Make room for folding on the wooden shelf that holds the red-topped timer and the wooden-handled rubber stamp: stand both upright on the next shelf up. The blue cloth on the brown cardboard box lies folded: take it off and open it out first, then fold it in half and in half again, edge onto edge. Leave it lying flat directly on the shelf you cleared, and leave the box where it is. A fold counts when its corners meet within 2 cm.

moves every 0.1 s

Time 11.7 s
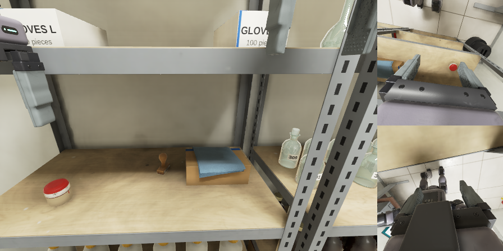C521 R541497304499600500600501503094e575477250 L435521303500600500400500497094e392499256 E498521

hold
L500503498501498499500
L500508495502495499500
L499517490504489497500
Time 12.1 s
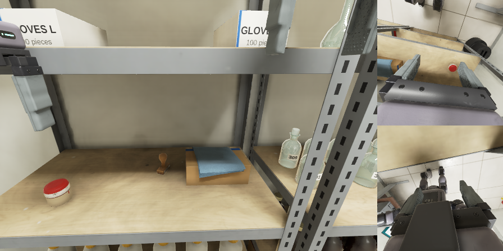C521 R541497304499600500600501503094e575477250 L435523302501600502400502492094e390500255 E498521

L499526486506482495500
L497533484507476492500
L495536485508471490500
L493535492507468488500e472527473
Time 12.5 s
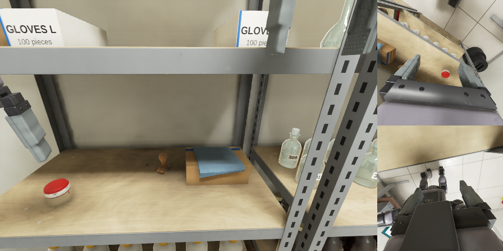C521 R541497304499600500600501503094e575477251 L433537296510598515411516458094e379508246 E498521

L490530499505467487500
L488526506504467486500
L487524509504467486500
L486523510504467485500
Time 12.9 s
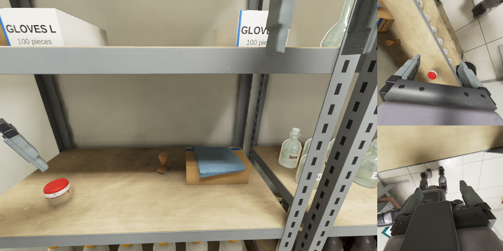C521 R541497304499600500600501503094e575477250 L429547298519594528444534424094e370520238 E498521

L486521510504469486500
L485522510504469486500
L485522511504468486500
L485522511503467485500
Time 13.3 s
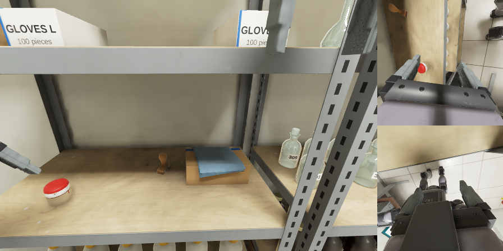C521 R541497304499600500600501503094e575477251 L422557303522588543492546411094e365533231 E498521

L484522512503468485500
L483520514503469484500
L481517518503471482500
L479513523502473480500
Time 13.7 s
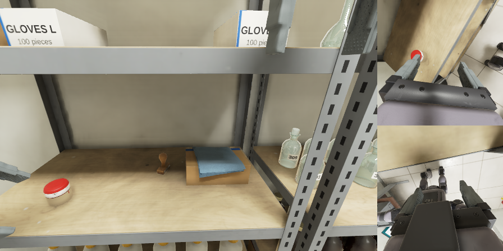C521 R541497304499600500600501503094e575477251 L415565309521581555541544420094e363543225 E498521

L477510528501473478500
L476508532501474477500
L475508534501474476500
L475509534501475475500
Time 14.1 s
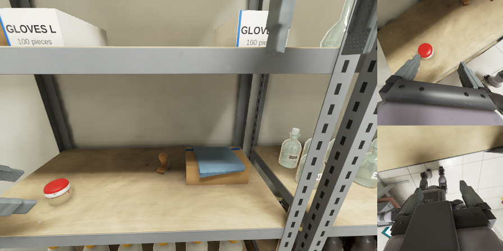C521 R541497304499600500600501503094e575477250 L406568321524573564575528440094e363546223 E498521

L476510534501476476500
L480514531501480481500
L486517529501485485500
L494517522501491491500
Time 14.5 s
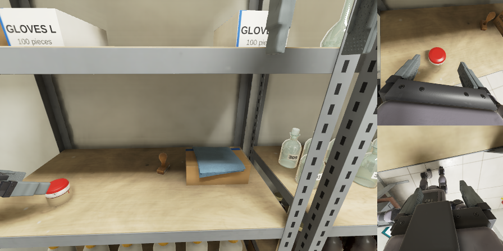C521 R541497304499600500600501503094e575477250 L397575335524565572594502466094e364544226 E498521

L499514515501495496500
L501509508
L501504504
hold
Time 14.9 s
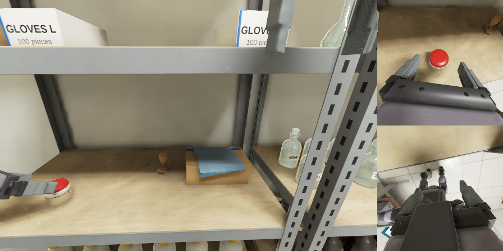C521 R541497304499600500600501503094e575477250 L397578338524564573595500469094e364543229 E498521

hold
L500500500
L501506503
L501513507
L503523513
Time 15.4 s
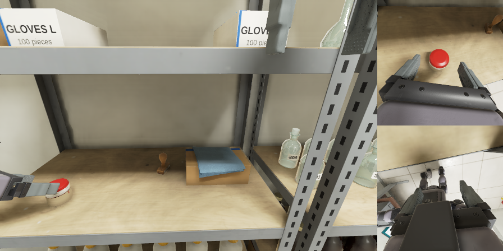C521 R541497304499600500600501503094e575477251 L398580339524564573595500469094e364542231 E498521

L504529518
L506530520
L506524519
L504515514
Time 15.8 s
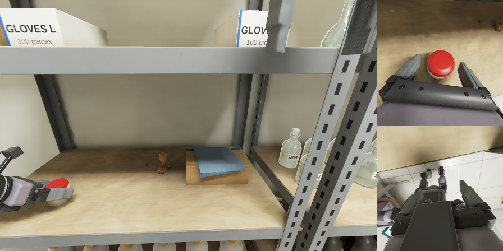C521 R541497304499600500600501503094e575477250 L400592347524564573595500469094e366540240 E498521

L502509509
L501504504
hold
hold
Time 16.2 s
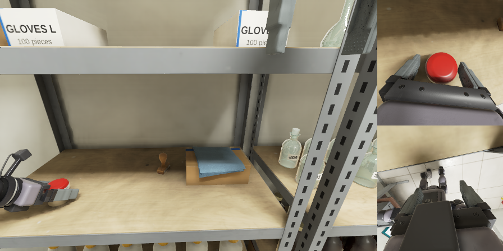C521 R541497304499600500600501503094e575477251 L400594349524564573595500469094e367540243 E498521

L500499500
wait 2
L500500500500500500460
L500500500500500500460
L500500500500500500460
hold
L500500500500500500460
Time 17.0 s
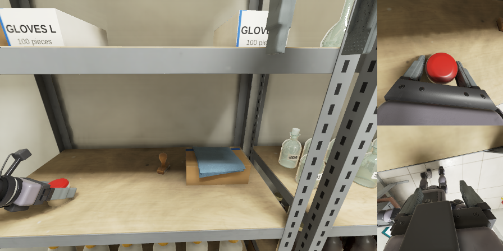C521 R541497304499600500600501503094e575477251 L400594349524564573595500469065e367540243 E498521

L500500500500500500460
L500500500500500499490
L500500500500500499490
L500500500500500500490
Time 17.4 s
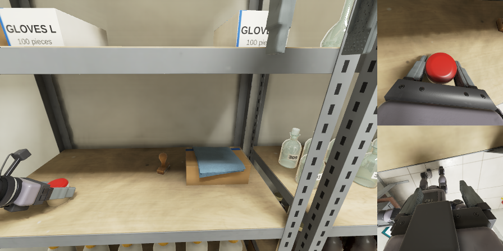C521 R541497304499600500600501503094e575477251 L400594349524564573595500469065e367540243 E498521

hold
hold
hold
hold
L502494498
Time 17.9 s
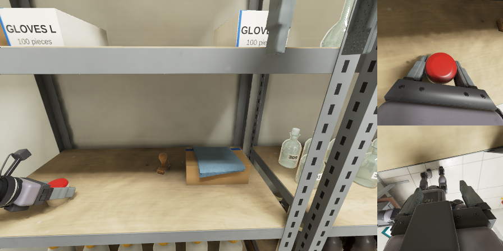C521 R541497304499600500600501503094e575477250 L400594349524564573595500469065e367540243 E498521

L504486495
L507473489500501500500
L512463482500503500500
L518456473500509500500
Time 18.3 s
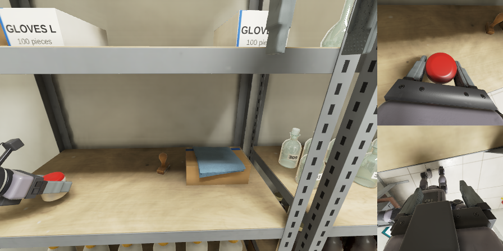C521 R541497304499600500600501503094e575477250 L404582344526564572594500466065e366540238 E498521

L525456464500515500500
L531461456500522500500
L534466451500527500500
L535468449500528499500
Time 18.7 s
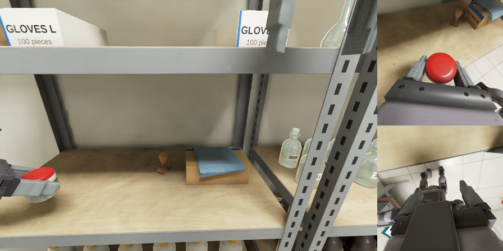C521 R541497304499600500600501503094e575477251 L416567326546564561579501439065e364543228 E498521

L535469449500526499500
L535467448500523500500
L534464450499519500500
L532459457499515500500
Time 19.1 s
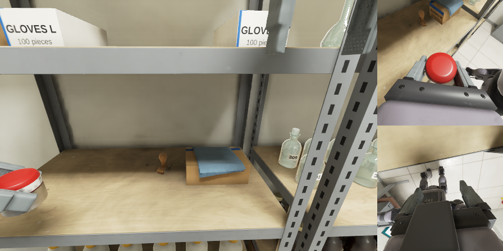C521 R541497304499600500600501503094e575477251 L429555307561564546560501420065e363545223 E498521

L530453466500512500500
L527447478500509500500
L524441488499507499500e506465524
L522435496499505499500e510457526
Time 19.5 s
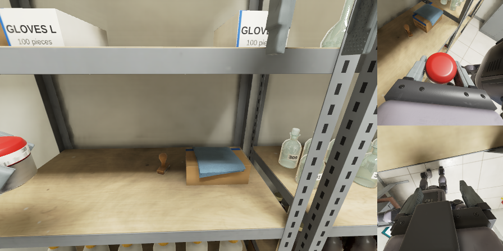C521 R541497304499600500600501503094e575477250 L441530297567565536547500412065e365536230 E498521

L521433499500503500500e514454525
L521435500501502500500e518456524
L521435501501503500500e522456522
L521434501500503500500e527455521
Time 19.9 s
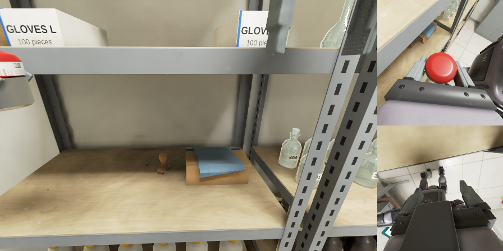C521 R541497304499600500600501503094e575477250 L449503297568565533544500410065e372517240 E498521

L521435503e531456518
L520443510500498499500e533460516
L517453521501494499500e533466514
L512468536501487499500e530473513
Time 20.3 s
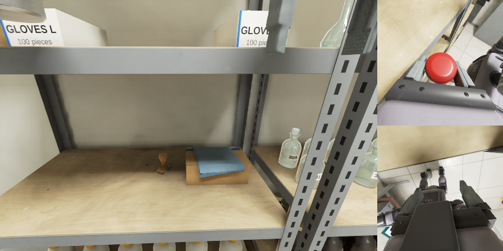C521 R541497304499600500600501503094e575477251 L457481303567565536548500412065e386500247 E498521

L508482549501481500500e528478512
L505493559501477500500e527483513
L504500562501475500500e527486514
L502507556501478499500e522492513
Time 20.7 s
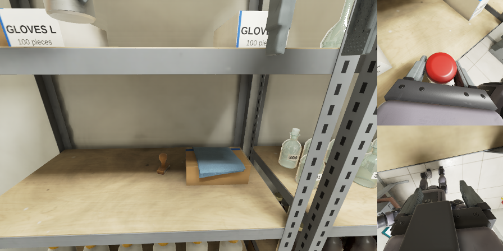C521 R541497304499600500600501503094e575477250 L459478324554565553570500429065e398492253 E498521

L501512544501483499500
L499515529501490500500
L499515517
L498513509500499500500
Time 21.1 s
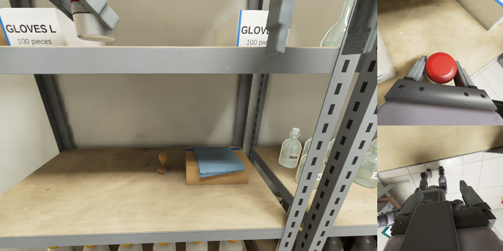C521 R541497304499600500600501503094e574477250 L459484338545564562581501441065e401492256 E498521

L499508504
L500504501
L500501500
hold
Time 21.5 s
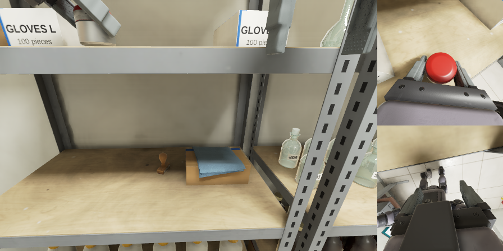C521 R541497304499600500600501503094e574477251 L459486338545564562581500441065e400493257 E498521

hold
hold
L500501500
L500503500
L500504500
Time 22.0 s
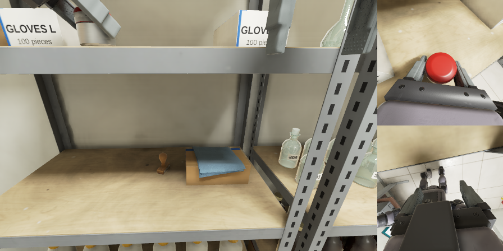C521 R541497304499600500600501503094e575477250 L459487338545564562581500441065e400493257 E498521

L500505499
L500505499
L500505500
L500500500
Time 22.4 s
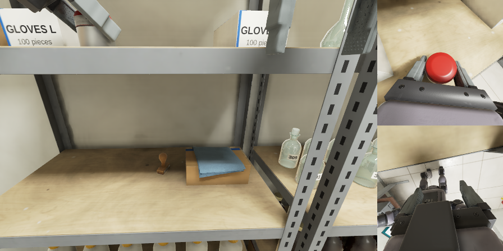C521 R541497304499600500600501503094e574477251 L459488338545564562581500441065e399494257 E498521

hold
hold
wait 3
L500500500500500500525
hold
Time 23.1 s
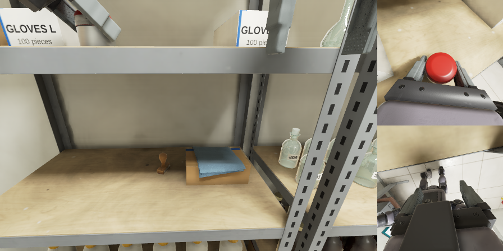C521 R541497304499600500600501503094e575477251 L459488338545564562581500441065e399493257 E498521

hold
hold
hold
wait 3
L498495497
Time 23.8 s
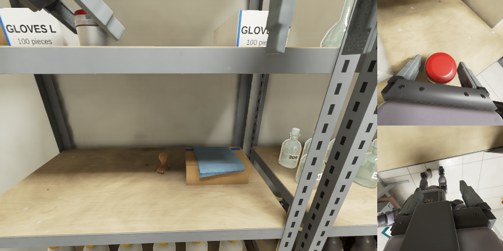C521 R541497304499600500600501503094e575477251 L459488338545564562581500441090e399493257 E498521

L495489492
L491479481500502500500
L489474470500504500500
L491476457500510500500
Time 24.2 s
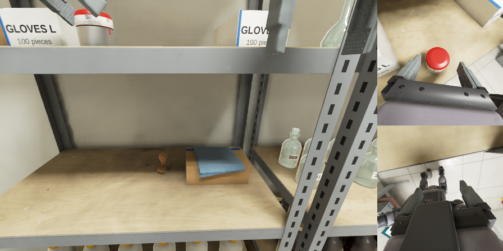C521 R541497304499600500600501503094e575477251 L456479329548564560578500438090e398492254 E498521

L495482447500515500500
L500493439499520500500
L505506438499522500500e475513483
L508523449499519500500
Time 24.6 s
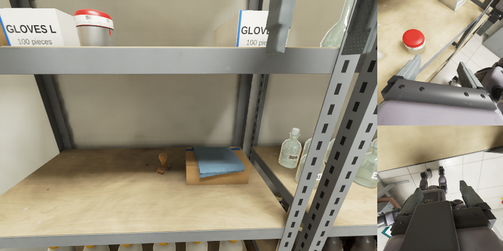C521 R541497304499600500600501503094e575477251 L456478305562564545558500419090e390495247 E498521

L509537464499514500500
L509552481499509500500
L510562493
L510569499499502500500e477531493
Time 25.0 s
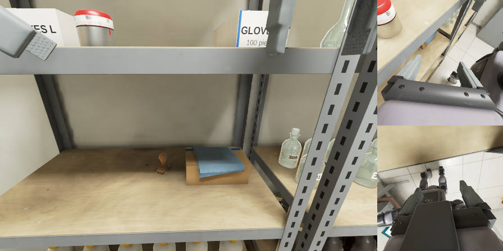C521 R541497304499600500600501503094e575477250 L460500298567564538549500413090e379507244 E498521

L510570500e481529493
L510570500e484527494
L510568501500501500500
L509564504
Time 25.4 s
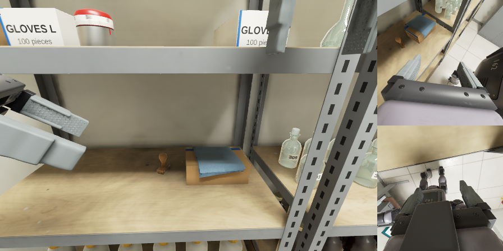C521 R541497304499600500600501503094e575477251 L464525298567564537549500413090e372518241 E498521

L509563509500499500500
L508556522500497500500
L508548535500494500500e507500519
L508541549499492500500e514492528
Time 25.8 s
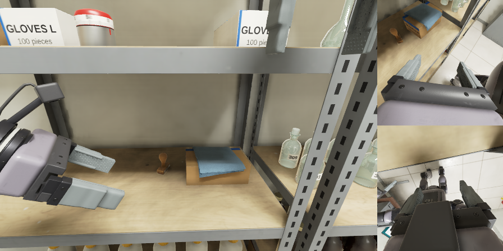C521 R541497304499600500600501503094e575477251 L468548306566564540552500414090e372523246 E498521

L507535558500490500500
L505531563500488500500
L505529565501485500500
L504524567501481501500e534488539
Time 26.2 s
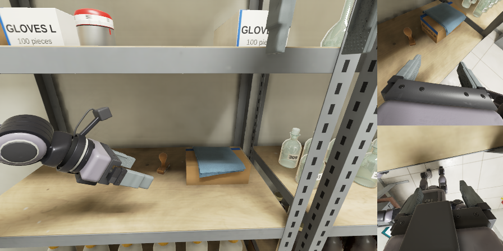C521 R541497304499600500600501503094e575477250 L471564334557564551567499426090e381520261 E498521

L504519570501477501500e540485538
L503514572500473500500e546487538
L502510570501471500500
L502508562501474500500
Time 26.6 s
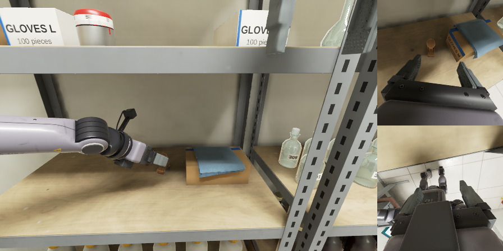C521 R541497304499600500600501503094e574477250 L472570362535565568589500454090e398516277 E498521

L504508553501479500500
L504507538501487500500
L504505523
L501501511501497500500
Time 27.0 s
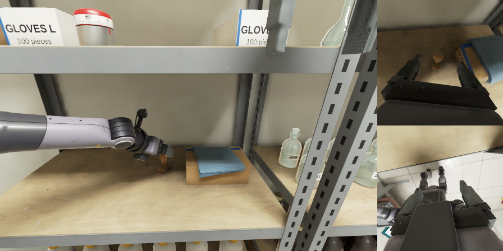C521 R541497304499600500600501503094e574477250 L474574375524565572595500468090e411520286 E498521

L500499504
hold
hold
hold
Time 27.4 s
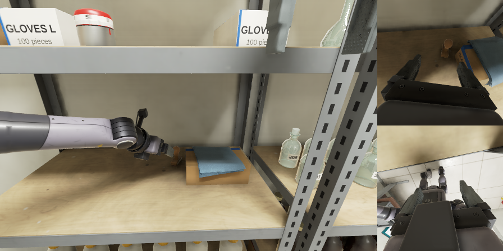C521 R541497304499600500600501503094e574477251 L474574375524565573595500469090e412520286 E498521

hold
hold
hold
L502501503502502499460
L504502507503504498460
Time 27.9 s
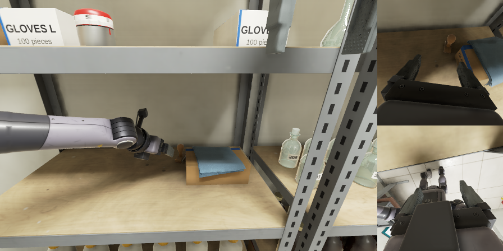C521 R541497304499600500600501503094e574477251 L474574376525564573595500468090e412520286 E498521

L507504513506507497460
L511505517508509496500e503513506
L515507520510511495468e506517508
L515506522510512495500e507521509
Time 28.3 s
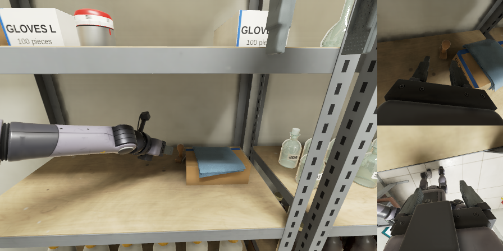C521 R541497304499600500600501503094e575477251 L478576382537554576590499457050e413526289 E498521

L514508522510512495500e508524509
L514508522509511495500e513523509
L516510521507508497500
L515511522505505498500
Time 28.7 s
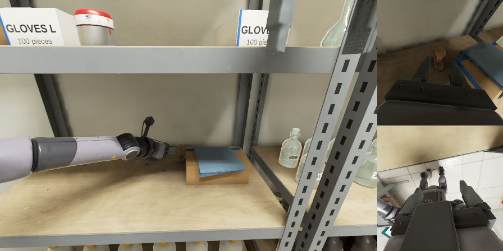C521 R541497304499600500600501503094e575477251 L483579390550544575583499445046e418536293 E498521

L514513520
L512514519
L512511517501500500500
L510510514
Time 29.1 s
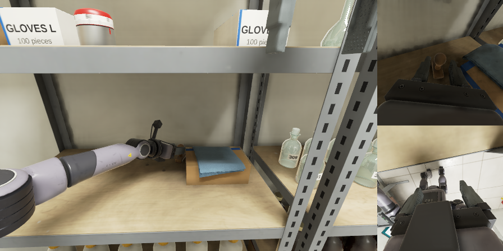C521 R541497304499600500600501503094e574477251 L490585399553541574582500442046e428551295 E498521

L507507510
L505504507
hold
hold
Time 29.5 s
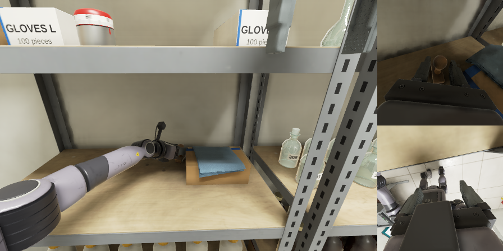C521 R541497304499600500600501503094e574477251 L492587402553541575582500442046e435555295 E498521

hold
L501498503501499499500
L503498505502499499500
L505498506502499498500
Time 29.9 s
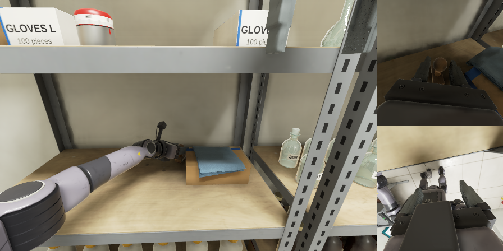C521 R541497304499600500600501503094e574477251 L492587403552539576582500443046e437556295 E498521

L504498505
L502498503501499499500
hold
hold
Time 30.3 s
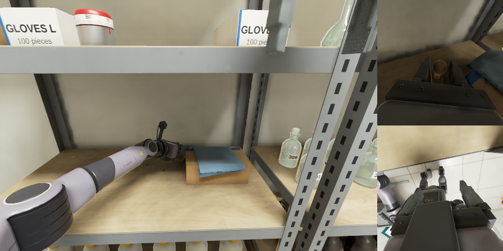C521 R541497304499600500600501503094e574477251 L493586405552537577583499444046e440557295 E498521

L500500500500500500460
L500500500500500500460
L500500500500500500460
hold
L500500500500500500490
L500500500500500500490
L500500500500500500490
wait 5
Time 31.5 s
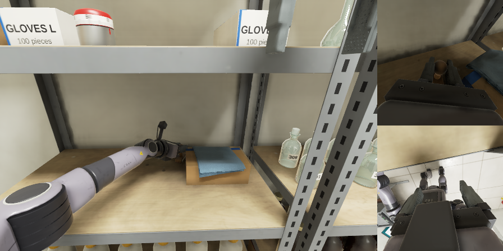C521 R541497304499600500600501503094e574477251 L493586405552537577583499444029e440557295 E498521

L498494498
L496486494
L491474486501501501500
L489467476500503501500
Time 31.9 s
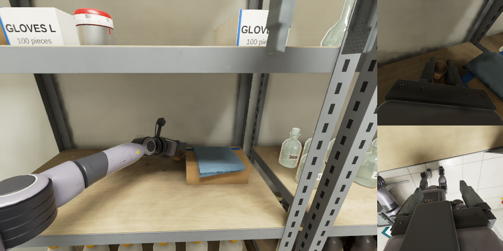C521 R541497304499600500600501503094e574477251 L492580402552537577583500444029e432551296 E498521

L489466463500505500500
L491471451499507500500
L494480439498510500500e451458478
L499486432499513500500e449484476
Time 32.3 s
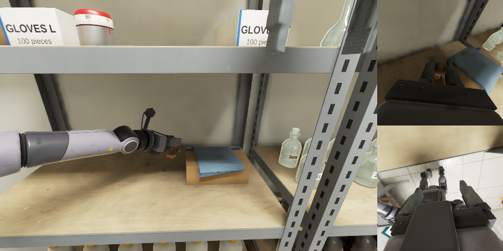C521 R541497304499600500600501503094e574477251 L488569384559538572577500437029e412531290 E498521

L501487429500514500500e451496475
L502488429500514500500e457494473
L503485427500514500500e463488471
L503485427500514500500e468486470
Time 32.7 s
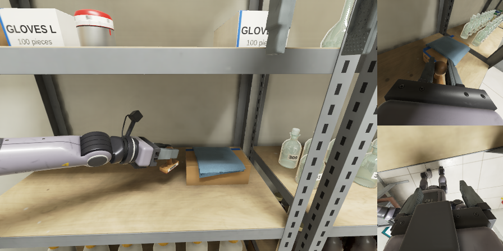C521 R541497304499600500600501503094e575477251 L488563355571537559564500423029e394528279 E498521

L502481429500513500500e472484469
L502478432500512500500e476485469
L502474433500511500500
L503471435500511500500
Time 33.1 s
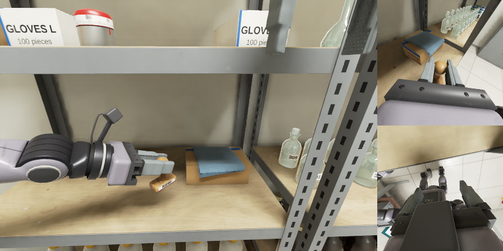C521 R541497304499600500600501503094e574477251 L488554327580537547551500414029e383523266 E498521

L503467438500510500500
L503464444500508501500
L503455455e492488478
L503447468e498482483
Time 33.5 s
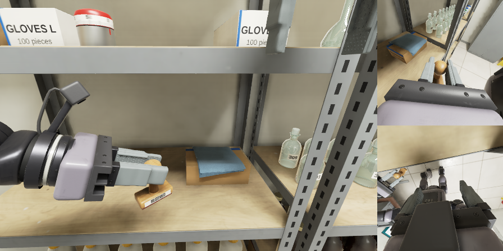C521 R541497304499600500600501503094e575477251 L489542306584538539542500409029e377520255 E498521

L504438483500498500500e505476488
L504435495500495500500e511473494
L504432501501493500500e515470496
L504431502501492500500e518469496
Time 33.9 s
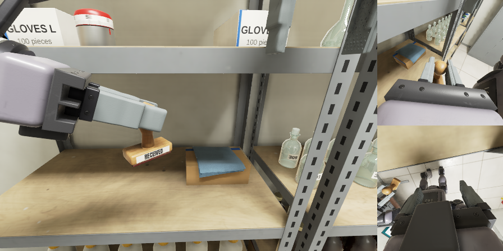C521 R541497304499600500600501503094e574477250 L490513300581538544547500412029e380510251 E498521

L504431502501492500500e521469496
L503431503500492499500e524469496
L503434508500492499500e526470498
L503440514501492500500e529473500
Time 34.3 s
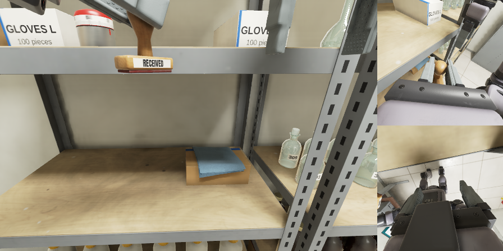C521 R541497304499600500600501503094e575477251 L491485302576538553557499418029e390497250 E498521

L503455527501493500500e529479506
L501470540501493499500
L500486554500493499500
L499497561500494500500
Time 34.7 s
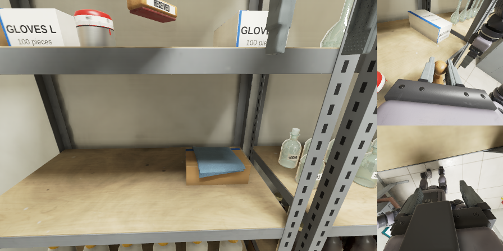C521 R541497304499600500600501503094e575477251 L492471317571538560565499424029e402491255 E498521

L500506557501495500500
L500510546501496500500
L499513531501497499500
L499514519
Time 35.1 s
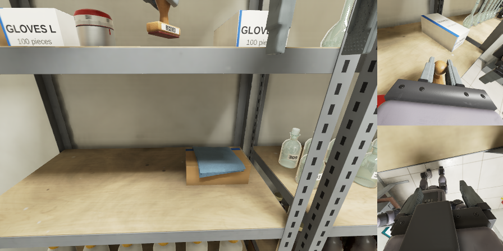C521 R541497304499600500600501503094e575477250 L492475336567538564569500428029e408493264 E498521

L499512511
L499508505
L500504501
hold
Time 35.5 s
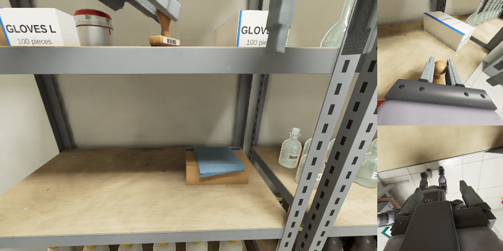C521 R541497304499600500600501503094e575477250 L492478339567537564569500428029e407494265 E498521

hold
hold
L500501500
L500502500
L500504500
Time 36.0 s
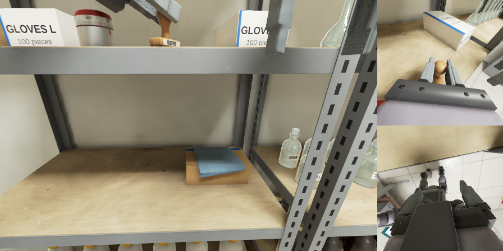C521 R541497304499600500600501503094e575477251 L492479340567537564569500428029e407495265 E498521

L500504500
L500505500
L500500500
hold
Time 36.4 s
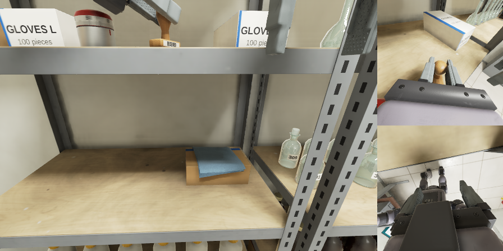C521 R541497304499600500600501503094e575477251 L492479339567537564569500428029e406495265 E498521

hold
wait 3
L500500500500500500523
hold
hold
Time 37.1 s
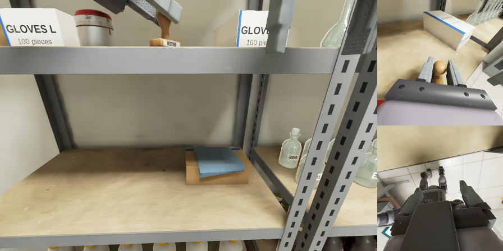C521 R541497304499600500600501503094e575477251 L492479339567537564569500428049e406495265 E498521

hold
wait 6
L499499499
L496496496
L490491491
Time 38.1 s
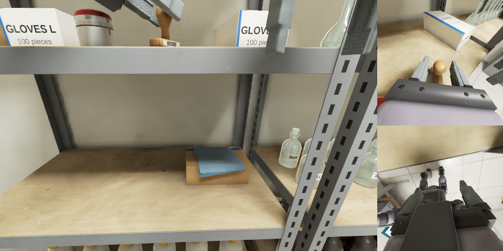C521 R541497304499600500600501503094e575477250 L491478338567537564569500428052e406495265 E498521

L484485485
L481483482
L484486484
L489490489
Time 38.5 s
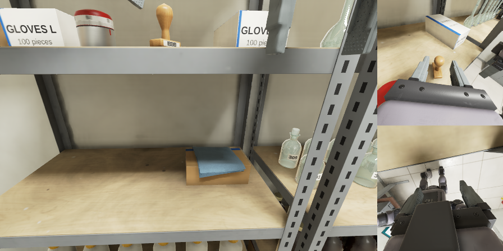C521 R541497304499600500600501503094e575477251 L484473332567537564569500428052e402494261 E498521

hold
hold
L500500500
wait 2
Le501504507
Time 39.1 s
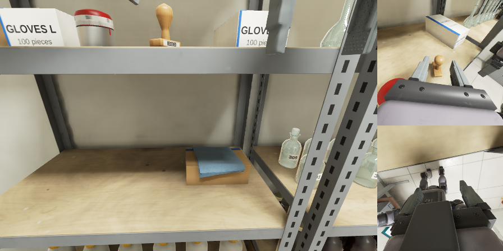C521 R541497304499600500600501503094e575477251 L483472331567537564569500428052e401494260 E498521

Le501509513
Le502512516
L501500500e503512516
Le503512516
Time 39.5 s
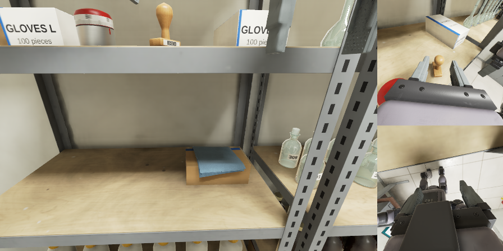C521 R541497304499600500600501503094e574477251 L483471331567537564569500428052e402498265 E498521

L501501499500500500472e503511514
L503505495500499501500e500507507
L507509488500498501500
L513515478500496500500
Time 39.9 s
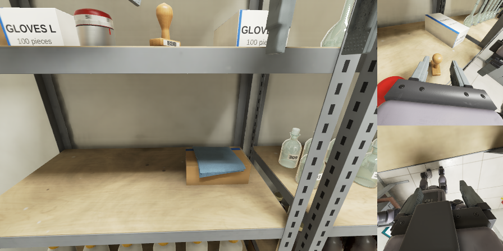C521 R541497304499600500600501503094e575477250 L484473329566538565570500429040e402501269 E498521

L518523469500495500500
L523529461500494500500
L526534458500494501500
L525540461501496504500
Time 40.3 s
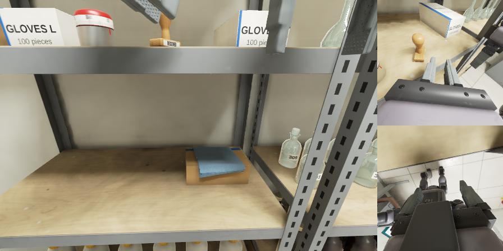C521 R541497304499600500600501503094e575477251 L493484314560537571576501435024e399499264 E498521

L523548468502500507500
L519556479503506511500
L516562488505512515500e500508509
L513566494506515518500e500512513
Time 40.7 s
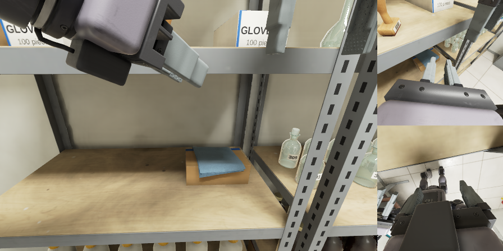C521 R541497304499600500600501503094e575477251 L502506304559542569570515431024e400499265 E498521

L513568497507516519500e503514516
L512566501507515519500e508514519
L513564505509513520500e515511521
L514560514513508520500e526507523
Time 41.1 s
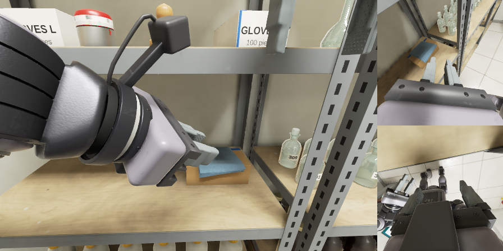C521 R541497304499600500600501503094e575477250 L507534304560551562547540421024e403505272 E498521

L516557524517503520500e538505525
L518550534521498519500e550505526
L519546542525494518500e561508526
L519543545527492518500e567513523
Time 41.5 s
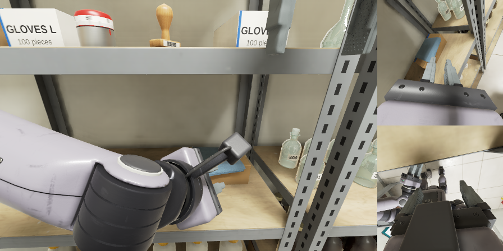C521 R541497304499600500600501503094e575477250 L515556317545546576532571438024e422507283 E498521

L519542546527492519500e570520518
L519538547525492519500e568523512
L518533547523492518500
L515526545519492517500
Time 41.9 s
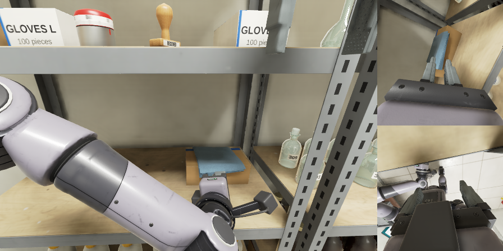C521 R541497304499600500600501503094e574477250 L523572336526526593514594470024e450517289 E498521

L512520539515492515500
L508513529510494512500e526525501
L505507518506496507500e511521503
L501502510e502513503
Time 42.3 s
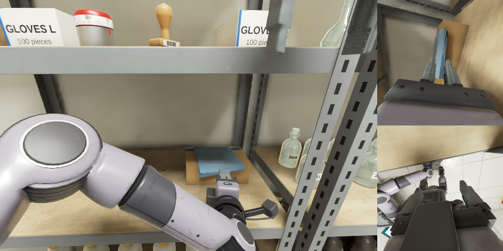C521 R541497304499600500600501503094e574477250 L527579348515514598498599486024e462527289 E498521

L500500504
L500499501500500500500
hold
L500500501
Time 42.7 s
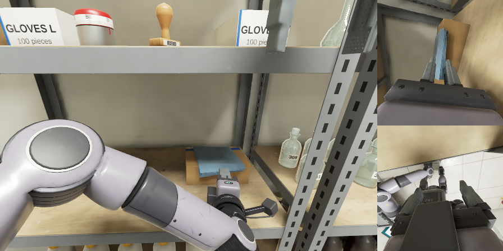C521 R541497304499600500600501503094e574477251 L527579349514514598498599486024e462528290 E498521

L499501503499499497500
L499502506499499495500
L499502510499499492500
L499502512499499492500
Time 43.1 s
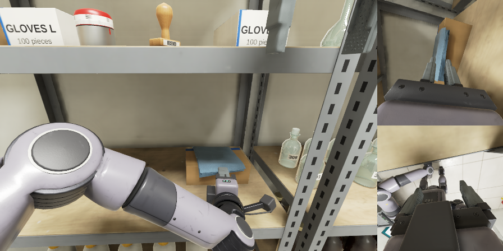C521 R541497304499600500600501503094e574477251 L527579351514514598504599485024e461530290 E498521

L499501512499499494500
L501500511
L501499511500500499500
L502499511
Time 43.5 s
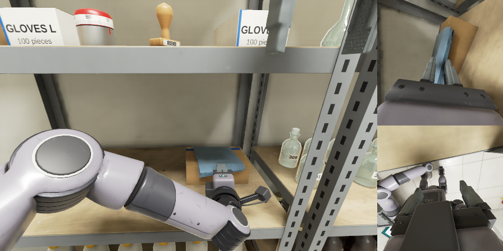C521 R541497304499600500600501503094e574477251 L527579356514514598510598484024e460532291 E498521

L501499509
L501500506
hold
hold
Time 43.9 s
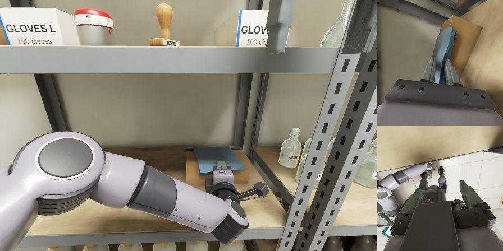C521 R541497304499600500600501503094e574477251 L527579359514514598510598484024e460533291 E498521

hold
hold
L499500497
L499500493
L499501492
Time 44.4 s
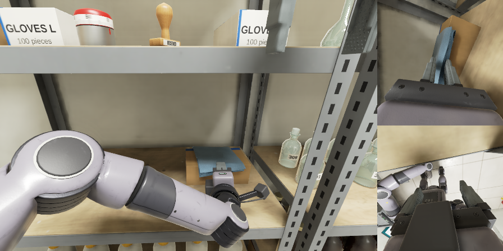C521 R541497304499600500600501503094e574477251 L527579357514514598510598485024e460532291 E498521

L499503494
hold
L500501499
hold
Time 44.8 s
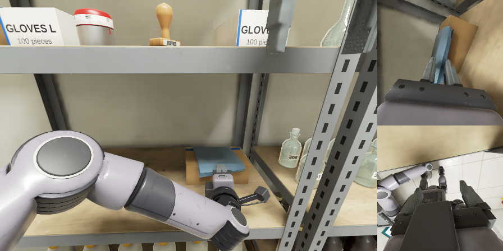C521 R541497304499600500600501503094e574477251 L526580356514514598510598484024e460532291 E498521

hold
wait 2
L500501500500500498500
L500502500499499496500
L500502502499499496500
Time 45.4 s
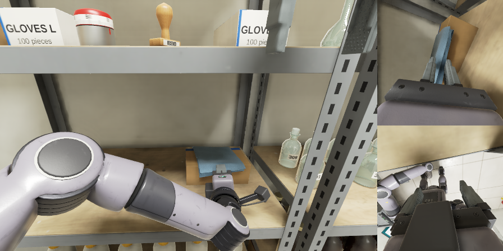C521 R541497304499600500600501503094e574477251 L527580356513514598513598484024e460533291 E498521

L500501505
L500500506500500499500
L500499506
L501499505
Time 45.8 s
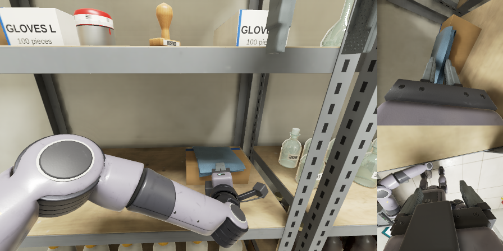C521 R541497304499600500600501503094e574477251 L526580359513514598515598484024e460534292 E498521

L501499504
hold
hold
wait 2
L500497500500500500476
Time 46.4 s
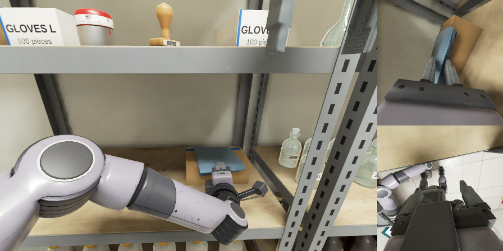C521 R541497304499600500600501503094e574477251 L527580359514514598515598484024e460534292 E498521

L500495500
L500495501
L500496501
hold
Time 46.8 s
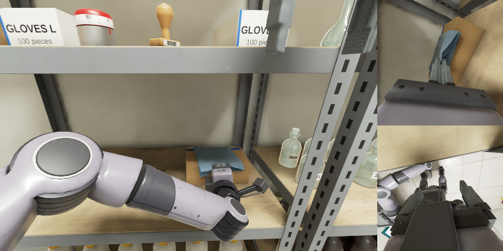C521 R541497304499600500600501503094e574477251 L527578360514514598515598484003e460533292 E498521

hold
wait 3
L500495501500501502500
L500490501500501504500
L499482502500502506500
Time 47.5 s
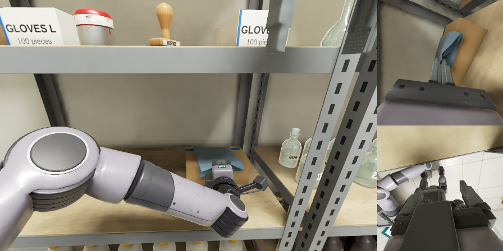C521 R541497304499600500600501503094e574477251 L527575360514515598511598484003e459531291 E498521

L499478501500503508500
L499479501500502508500
L500486501500501506500
L500493501
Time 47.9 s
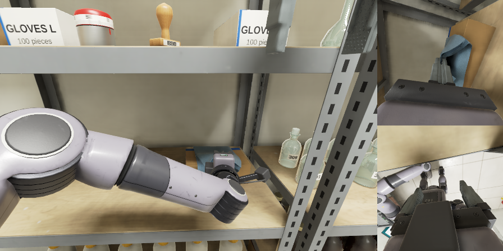C521 R541497304499600500600501503094e574477251 L526568360515516598501599484003e457525290 E498521

hold
hold
hold
hold
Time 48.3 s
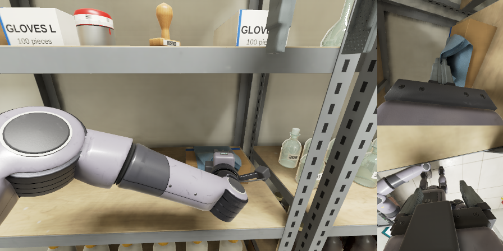C521 R541497304499600500600501503094e574477251 L526568360515516598501599484003e457524290 E498521

hold
hold
hold
L500503499
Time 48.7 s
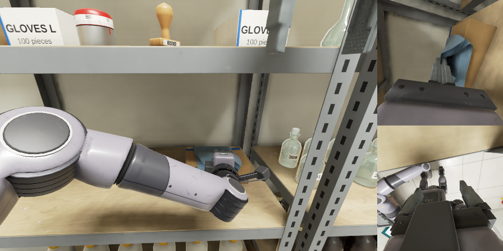C521 R541497304499600500600501503094e574477251 L526568360515516598501599484003e457524290 E498521

L500508499500500499500
L500514499500499497500
L500518499501498496500e507511501
L501520498501498496500
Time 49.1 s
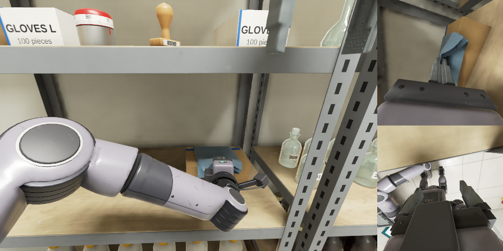C521 R541497304499600500600501503094e574477251 L526574360514515598506599484003e459528291 E498521

L501519498500498496500
L500515498500498497500
L500511499500499498500
L500506499500499499500
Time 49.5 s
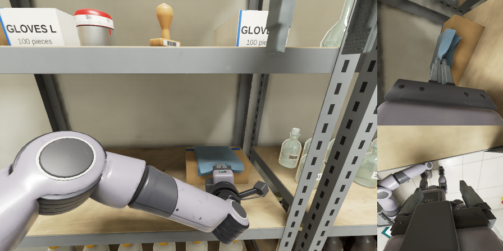C521 R541497304499600500600501503094e574477251 L527579359513513598510598486003e461532291 E498521

hold
hold
hold
L500500501500500500500
hold
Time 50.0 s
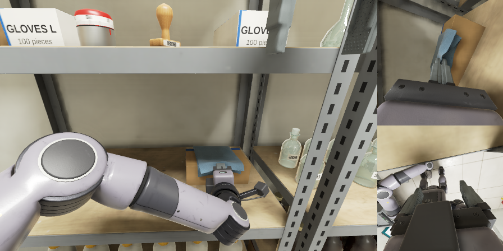C521 R541497304499600500600501503094e575477251 L527578359512512599510599487003e461533291 E498521

hold
hold
L500500500500500500500
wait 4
L500501501500500500521
hold
hold
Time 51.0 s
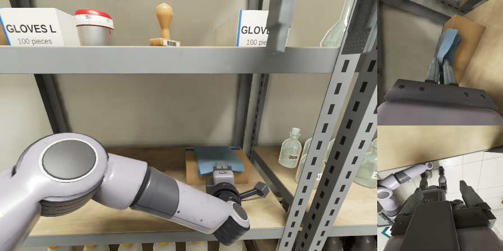C521 R541497304499600500600501503094e574477251 L527578359512511599510599488013e462533291 E498521

L500500500
hold
hold
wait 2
L500500500499500500500
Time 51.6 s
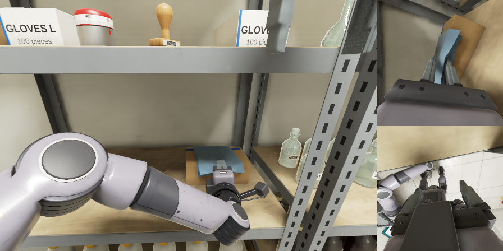C521 R541497304499600500600501503094e574477251 L527579359512511599510599487024e461533291 E498521

L500501500497500500500e492507504
Le487513506
L500502499
L500503497e494507502
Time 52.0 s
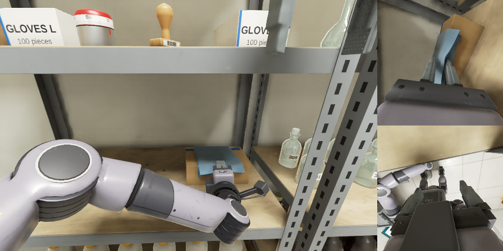C521 R541497304499600500600501503094e575477250 L526579359512514598510598484024e458536292 E498521

L500504494
L498504492500498500500
L499502491500496500500
L502501492500492500500
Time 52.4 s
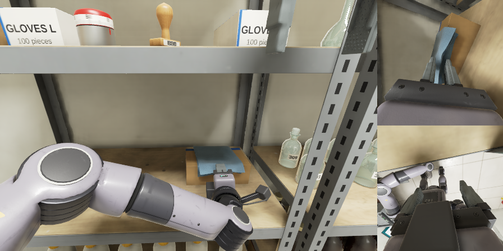C521 R541497304499600500600501503094e575477251 L526580356509514599510598485024e459538293 E498521

L502500495500489500500e517512496
L502500497500492500500e512510497
L500500499500496500500
hold
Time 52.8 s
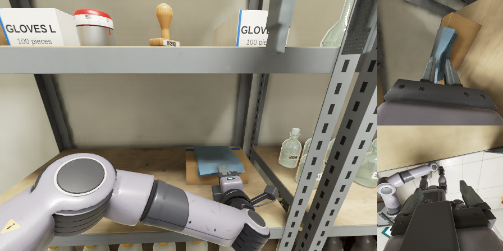C521 R541497304499600500600501503094e574477251 L527580355499514599512598486024e463541291 E498521

hold
L500500497
L500500493500501502500
L499500491501502509500e499497500
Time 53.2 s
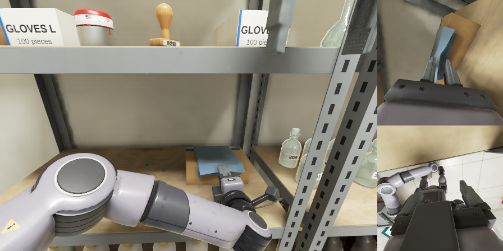C521 R541497304499600500600501503094e574477251 L527580353499514599511598486024e463541291 E498521

L499500493502504517500e499496500
L500501495502506523500e498499501
L500501498502506527500
L500503498502507530500e498495500
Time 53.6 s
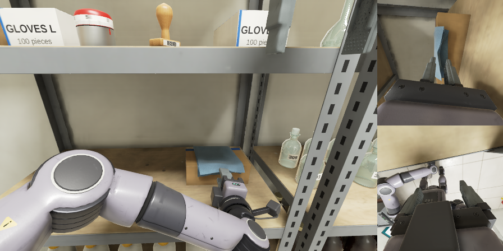C521 R541497304499600500600501503094e575477251 L526581351502512599480597489024e463539291 E498521

L500502499502507529500
L499502499502506524500e499495500
L500501499501504518500
L500501499500502510500
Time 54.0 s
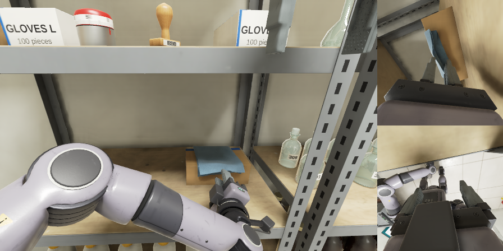C521 R541497304499600500600501503094e574477251 L526581351507510599447585495024e463536291 E498521

L500499500500501503500
L500500500
hold
L501500500500500499500
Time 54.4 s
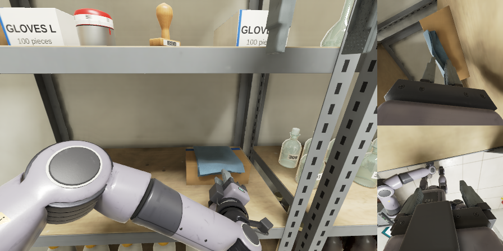C521 R541497304499600500600501503094e574477251 L526581351507511599445583495024e462536291 E498521

L503500500499501494500
L506499501497501488500
L508499502496502482500
L510498502495503476500
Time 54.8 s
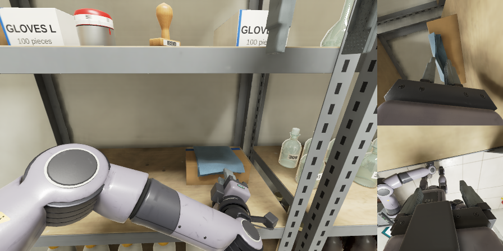C521 R541497304499600500600501503094e574477251 L529581351512513598462592493024e461537292 E498521

L511498502495504474500e494501502
L511497503495504475500e498495500
L509497506496503482500e502494499
L507498508497501489500e502498499
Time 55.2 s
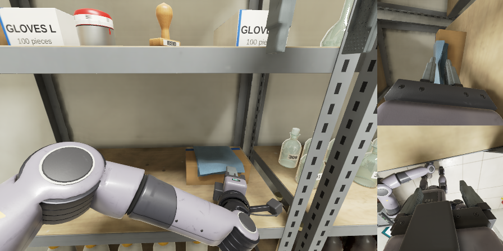C521 R541497304499600500600501503094e574477251 L533580353520514597491599487024e459537292 E498521

L505499510e503501499
L503500511500500499500e502504500
L502500509e501503500
L502500506e502500499
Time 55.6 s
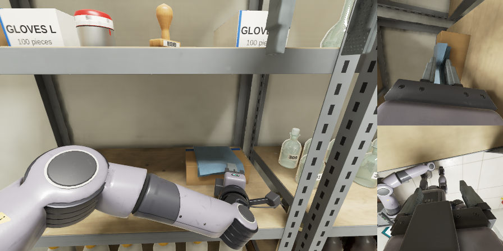C521 R541497304499600500600501503094e575477250 L534580357520514597493599487024e461538292 E498521

L501500503
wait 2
L500500500
L500500500500500500476
hold
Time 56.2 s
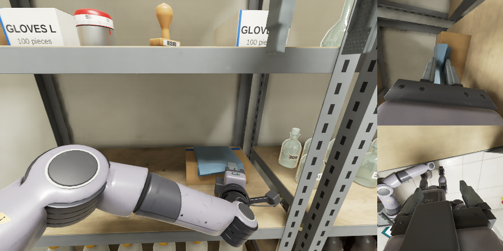C521 R541497304499600500600501503094e574477251 L535580357520514597493599487024e461538292 E498521

hold
hold
hold
hold
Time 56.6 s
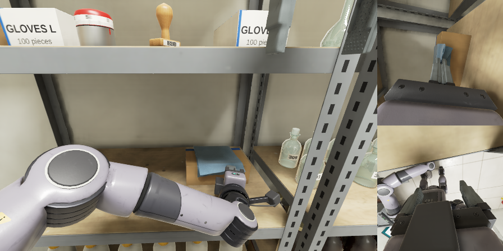C521 R541497304499600500600501503094e574477251 L535580357520514597493599487003e461538292 E498521

hold
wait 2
L500496500499500499500
L500492501
L499486502499500498500
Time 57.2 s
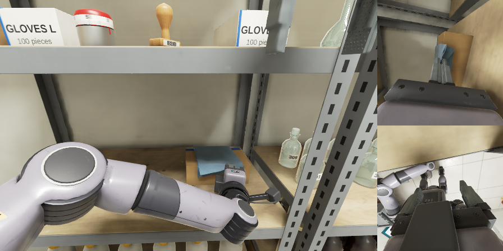C521 R541497304499600500600501503094e574477251 L534578358520515597494599486003e461537292 E498521

L499482502498500497500
L499480502497500497500
L498481502498499497500
L499484501499499498500
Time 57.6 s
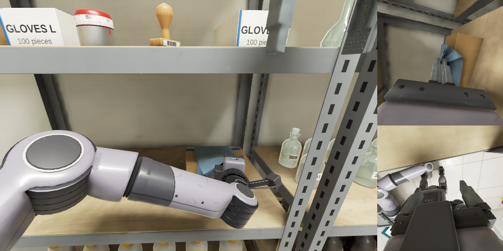C521 R541497304499600500600501503094e575477251 L534570358520517596499599483003e458532292 E498521

L499489501499500499500
L500494501499500499500
hold
hold
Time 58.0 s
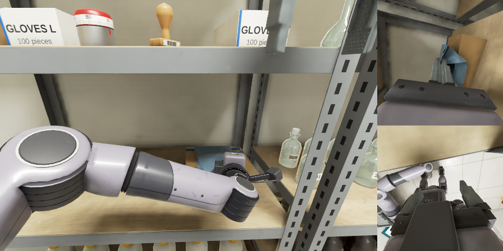C521 R541497304499600500600501503094e575477251 L534567359521518596500598482003e457531292 E498521

hold
hold
hold
L500504499501500500500
L500508499503500500500
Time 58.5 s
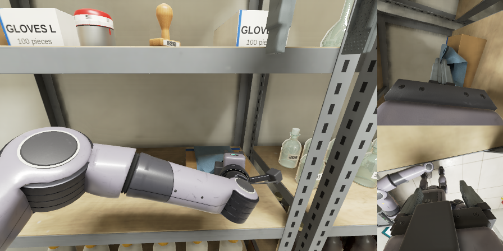C521 R541497304499600500600501503094e574477251 L534568359521517596499599483003e457531292 E498521

L501513498504500501500
L501515498505500501500
L502514498505501501500e509505498
L501511499504500501500e510498496
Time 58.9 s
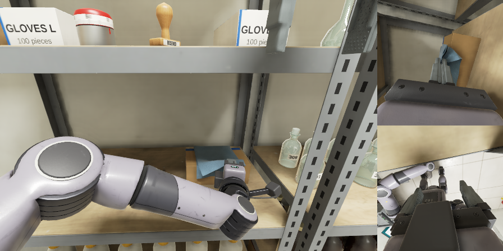C521 R541497304499600500600501503094e574477251 L534574358521510597498599490003e460535292 E498521

L500505499
L500501499501500500500
L499500500
hold
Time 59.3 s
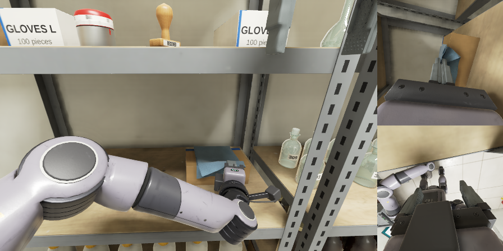C521 R541497304499600500600501503094e575477251 L534575358521509597498600491003e462534291 E498521

hold
hold
L500500500500500500514
L500500500500500500509
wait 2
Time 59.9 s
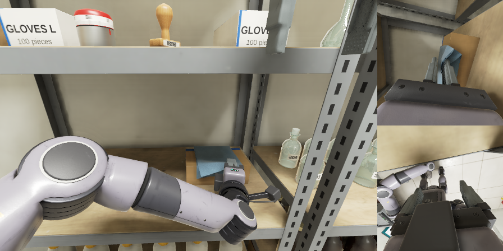C521 R541497304499600500600501503094e575477251 L534575358521509597498600491013e461534291 E498521

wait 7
L500500500500500500488
hold
hold
hold
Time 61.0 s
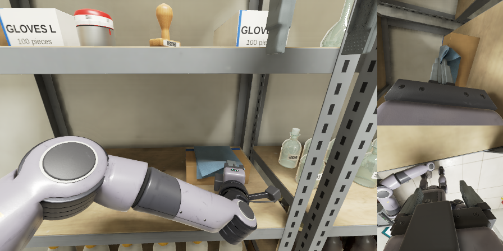C521 R541497304499600500600501503094e575477251 L534575358521509597498600491003e461534291 E498521

hold
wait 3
L500496501499500500500
L499490502498500499500
L499483504496500499500
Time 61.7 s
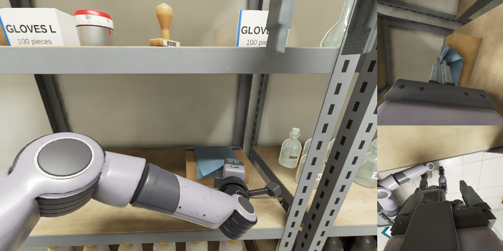C521 R541497304499600500600501503094e575477251 L534572358521511597498599490003e461533291 E498521

L499480505495500499500
L499482504496500499500
L499487503497499499500
L500493501
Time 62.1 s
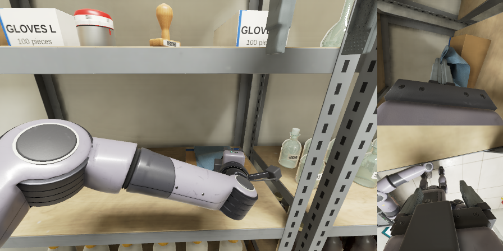C521 R541497304499600500600501503094e575477251 L534566360521515597500599484003e458528291 E498521

hold
hold
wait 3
L497497504
L494493508499499499500
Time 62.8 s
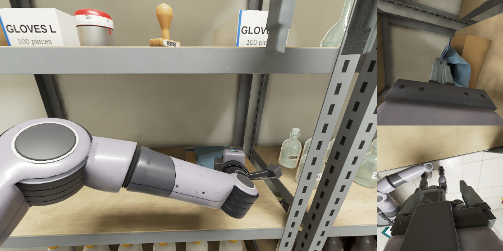C521 R541497304499600500600501503094e575477251 L533565360521516597500599484003e458528291 E498521

L490486514499497498500
L487481519499495498500
L482475526499494498500
L478471530498493498500
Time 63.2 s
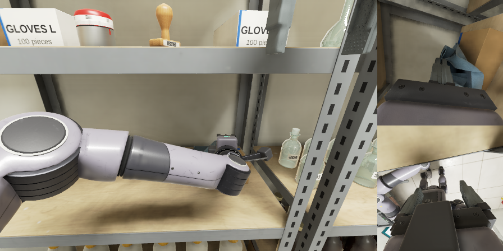C521 R541497304499600500600501503094e574477251 L528558368515517597503598483003e456526291 E498521

L477469532498493497500
L477468532498492497500
L476469529499492497500
L475471524500491498500
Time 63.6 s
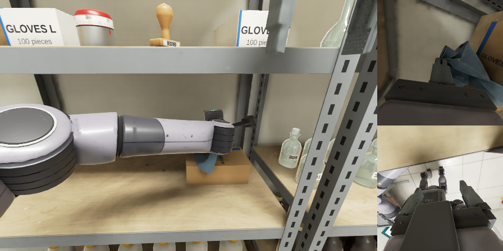C521 R541497304499600500600501503094e575477251 L518545381505519598509598481003e455523290 E498521

L469474515502488499500
L464476506504485500500
L457478496507482502500
L454481489508480503500
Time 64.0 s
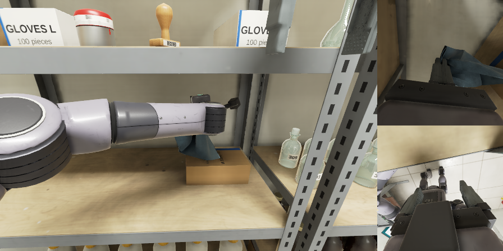C521 R541497304499600500600501503094e575477251 L506536385488515598512598486003e453520289 E498521

L457484486508481502500
L464487487506484502500
L474491491505488502500
L483494494503492501500e500494497
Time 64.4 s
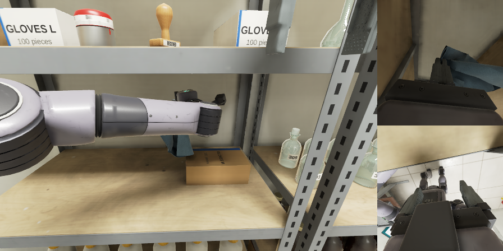C521 R541497304499600500600501503094e575477251 L488529379463504593510599499003e450516289 E498521

L493497497
hold
hold
hold
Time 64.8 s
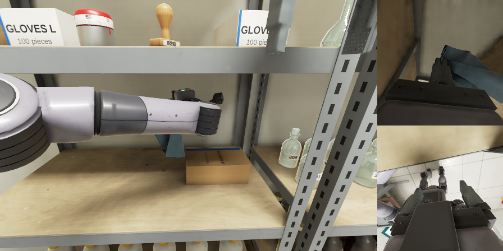C521 R541497304499600500600501503094e574477251 L487528378460503592510600501003e450515288 E498521

hold
L500500500501500500500
hold
hold
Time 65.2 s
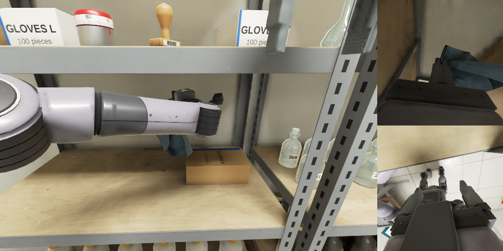C521 R541497304499600500600501503094e574477251 L487528378460503592510600501003e450515288 E498521

hold
hold
hold
hold
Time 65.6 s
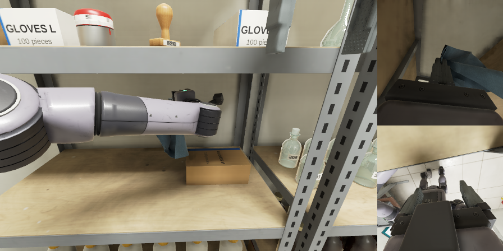C521 R541497304499600500600501503094e574477251 L487528378460503592510600501003e450515288 E498521

hold
hold
hold
hold
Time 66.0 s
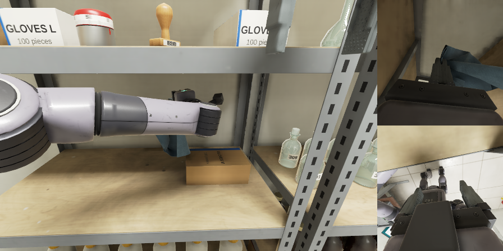C521 R541497304499600500600501503094e574477251 L487528378460503592510600501003e450515288 E498521

hold
hold
hold
hold
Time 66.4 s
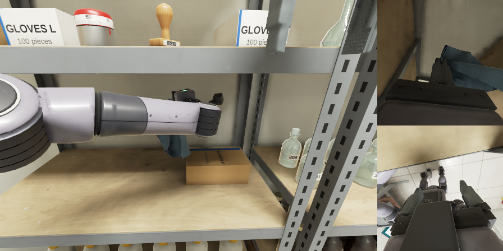C521 R541497304499600500600501503094e574477251 L487528378460503592510600501003e450515288 E498521

hold
hold
hold
hold
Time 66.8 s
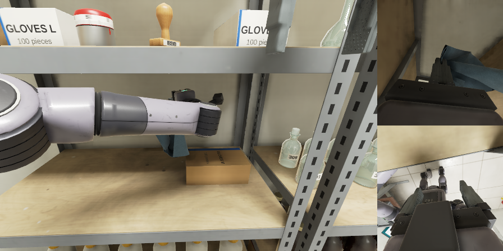C521 R541497304499600500600501503094e574477251 L487528378460503592510600501003e450515288 E498521

hold
hold
hold
hold
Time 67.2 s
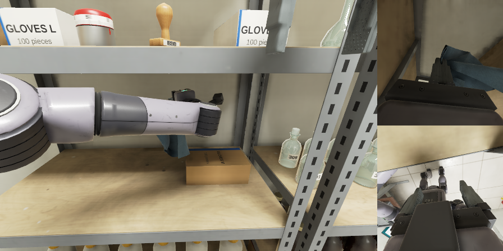C521 R541497304499600500600501503094e574477251 L487528378460503592510600501003e450515288 E498521

hold
hold
hold
hold
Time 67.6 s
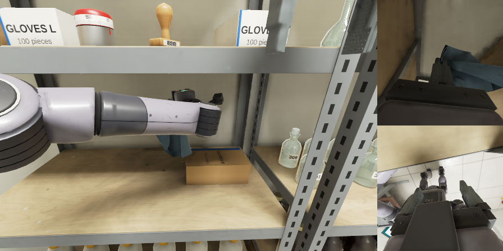C521 R541497304499600500600501503094e574477251 L487528378460503592510600501003e450515288 E498521

hold
hold
hold
hold
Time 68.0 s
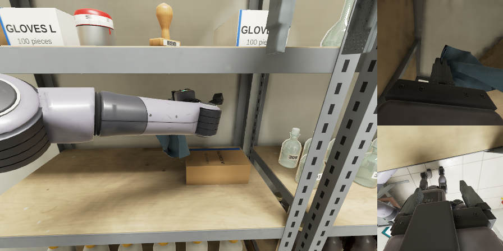C521 R541497304499600500600501503094e574477251 L487528378460503592510600501003e450515288 E498521

hold
hold
hold
hold
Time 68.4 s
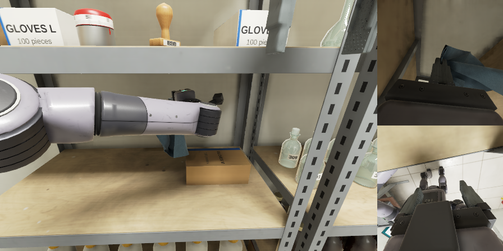C521 R541497304499600500600501503094e574477251 L487528378460503592510600501003e450515288 E498521

hold
hold
hold
hold
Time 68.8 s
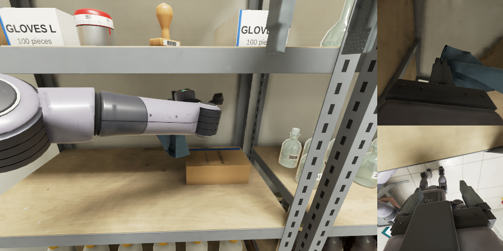C521 R541497304499600500600501503094e574477251 L487528378460503592510600501003e450515288 E498521

hold
hold
hold
hold
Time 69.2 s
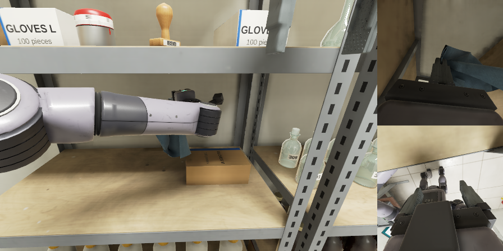C521 R541497304499600500600501503094e574477251 L487528378460503592510600501003e450515288 E498521

hold
hold
R498511497502502498462 L496501493501501500500
R495524494504504496500e512499490 L492502484503503499500
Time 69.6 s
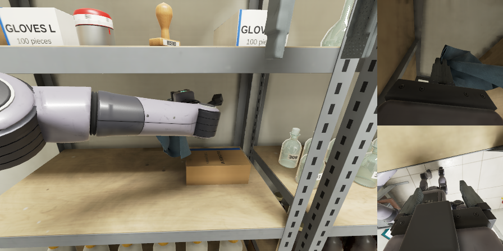C521 R541500304501600502600499501094e575477249 L486529376461502592510599502003e449514288 E498521

R491541489506507492500e521501491 L487503472506506498500
R489553486508509490500e523504497 L484504464507508497500
R486565484510511489500e520507506 L481505456508509496500
R484572483511514489500e512511518 L480505450508510494500
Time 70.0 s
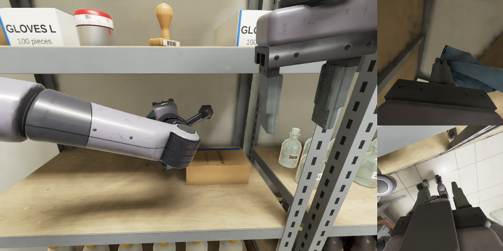C521 R536523298517598512598485486056e583478248 L479530360473494596516598511003e434508285 E498521

R482570484507519495500e506514530 L482503449505509491500
R481564486503525503500e506519537 L484501449500508487500e467484482
R482548489497527517500e518521530 L488499455494505482500e473483481
R483534491491528528500e533524518 L490499461488501478500e474490484
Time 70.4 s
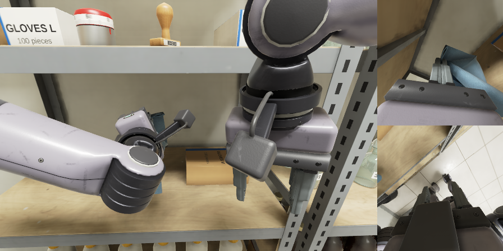C521 R528547293510599508588495454056e587485261 L473531340482501598537593506003e420502278 E498521

R485521494488527536500e545527507 L493498467484498476500e476497488
R485515497487526537500e549530500 L495498472483497476500
R485512498488527536500e548532495 L496497473482497475500
R486511498488529535500e544534492 L497497473482496475500
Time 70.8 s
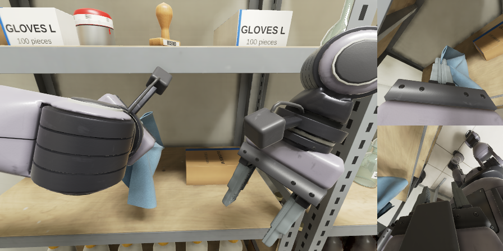C521 R521554291460592497558523422056e605497262 L471530328484531594567574487003e410501274 E498521

R486513499487532529500e535527490 L498496474481495476500
R488515501484535522500e522518492 L500495476481493476500
R488516502478536515500e512513499 L500494477481491476500
R490514501471534511500e505509504 L502493477483489476500
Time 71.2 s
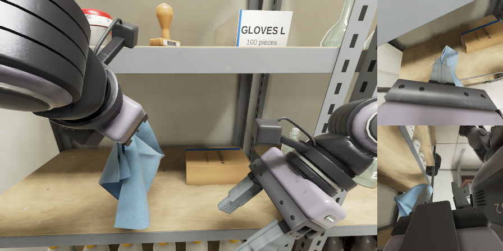C521 R516560292435576502507509401056e616506259 L471527318490558581588542480003e405502272 E498521

R492510500466530510500 L505492479484487476500
R494507499463526510500 L507492482486485476500
R494505500461524510500 L509491484487483476500
R494504501461523510500 L509491485488482477500
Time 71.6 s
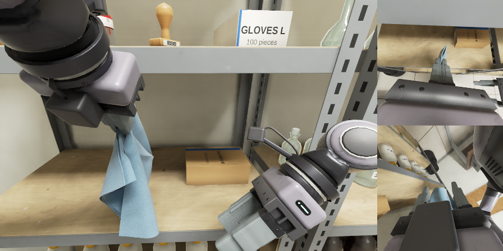C521 R514563292424564490474456414056e617511263 L474524311497575566600507496003e406501272 E498521

R493503500461523511500 L509491486488481477500
R494503500461522511500e506519506 L510490487489481477500
R494503501460521512500e507521505 L511490487489481477500
R494502503460521512500 L511490488489480477500
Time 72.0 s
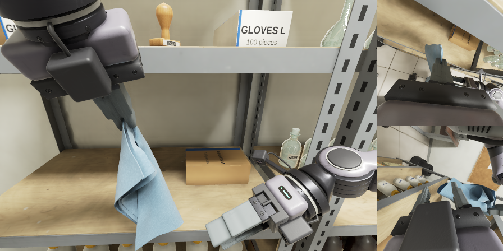C521 R511564292411543486465414463056e620519266 L478520305508584553594476525003e407500271 E498521

R494502503460520513500 L511490489489480477500
R494502504460519515500 L512489489490479477500
R494504505460518516500 L511490490490480478500
R494504506461516518500 L511490491491481480500
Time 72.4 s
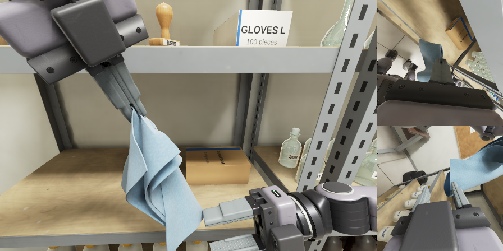C521 R509566294401516494483405525056e624533267 L482516301521587544571455554003e407500271 E498521

R493505507465513520500 L508492494493486485500
R494506507470509521500e501549502 L505495496496491491500
R495507508473506524500e495548504 L503498498497495495500e498497496
R494508509473503530500 L501499499499497497500
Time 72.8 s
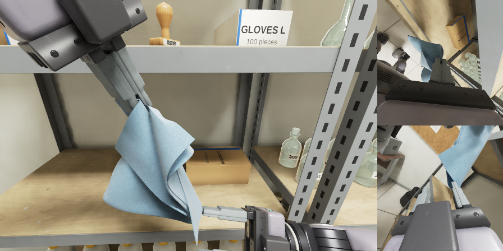C521 R506569297402483506517425564056e624553268 L485514299527587542558451565003e407499270 E498521

R495509510472501534500
R496510511473499537500 L500500500
R497510511475497537500
R498510510477496536500e461548510
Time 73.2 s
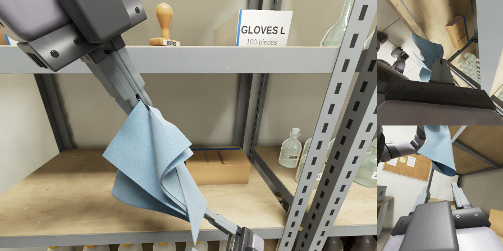C521 R504572301418445517541463583056e613576272 L485514299527586543557450565003e406499269 E498521

R500509509480496532500e462540506
R500507506485497524500e470530502
R500505504491498516500
hold
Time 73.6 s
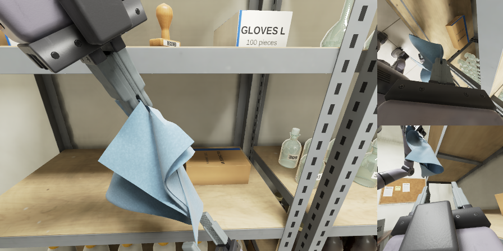C521 R504576303442424528545500590056e601589274 L485514299527586543557450565003e406499269 E498521

R500500501499499502500
hold
hold
hold
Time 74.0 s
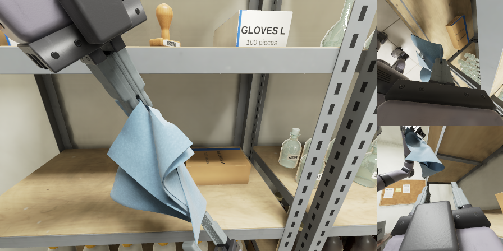C521 R504576303442423528544500590056e600590274 L485514299527586543557450565003e406499269 E498521

hold
hold
hold
hold
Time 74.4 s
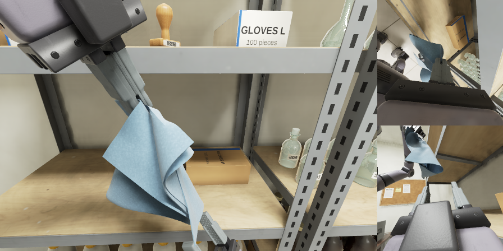C521 R504576303442423528544500590056e600589274 L485514299527586543557450565003e406499269 E498521

hold
hold
hold
hold
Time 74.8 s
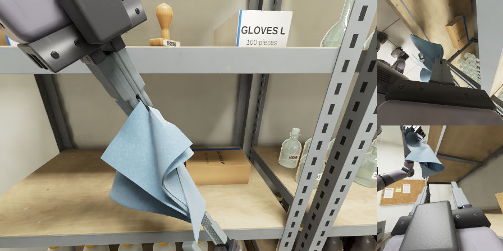C521 R504576303442423528544500590056e600589274 L485514299527586543557450565003e406499269 E498521

hold
hold
hold
hold
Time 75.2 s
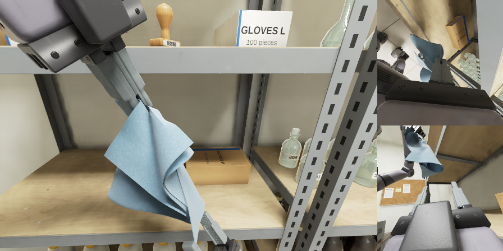C521 R504576303442423528544500590056e600589274 L485514299527586543557450565003e406499269 E498521

hold
hold
hold
hold
E501512
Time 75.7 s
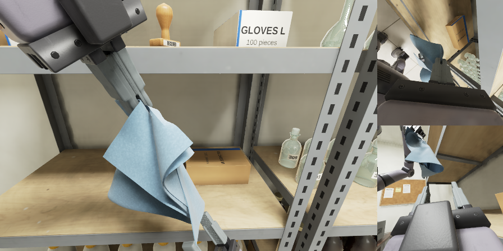C521 R504576303442423528544500590056e600589274 L485514299527586543557450565003e406499269 E498521

E504534
E507558
E508568
E506555
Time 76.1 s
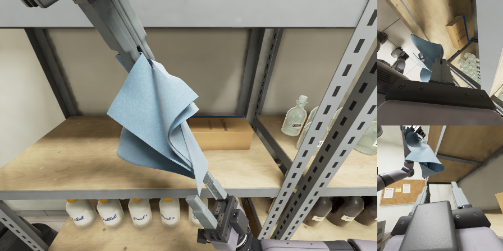C531 R506571304443423529546500589056e601585273 L486509300528586542559450564003e407494272 E499531

hold
hold
hold
hold
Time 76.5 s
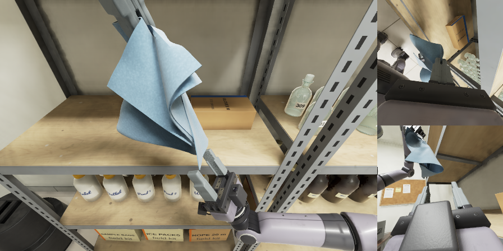C538 R507569305443423530547500588056e602582272 L487507301528586542559450563003e408492274 E500538

hold
hold
hold
hold
hold
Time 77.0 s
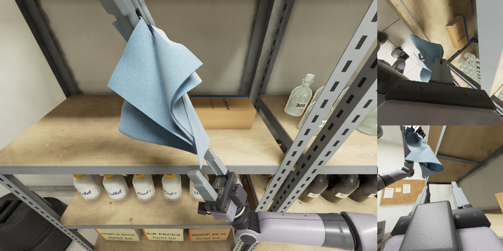C538 R507569305443423530547500588056e602582272 L487507301528586542559450563003e408492274 E500538

hold
hold
hold
hold
R501500498502504500484
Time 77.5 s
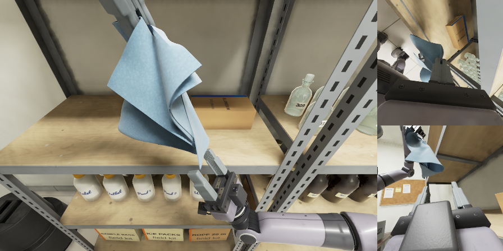C538 R507569305443423530547500588056e602582272 L487507301528586542559450563003e408492274 E500538

R501499497506509500500
R502497494511515500500
R503495493515521499500
R503494490518526499500
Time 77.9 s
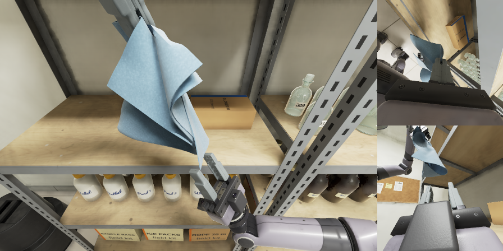C538 R507568303447420530560490580040e601586270 L487507301528586542559450563003e408492274 E500538

R503494489519528499500e493511494
R503495489519528499500
R504495490519528499500
R503495489519528499500
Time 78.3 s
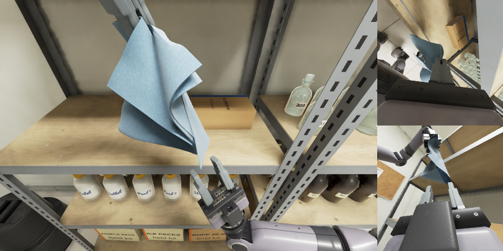C538 R508565299456414526584471545040e598591267 L487507301528586542559450563003e408492274 E500538

R503495489519528499500
R503495489519527498500e495506497
R503496490518525498500e497504498
R502497492513519499500e497503498
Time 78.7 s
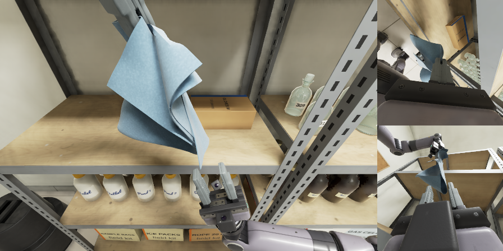C538 R510563294463408515592462495040e596593265 L487507301528586542559450563003e408492274 E500538

R501498495508512500500
R500499497504505500500
hold
R500500500500500500500
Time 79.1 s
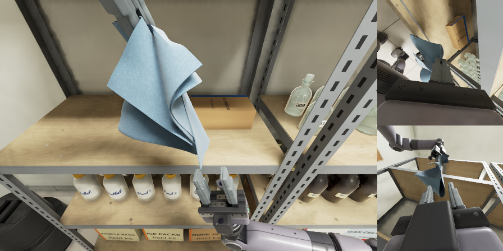C538 R510563292464407512591462483040e595594264 L487507301528586542559450563003e408492274 E500538

hold
R500499500500500500494
R499495498498500500500
R497490495496500501500
R495484492494500501504
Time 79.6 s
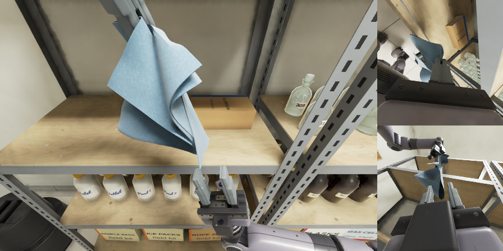C538 R509560291465408515591463484034e596595264 L487507301528586542559450563003e408492274 E500538

R494480491493500501500
R493478494494500501500
R493480498
R494484501499500500500
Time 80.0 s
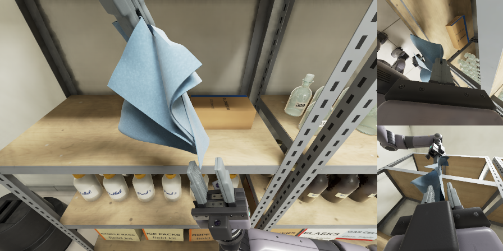C538 R506552289466408522592463486034e595596262 L487507301528586542559450563003e408492274 E500538

R496489501
R498495501
hold
hold
hold
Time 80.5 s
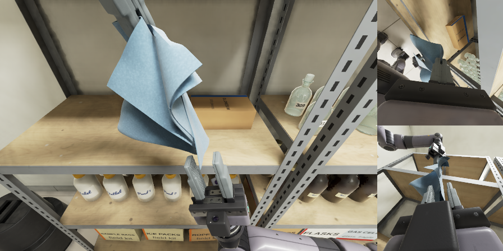C538 R505549290466409522592462486034e594596263 L487507301528586542559450563003e408492274 E500538

R499497498e500498503
R498495496
R497494496
R497495496
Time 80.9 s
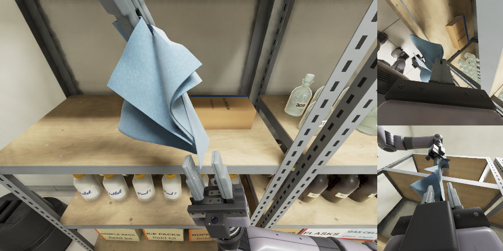C538 R504547288466409522592462486034e594596264 L487507301528586542559450563003e408492274 E500538

R498496498
R500498499
hold
hold
R500500500500500500466
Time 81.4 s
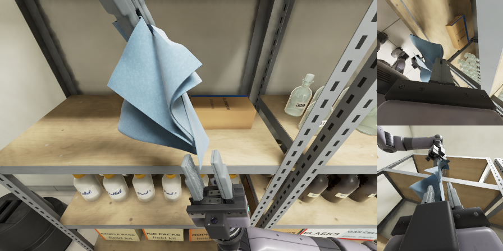C538 R504547288466409522592462486034e594596264 L487507301528586542559450563003e408492274 E500538

hold
hold
hold
hold
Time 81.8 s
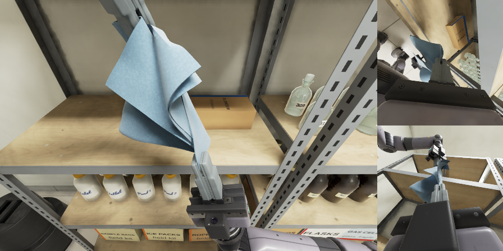C538 R504547288466409522592462486002e594596264 L487507301528586542559450563003e408492274 E500538

hold
hold
hold
hold
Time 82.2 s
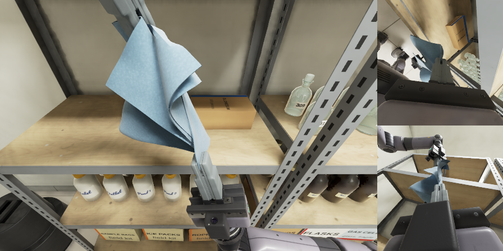C538 R504547288466409522592462486002e594596264 L487507301528586542559450563003e408492274 E500538

hold
hold
R501501500 L499500500
R503502500500499499500 L497499500
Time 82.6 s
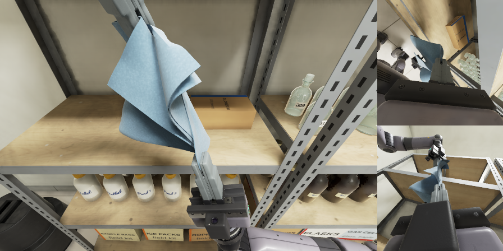C538 R505547288466409522592462486002e594596264 L487507301528586542559450563003e408492274 E500538

R504503500501498497500 L495499500
R504503500501498497500 L494498500
R504503501501499497500 L494498500
R504503501501499497500 L494498500
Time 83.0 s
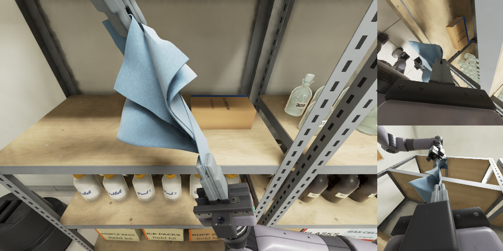C538 R506548288461410520590459488002e598594264 L484506301528586542559450563003e406492273 E500538

R505503500502499497500 L495498500
R505503500501499497500 L494498500
R505503500501499497500 L494498500
R505504501501498497500 L493497500
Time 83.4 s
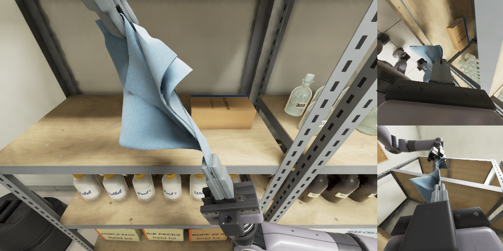C538 R508548288457411517589455489002e601591264 L482506301528586541560450563003e404493273 E500538

R505505501501498497500 L494497500
R499500500499501501500 L502499500
R497499499
hold
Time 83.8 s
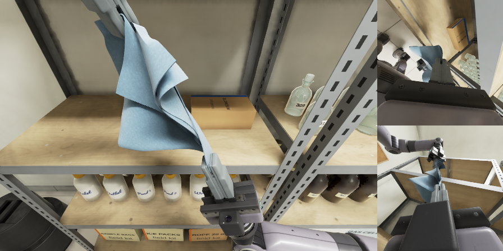C538 R508548288458411518589455489002e601591264 L483506301528586542559450563003e404493273 E500538

hold
hold
hold
hold
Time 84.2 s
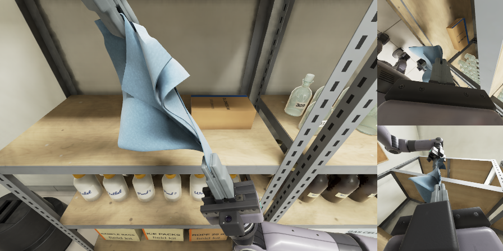C538 R508548288458411518589455489002e601591263 L483506301528586542559450563003e404493273 E500538

hold
hold
hold
hold
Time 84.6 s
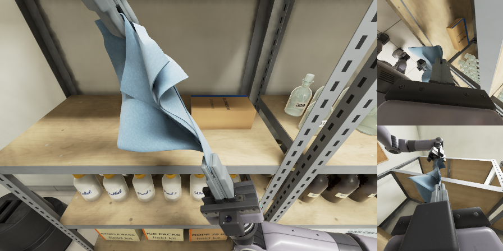C538 R508548288458411518589455489002e601591263 L483506301528586542559450563003e404493273 E500538

hold
hold
hold
hold
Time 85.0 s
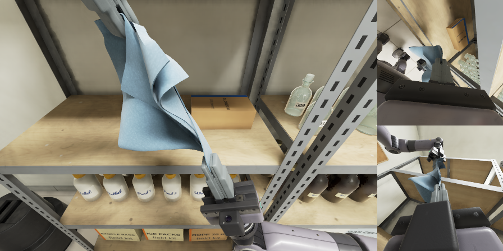C538 R508548288458411518589455489002e601591263 L483506301528586542559450563003e404493273 E500538

hold
hold
hold
R501502500 L500498501
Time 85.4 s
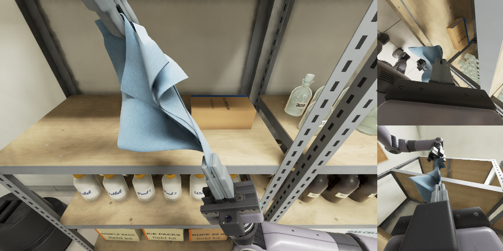C538 R508548288458411518589455489002e601591263 L483506301528586542559450563003e404493273 E500538

R502503499
R503505499 L500499500
R503506498
R504507499
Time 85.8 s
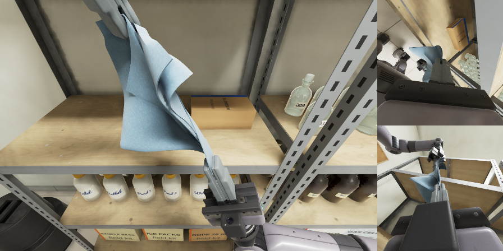C538 R509549288458411517589455489002e602591263 L483506301528587541560450563003e405493273 E500538

R504507499
R504508499
R505508499
R505509499
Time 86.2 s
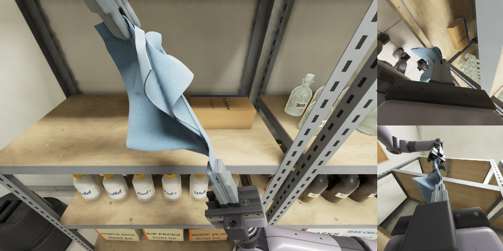C538 R510551288458411517589455489002e603591262 L483506301528587541559450563003e405493273 E500538

R504508498
R504507498
R504507499
R505508499
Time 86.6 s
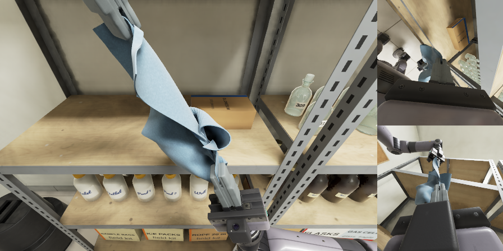C538 R512552287458411517589456489002e604591261 L483506301528587541560450563003e405493273 E500538

R505509499
R505509499
R504510499
R504510499
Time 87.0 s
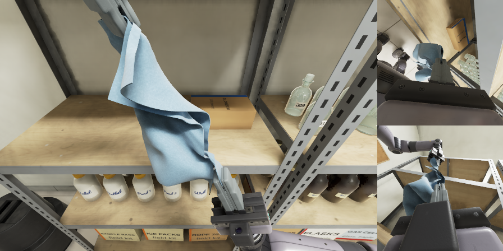C538 R513555286457411518589455489002e605591260 L483506301528586542559450563003e405493273 E500538

R504507499
R503504499 L500500500
R503504499
R503504499
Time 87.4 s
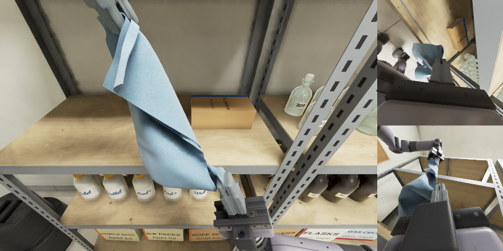C538 R515557286458411518589455489002e606591259 L483505301528586542559450563003e405493273 E500538

R503504499
R502503499
hold
hold
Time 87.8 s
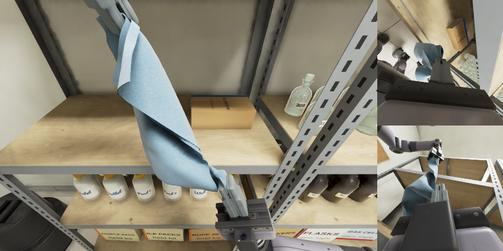C538 R515558286458411518589455489002e606591258 L483506301528586542559450563003e405493273 E500538

hold
hold
hold
hold
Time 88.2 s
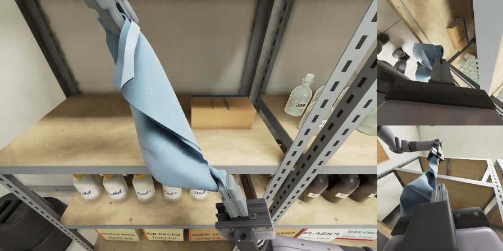C538 R515558286458411518589455489002e606591258 L483506301528586542559450563003e405493273 E500538

hold
hold
hold
hold
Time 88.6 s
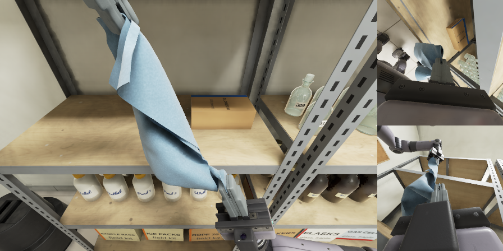C538 R515558286458411518589455489002e606591258 L483506301528586542559450563003e405493273 E500538

hold
hold
hold
hold
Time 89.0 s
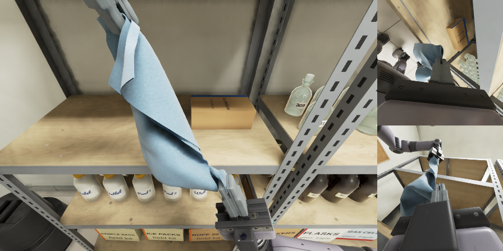C538 R515558286458411518589455489002e606591258 L483506301528586542559450563003e405493273 E500538

hold
hold
hold
hold
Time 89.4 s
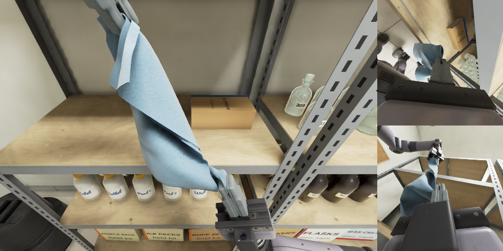C538 R515558286458411518589455489002e606591258 L483506301528586542559450563003e405493273 E500538

hold
hold
hold
hold
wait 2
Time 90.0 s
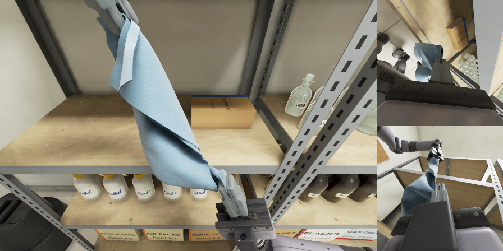C538 R515558286458411518589455489002e606591258 L483506301528586542559450563003e405493273 E500538

R501497503500497496500 L496501499500501500500
R501493505500494491500 L492503498500503500500
R502487508500490485500e526466510 L486505497501506499500
R502482511500485479500 L481507496502509499500
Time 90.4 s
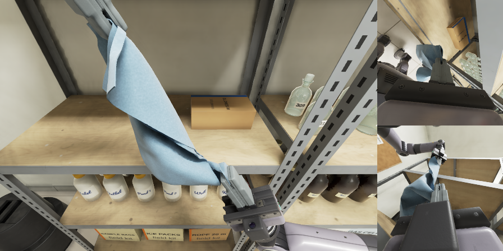C538 R516555288446417514584445496002e612584260 L479507301530586541562449560003e401495272 E500538

R502479511501483474500 L478508495502510499500
R501477510501483472500 L476509495502511500500
R501475507501483471500 L476511496502511500500
R500473505502484471500 L477512496502511499500
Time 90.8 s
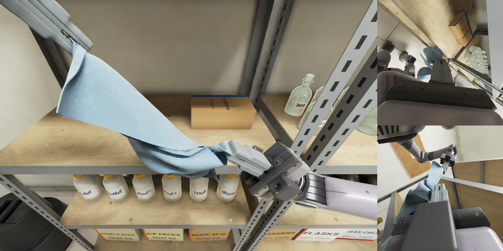C538 R517545292415447494552415514002e624561263 L469511299538584538570447547003e390503269 E500538

R499473502505490470500 L478514497503511499500
R497474500508497469500 L479515497503511499500
R496476499512504470500 L480516497503511500500
R496478499515509471500 L481517497503511499500
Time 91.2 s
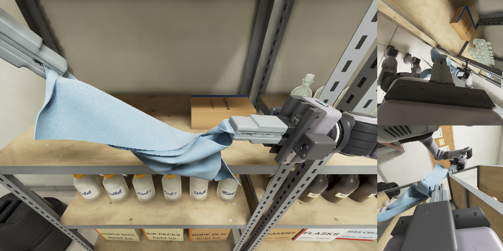C538 R516534293401489489511401502002e629540260 L460518297545582536576444533003e380513265 E500538

R497481500516511471500e503458487 L482519498504511499500
R497482501517512472500e501462489 L485520498504511499500
R498482502518512472500e497463493 L490521498504512499500
R499482503518512473500e492459495 L496522499504513499500
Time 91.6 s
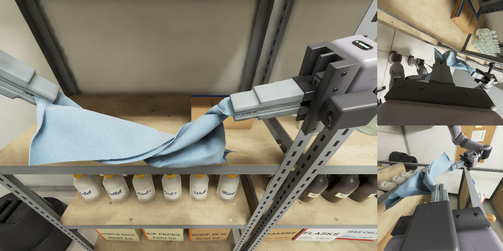C538 R515527293403524504475405482002e630524255 L455525297551580533579442519003e373523258 E500538

R499480504518512473500e486452495 L499522499504512498500
R498475504518510473500 L501523500505512497500
R496468503516504473500 L502524500505512497500
R493463503514498474500 L503524500505512498500
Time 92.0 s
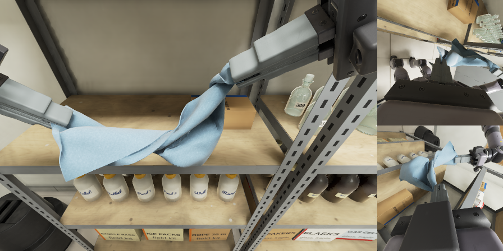C538 R514514294423558526437432464002e622504254 L455536296559575528579438499003e369530252 E500538

R489460504513492476500 L503523500505512498500
R486461504512487478500 L504522500505512498500
R484466502511482478500 L505520500506512497500
R484473501511480477500 L508518499507512498500
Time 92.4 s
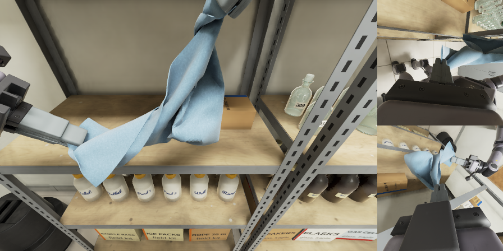C538 R508499296440577523429462440002e605488260 L457545296566571523575437480003e367535248 E500538

R486482500511479477500e454476509 L511515499508513498500
R489488499511477476500e455480506 L514513499508513498500
R491492499511476476500 L516512499507513498500
R492493499510475476500 L517511499507512498500
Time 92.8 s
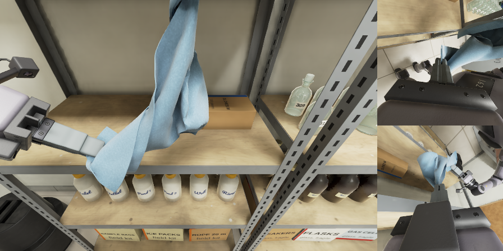C538 R503494295462590520446495416002e586480264 L463550296571568518568438460003e367537249 E500538

R493494499510476477500e459487498 L518510499507511498500
R493494499509478479500e464489495 L516508498507510498500
R495496499507484485500e473493496 L512506499505508498500
R497498500504489490500e483497498 L508504499503505499500e502499505
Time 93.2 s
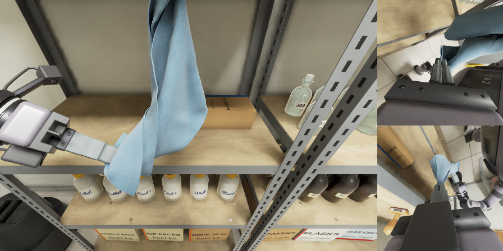C538 R501492295481596522473516405002e571475263 L469554295575565513560441447003e369539253 E500538

R499499501502494495500 L505502500
L502500500501501500500
L500500500
hold
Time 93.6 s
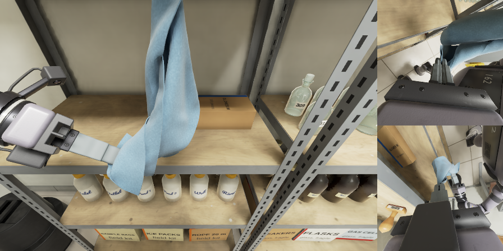C538 R501492295483596522477518404002e569475263 L470554295575564513560441445003e369539254 E500538

hold
hold
hold
hold
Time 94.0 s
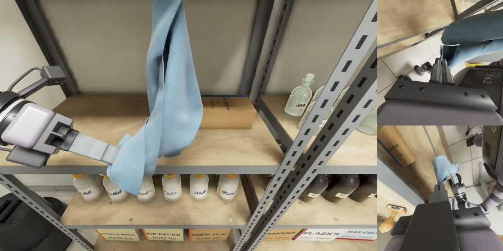C538 R501492295483596522477518404002e569475263 L470554295575564513560441445003e369539254 E500538

hold
hold
hold
hold
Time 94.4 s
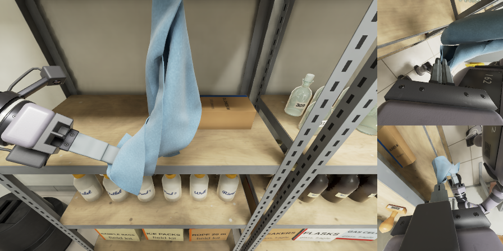C538 R501492295483596522477518404002e569475263 L470554295575564513560441445003e369539254 E500538

hold
hold
hold
hold
hold
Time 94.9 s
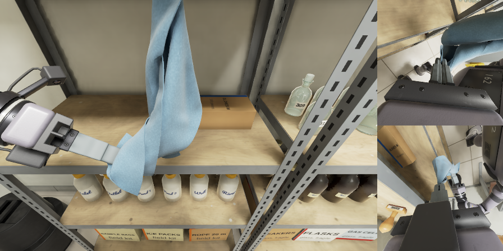C538 R501492295483596522477518404002e569475263 L470554295575564513560441445003e369539254 E500538

hold
hold
hold
L500500500500500500537
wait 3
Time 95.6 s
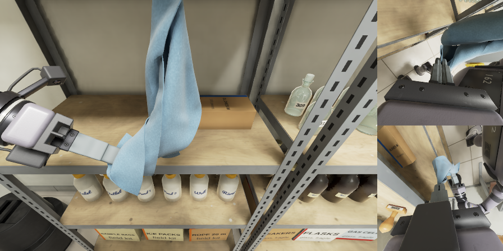C538 R501492295483596522477518404002e569475263 L470554295575564513560441446012e369539254 E500538

hold
hold
hold
hold
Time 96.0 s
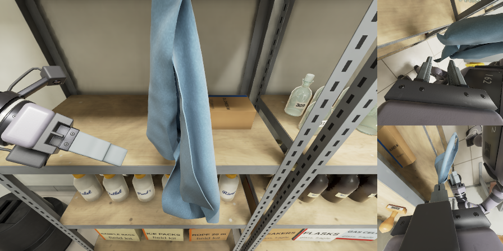C538 R501492295483596522477518404002e569475263 L470554295575564513560441445040e369539254 E500538

L499500500
L495499499
L491499498501500499500
L487501498505502497500
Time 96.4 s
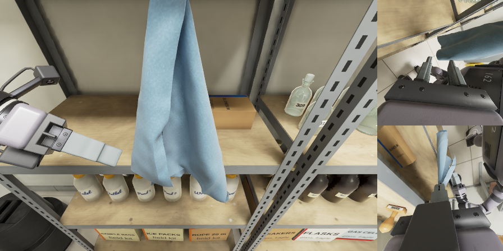C538 R501492295483596522477518404002e569475263 L468554295576564514559441445040e368539251 E500538

L485504498509505495500
L485509499515509492500
L489514499521511489500
L493517499523512487500
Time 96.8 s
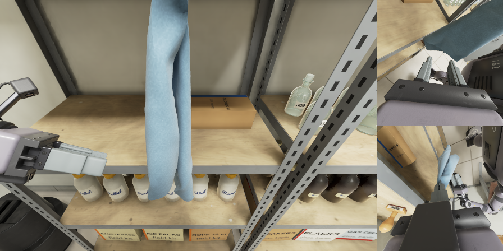C538 R501492295483596522477518404002e569475263 L462558294585550517544451425040e364540238 E500538

L496518499524513487500
L496518500524512488500
L496518500524512489500
L496518500524512488500
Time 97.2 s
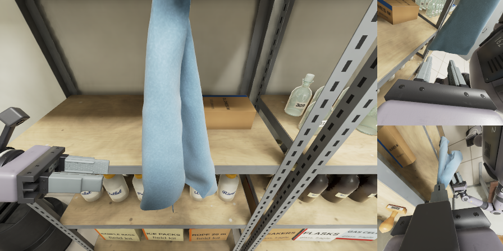C538 R501492295483596522477518404002e569475263 L461566294595529514522473406040e364541231 E500538

L497517499523512488500
L497515499521510489500
L498511498516508492500
L498507499511505495500
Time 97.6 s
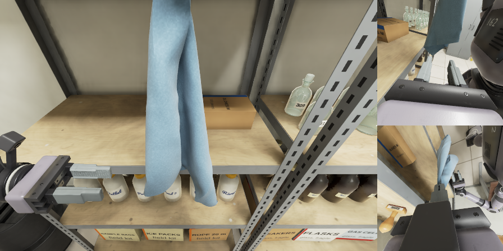C538 R501492295483596522477518404002e569475263 L460571293599514507508495400040e364544234 E500538

L499504499
L500501500502501500500
hold
hold
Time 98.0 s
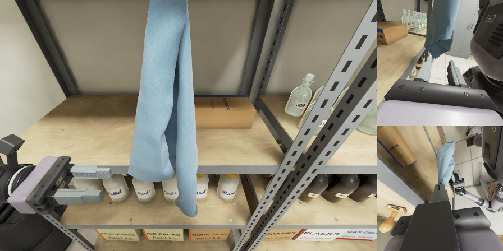C538 R501492295483596522477518404002e569475263 L459572293599512505505500400040e364545235 E500538

hold
hold
hold
hold
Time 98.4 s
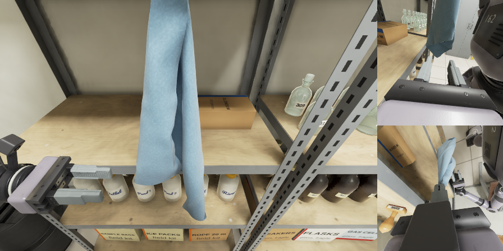C538 R501492295483596522477518404002e569475263 L459572293599512505505500400040e364545235 E500538

hold
hold
hold
hold
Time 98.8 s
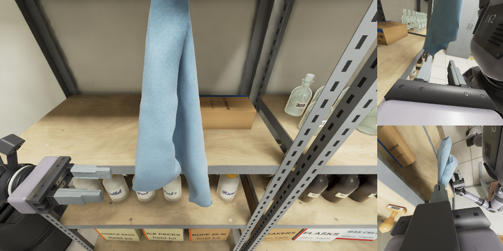C538 R501492295483596522477518404002e569475263 L459572293599512505505500400040e364545235 E500538

hold
hold
hold
hold
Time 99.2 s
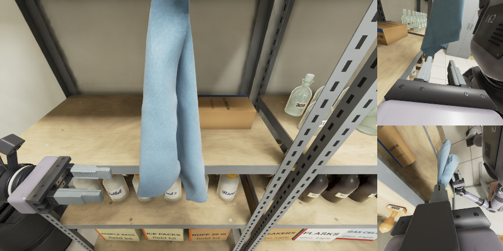C538 R501492295483596522477518404002e569475263 L459572293599512505505500400040e364545235 E500538

hold
hold
hold
hold
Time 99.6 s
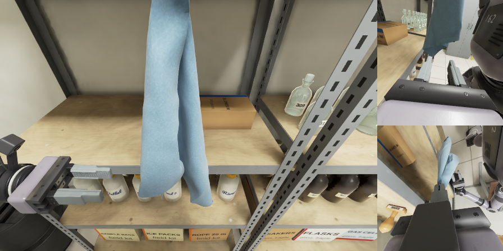C538 R501492295483596522477518404002e569475263 L459572293599512505505500400040e364545235 E500538

hold
hold
hold
hold
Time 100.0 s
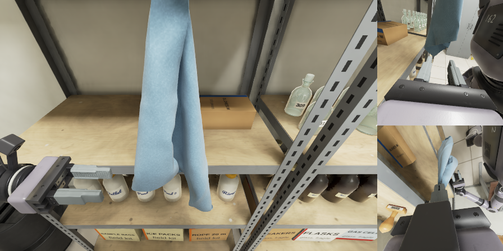C538 R501492295483596522477518404002e569475263 L459572293599512505505500400040e364545235 E500538

hold
hold
hold
hold
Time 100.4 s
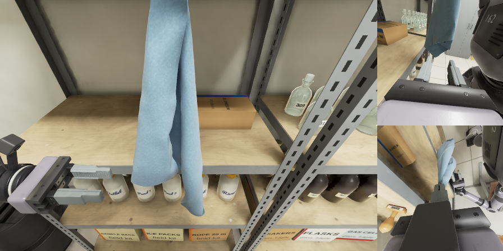C538 R501492295483596522477518404002e569475263 L459572293599512505505500400040e364545235 E500538

hold
hold
hold
hold
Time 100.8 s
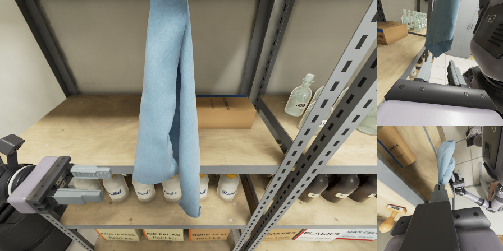C538 R501492295483596522477518404002e569475263 L459572293599512505505500400040e364545235 E500538

hold
hold
hold
hold
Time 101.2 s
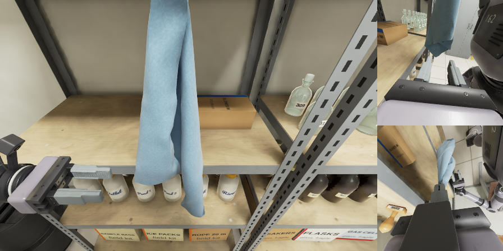C538 R501492295483596522477518404002e569475263 L459572293599512505505500400040e364545235 E500538

hold
hold
hold
hold
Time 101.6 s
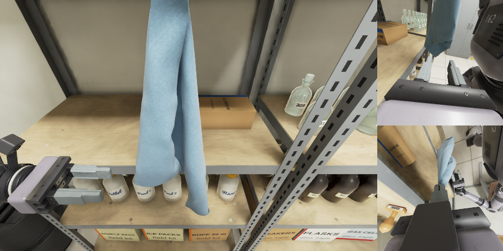C538 R501492295483596522477518404002e569475263 L459572293599512505505500400040e364545235 E500538

hold
hold
hold
hold
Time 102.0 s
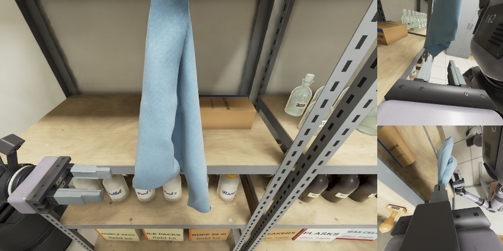C538 R501492295483596522477518404002e569475263 L459572293599512505505500400040e364545235 E500538

hold
hold
hold
hold
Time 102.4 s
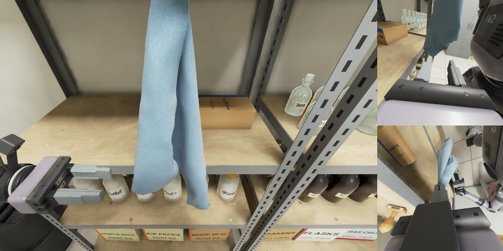C538 R501492295483596522477518404002e569475263 L459572293599512505505500400040e364545235 E500538

hold
hold
hold
hold
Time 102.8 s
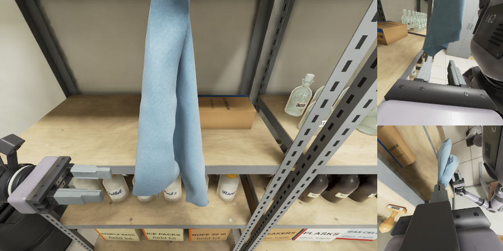C538 R501492295483596522477518404002e569475263 L459572293599512505505500400040e364545235 E500538

hold
hold
hold
hold
hold
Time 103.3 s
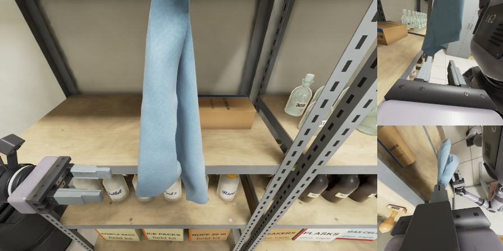C538 R501492295483596522477518404002e569475263 L459572293599512505505500400040e364545235 E500538

hold
hold
hold
hold
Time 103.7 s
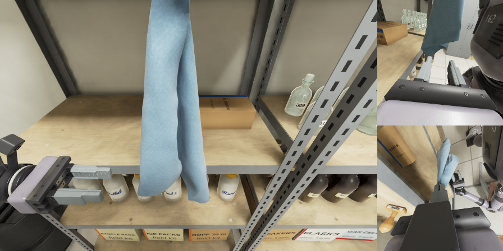C538 R501492295483596522477518404002e569475263 L459572293599512505505500400040e364545235 E500538

hold
hold
hold
hold
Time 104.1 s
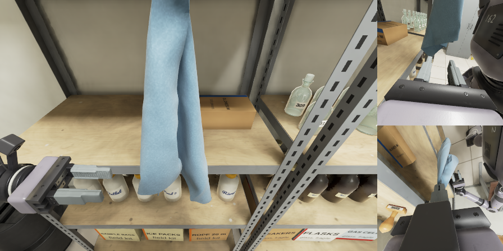C538 R501492295483596522477518404002e569475263 L459572293599512505505500400040e364545235 E500538

hold
hold
hold
hold
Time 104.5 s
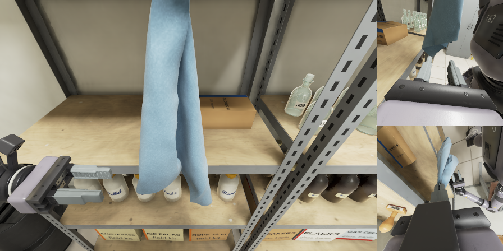C538 R501492295483596522477518404002e569475263 L459572293599512505505500400040e364545235 E500538

hold
hold
hold
hold
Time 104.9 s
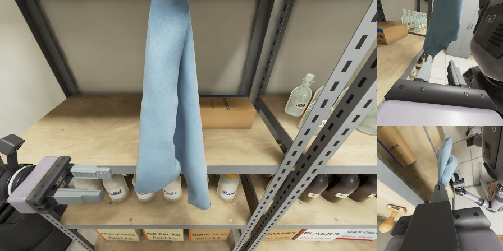C538 R501492295483596522477518404002e569475263 L459572293599512505505500400040e364545235 E500538

hold
hold
hold
hold
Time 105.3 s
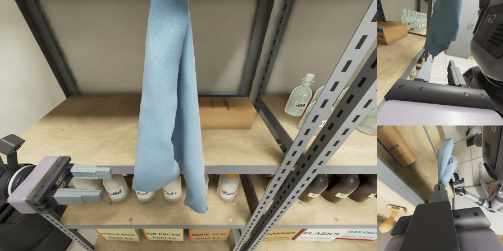C538 R501492295483596522477518404002e569475263 L459572293599512505505500400040e364545235 E500538

hold
hold
hold
hold
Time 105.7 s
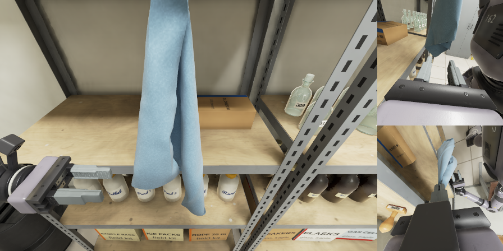C538 R501492295483596522477518404002e569475263 L459572293599512505505500400040e364545235 E500538

hold
hold
hold
hold
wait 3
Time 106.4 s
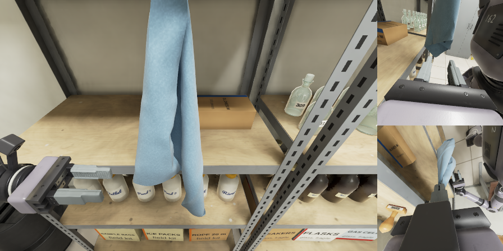C538 R501492295483596522477518404002e569475263 L459572293599512505505500400040e364545235 E500538

L503502499500500496500
L507504498500500491500
L513509496500500483500
L517512495500499476500e507526519
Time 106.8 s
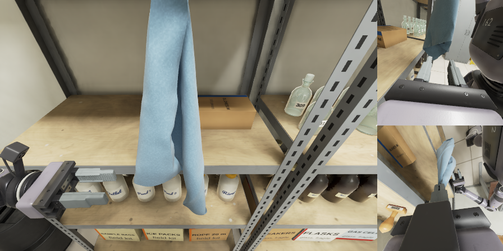C538 R501492295483596522477518404002e569475263 L462574292600500505505499400040e365549238 E500538

L520514495499498472500e512536524
L520514496499498471500
L519515495500499470500
L519515494500499470500
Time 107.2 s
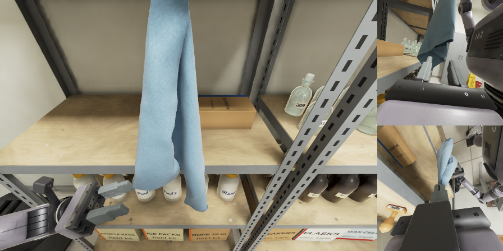C538 R501491295483596522477518404002e569475263 L470580290591459507506496400040e372566247 E500538

L518514494500498471500
L517514495500498473500
L512511496500499480500e532535508
L507507497500500487500
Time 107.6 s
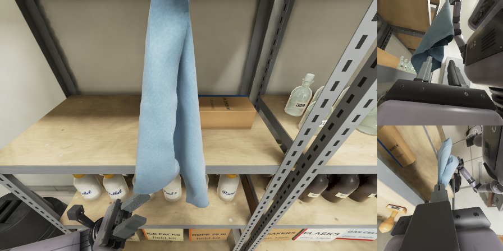C538 R501491295483596522477518404002e569475263 L476585288571431508506494400040e387587252 E500538

L503503499500500494500
hold
hold
hold
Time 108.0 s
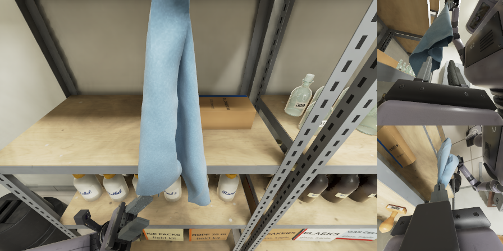C538 R501492295483596522477518404002e569475263 L478586288566425509506493400040e389589252 E500538

hold
hold
hold
hold
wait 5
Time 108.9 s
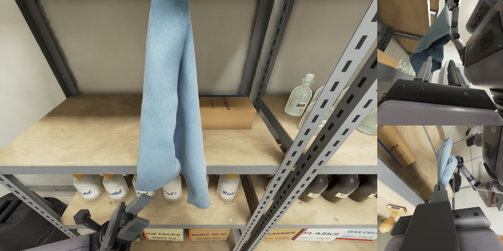C538 R501492295483596522477518404002e569475263 L478586288566425509505493400040e389589252 E500538

hold
hold
hold
hold
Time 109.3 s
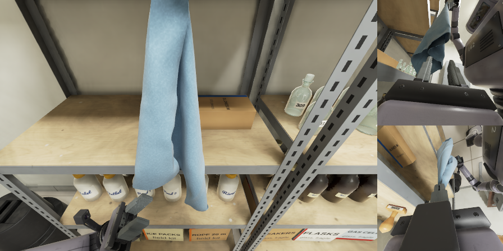C538 R501492295483596522477518404002e569475263 L477586288566425509505493400040e389589252 E500538

hold
hold
hold
hold
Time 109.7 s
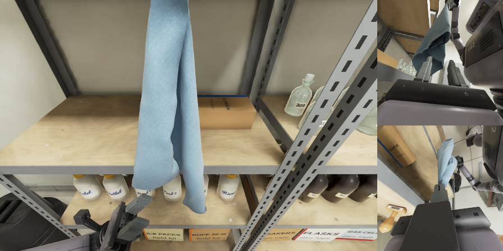C538 R501492295483596522477518404002e569475263 L477586288566425509505493400040e389589252 E500538

hold
hold
hold
hold
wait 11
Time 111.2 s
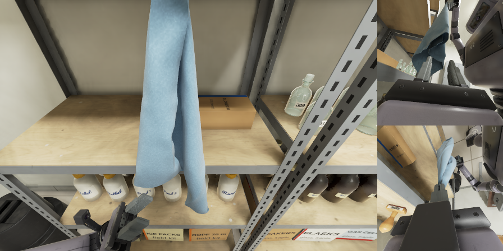C538 R501492295483596522477518404002e569475263 L478586288566425509505493400040e389589252 E500538

hold
hold
hold
hold
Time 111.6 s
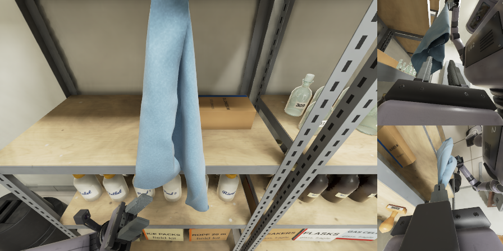C538 R501492295483596522477518404002e569475263 L477586288566425509505493400040e389589252 E500538

hold
hold
hold
hold
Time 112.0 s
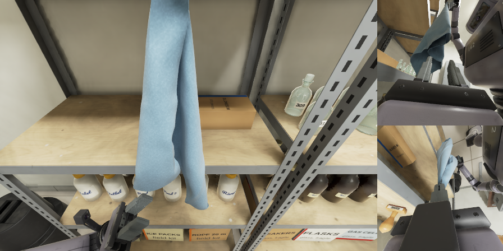C538 R501492295483596522477518404002e569475263 L477586288566425509505493400040e389589252 E500538

hold
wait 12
L501499499500499500488
L501498499501497501500
L501496499501494502500
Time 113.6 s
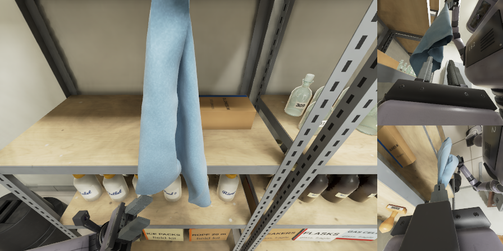C538 R501492295483596522477518404002e569475263 L478585288566426510508494401028e389589252 E500538

L502494498501491503500
L503492497502489503500e494503482
L503491497503487504500e495505477
L503491496503486504500e496506475
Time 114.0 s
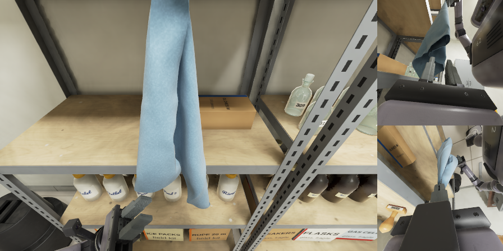C538 R501492295483596522477518404002e569475263 L479583287567428517522498403028e387590245 E500538

L503490496502486504500e497505475
L503491496502487503500e501509470
L503490497502487504500e507513462
L503490497502486504500e512516456
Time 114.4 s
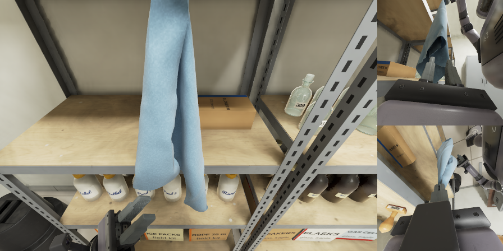C538 R501492295483596522477518404002e569475263 L481578285567432529543503410028e387593233 E500538

L502490497502486504500e516516454
L502491496503486503500e520514456
L502491497503486503500e522512459
L502491497502487504500e524510461
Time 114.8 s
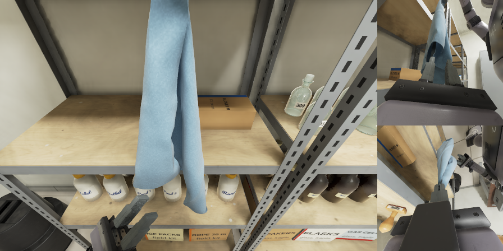C538 R501492295483596522477518404002e569475263 L481575284564433538558509419028e395599215 E500538

L502491497502487504500e525508462
L502491497502488503500e525505467
L501492497502489503500e523503472
L501494498501492502500e518502480
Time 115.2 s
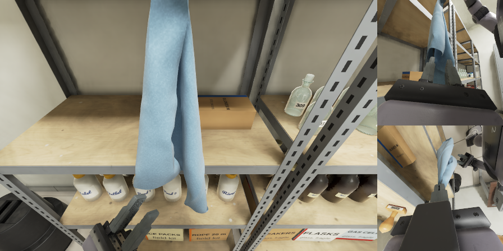C538 R501492295483596522477518404002e569475263 L482571283560436548571515432028e405602201 E500538

L500497499501495501500e512501488
hold
hold
hold
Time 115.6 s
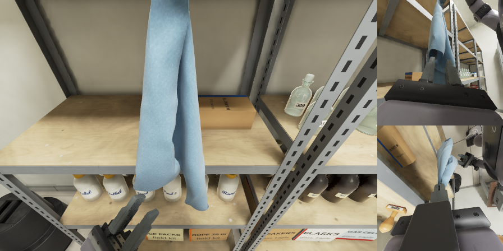C538 R501492295483596522477518404002e569475263 L482570282558436549573516434028e408602198 E500538

hold
hold
hold
hold
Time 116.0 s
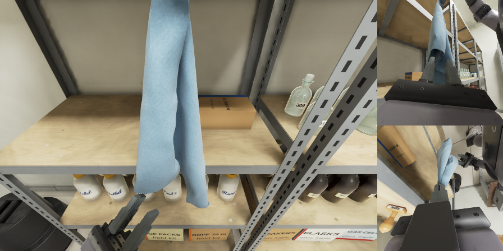C538 R501492295483596522477518404002e569475263 L482570282558436549573516434028e408602198 E500538

hold
hold
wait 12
L503498501
L505495503e508504500
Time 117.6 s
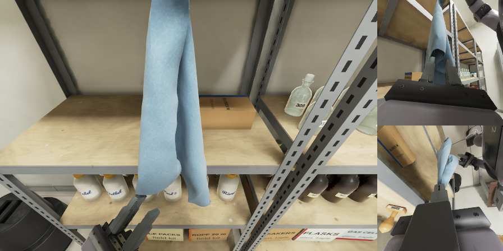C538 R501492295483596522477518404002e569475263 L483570283558436549573516434028e408602198 E500538

L508492504e511506501
L509491505e512506502
L509491506e511506504
L509491506e511506505
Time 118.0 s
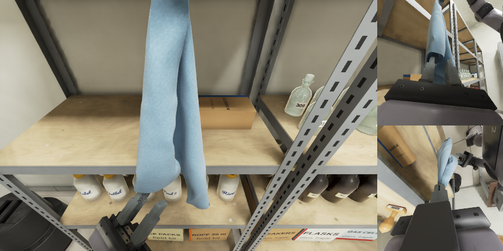C538 R501492295483596522477518404002e569475263 L486567285558436549573516434028e413605199 E500538

L508492505e509506504
L506494503e508504503
L503497502e505502501
Le502501500
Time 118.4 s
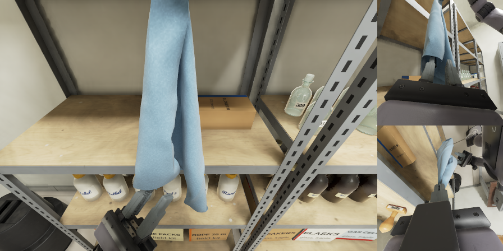C538 R501492295483596522477518404002e569475263 L489564286558436550573516434028e416606200 E500538

hold
hold
hold
hold
L501501505
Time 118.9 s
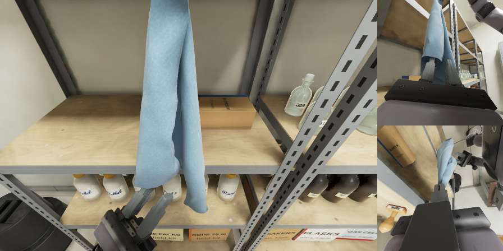C538 R501492295483596522477518404002e569475263 L489564286558436550573516434028e416606200 E500538

L503502509e507504506
Le507503505
L501500502
L500500500
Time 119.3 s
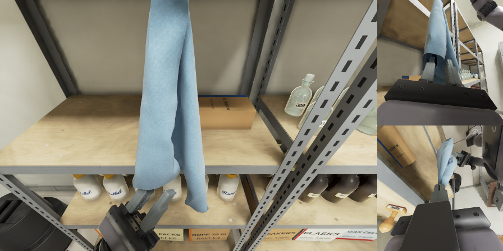C538 R501492295483596522477518404002e569475263 L489565289558436550573516434028e418608202 E500538

hold
L500500500500500500472
L500500500
hold
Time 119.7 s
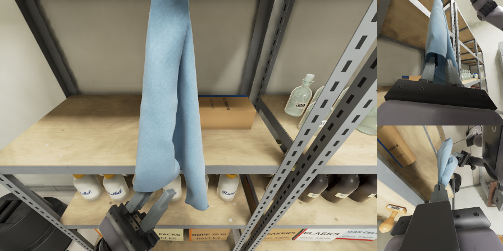C538 R501492295483596522477518404002e569475263 L489565289558436550573516434028e418608202 E500538

hold
hold
hold
hold
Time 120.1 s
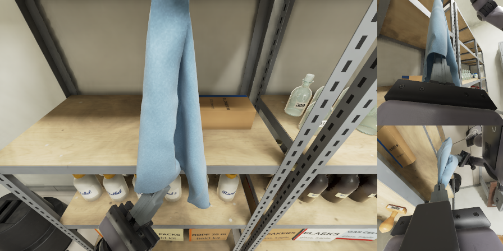C538 R501492295483596522477518404002e569475263 L489565289558436550573516434002e418608202 E500538

hold
hold
hold
hold
hold
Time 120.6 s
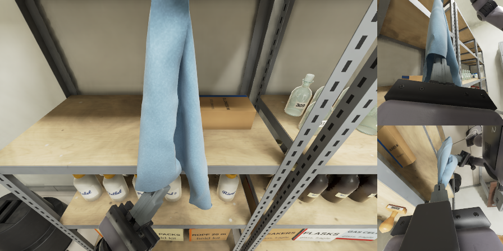C538 R501492295483596522477518404002e569475263 L489565289558436549573516434002e418608202 E500538

hold
hold
hold
hold
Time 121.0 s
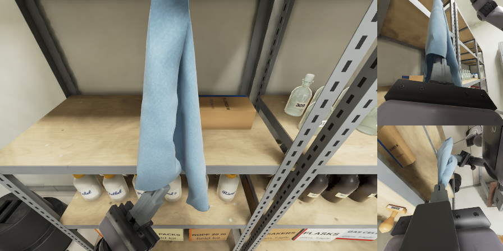C538 R501492295483596522477518404002e569475263 L489565289558436549573516434002e418608202 E500538

hold
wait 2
R499500501500504501500 L500500498499503500500
R498501501499509502500 L501500496498506499500e496499500
R495501501498515504500 L502500492496510498500e494498500
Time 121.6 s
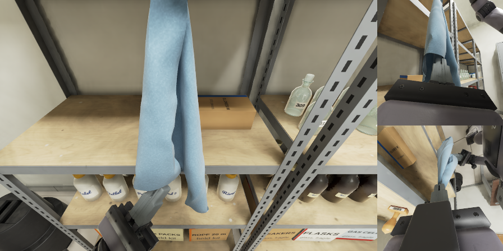C538 R500492295483596523471517406002e569475262 L489565288560436548571514431002e417607202 E500538

R494502502497521505500 L503500489495513497500
R493502503496526506500 L504500487494516497500
R492503503496528506500 L504500488494518498500
R492502502496529507500 L503501489493518499500
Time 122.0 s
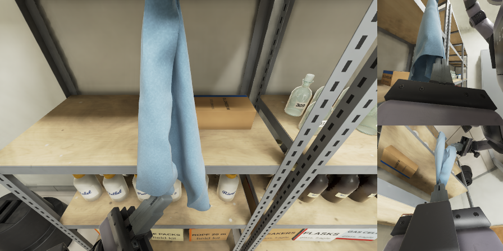C538 R498493296483596523444510418002e566474261 L491565284566437541558507419002e410606205 E500538

R493502501496529507500 L502501490493518499500
R494502501496527507500 L502500492493516500500
R494503501497525507500 L502500493494516502500
R494503501497526507500 L501500494495516505500
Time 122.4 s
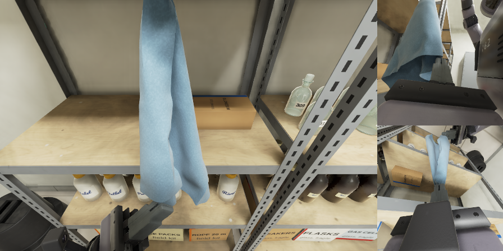C538 R495494297483595525413498450002e564473258 L492565280576441529533497406002e400603213 E500538

R494503500497527507500e495495489 L500499494495516506500
R494502501497528508500 L500499494495516507500
R495503501498528508500 L500499494495517507500
R496503501497527508500 L500498495495517508500
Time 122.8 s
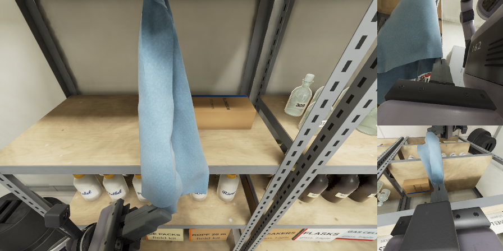C538 R493495297483595527402487482002e562471255 L492565278585449516514492401002e389596225 E500538

R497503500497526507500e498500500 L499498496495516509500
R499503500496526507500 L497498499494517510500
R501503500496526507500e500501502 L494499502494518511500
R502503500496526507500 L491499506494518513500
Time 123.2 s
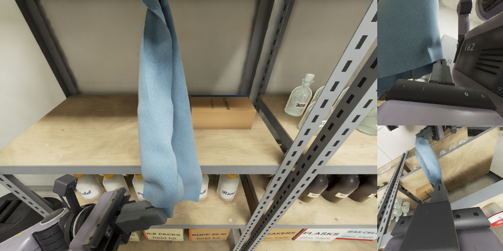C538 R492496297484594529406477525002e561471254 L491564277593463496489483402002e381585238 E500538

R501503500496526507500e501500501 L489499509494519515500
R501503500496526507500e502501504 L486498512494518515500
R502504500496526507500 L484498513494516514500
R502504500496526508500e504501501 L483497514496513513500
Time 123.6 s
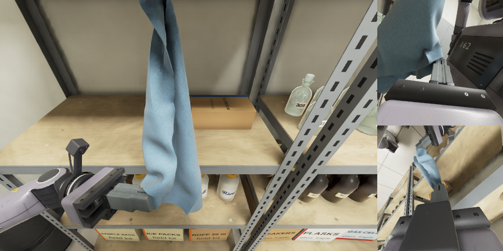C538 R492498297485595529424471558002e562471255 L485563281595481475470471409002e377574250 E500538

R502503500496525508500e505502504 L482497514498509511500
R503504500496524508500 L479496514500503508500
R504506500496525508500e507501502 L476496515502498506500
R504506500496527509500e509502503 L472495515505494504500
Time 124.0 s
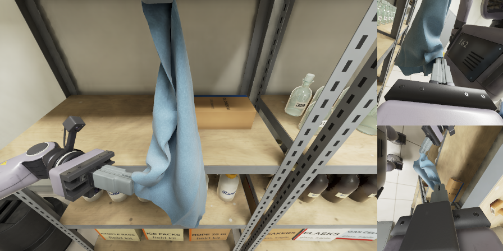C538 R493499297485595529453467582002e565471255 L476562287595494469469466411002e374566253 E500538

R506506501495528509500 L469494516506492504500
R507506501495526509500 L469495515506491504500
R506505500495523508500 L472495513506491503500
R505504500496518506500 L478496510505492502500
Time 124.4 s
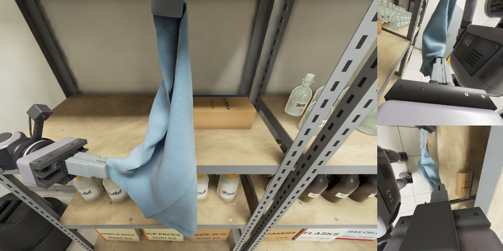C538 R496502297483594528490470595002e568471255 L463559293598501481482473406002e369558245 E500538

R504503501497512504500 L485498507503494502500
R502502501499506502500 L492499504502497501500
hold
hold
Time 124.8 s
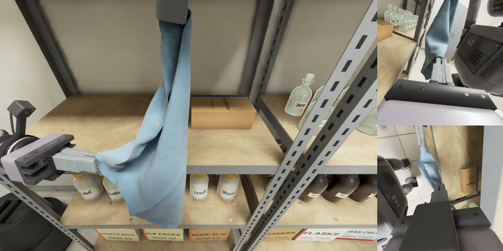C538 R497503298483595528503472596002e569471254 L459558295599503486487476404002e367555242 E500538

hold
hold
hold
hold
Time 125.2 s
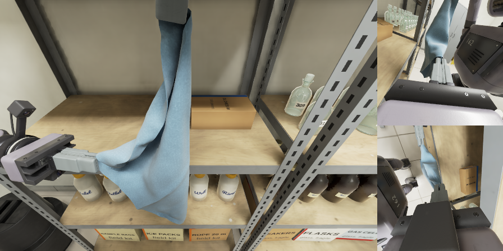C538 R497503298483595528502472596002e569471254 L459558295599503486487476404002e367555242 E500538

hold
hold
hold
hold
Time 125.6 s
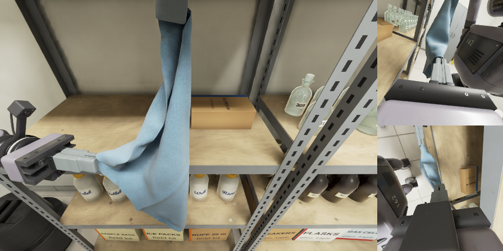C538 R497503298483595528502472596002e569471254 L459558295599503486487476404002e367555242 E500538

hold
hold
hold
hold
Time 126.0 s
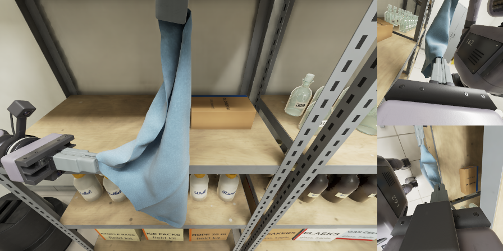C538 R497503298483595528502472596002e569471254 L459558295599503486487476404002e367555242 E500538

hold
hold
hold
hold
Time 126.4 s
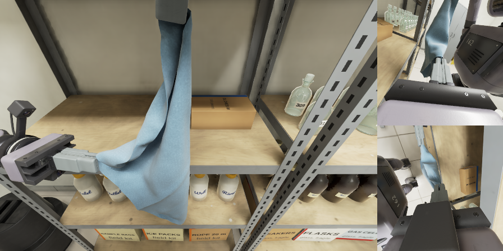C538 R497503298483595528502472596002e569471254 L459558295599503486487476404002e367555242 E500538

R500503500499501503500 L499501501501501504500
R500508500499502507500 L498502503503503508500
R500515501497503513500 L496503506507506513500
R499520501496504519500 L494503507509508518500
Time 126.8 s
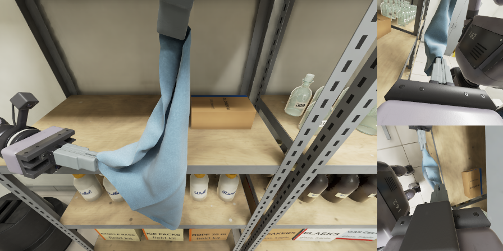C538 R497506298474593527507474596002e575472255 L458559297597514482485479403002e368555245 E500538

R499524502495506523500 L492503508510509522500
R499526502494507526500 L490504509511509524500e508492526
R498526502493507527500 L489503509511509524500
R498525502492508526500e535516501 L488502508510507522500
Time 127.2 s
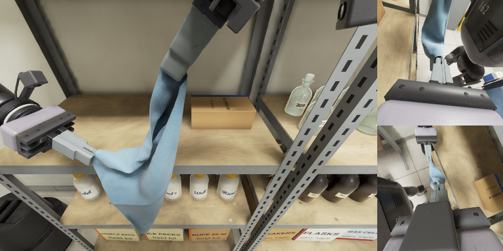C538 R496518299442578523525490596002e591478257 L453560301582551474477488403002e371553255 E500538

R498522502491508524500e526511496 L488501505508504519500
R498518502489508522500e519509497 L487499503506500515500
R497514502484507520500e514511504 L487498501504497512500
R496511502479505519500e511514511 L486497502504493511500
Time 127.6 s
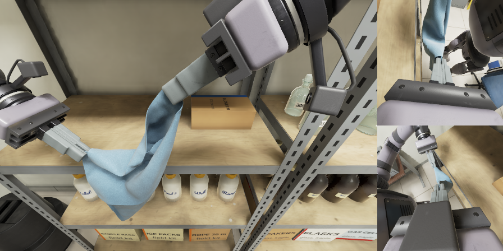C538 R495525300423561517535518592002e600483257 L448560302569569480481491402002e372549259 E500538

R494508501473504519500e510520519 L486495502503491510500
R493506501469503520500e510526525 L485493501503489510500
R493505502468505519500e509526524 L484493501502488509500
R494505503470508517500e508524519 L483493501502488508500
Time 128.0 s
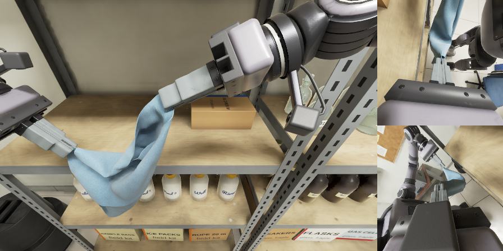C538 R492528301409542501529562572002e604492265 L442557302561579493498493400002e369545254 E500538

R493505502473513514500e506515511 L483493501501488508500
R493506504475518512500e504508505 L483493501501489508500
R494507505475522510500e503506504 L483493500501491507500
R494508505474524509500e505515509 L483493500500493507500
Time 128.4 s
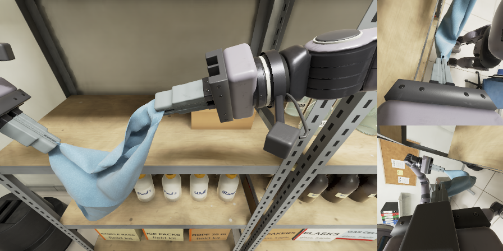C538 R489531303405528514531588536002e606497269 L435555303553585503513495401002e368542251 E500538

R494507505476524508500e506526516 L482493500500493507500
R494508506480524506500e504536523 L482494500500494507500
R493509505485523500500e495532526 L482493499500494506500
R493508505489523495500e483518525 L482493499499494506500
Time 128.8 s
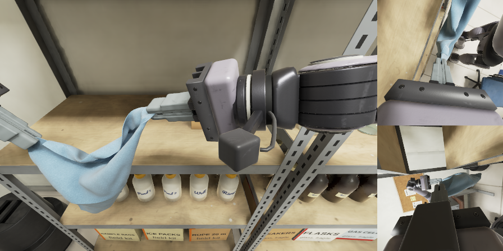C538 R486535304412530538533594501002e607509277 L427551302544589507522496403002e367540249 E500538

R492508504492523490500e470496520 L482493499500494506500
R493509504494523487500e460484516 L483493499500495505500
R495508503495522487500e459481512 L485492500500495503500
R498505502494520490500e463481507 L486492501500496502500
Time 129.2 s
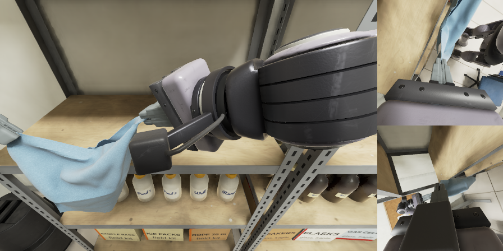C538 R484538305434548558545587480002e593505285 L420548302539592509529497404002e367538248 E500538

R502502501492517495500e474483501 L488491501501496501500
R505500500490516499500 L489490500502496500500
R507497499490515502500 L489490501502496499500
R508496498490515503500e493496500 L489489502502497499500
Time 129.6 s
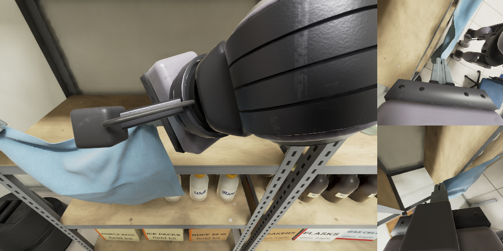C538 R486538305447556564541583461002e584500285 L416545302538592513534499406002e366538246 E500538

R508495498490513502500e492510508 L489488502502497498500
R506496499490512500500e489522517 L490488502502497498500
R504497501488511497500e485515513 L491489502502497498500
R503498501486511494500e483500505 L492490502502497498500
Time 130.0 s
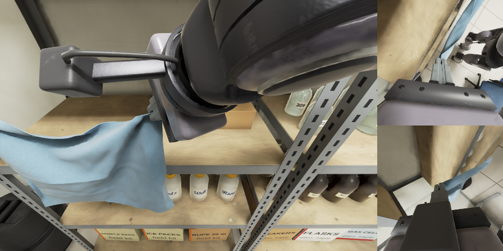C538 R488536305459566563532575442002e580505289 L412540303540590517538501407002e366537245 E500538

R502498501485511491500 L493491501502497498500
R502498502485510489500 L494492502501498498500
R501499502487507490500e482488496 L496494502501498498500
R501500501490505492500 L498496501
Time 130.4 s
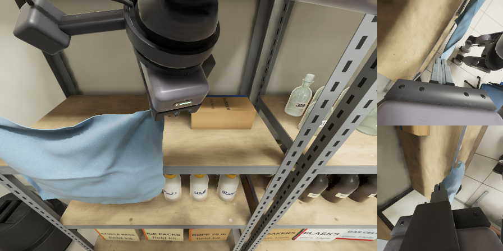C538 R489536305478584550532555423002e572501288 L409537304542588520541502409002e366537244 E500538

R501500500495503496500 L499498500
hold
hold
hold
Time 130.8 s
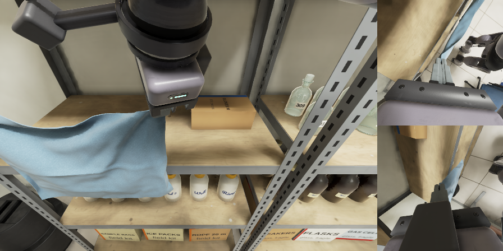C538 R489536305481585548531552421002e570500288 L409536304542588521541502409002e366536244 E500538

hold
hold
hold
hold
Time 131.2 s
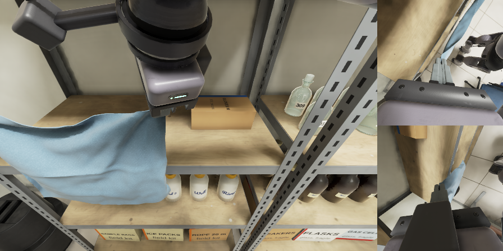C538 R489536305481585549531552421002e570500288 L409536304542588521541502409002e366536244 E500538

hold
hold
hold
hold
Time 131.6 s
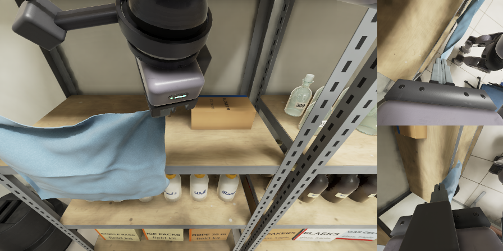C538 R489536305481585549531552421002e570500288 L409536304542588521541502409002e366536244 E500538

hold
hold
hold
hold
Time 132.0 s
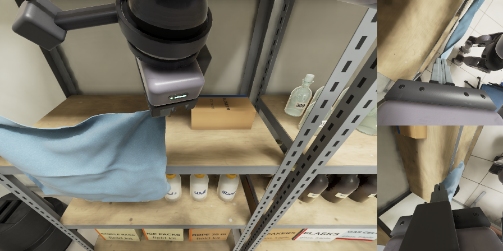C538 R489536305481585549531552421002e570500288 L409536304542588521541502409002e366536244 E500538

hold
hold
hold
hold
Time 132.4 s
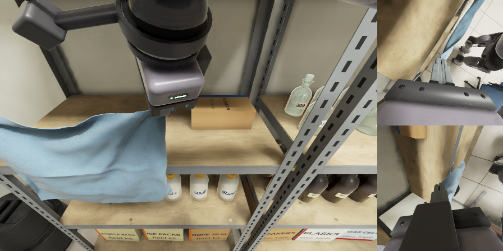C538 R489536305481585549531552421002e570500288 L409536304542588521541502409002e366536244 E500538

hold
hold
hold
hold
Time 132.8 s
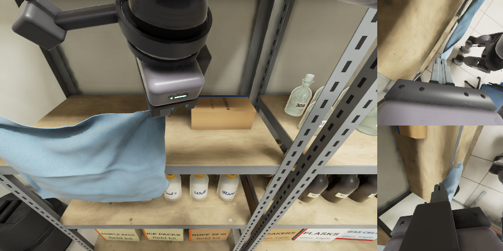C538 R489536305481585549531552421002e570500288 L409536304542588521541502409002e366536244 E500538

hold
hold
hold
hold
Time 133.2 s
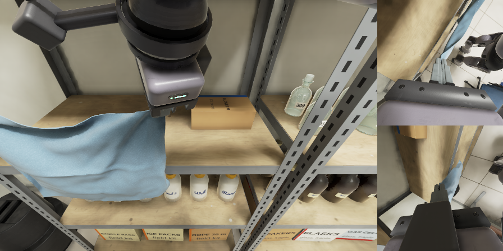C538 R489536305481585549531552421002e570500288 L409536304542588521541502409002e366536244 E500538

hold
hold
hold
hold
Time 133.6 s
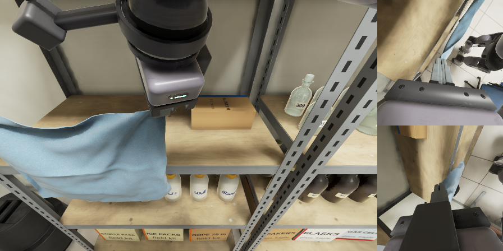C538 R489536305481585549531552421002e570500288 L409536304542588521541502409002e366536244 E500538

hold
hold
hold
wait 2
R499502502 L498502502501499501500
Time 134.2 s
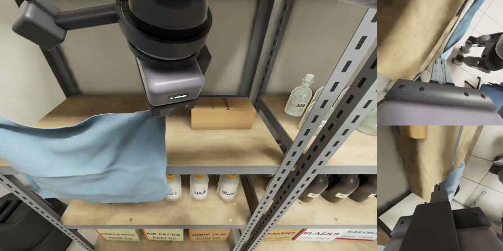C538 R489536305481585549531552421002e570500288 L409536304542588521541502409002e366536244 E500538

R498505504500499500500 L496505505502498501500
R496510508502499500500 L494510509503497502500
R494514512503499500500 L493514513504497503500
R493517515503499500500 L492518517505496504500
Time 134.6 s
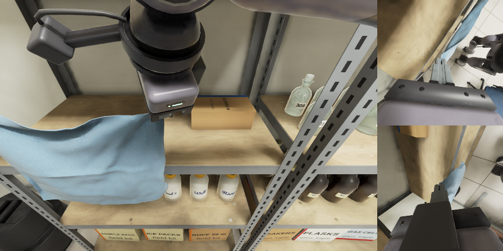C538 R488540308481584550532554422002e569502289 L407540307539589525544506410002e365537242 E500538

R492519517504498501500 L491520519505494505500
R492520518504499501500 L491521520505493505500
R492521519504499501500 L491521521505494505500
R493521520504499501500e496509504 L491522521504494505500
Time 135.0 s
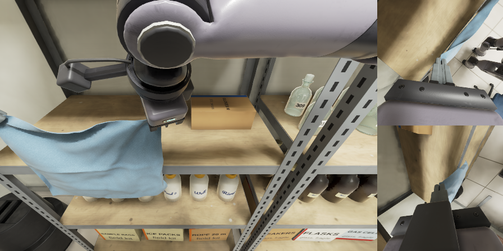C538 R485548316479581554533558426002e568507292 L403549316530589534550516415002e365538240 E500538

R493521520504499501500 L491521521503493506500
R493522521504500501500 L493522522502492506500
R493524522504501501500 L493524523502490506500
R493526524504502501500 L493526525501489507500
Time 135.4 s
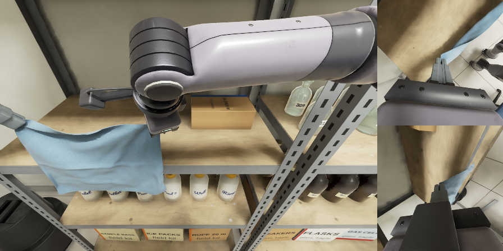C538 R482557325478578559533563429002e565511294 L400558325518590539558522422002e366540243 E500538

R493527526504502501500 L494526526501489507500
R494526528504501501500 L495525527500489507500
R494524528503501501500e493515505 L495524527500489506500
R495522528503502502500e493513504 L496522528501490506500
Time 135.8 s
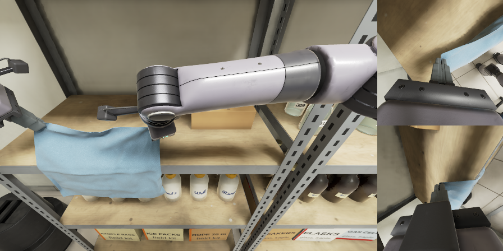C538 R479568336479575563531566432002e562519297 L397569336504591541567528431002e368543252 E500538

R496519528503502502500e494516504 L497520528502492506500
R498518529503502502500e497524505 L499518530502493505500
R498517531503503503500e497534506 L499517531501493505500
R498515533503504504500e497537505 L499515532501493504500
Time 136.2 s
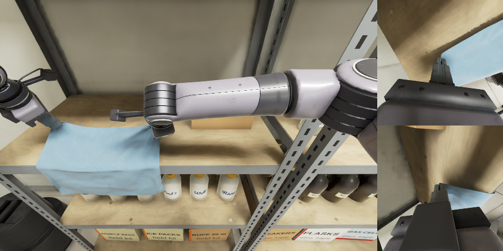C538 R478576348479572567526570433002e560528299 L396577348492590542572534439002e373547262 E500538

R499514533503504504500e496536503 L499514532501493504500
R499513532503504503500e493527501 L499513532502494504500
R499512531503504503500e491516500 L500512531502496503500
R499510529502503504500 L500510529502497502500
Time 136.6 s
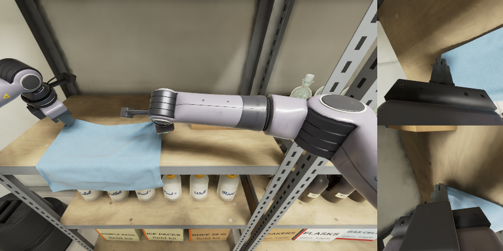C538 R478582361480568570520573435002e556540299 L396583361484589542575539446002e381549272 E500538

R500509528501503504500 L500509528503497502500
R500508528501504504500 L500508528503498502500
R499508528501504504500 L500508528503498502500
R499508528501504504500 L500508529503498502500
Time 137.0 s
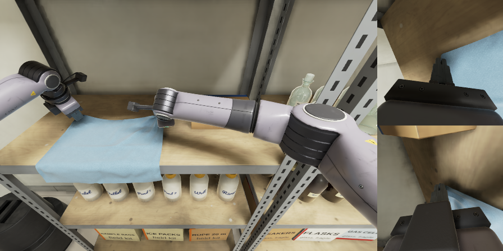C538 R478585372480567572513575435002e551544299 L396586371481588544575541449002e388550280 E500538

R500507528501504504500 L500507529503498502500
R500506525501503504500 L500506525503499501500
R499505522501503504500 L500505521503499501500
R500504516 L500503516
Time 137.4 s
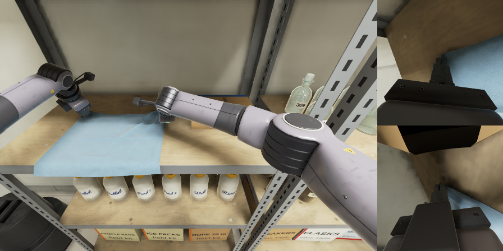C538 R478588384480565574505576435002e543547297 L396589383478586547576545452002e397550287 E500538

R500503510500502502500 L500502511
R500500505500501501500 L500501505501500501500
hold
L500500500
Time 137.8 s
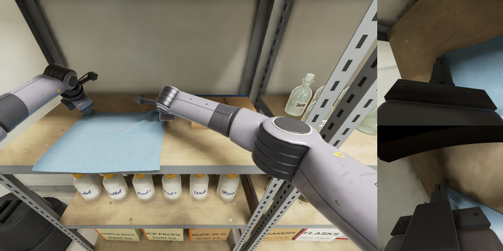C538 R478589386480564574503576435002e540547295 L396590386477585548575546453002e400549289 E500538

R500500500
hold
R500499501501500500500 L500499501
R500497502503500501500 L500497503
R500494504504500502500 L500494505501501500500
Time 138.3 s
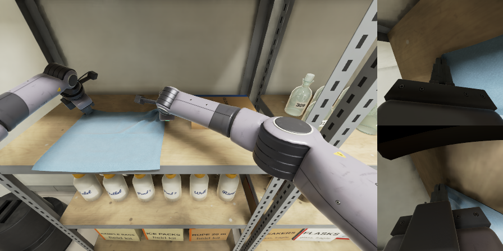C538 R478588387480562576503578437002e540547296 L396589387478585548575546453002e401549289 E500538

R500493506505500502500 L500492506
R500491506506500502500e503495502 L499490507501502500500
R500490506506500501500 L500489507501502500500
R501489505505500501500 L500488506501502500500
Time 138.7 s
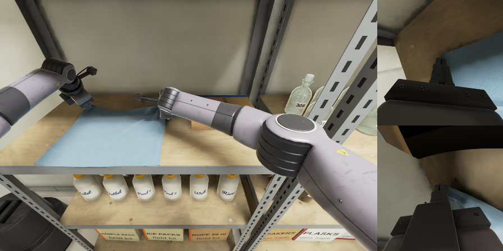C538 R478585389479556580501582442002e542546296 L396586389479584549574547452002e403547291 E500538

R500489503503500501500 L500488504501502500500
R500487503502500501500 L500486503502503499500
R500485502 L500486502502504499500
R500484502501500500500 L499485502503504499500
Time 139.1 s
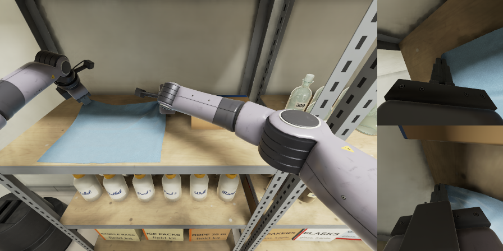C538 R478579390478554581500584445002e542545297 L396580391482583552572547449002e403544291 E500538

R501485501 L499485502503504499500
R501489501501501500500 L499488502502503499500
R500491501 L500491502501502499500
L501496501
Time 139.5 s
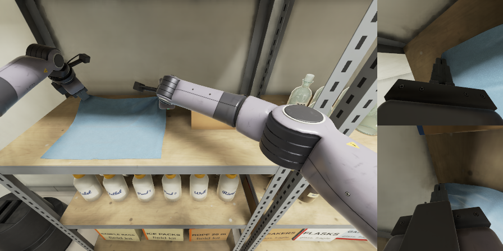C538 R478575391478553582500584446002e542542297 L396575391486582555571547448002e402543290 E500538

hold
R500500500 L500500500
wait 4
L500499500500501500500
R500498498 L499498497500503500500
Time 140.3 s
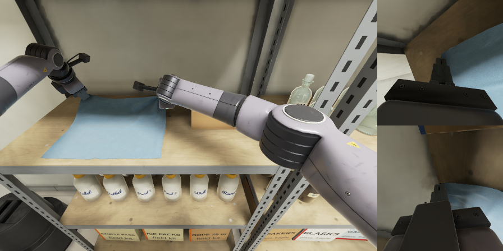C538 R478575391478553582500584446002e542542297 L396575391486582555570547447002e402543290 E500538

R500495494 L499495494500505501500
R500490490499499499500 L498492489500508502500
R500488486 L498488486500511502500
R499487483498500499500 L498487482500513502500
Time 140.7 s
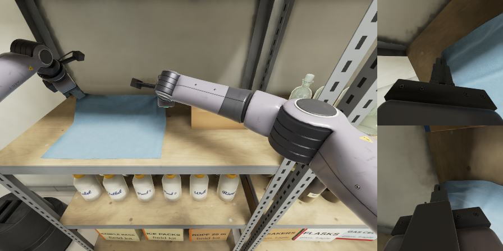C538 R478571386478554581501583445002e546540298 L395571387491582557562549439002e396543287 E500538

R499486481499500499500e513486502 L498486480499515503500
R499487480498499499500e512486502 L498487479499516503500
R500488479498499498500 L498487479500516503500
R499489477498499498500 L498489477500517504500
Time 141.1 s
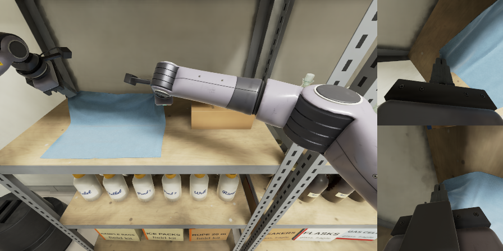C538 R477565378479557580504582443002e551535299 L394565378500582557544551427002e387543280 E500538

R499488474499500497500 L498489474500518505500
R500490473499500497500 L498490472500519505500
R500492472498499496500e507500501 L498492471500520505500
R500496472498498496500e505508502 L498496471500520505500
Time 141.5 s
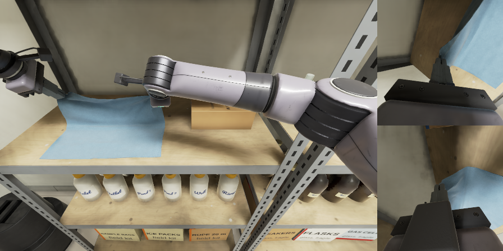C538 R477561366480559578508580441002e555533299 L393561366510582556519554418002e379543271 E500538

R500499472498498496500e506510501 L499499472501519506500
R500503473498498496500e503509501 L500503472501518506500
R499506472498497495500e501510501 L500506472501517507500
R499508472498497496500e501512501 L499508472501517507500
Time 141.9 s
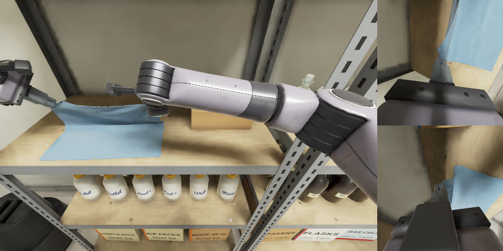C538 R477563354481563576515578439002e557537299 L393563355516582555492556418002e372544260 E500538

R500511473497498496500 L499511472501517507500
R500512475497499497500e499520500 L500512474501517507500e493502486
R500512476497499498500e497525499 L500513475501517507500e491498477
R500517477497499499500e497526498 L500517476502516507500
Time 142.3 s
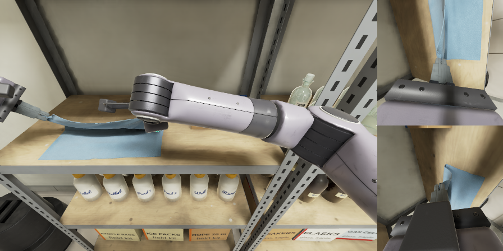C538 R477567344482566573519575436002e557545299 L393568344520583552467555423002e368544250 E500538

R500519478497500499500e497525497 L499519477503515506500
R499521480497500499500e494528495 L500521479502515505500
R499520483497500499500 L500520482502513505500
R499517487 L501517487502511504500
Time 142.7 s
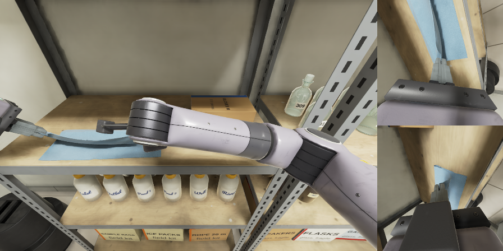C538 R476576336483569570520572433002e556555298 L393576336523583550449555434002e365542240 E500538

R500515490499500499500 L501515490503509503500
R500513493499500499500 L500512492503507502500
R500511493 L500511492502506502500
R500508495499500500500 L500508495501505501500
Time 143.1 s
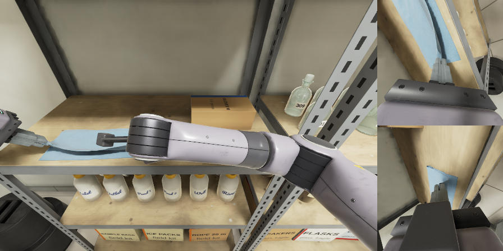C538 R476581333483570569521571433002e556558297 L393581332526582550440555441002e364541235 E500538

R500506497e500508498 L500506497501504501500
L500503499
hold
hold
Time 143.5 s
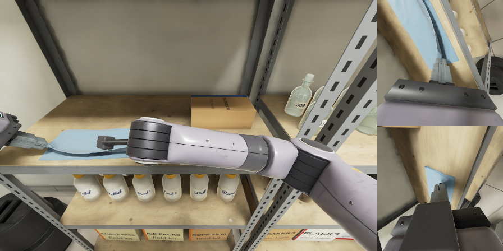C538 R476582332483570569521571433002e555560296 L393582332527582550439555443002e364541234 E500538

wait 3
R500496504 L499496504499498499500
R500491509 L498490508499496498500
R499483517501500501500 L498483515498492497500
R498479522502500501500 L497479520497489497500
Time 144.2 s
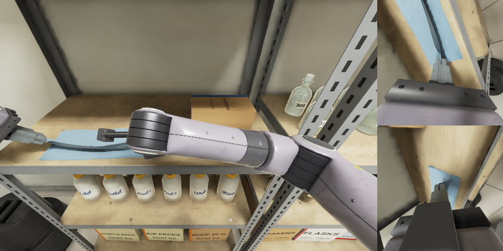C538 R476578336483570569520571433002e555558297 L393578335526582551444556439002e364542237 E500538

R498476526502500501500 L498477524496487496500
R498477529503501501500 L497476527497486495500
R498479530503501502500 L498479528498486496500
R499483532503501502500e497487502 L499483530498486496500
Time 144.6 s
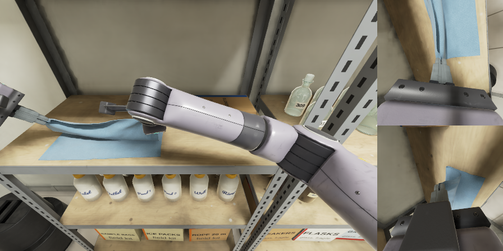C538 R475569348482567572518574435002e553553298 L392569346522583551461556427002e368544250 E500538

R500485536503501503500e497486502 L500486534499485496500
R500487540504501503500 L500487538500484496500
R500488540504502503500 L500488540500483496500
R500490538504502504500 L499490538500484496500
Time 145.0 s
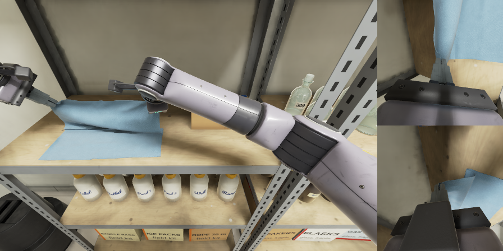C538 R475564362481564575514577438002e550548298 L392564359516583554479556420002e375544265 E500538

R500492530503502503500 L499492530500487497500
R500494521502501502500 L500494521501491499500
R499497511 L500497511
R500499504501500501500
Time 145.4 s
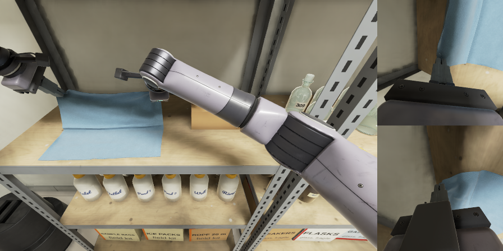C538 R476561373481561577510579440002e547546298 L392561370510582556494557418002e381542273 E500538

hold
L500500500500500499500
L500500500
hold
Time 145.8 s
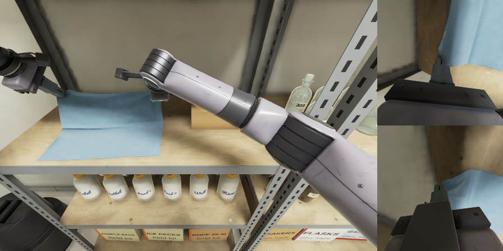C538 R476561373481560578510580441002e547547298 L392561370510582556494557418002e381542273 E500538

hold
hold
hold
R499501495 L499501495500501501500
R499501490499500499500 L499501489500502501500
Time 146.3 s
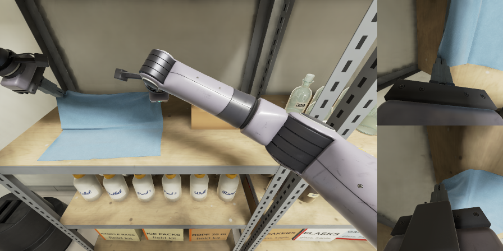C538 R475561372480560577510580440002e547547298 L391561369510582556493557418002e380542272 E500538

R499502483e507500501 L499502481500504501500
R500502479498499499500 L499503476500506501500
R500504477498499499500 L499504474500507501500
R499505477498499498500 L499505475500508502500
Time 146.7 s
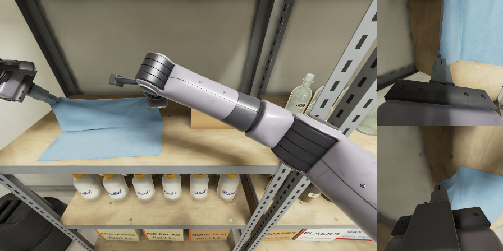C538 R475562365481562576511578439002e550548298 L391562361513582556486557419002e375544264 E500538

R500508479498500498500 L500508477500509503500
R500511480498500498500 L500511477500511503500
R500514481498499498500 L500514479500512504500
R500516481497498498500 L500516479500513504500
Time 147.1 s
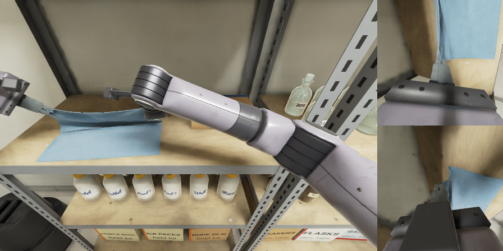C538 R475566356482564574514576437002e552551298 L391566351517583554472556422002e370545255 E500538

R500517482497499498500 L501517480500512504500
R500517482498499498500 L501516481501511504500
R500517482498499498500e504507499 L501517482501511504500
R500517482498499499500e504507499 L500517482502511503500
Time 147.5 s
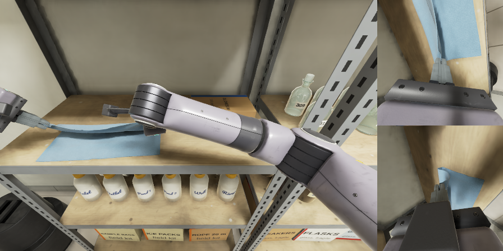C538 R475573348482567572517574435002e553555297 L391573343521583552456555429002e367545247 E500538

R500518483498499498500 L500518482502510503500
R500518482498499498500 L500518482502509503500
R500516484498499498500 L501516484502509502500
R500514486498499499500 L501514486502508502500
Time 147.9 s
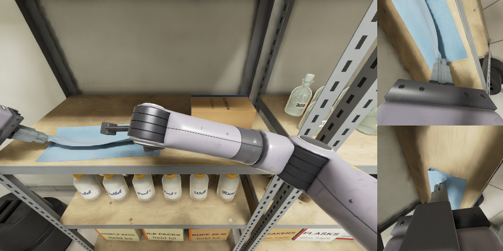C538 R475580341483569570520572433002e554559297 L392580336524582551444555438002e364543238 E500538

R500511490 L500511490501506502500
R500507494499500499500 L500507494501504501500
R500504497e499506498 L500504497
hold
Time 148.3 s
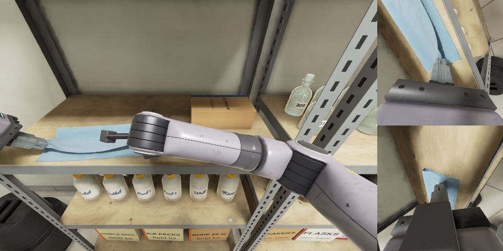C538 R475584338483571569521571432002e554561296 L392584333526582551440555442002e364542235 E500538

hold
hold
hold
R500500499 L500500498
R500500498 L500500496501502500500
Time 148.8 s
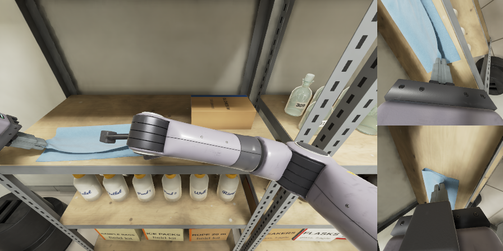C538 R475584338483571569520571432002e554562296 L392583332526582551440555442002e364542234 E500538

R500500496 L500501492501503500500
R499501495 L500501490501504500500
R499501495 L500501490501504500500
R500502495 L500501492501503500500
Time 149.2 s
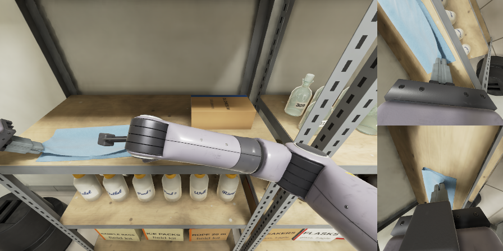C538 R475584336483571569520571432002e553562295 L392584329529581551437556447002e363540231 E500538

R500503496 L500502494501502500500
R500504497e500509497 L500504496501502500500
R500505498501500500500e499513495 L500506497500502499500
R500506498e500512495 L500506497500501499500
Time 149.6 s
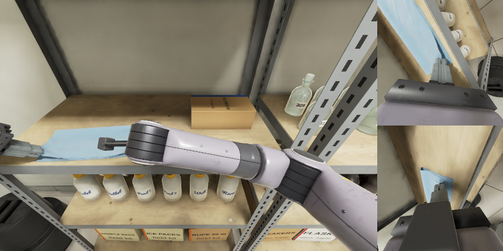C538 R475585335483570569521571433002e553565294 L392585327531581551436557448002e363539229 E500538

R500505499501500501500 L500505498500501499500
R500504499 L500504499
hold
L500501500
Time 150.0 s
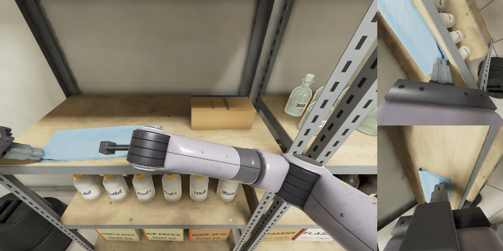C538 R475587334483570570520572433002e553568293 L392587327532580550436557449002e363539228 E500538

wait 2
R500499500500500500515 L500499500501500500514
R500499500500500500514 L500498499
R500499499 L500499499500500500500
R500499499 L500499500
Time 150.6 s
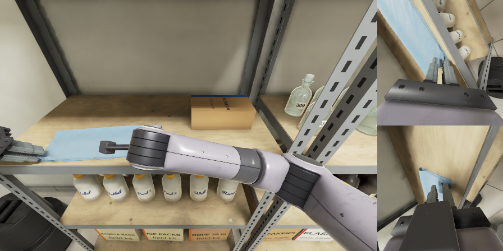C538 R475587334483570570520572433016e553568294 L392587326532580551436558449016e363538228 E500538

R500498498 L499498499
R501496496 L499496497
R502494492 L497492494
R503491490 L496489492
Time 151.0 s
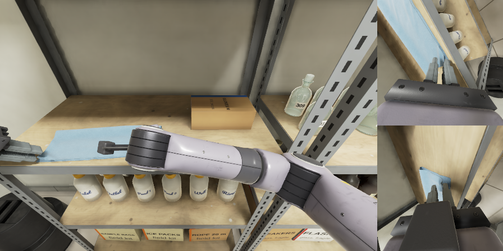C538 R475585332482570570520572433016e554568294 L391585325532580551436558449016e363537226 E500538

R503490488 L495488490
R503489487 L495488490
R502489487 L495488490
R502490488 L496489491
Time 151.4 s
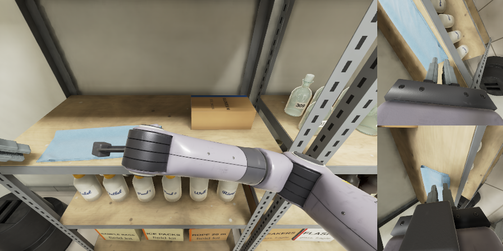C538 R476581327482570570520572433016e553567294 L389580321532580551436558449016e363535222 E500538

R502493491 L496491493
R501496495 L497494496
R501498498
hold
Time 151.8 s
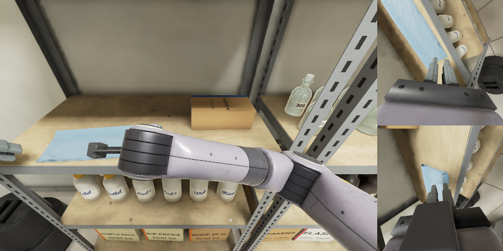C538 R477579324482570570520572433016e553566294 L388577319532580551436558449016e364533220 E500538

hold
hold
R503499498 L501500500499501502520
R507498496 L502500501498503504500
R513496493e511499502 L505501502497505507500
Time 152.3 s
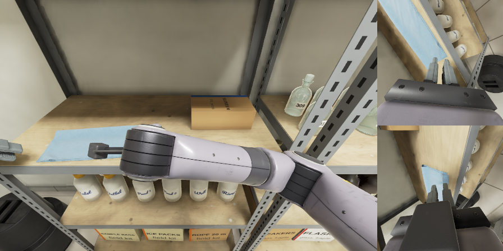C538 R478578324482570570520572433016e554567294 L388577319531582549434555450016e364534221 E500538

R520495492500499500500e517499502 L506501503495507510500
R527494492500499501500e525503501 L508500504493510513500
R532496493500499502500e531506499 L508499505492512515500
R534499495499498503500e537508497 L508500506492512516500
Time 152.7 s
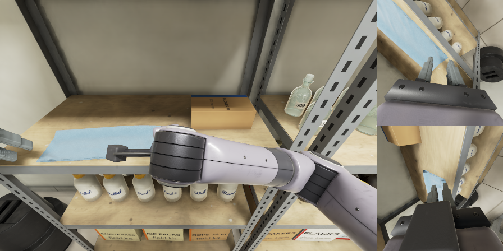C538 R487576321481569570520572434016e563568294 L391578320523589540421541454036e363539231 E500538

R536500497499497504500e542508493 L507501507491513516500
R536500499499497504500e544508490 L505503512491514514500
R536501500499497504500e544507487 L502505518490516511500
R535502500499497504500e544507484 L499509523489517508500e516509546
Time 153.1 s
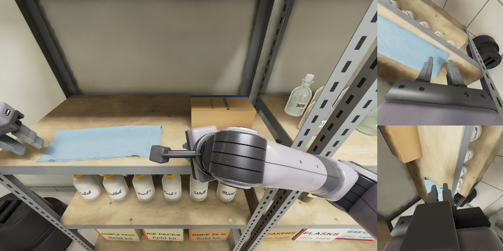C538 R503576319473569567518572433016e581571290 L393579326509597522406516470036e367546248 E500538

R534501500499498504500e543505482 L497510526489517506500
R531500499499498503500 L495511526490515504500
R527501499499498503500 L496513523491512503500
R519501500499498502500 L496513518494508502500
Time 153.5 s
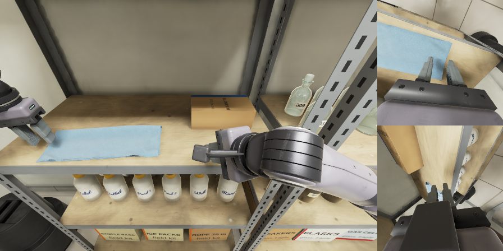C538 R516576319467568565517572433016e598572283 L392583336507600505401507489036e375548265 E500538

R512501500 L498511513496505502500
R505500500 L498508507497502501500
L499506504
hold
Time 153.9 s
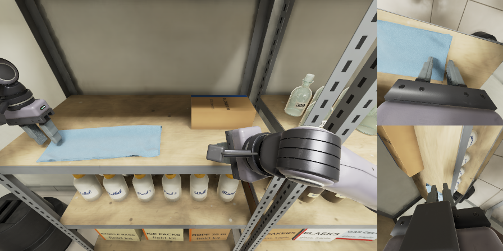C538 R519577319466568565517572433016e602572280 L391587340505600500400505493036e379548270 E500538

hold
hold
L500501500
L500503501500499500500
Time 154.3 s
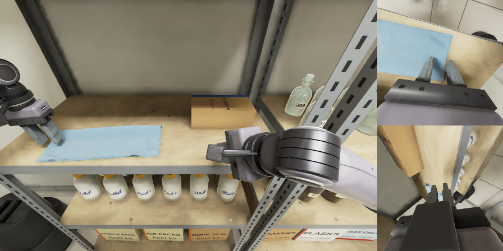C538 R519577319466568565517572433016e601573280 L391587340505600500400505493036e379548270 E500538

R500500500500500501500 L500504501500498500500
L501505500500498500500
L501505500500498500500
L500505500
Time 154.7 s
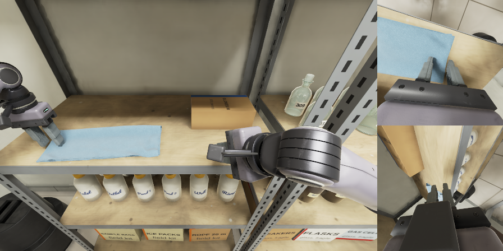C538 R519577319466568565516572433016e602573280 L391589340505600500401505490036e379549270 E500538

L500505500
L500506500
L500506500
L500506500
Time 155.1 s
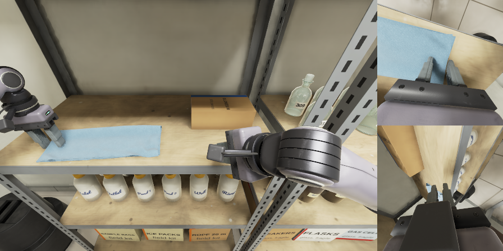C538 R519577319466568565516572433016e602573280 L391592340505600500401505490036e379550270 E500538

L500505500
L500505500
L500500500
hold
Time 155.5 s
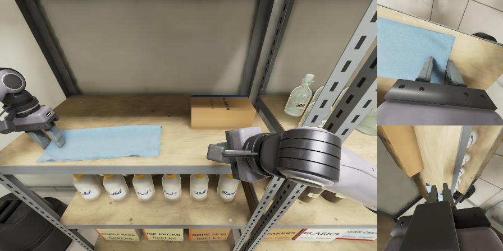C538 R519577319466568565516572433016e602573280 L391592340505600500401505490036e379550270 E500538

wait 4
L500500500500500500488
hold
hold
hold
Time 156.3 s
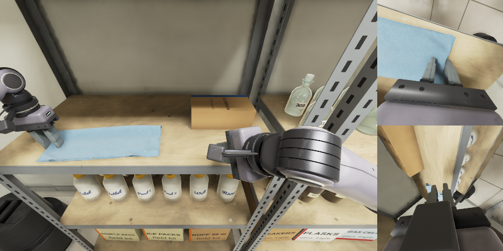C538 R519577319466568565516572433016e602573280 L391592340505600500401505490025e379550270 E500538

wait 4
L500500500500500500490
L500500500500500500490
L500501500500500500490
hold
hold
L500500500500500500493
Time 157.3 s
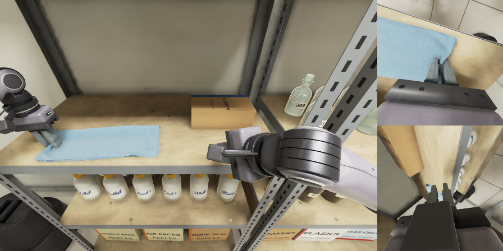C538 R519577319466568565516572433016e602573280 L391592340505600500401505490014e379550270 E500538

L500500500500500500493
hold
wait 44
L502497500
L505491500501500500500
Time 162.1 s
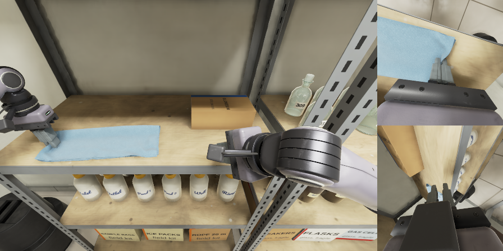C538 R519577319466568565516572433016e602573280 L392591340505600500401505490004e379550270 E500538

L509482501503500500495
L513476501503500500500
L518473501503500502500
L523474501503500503500
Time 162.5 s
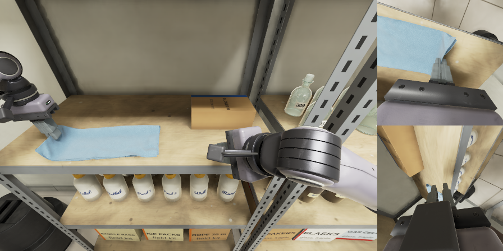C538 R519577319466568565516572433016e602573280 L398581340504600505401504490002e379547271 E500538

L525476501503500504500e504489506
L526478501503500505500e505484508
L528481502503500506500e507482510
L529483502503499506500e508484511
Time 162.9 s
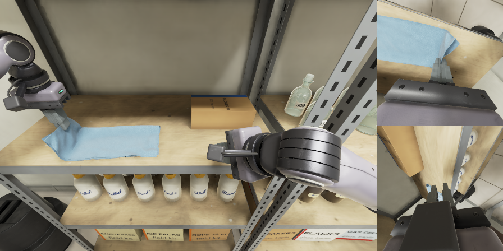C538 R519577319466568565516572433016e602573280 L409573341496599509401497490002e382542274 E500538

L529486502503499507500e511484511
L529488501502499508500e514480514
L529490501501499509500e516477514
L529491502500499509500e519476515
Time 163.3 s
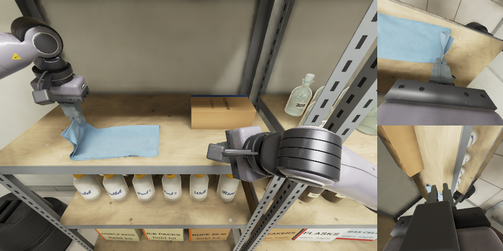C538 R519576319466568565516572433016e602573280 L421568342485598512402486488002e387534279 E500538

L529495502500499509500e522476515
L530498502499499509500e525476515
L529501501498499509500e528478515
L528502501497499509500e532477515
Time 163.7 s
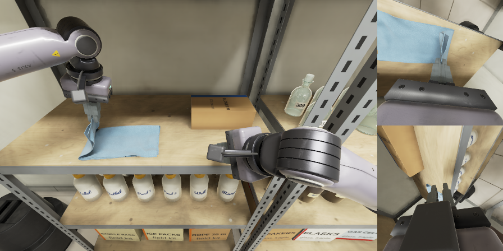C538 R519577319466568565516572433016e602573280 L433567342472596509404473487002e397524286 E500538

L529505502497499509500e535479514
L529506502497499509500e537484514
L529510502497499508500e538489513
L527513502497499507500e537495512
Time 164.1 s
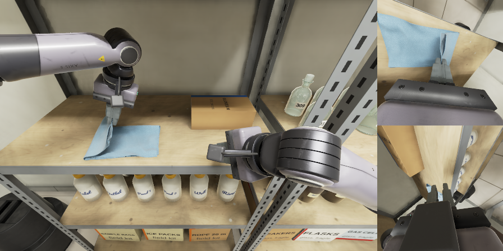C538 R519577319466568565516572433016e602573280 L444570343462592505408462487002e412517292 E500538

L526516502497499507500
L526519501497499506500
L526520501497500505500
L523518501497500505500
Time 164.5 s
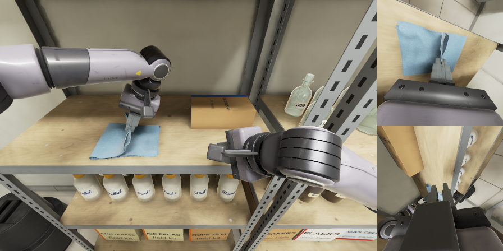C538 R519576319466568565516572433016e602573280 L456578344453588500412453489002e427520296 E500538

L517513501498500504500
L511508501499500502500
L505504500
L502502500
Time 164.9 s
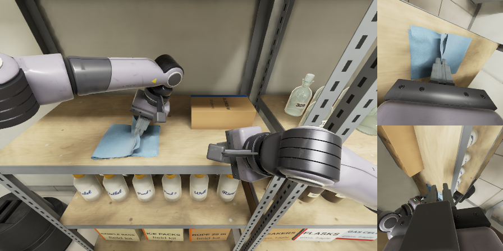C538 R519576319466568565516572433016e602573280 L460581344450587498414451489002e434523298 E500538

hold
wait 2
L501500500499500501500
L503500500e508497500
L506501500498500501500e512497500
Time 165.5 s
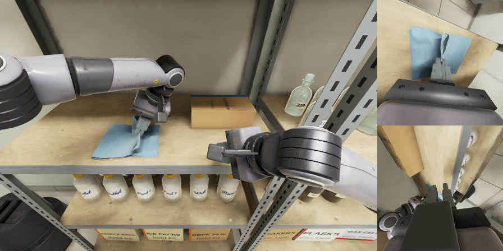C538 R519576319466568565516572433016e602573280 L461581344450587497414450490002e436523298 E500538

L508501501498500502500e515498499
L509503500498500502500e517502501
L510504500498500502500
L510504500498500503500
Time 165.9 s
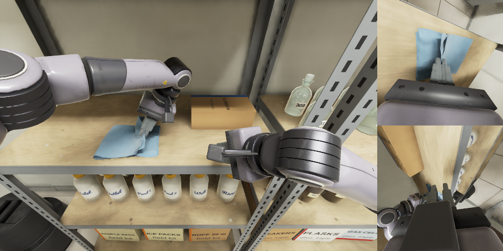C538 R519577319466568565516572433016e602573280 L464582344448585495415448491002e442523298 E500538

L510505501499500503500
L509506501500501503500
L507506501500501503500
L505504501
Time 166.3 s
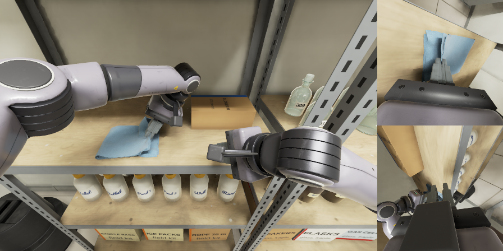C538 R519577319466568565516572433016e602573280 L468584345445583494417445492002e448526298 E500538

L503503500500500502500
hold
hold
hold
L500500501
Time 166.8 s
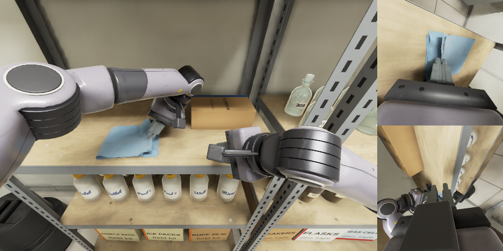C538 R519577319466568565516572433016e602573280 L469586345443582494418443492002e450527298 E500538

L501501501
L502503502
L503504502
L503503502
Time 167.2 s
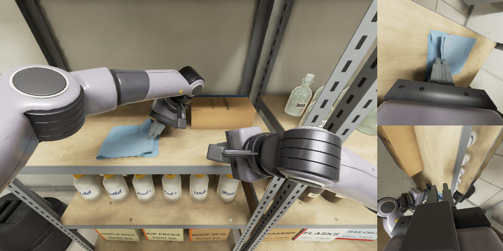C538 R519577319466568565516572433016e602573280 L469586345443582494418443492002e451528298 E500538

L502502502
hold
hold
hold
L500499500500499500515
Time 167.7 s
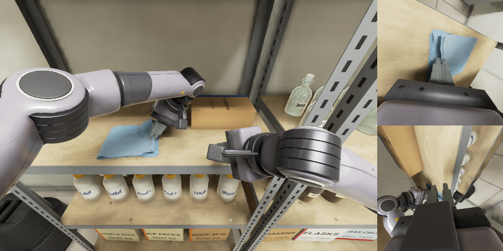C538 R519577319466568565516572433016e602573280 L470587346443582494418443492002e452529298 E500538

L500498499500499500513
L500499499500500500500
L500499499
L501498500
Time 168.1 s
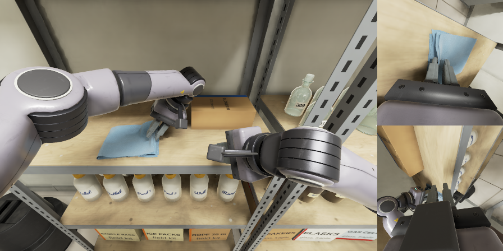C538 R519577319466568565516572433016e602573280 L470587346443582494418443492015e452529298 E500538

L503496500
L505493499
L507490498
L509487497
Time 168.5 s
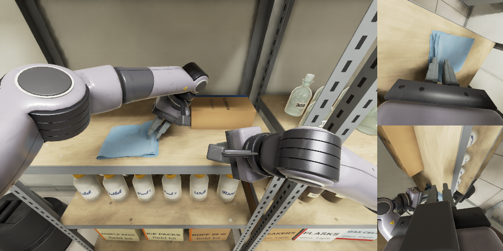C538 R519577319466568565516572433016e602573280 L472583345443582494418443492015e454528297 E500538

L510486497
L509487497
L508488498
L506491498
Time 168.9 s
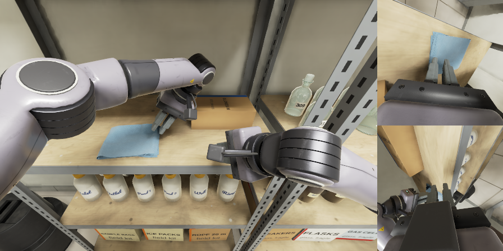C538 R519577319466568565516572433016e602573280 L476578344443582494418443492015e457526296 E500538

L504495499
L501498499
hold
hold
hold
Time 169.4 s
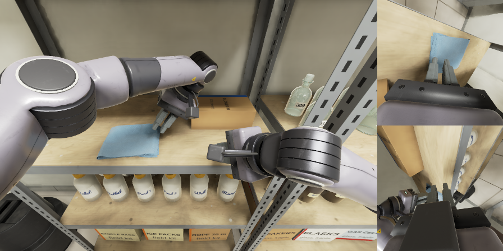C538 R519577319466568565516572433016e602573280 L476577344443582494418443492015e458525296 E500538

R500500500500500500540 L498500496500500499540
R500500500500500500540 L494498490500500497540
R500500500500500500540 L487496480501500495540e462475501
R500500500500500500540 L481495471501500493540e452469498
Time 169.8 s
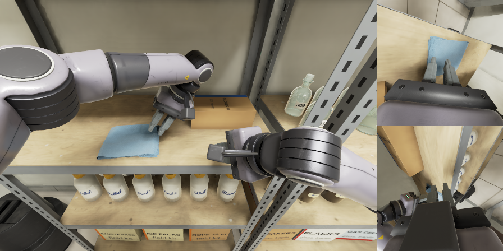C538 R519577319465568565516572433016e602573280 L474576340446584495416446492037e449520296 E500538

R500500500500500500540 L474495462500499492523
R500500500500500500520 L469495459500499491500
L465496459500500490500
L463496460500500490500
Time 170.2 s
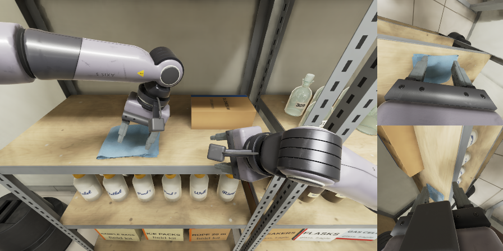C538 R519577319465568565516572433060e602573280 L464574326455589496411455491060e424511292 E500538

L463496460500499491500
L464497462500499491500
L467497465500500492500e448499470
L471497470500500493500e456501470
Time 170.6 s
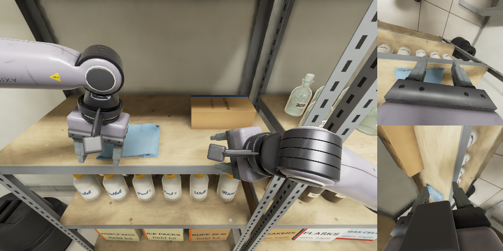C538 R519577319465568565516572433060e602573280 L447573308469595498405469491060e399509281 E500538

R500500500 L479498478500500495500
R500500500 L487499487499500497500
hold
L499500499
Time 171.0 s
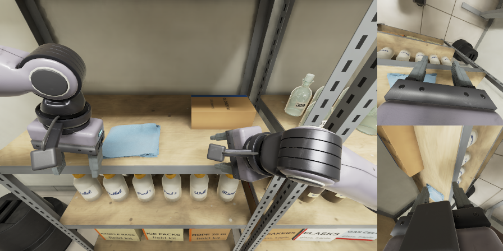C538 R519576319465568565516572433060e602573280 L441572301475597498404474491060e390510274 E500538

L500500500500500500500
hold
hold
L500500500
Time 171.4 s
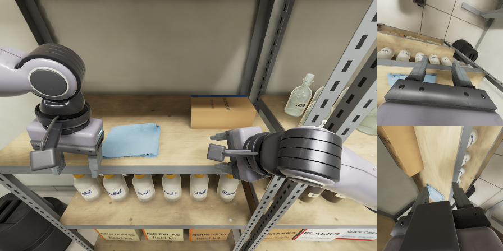C538 R519576319465568565516572433060e602573280 L441572301475597498404474491060e390510274 E500538

hold
hold
hold
hold
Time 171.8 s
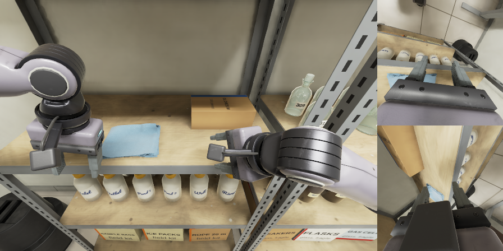C538 R519576319465568565516572433060e602573280 L441572301475597498404474491060e390510274 E500538

hold
hold
hold
hold
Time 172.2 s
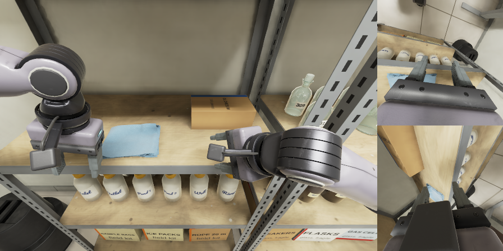C538 R519576319465568565516572433060e602573280 L441572301475597498404474491060e390510274 E500538

done
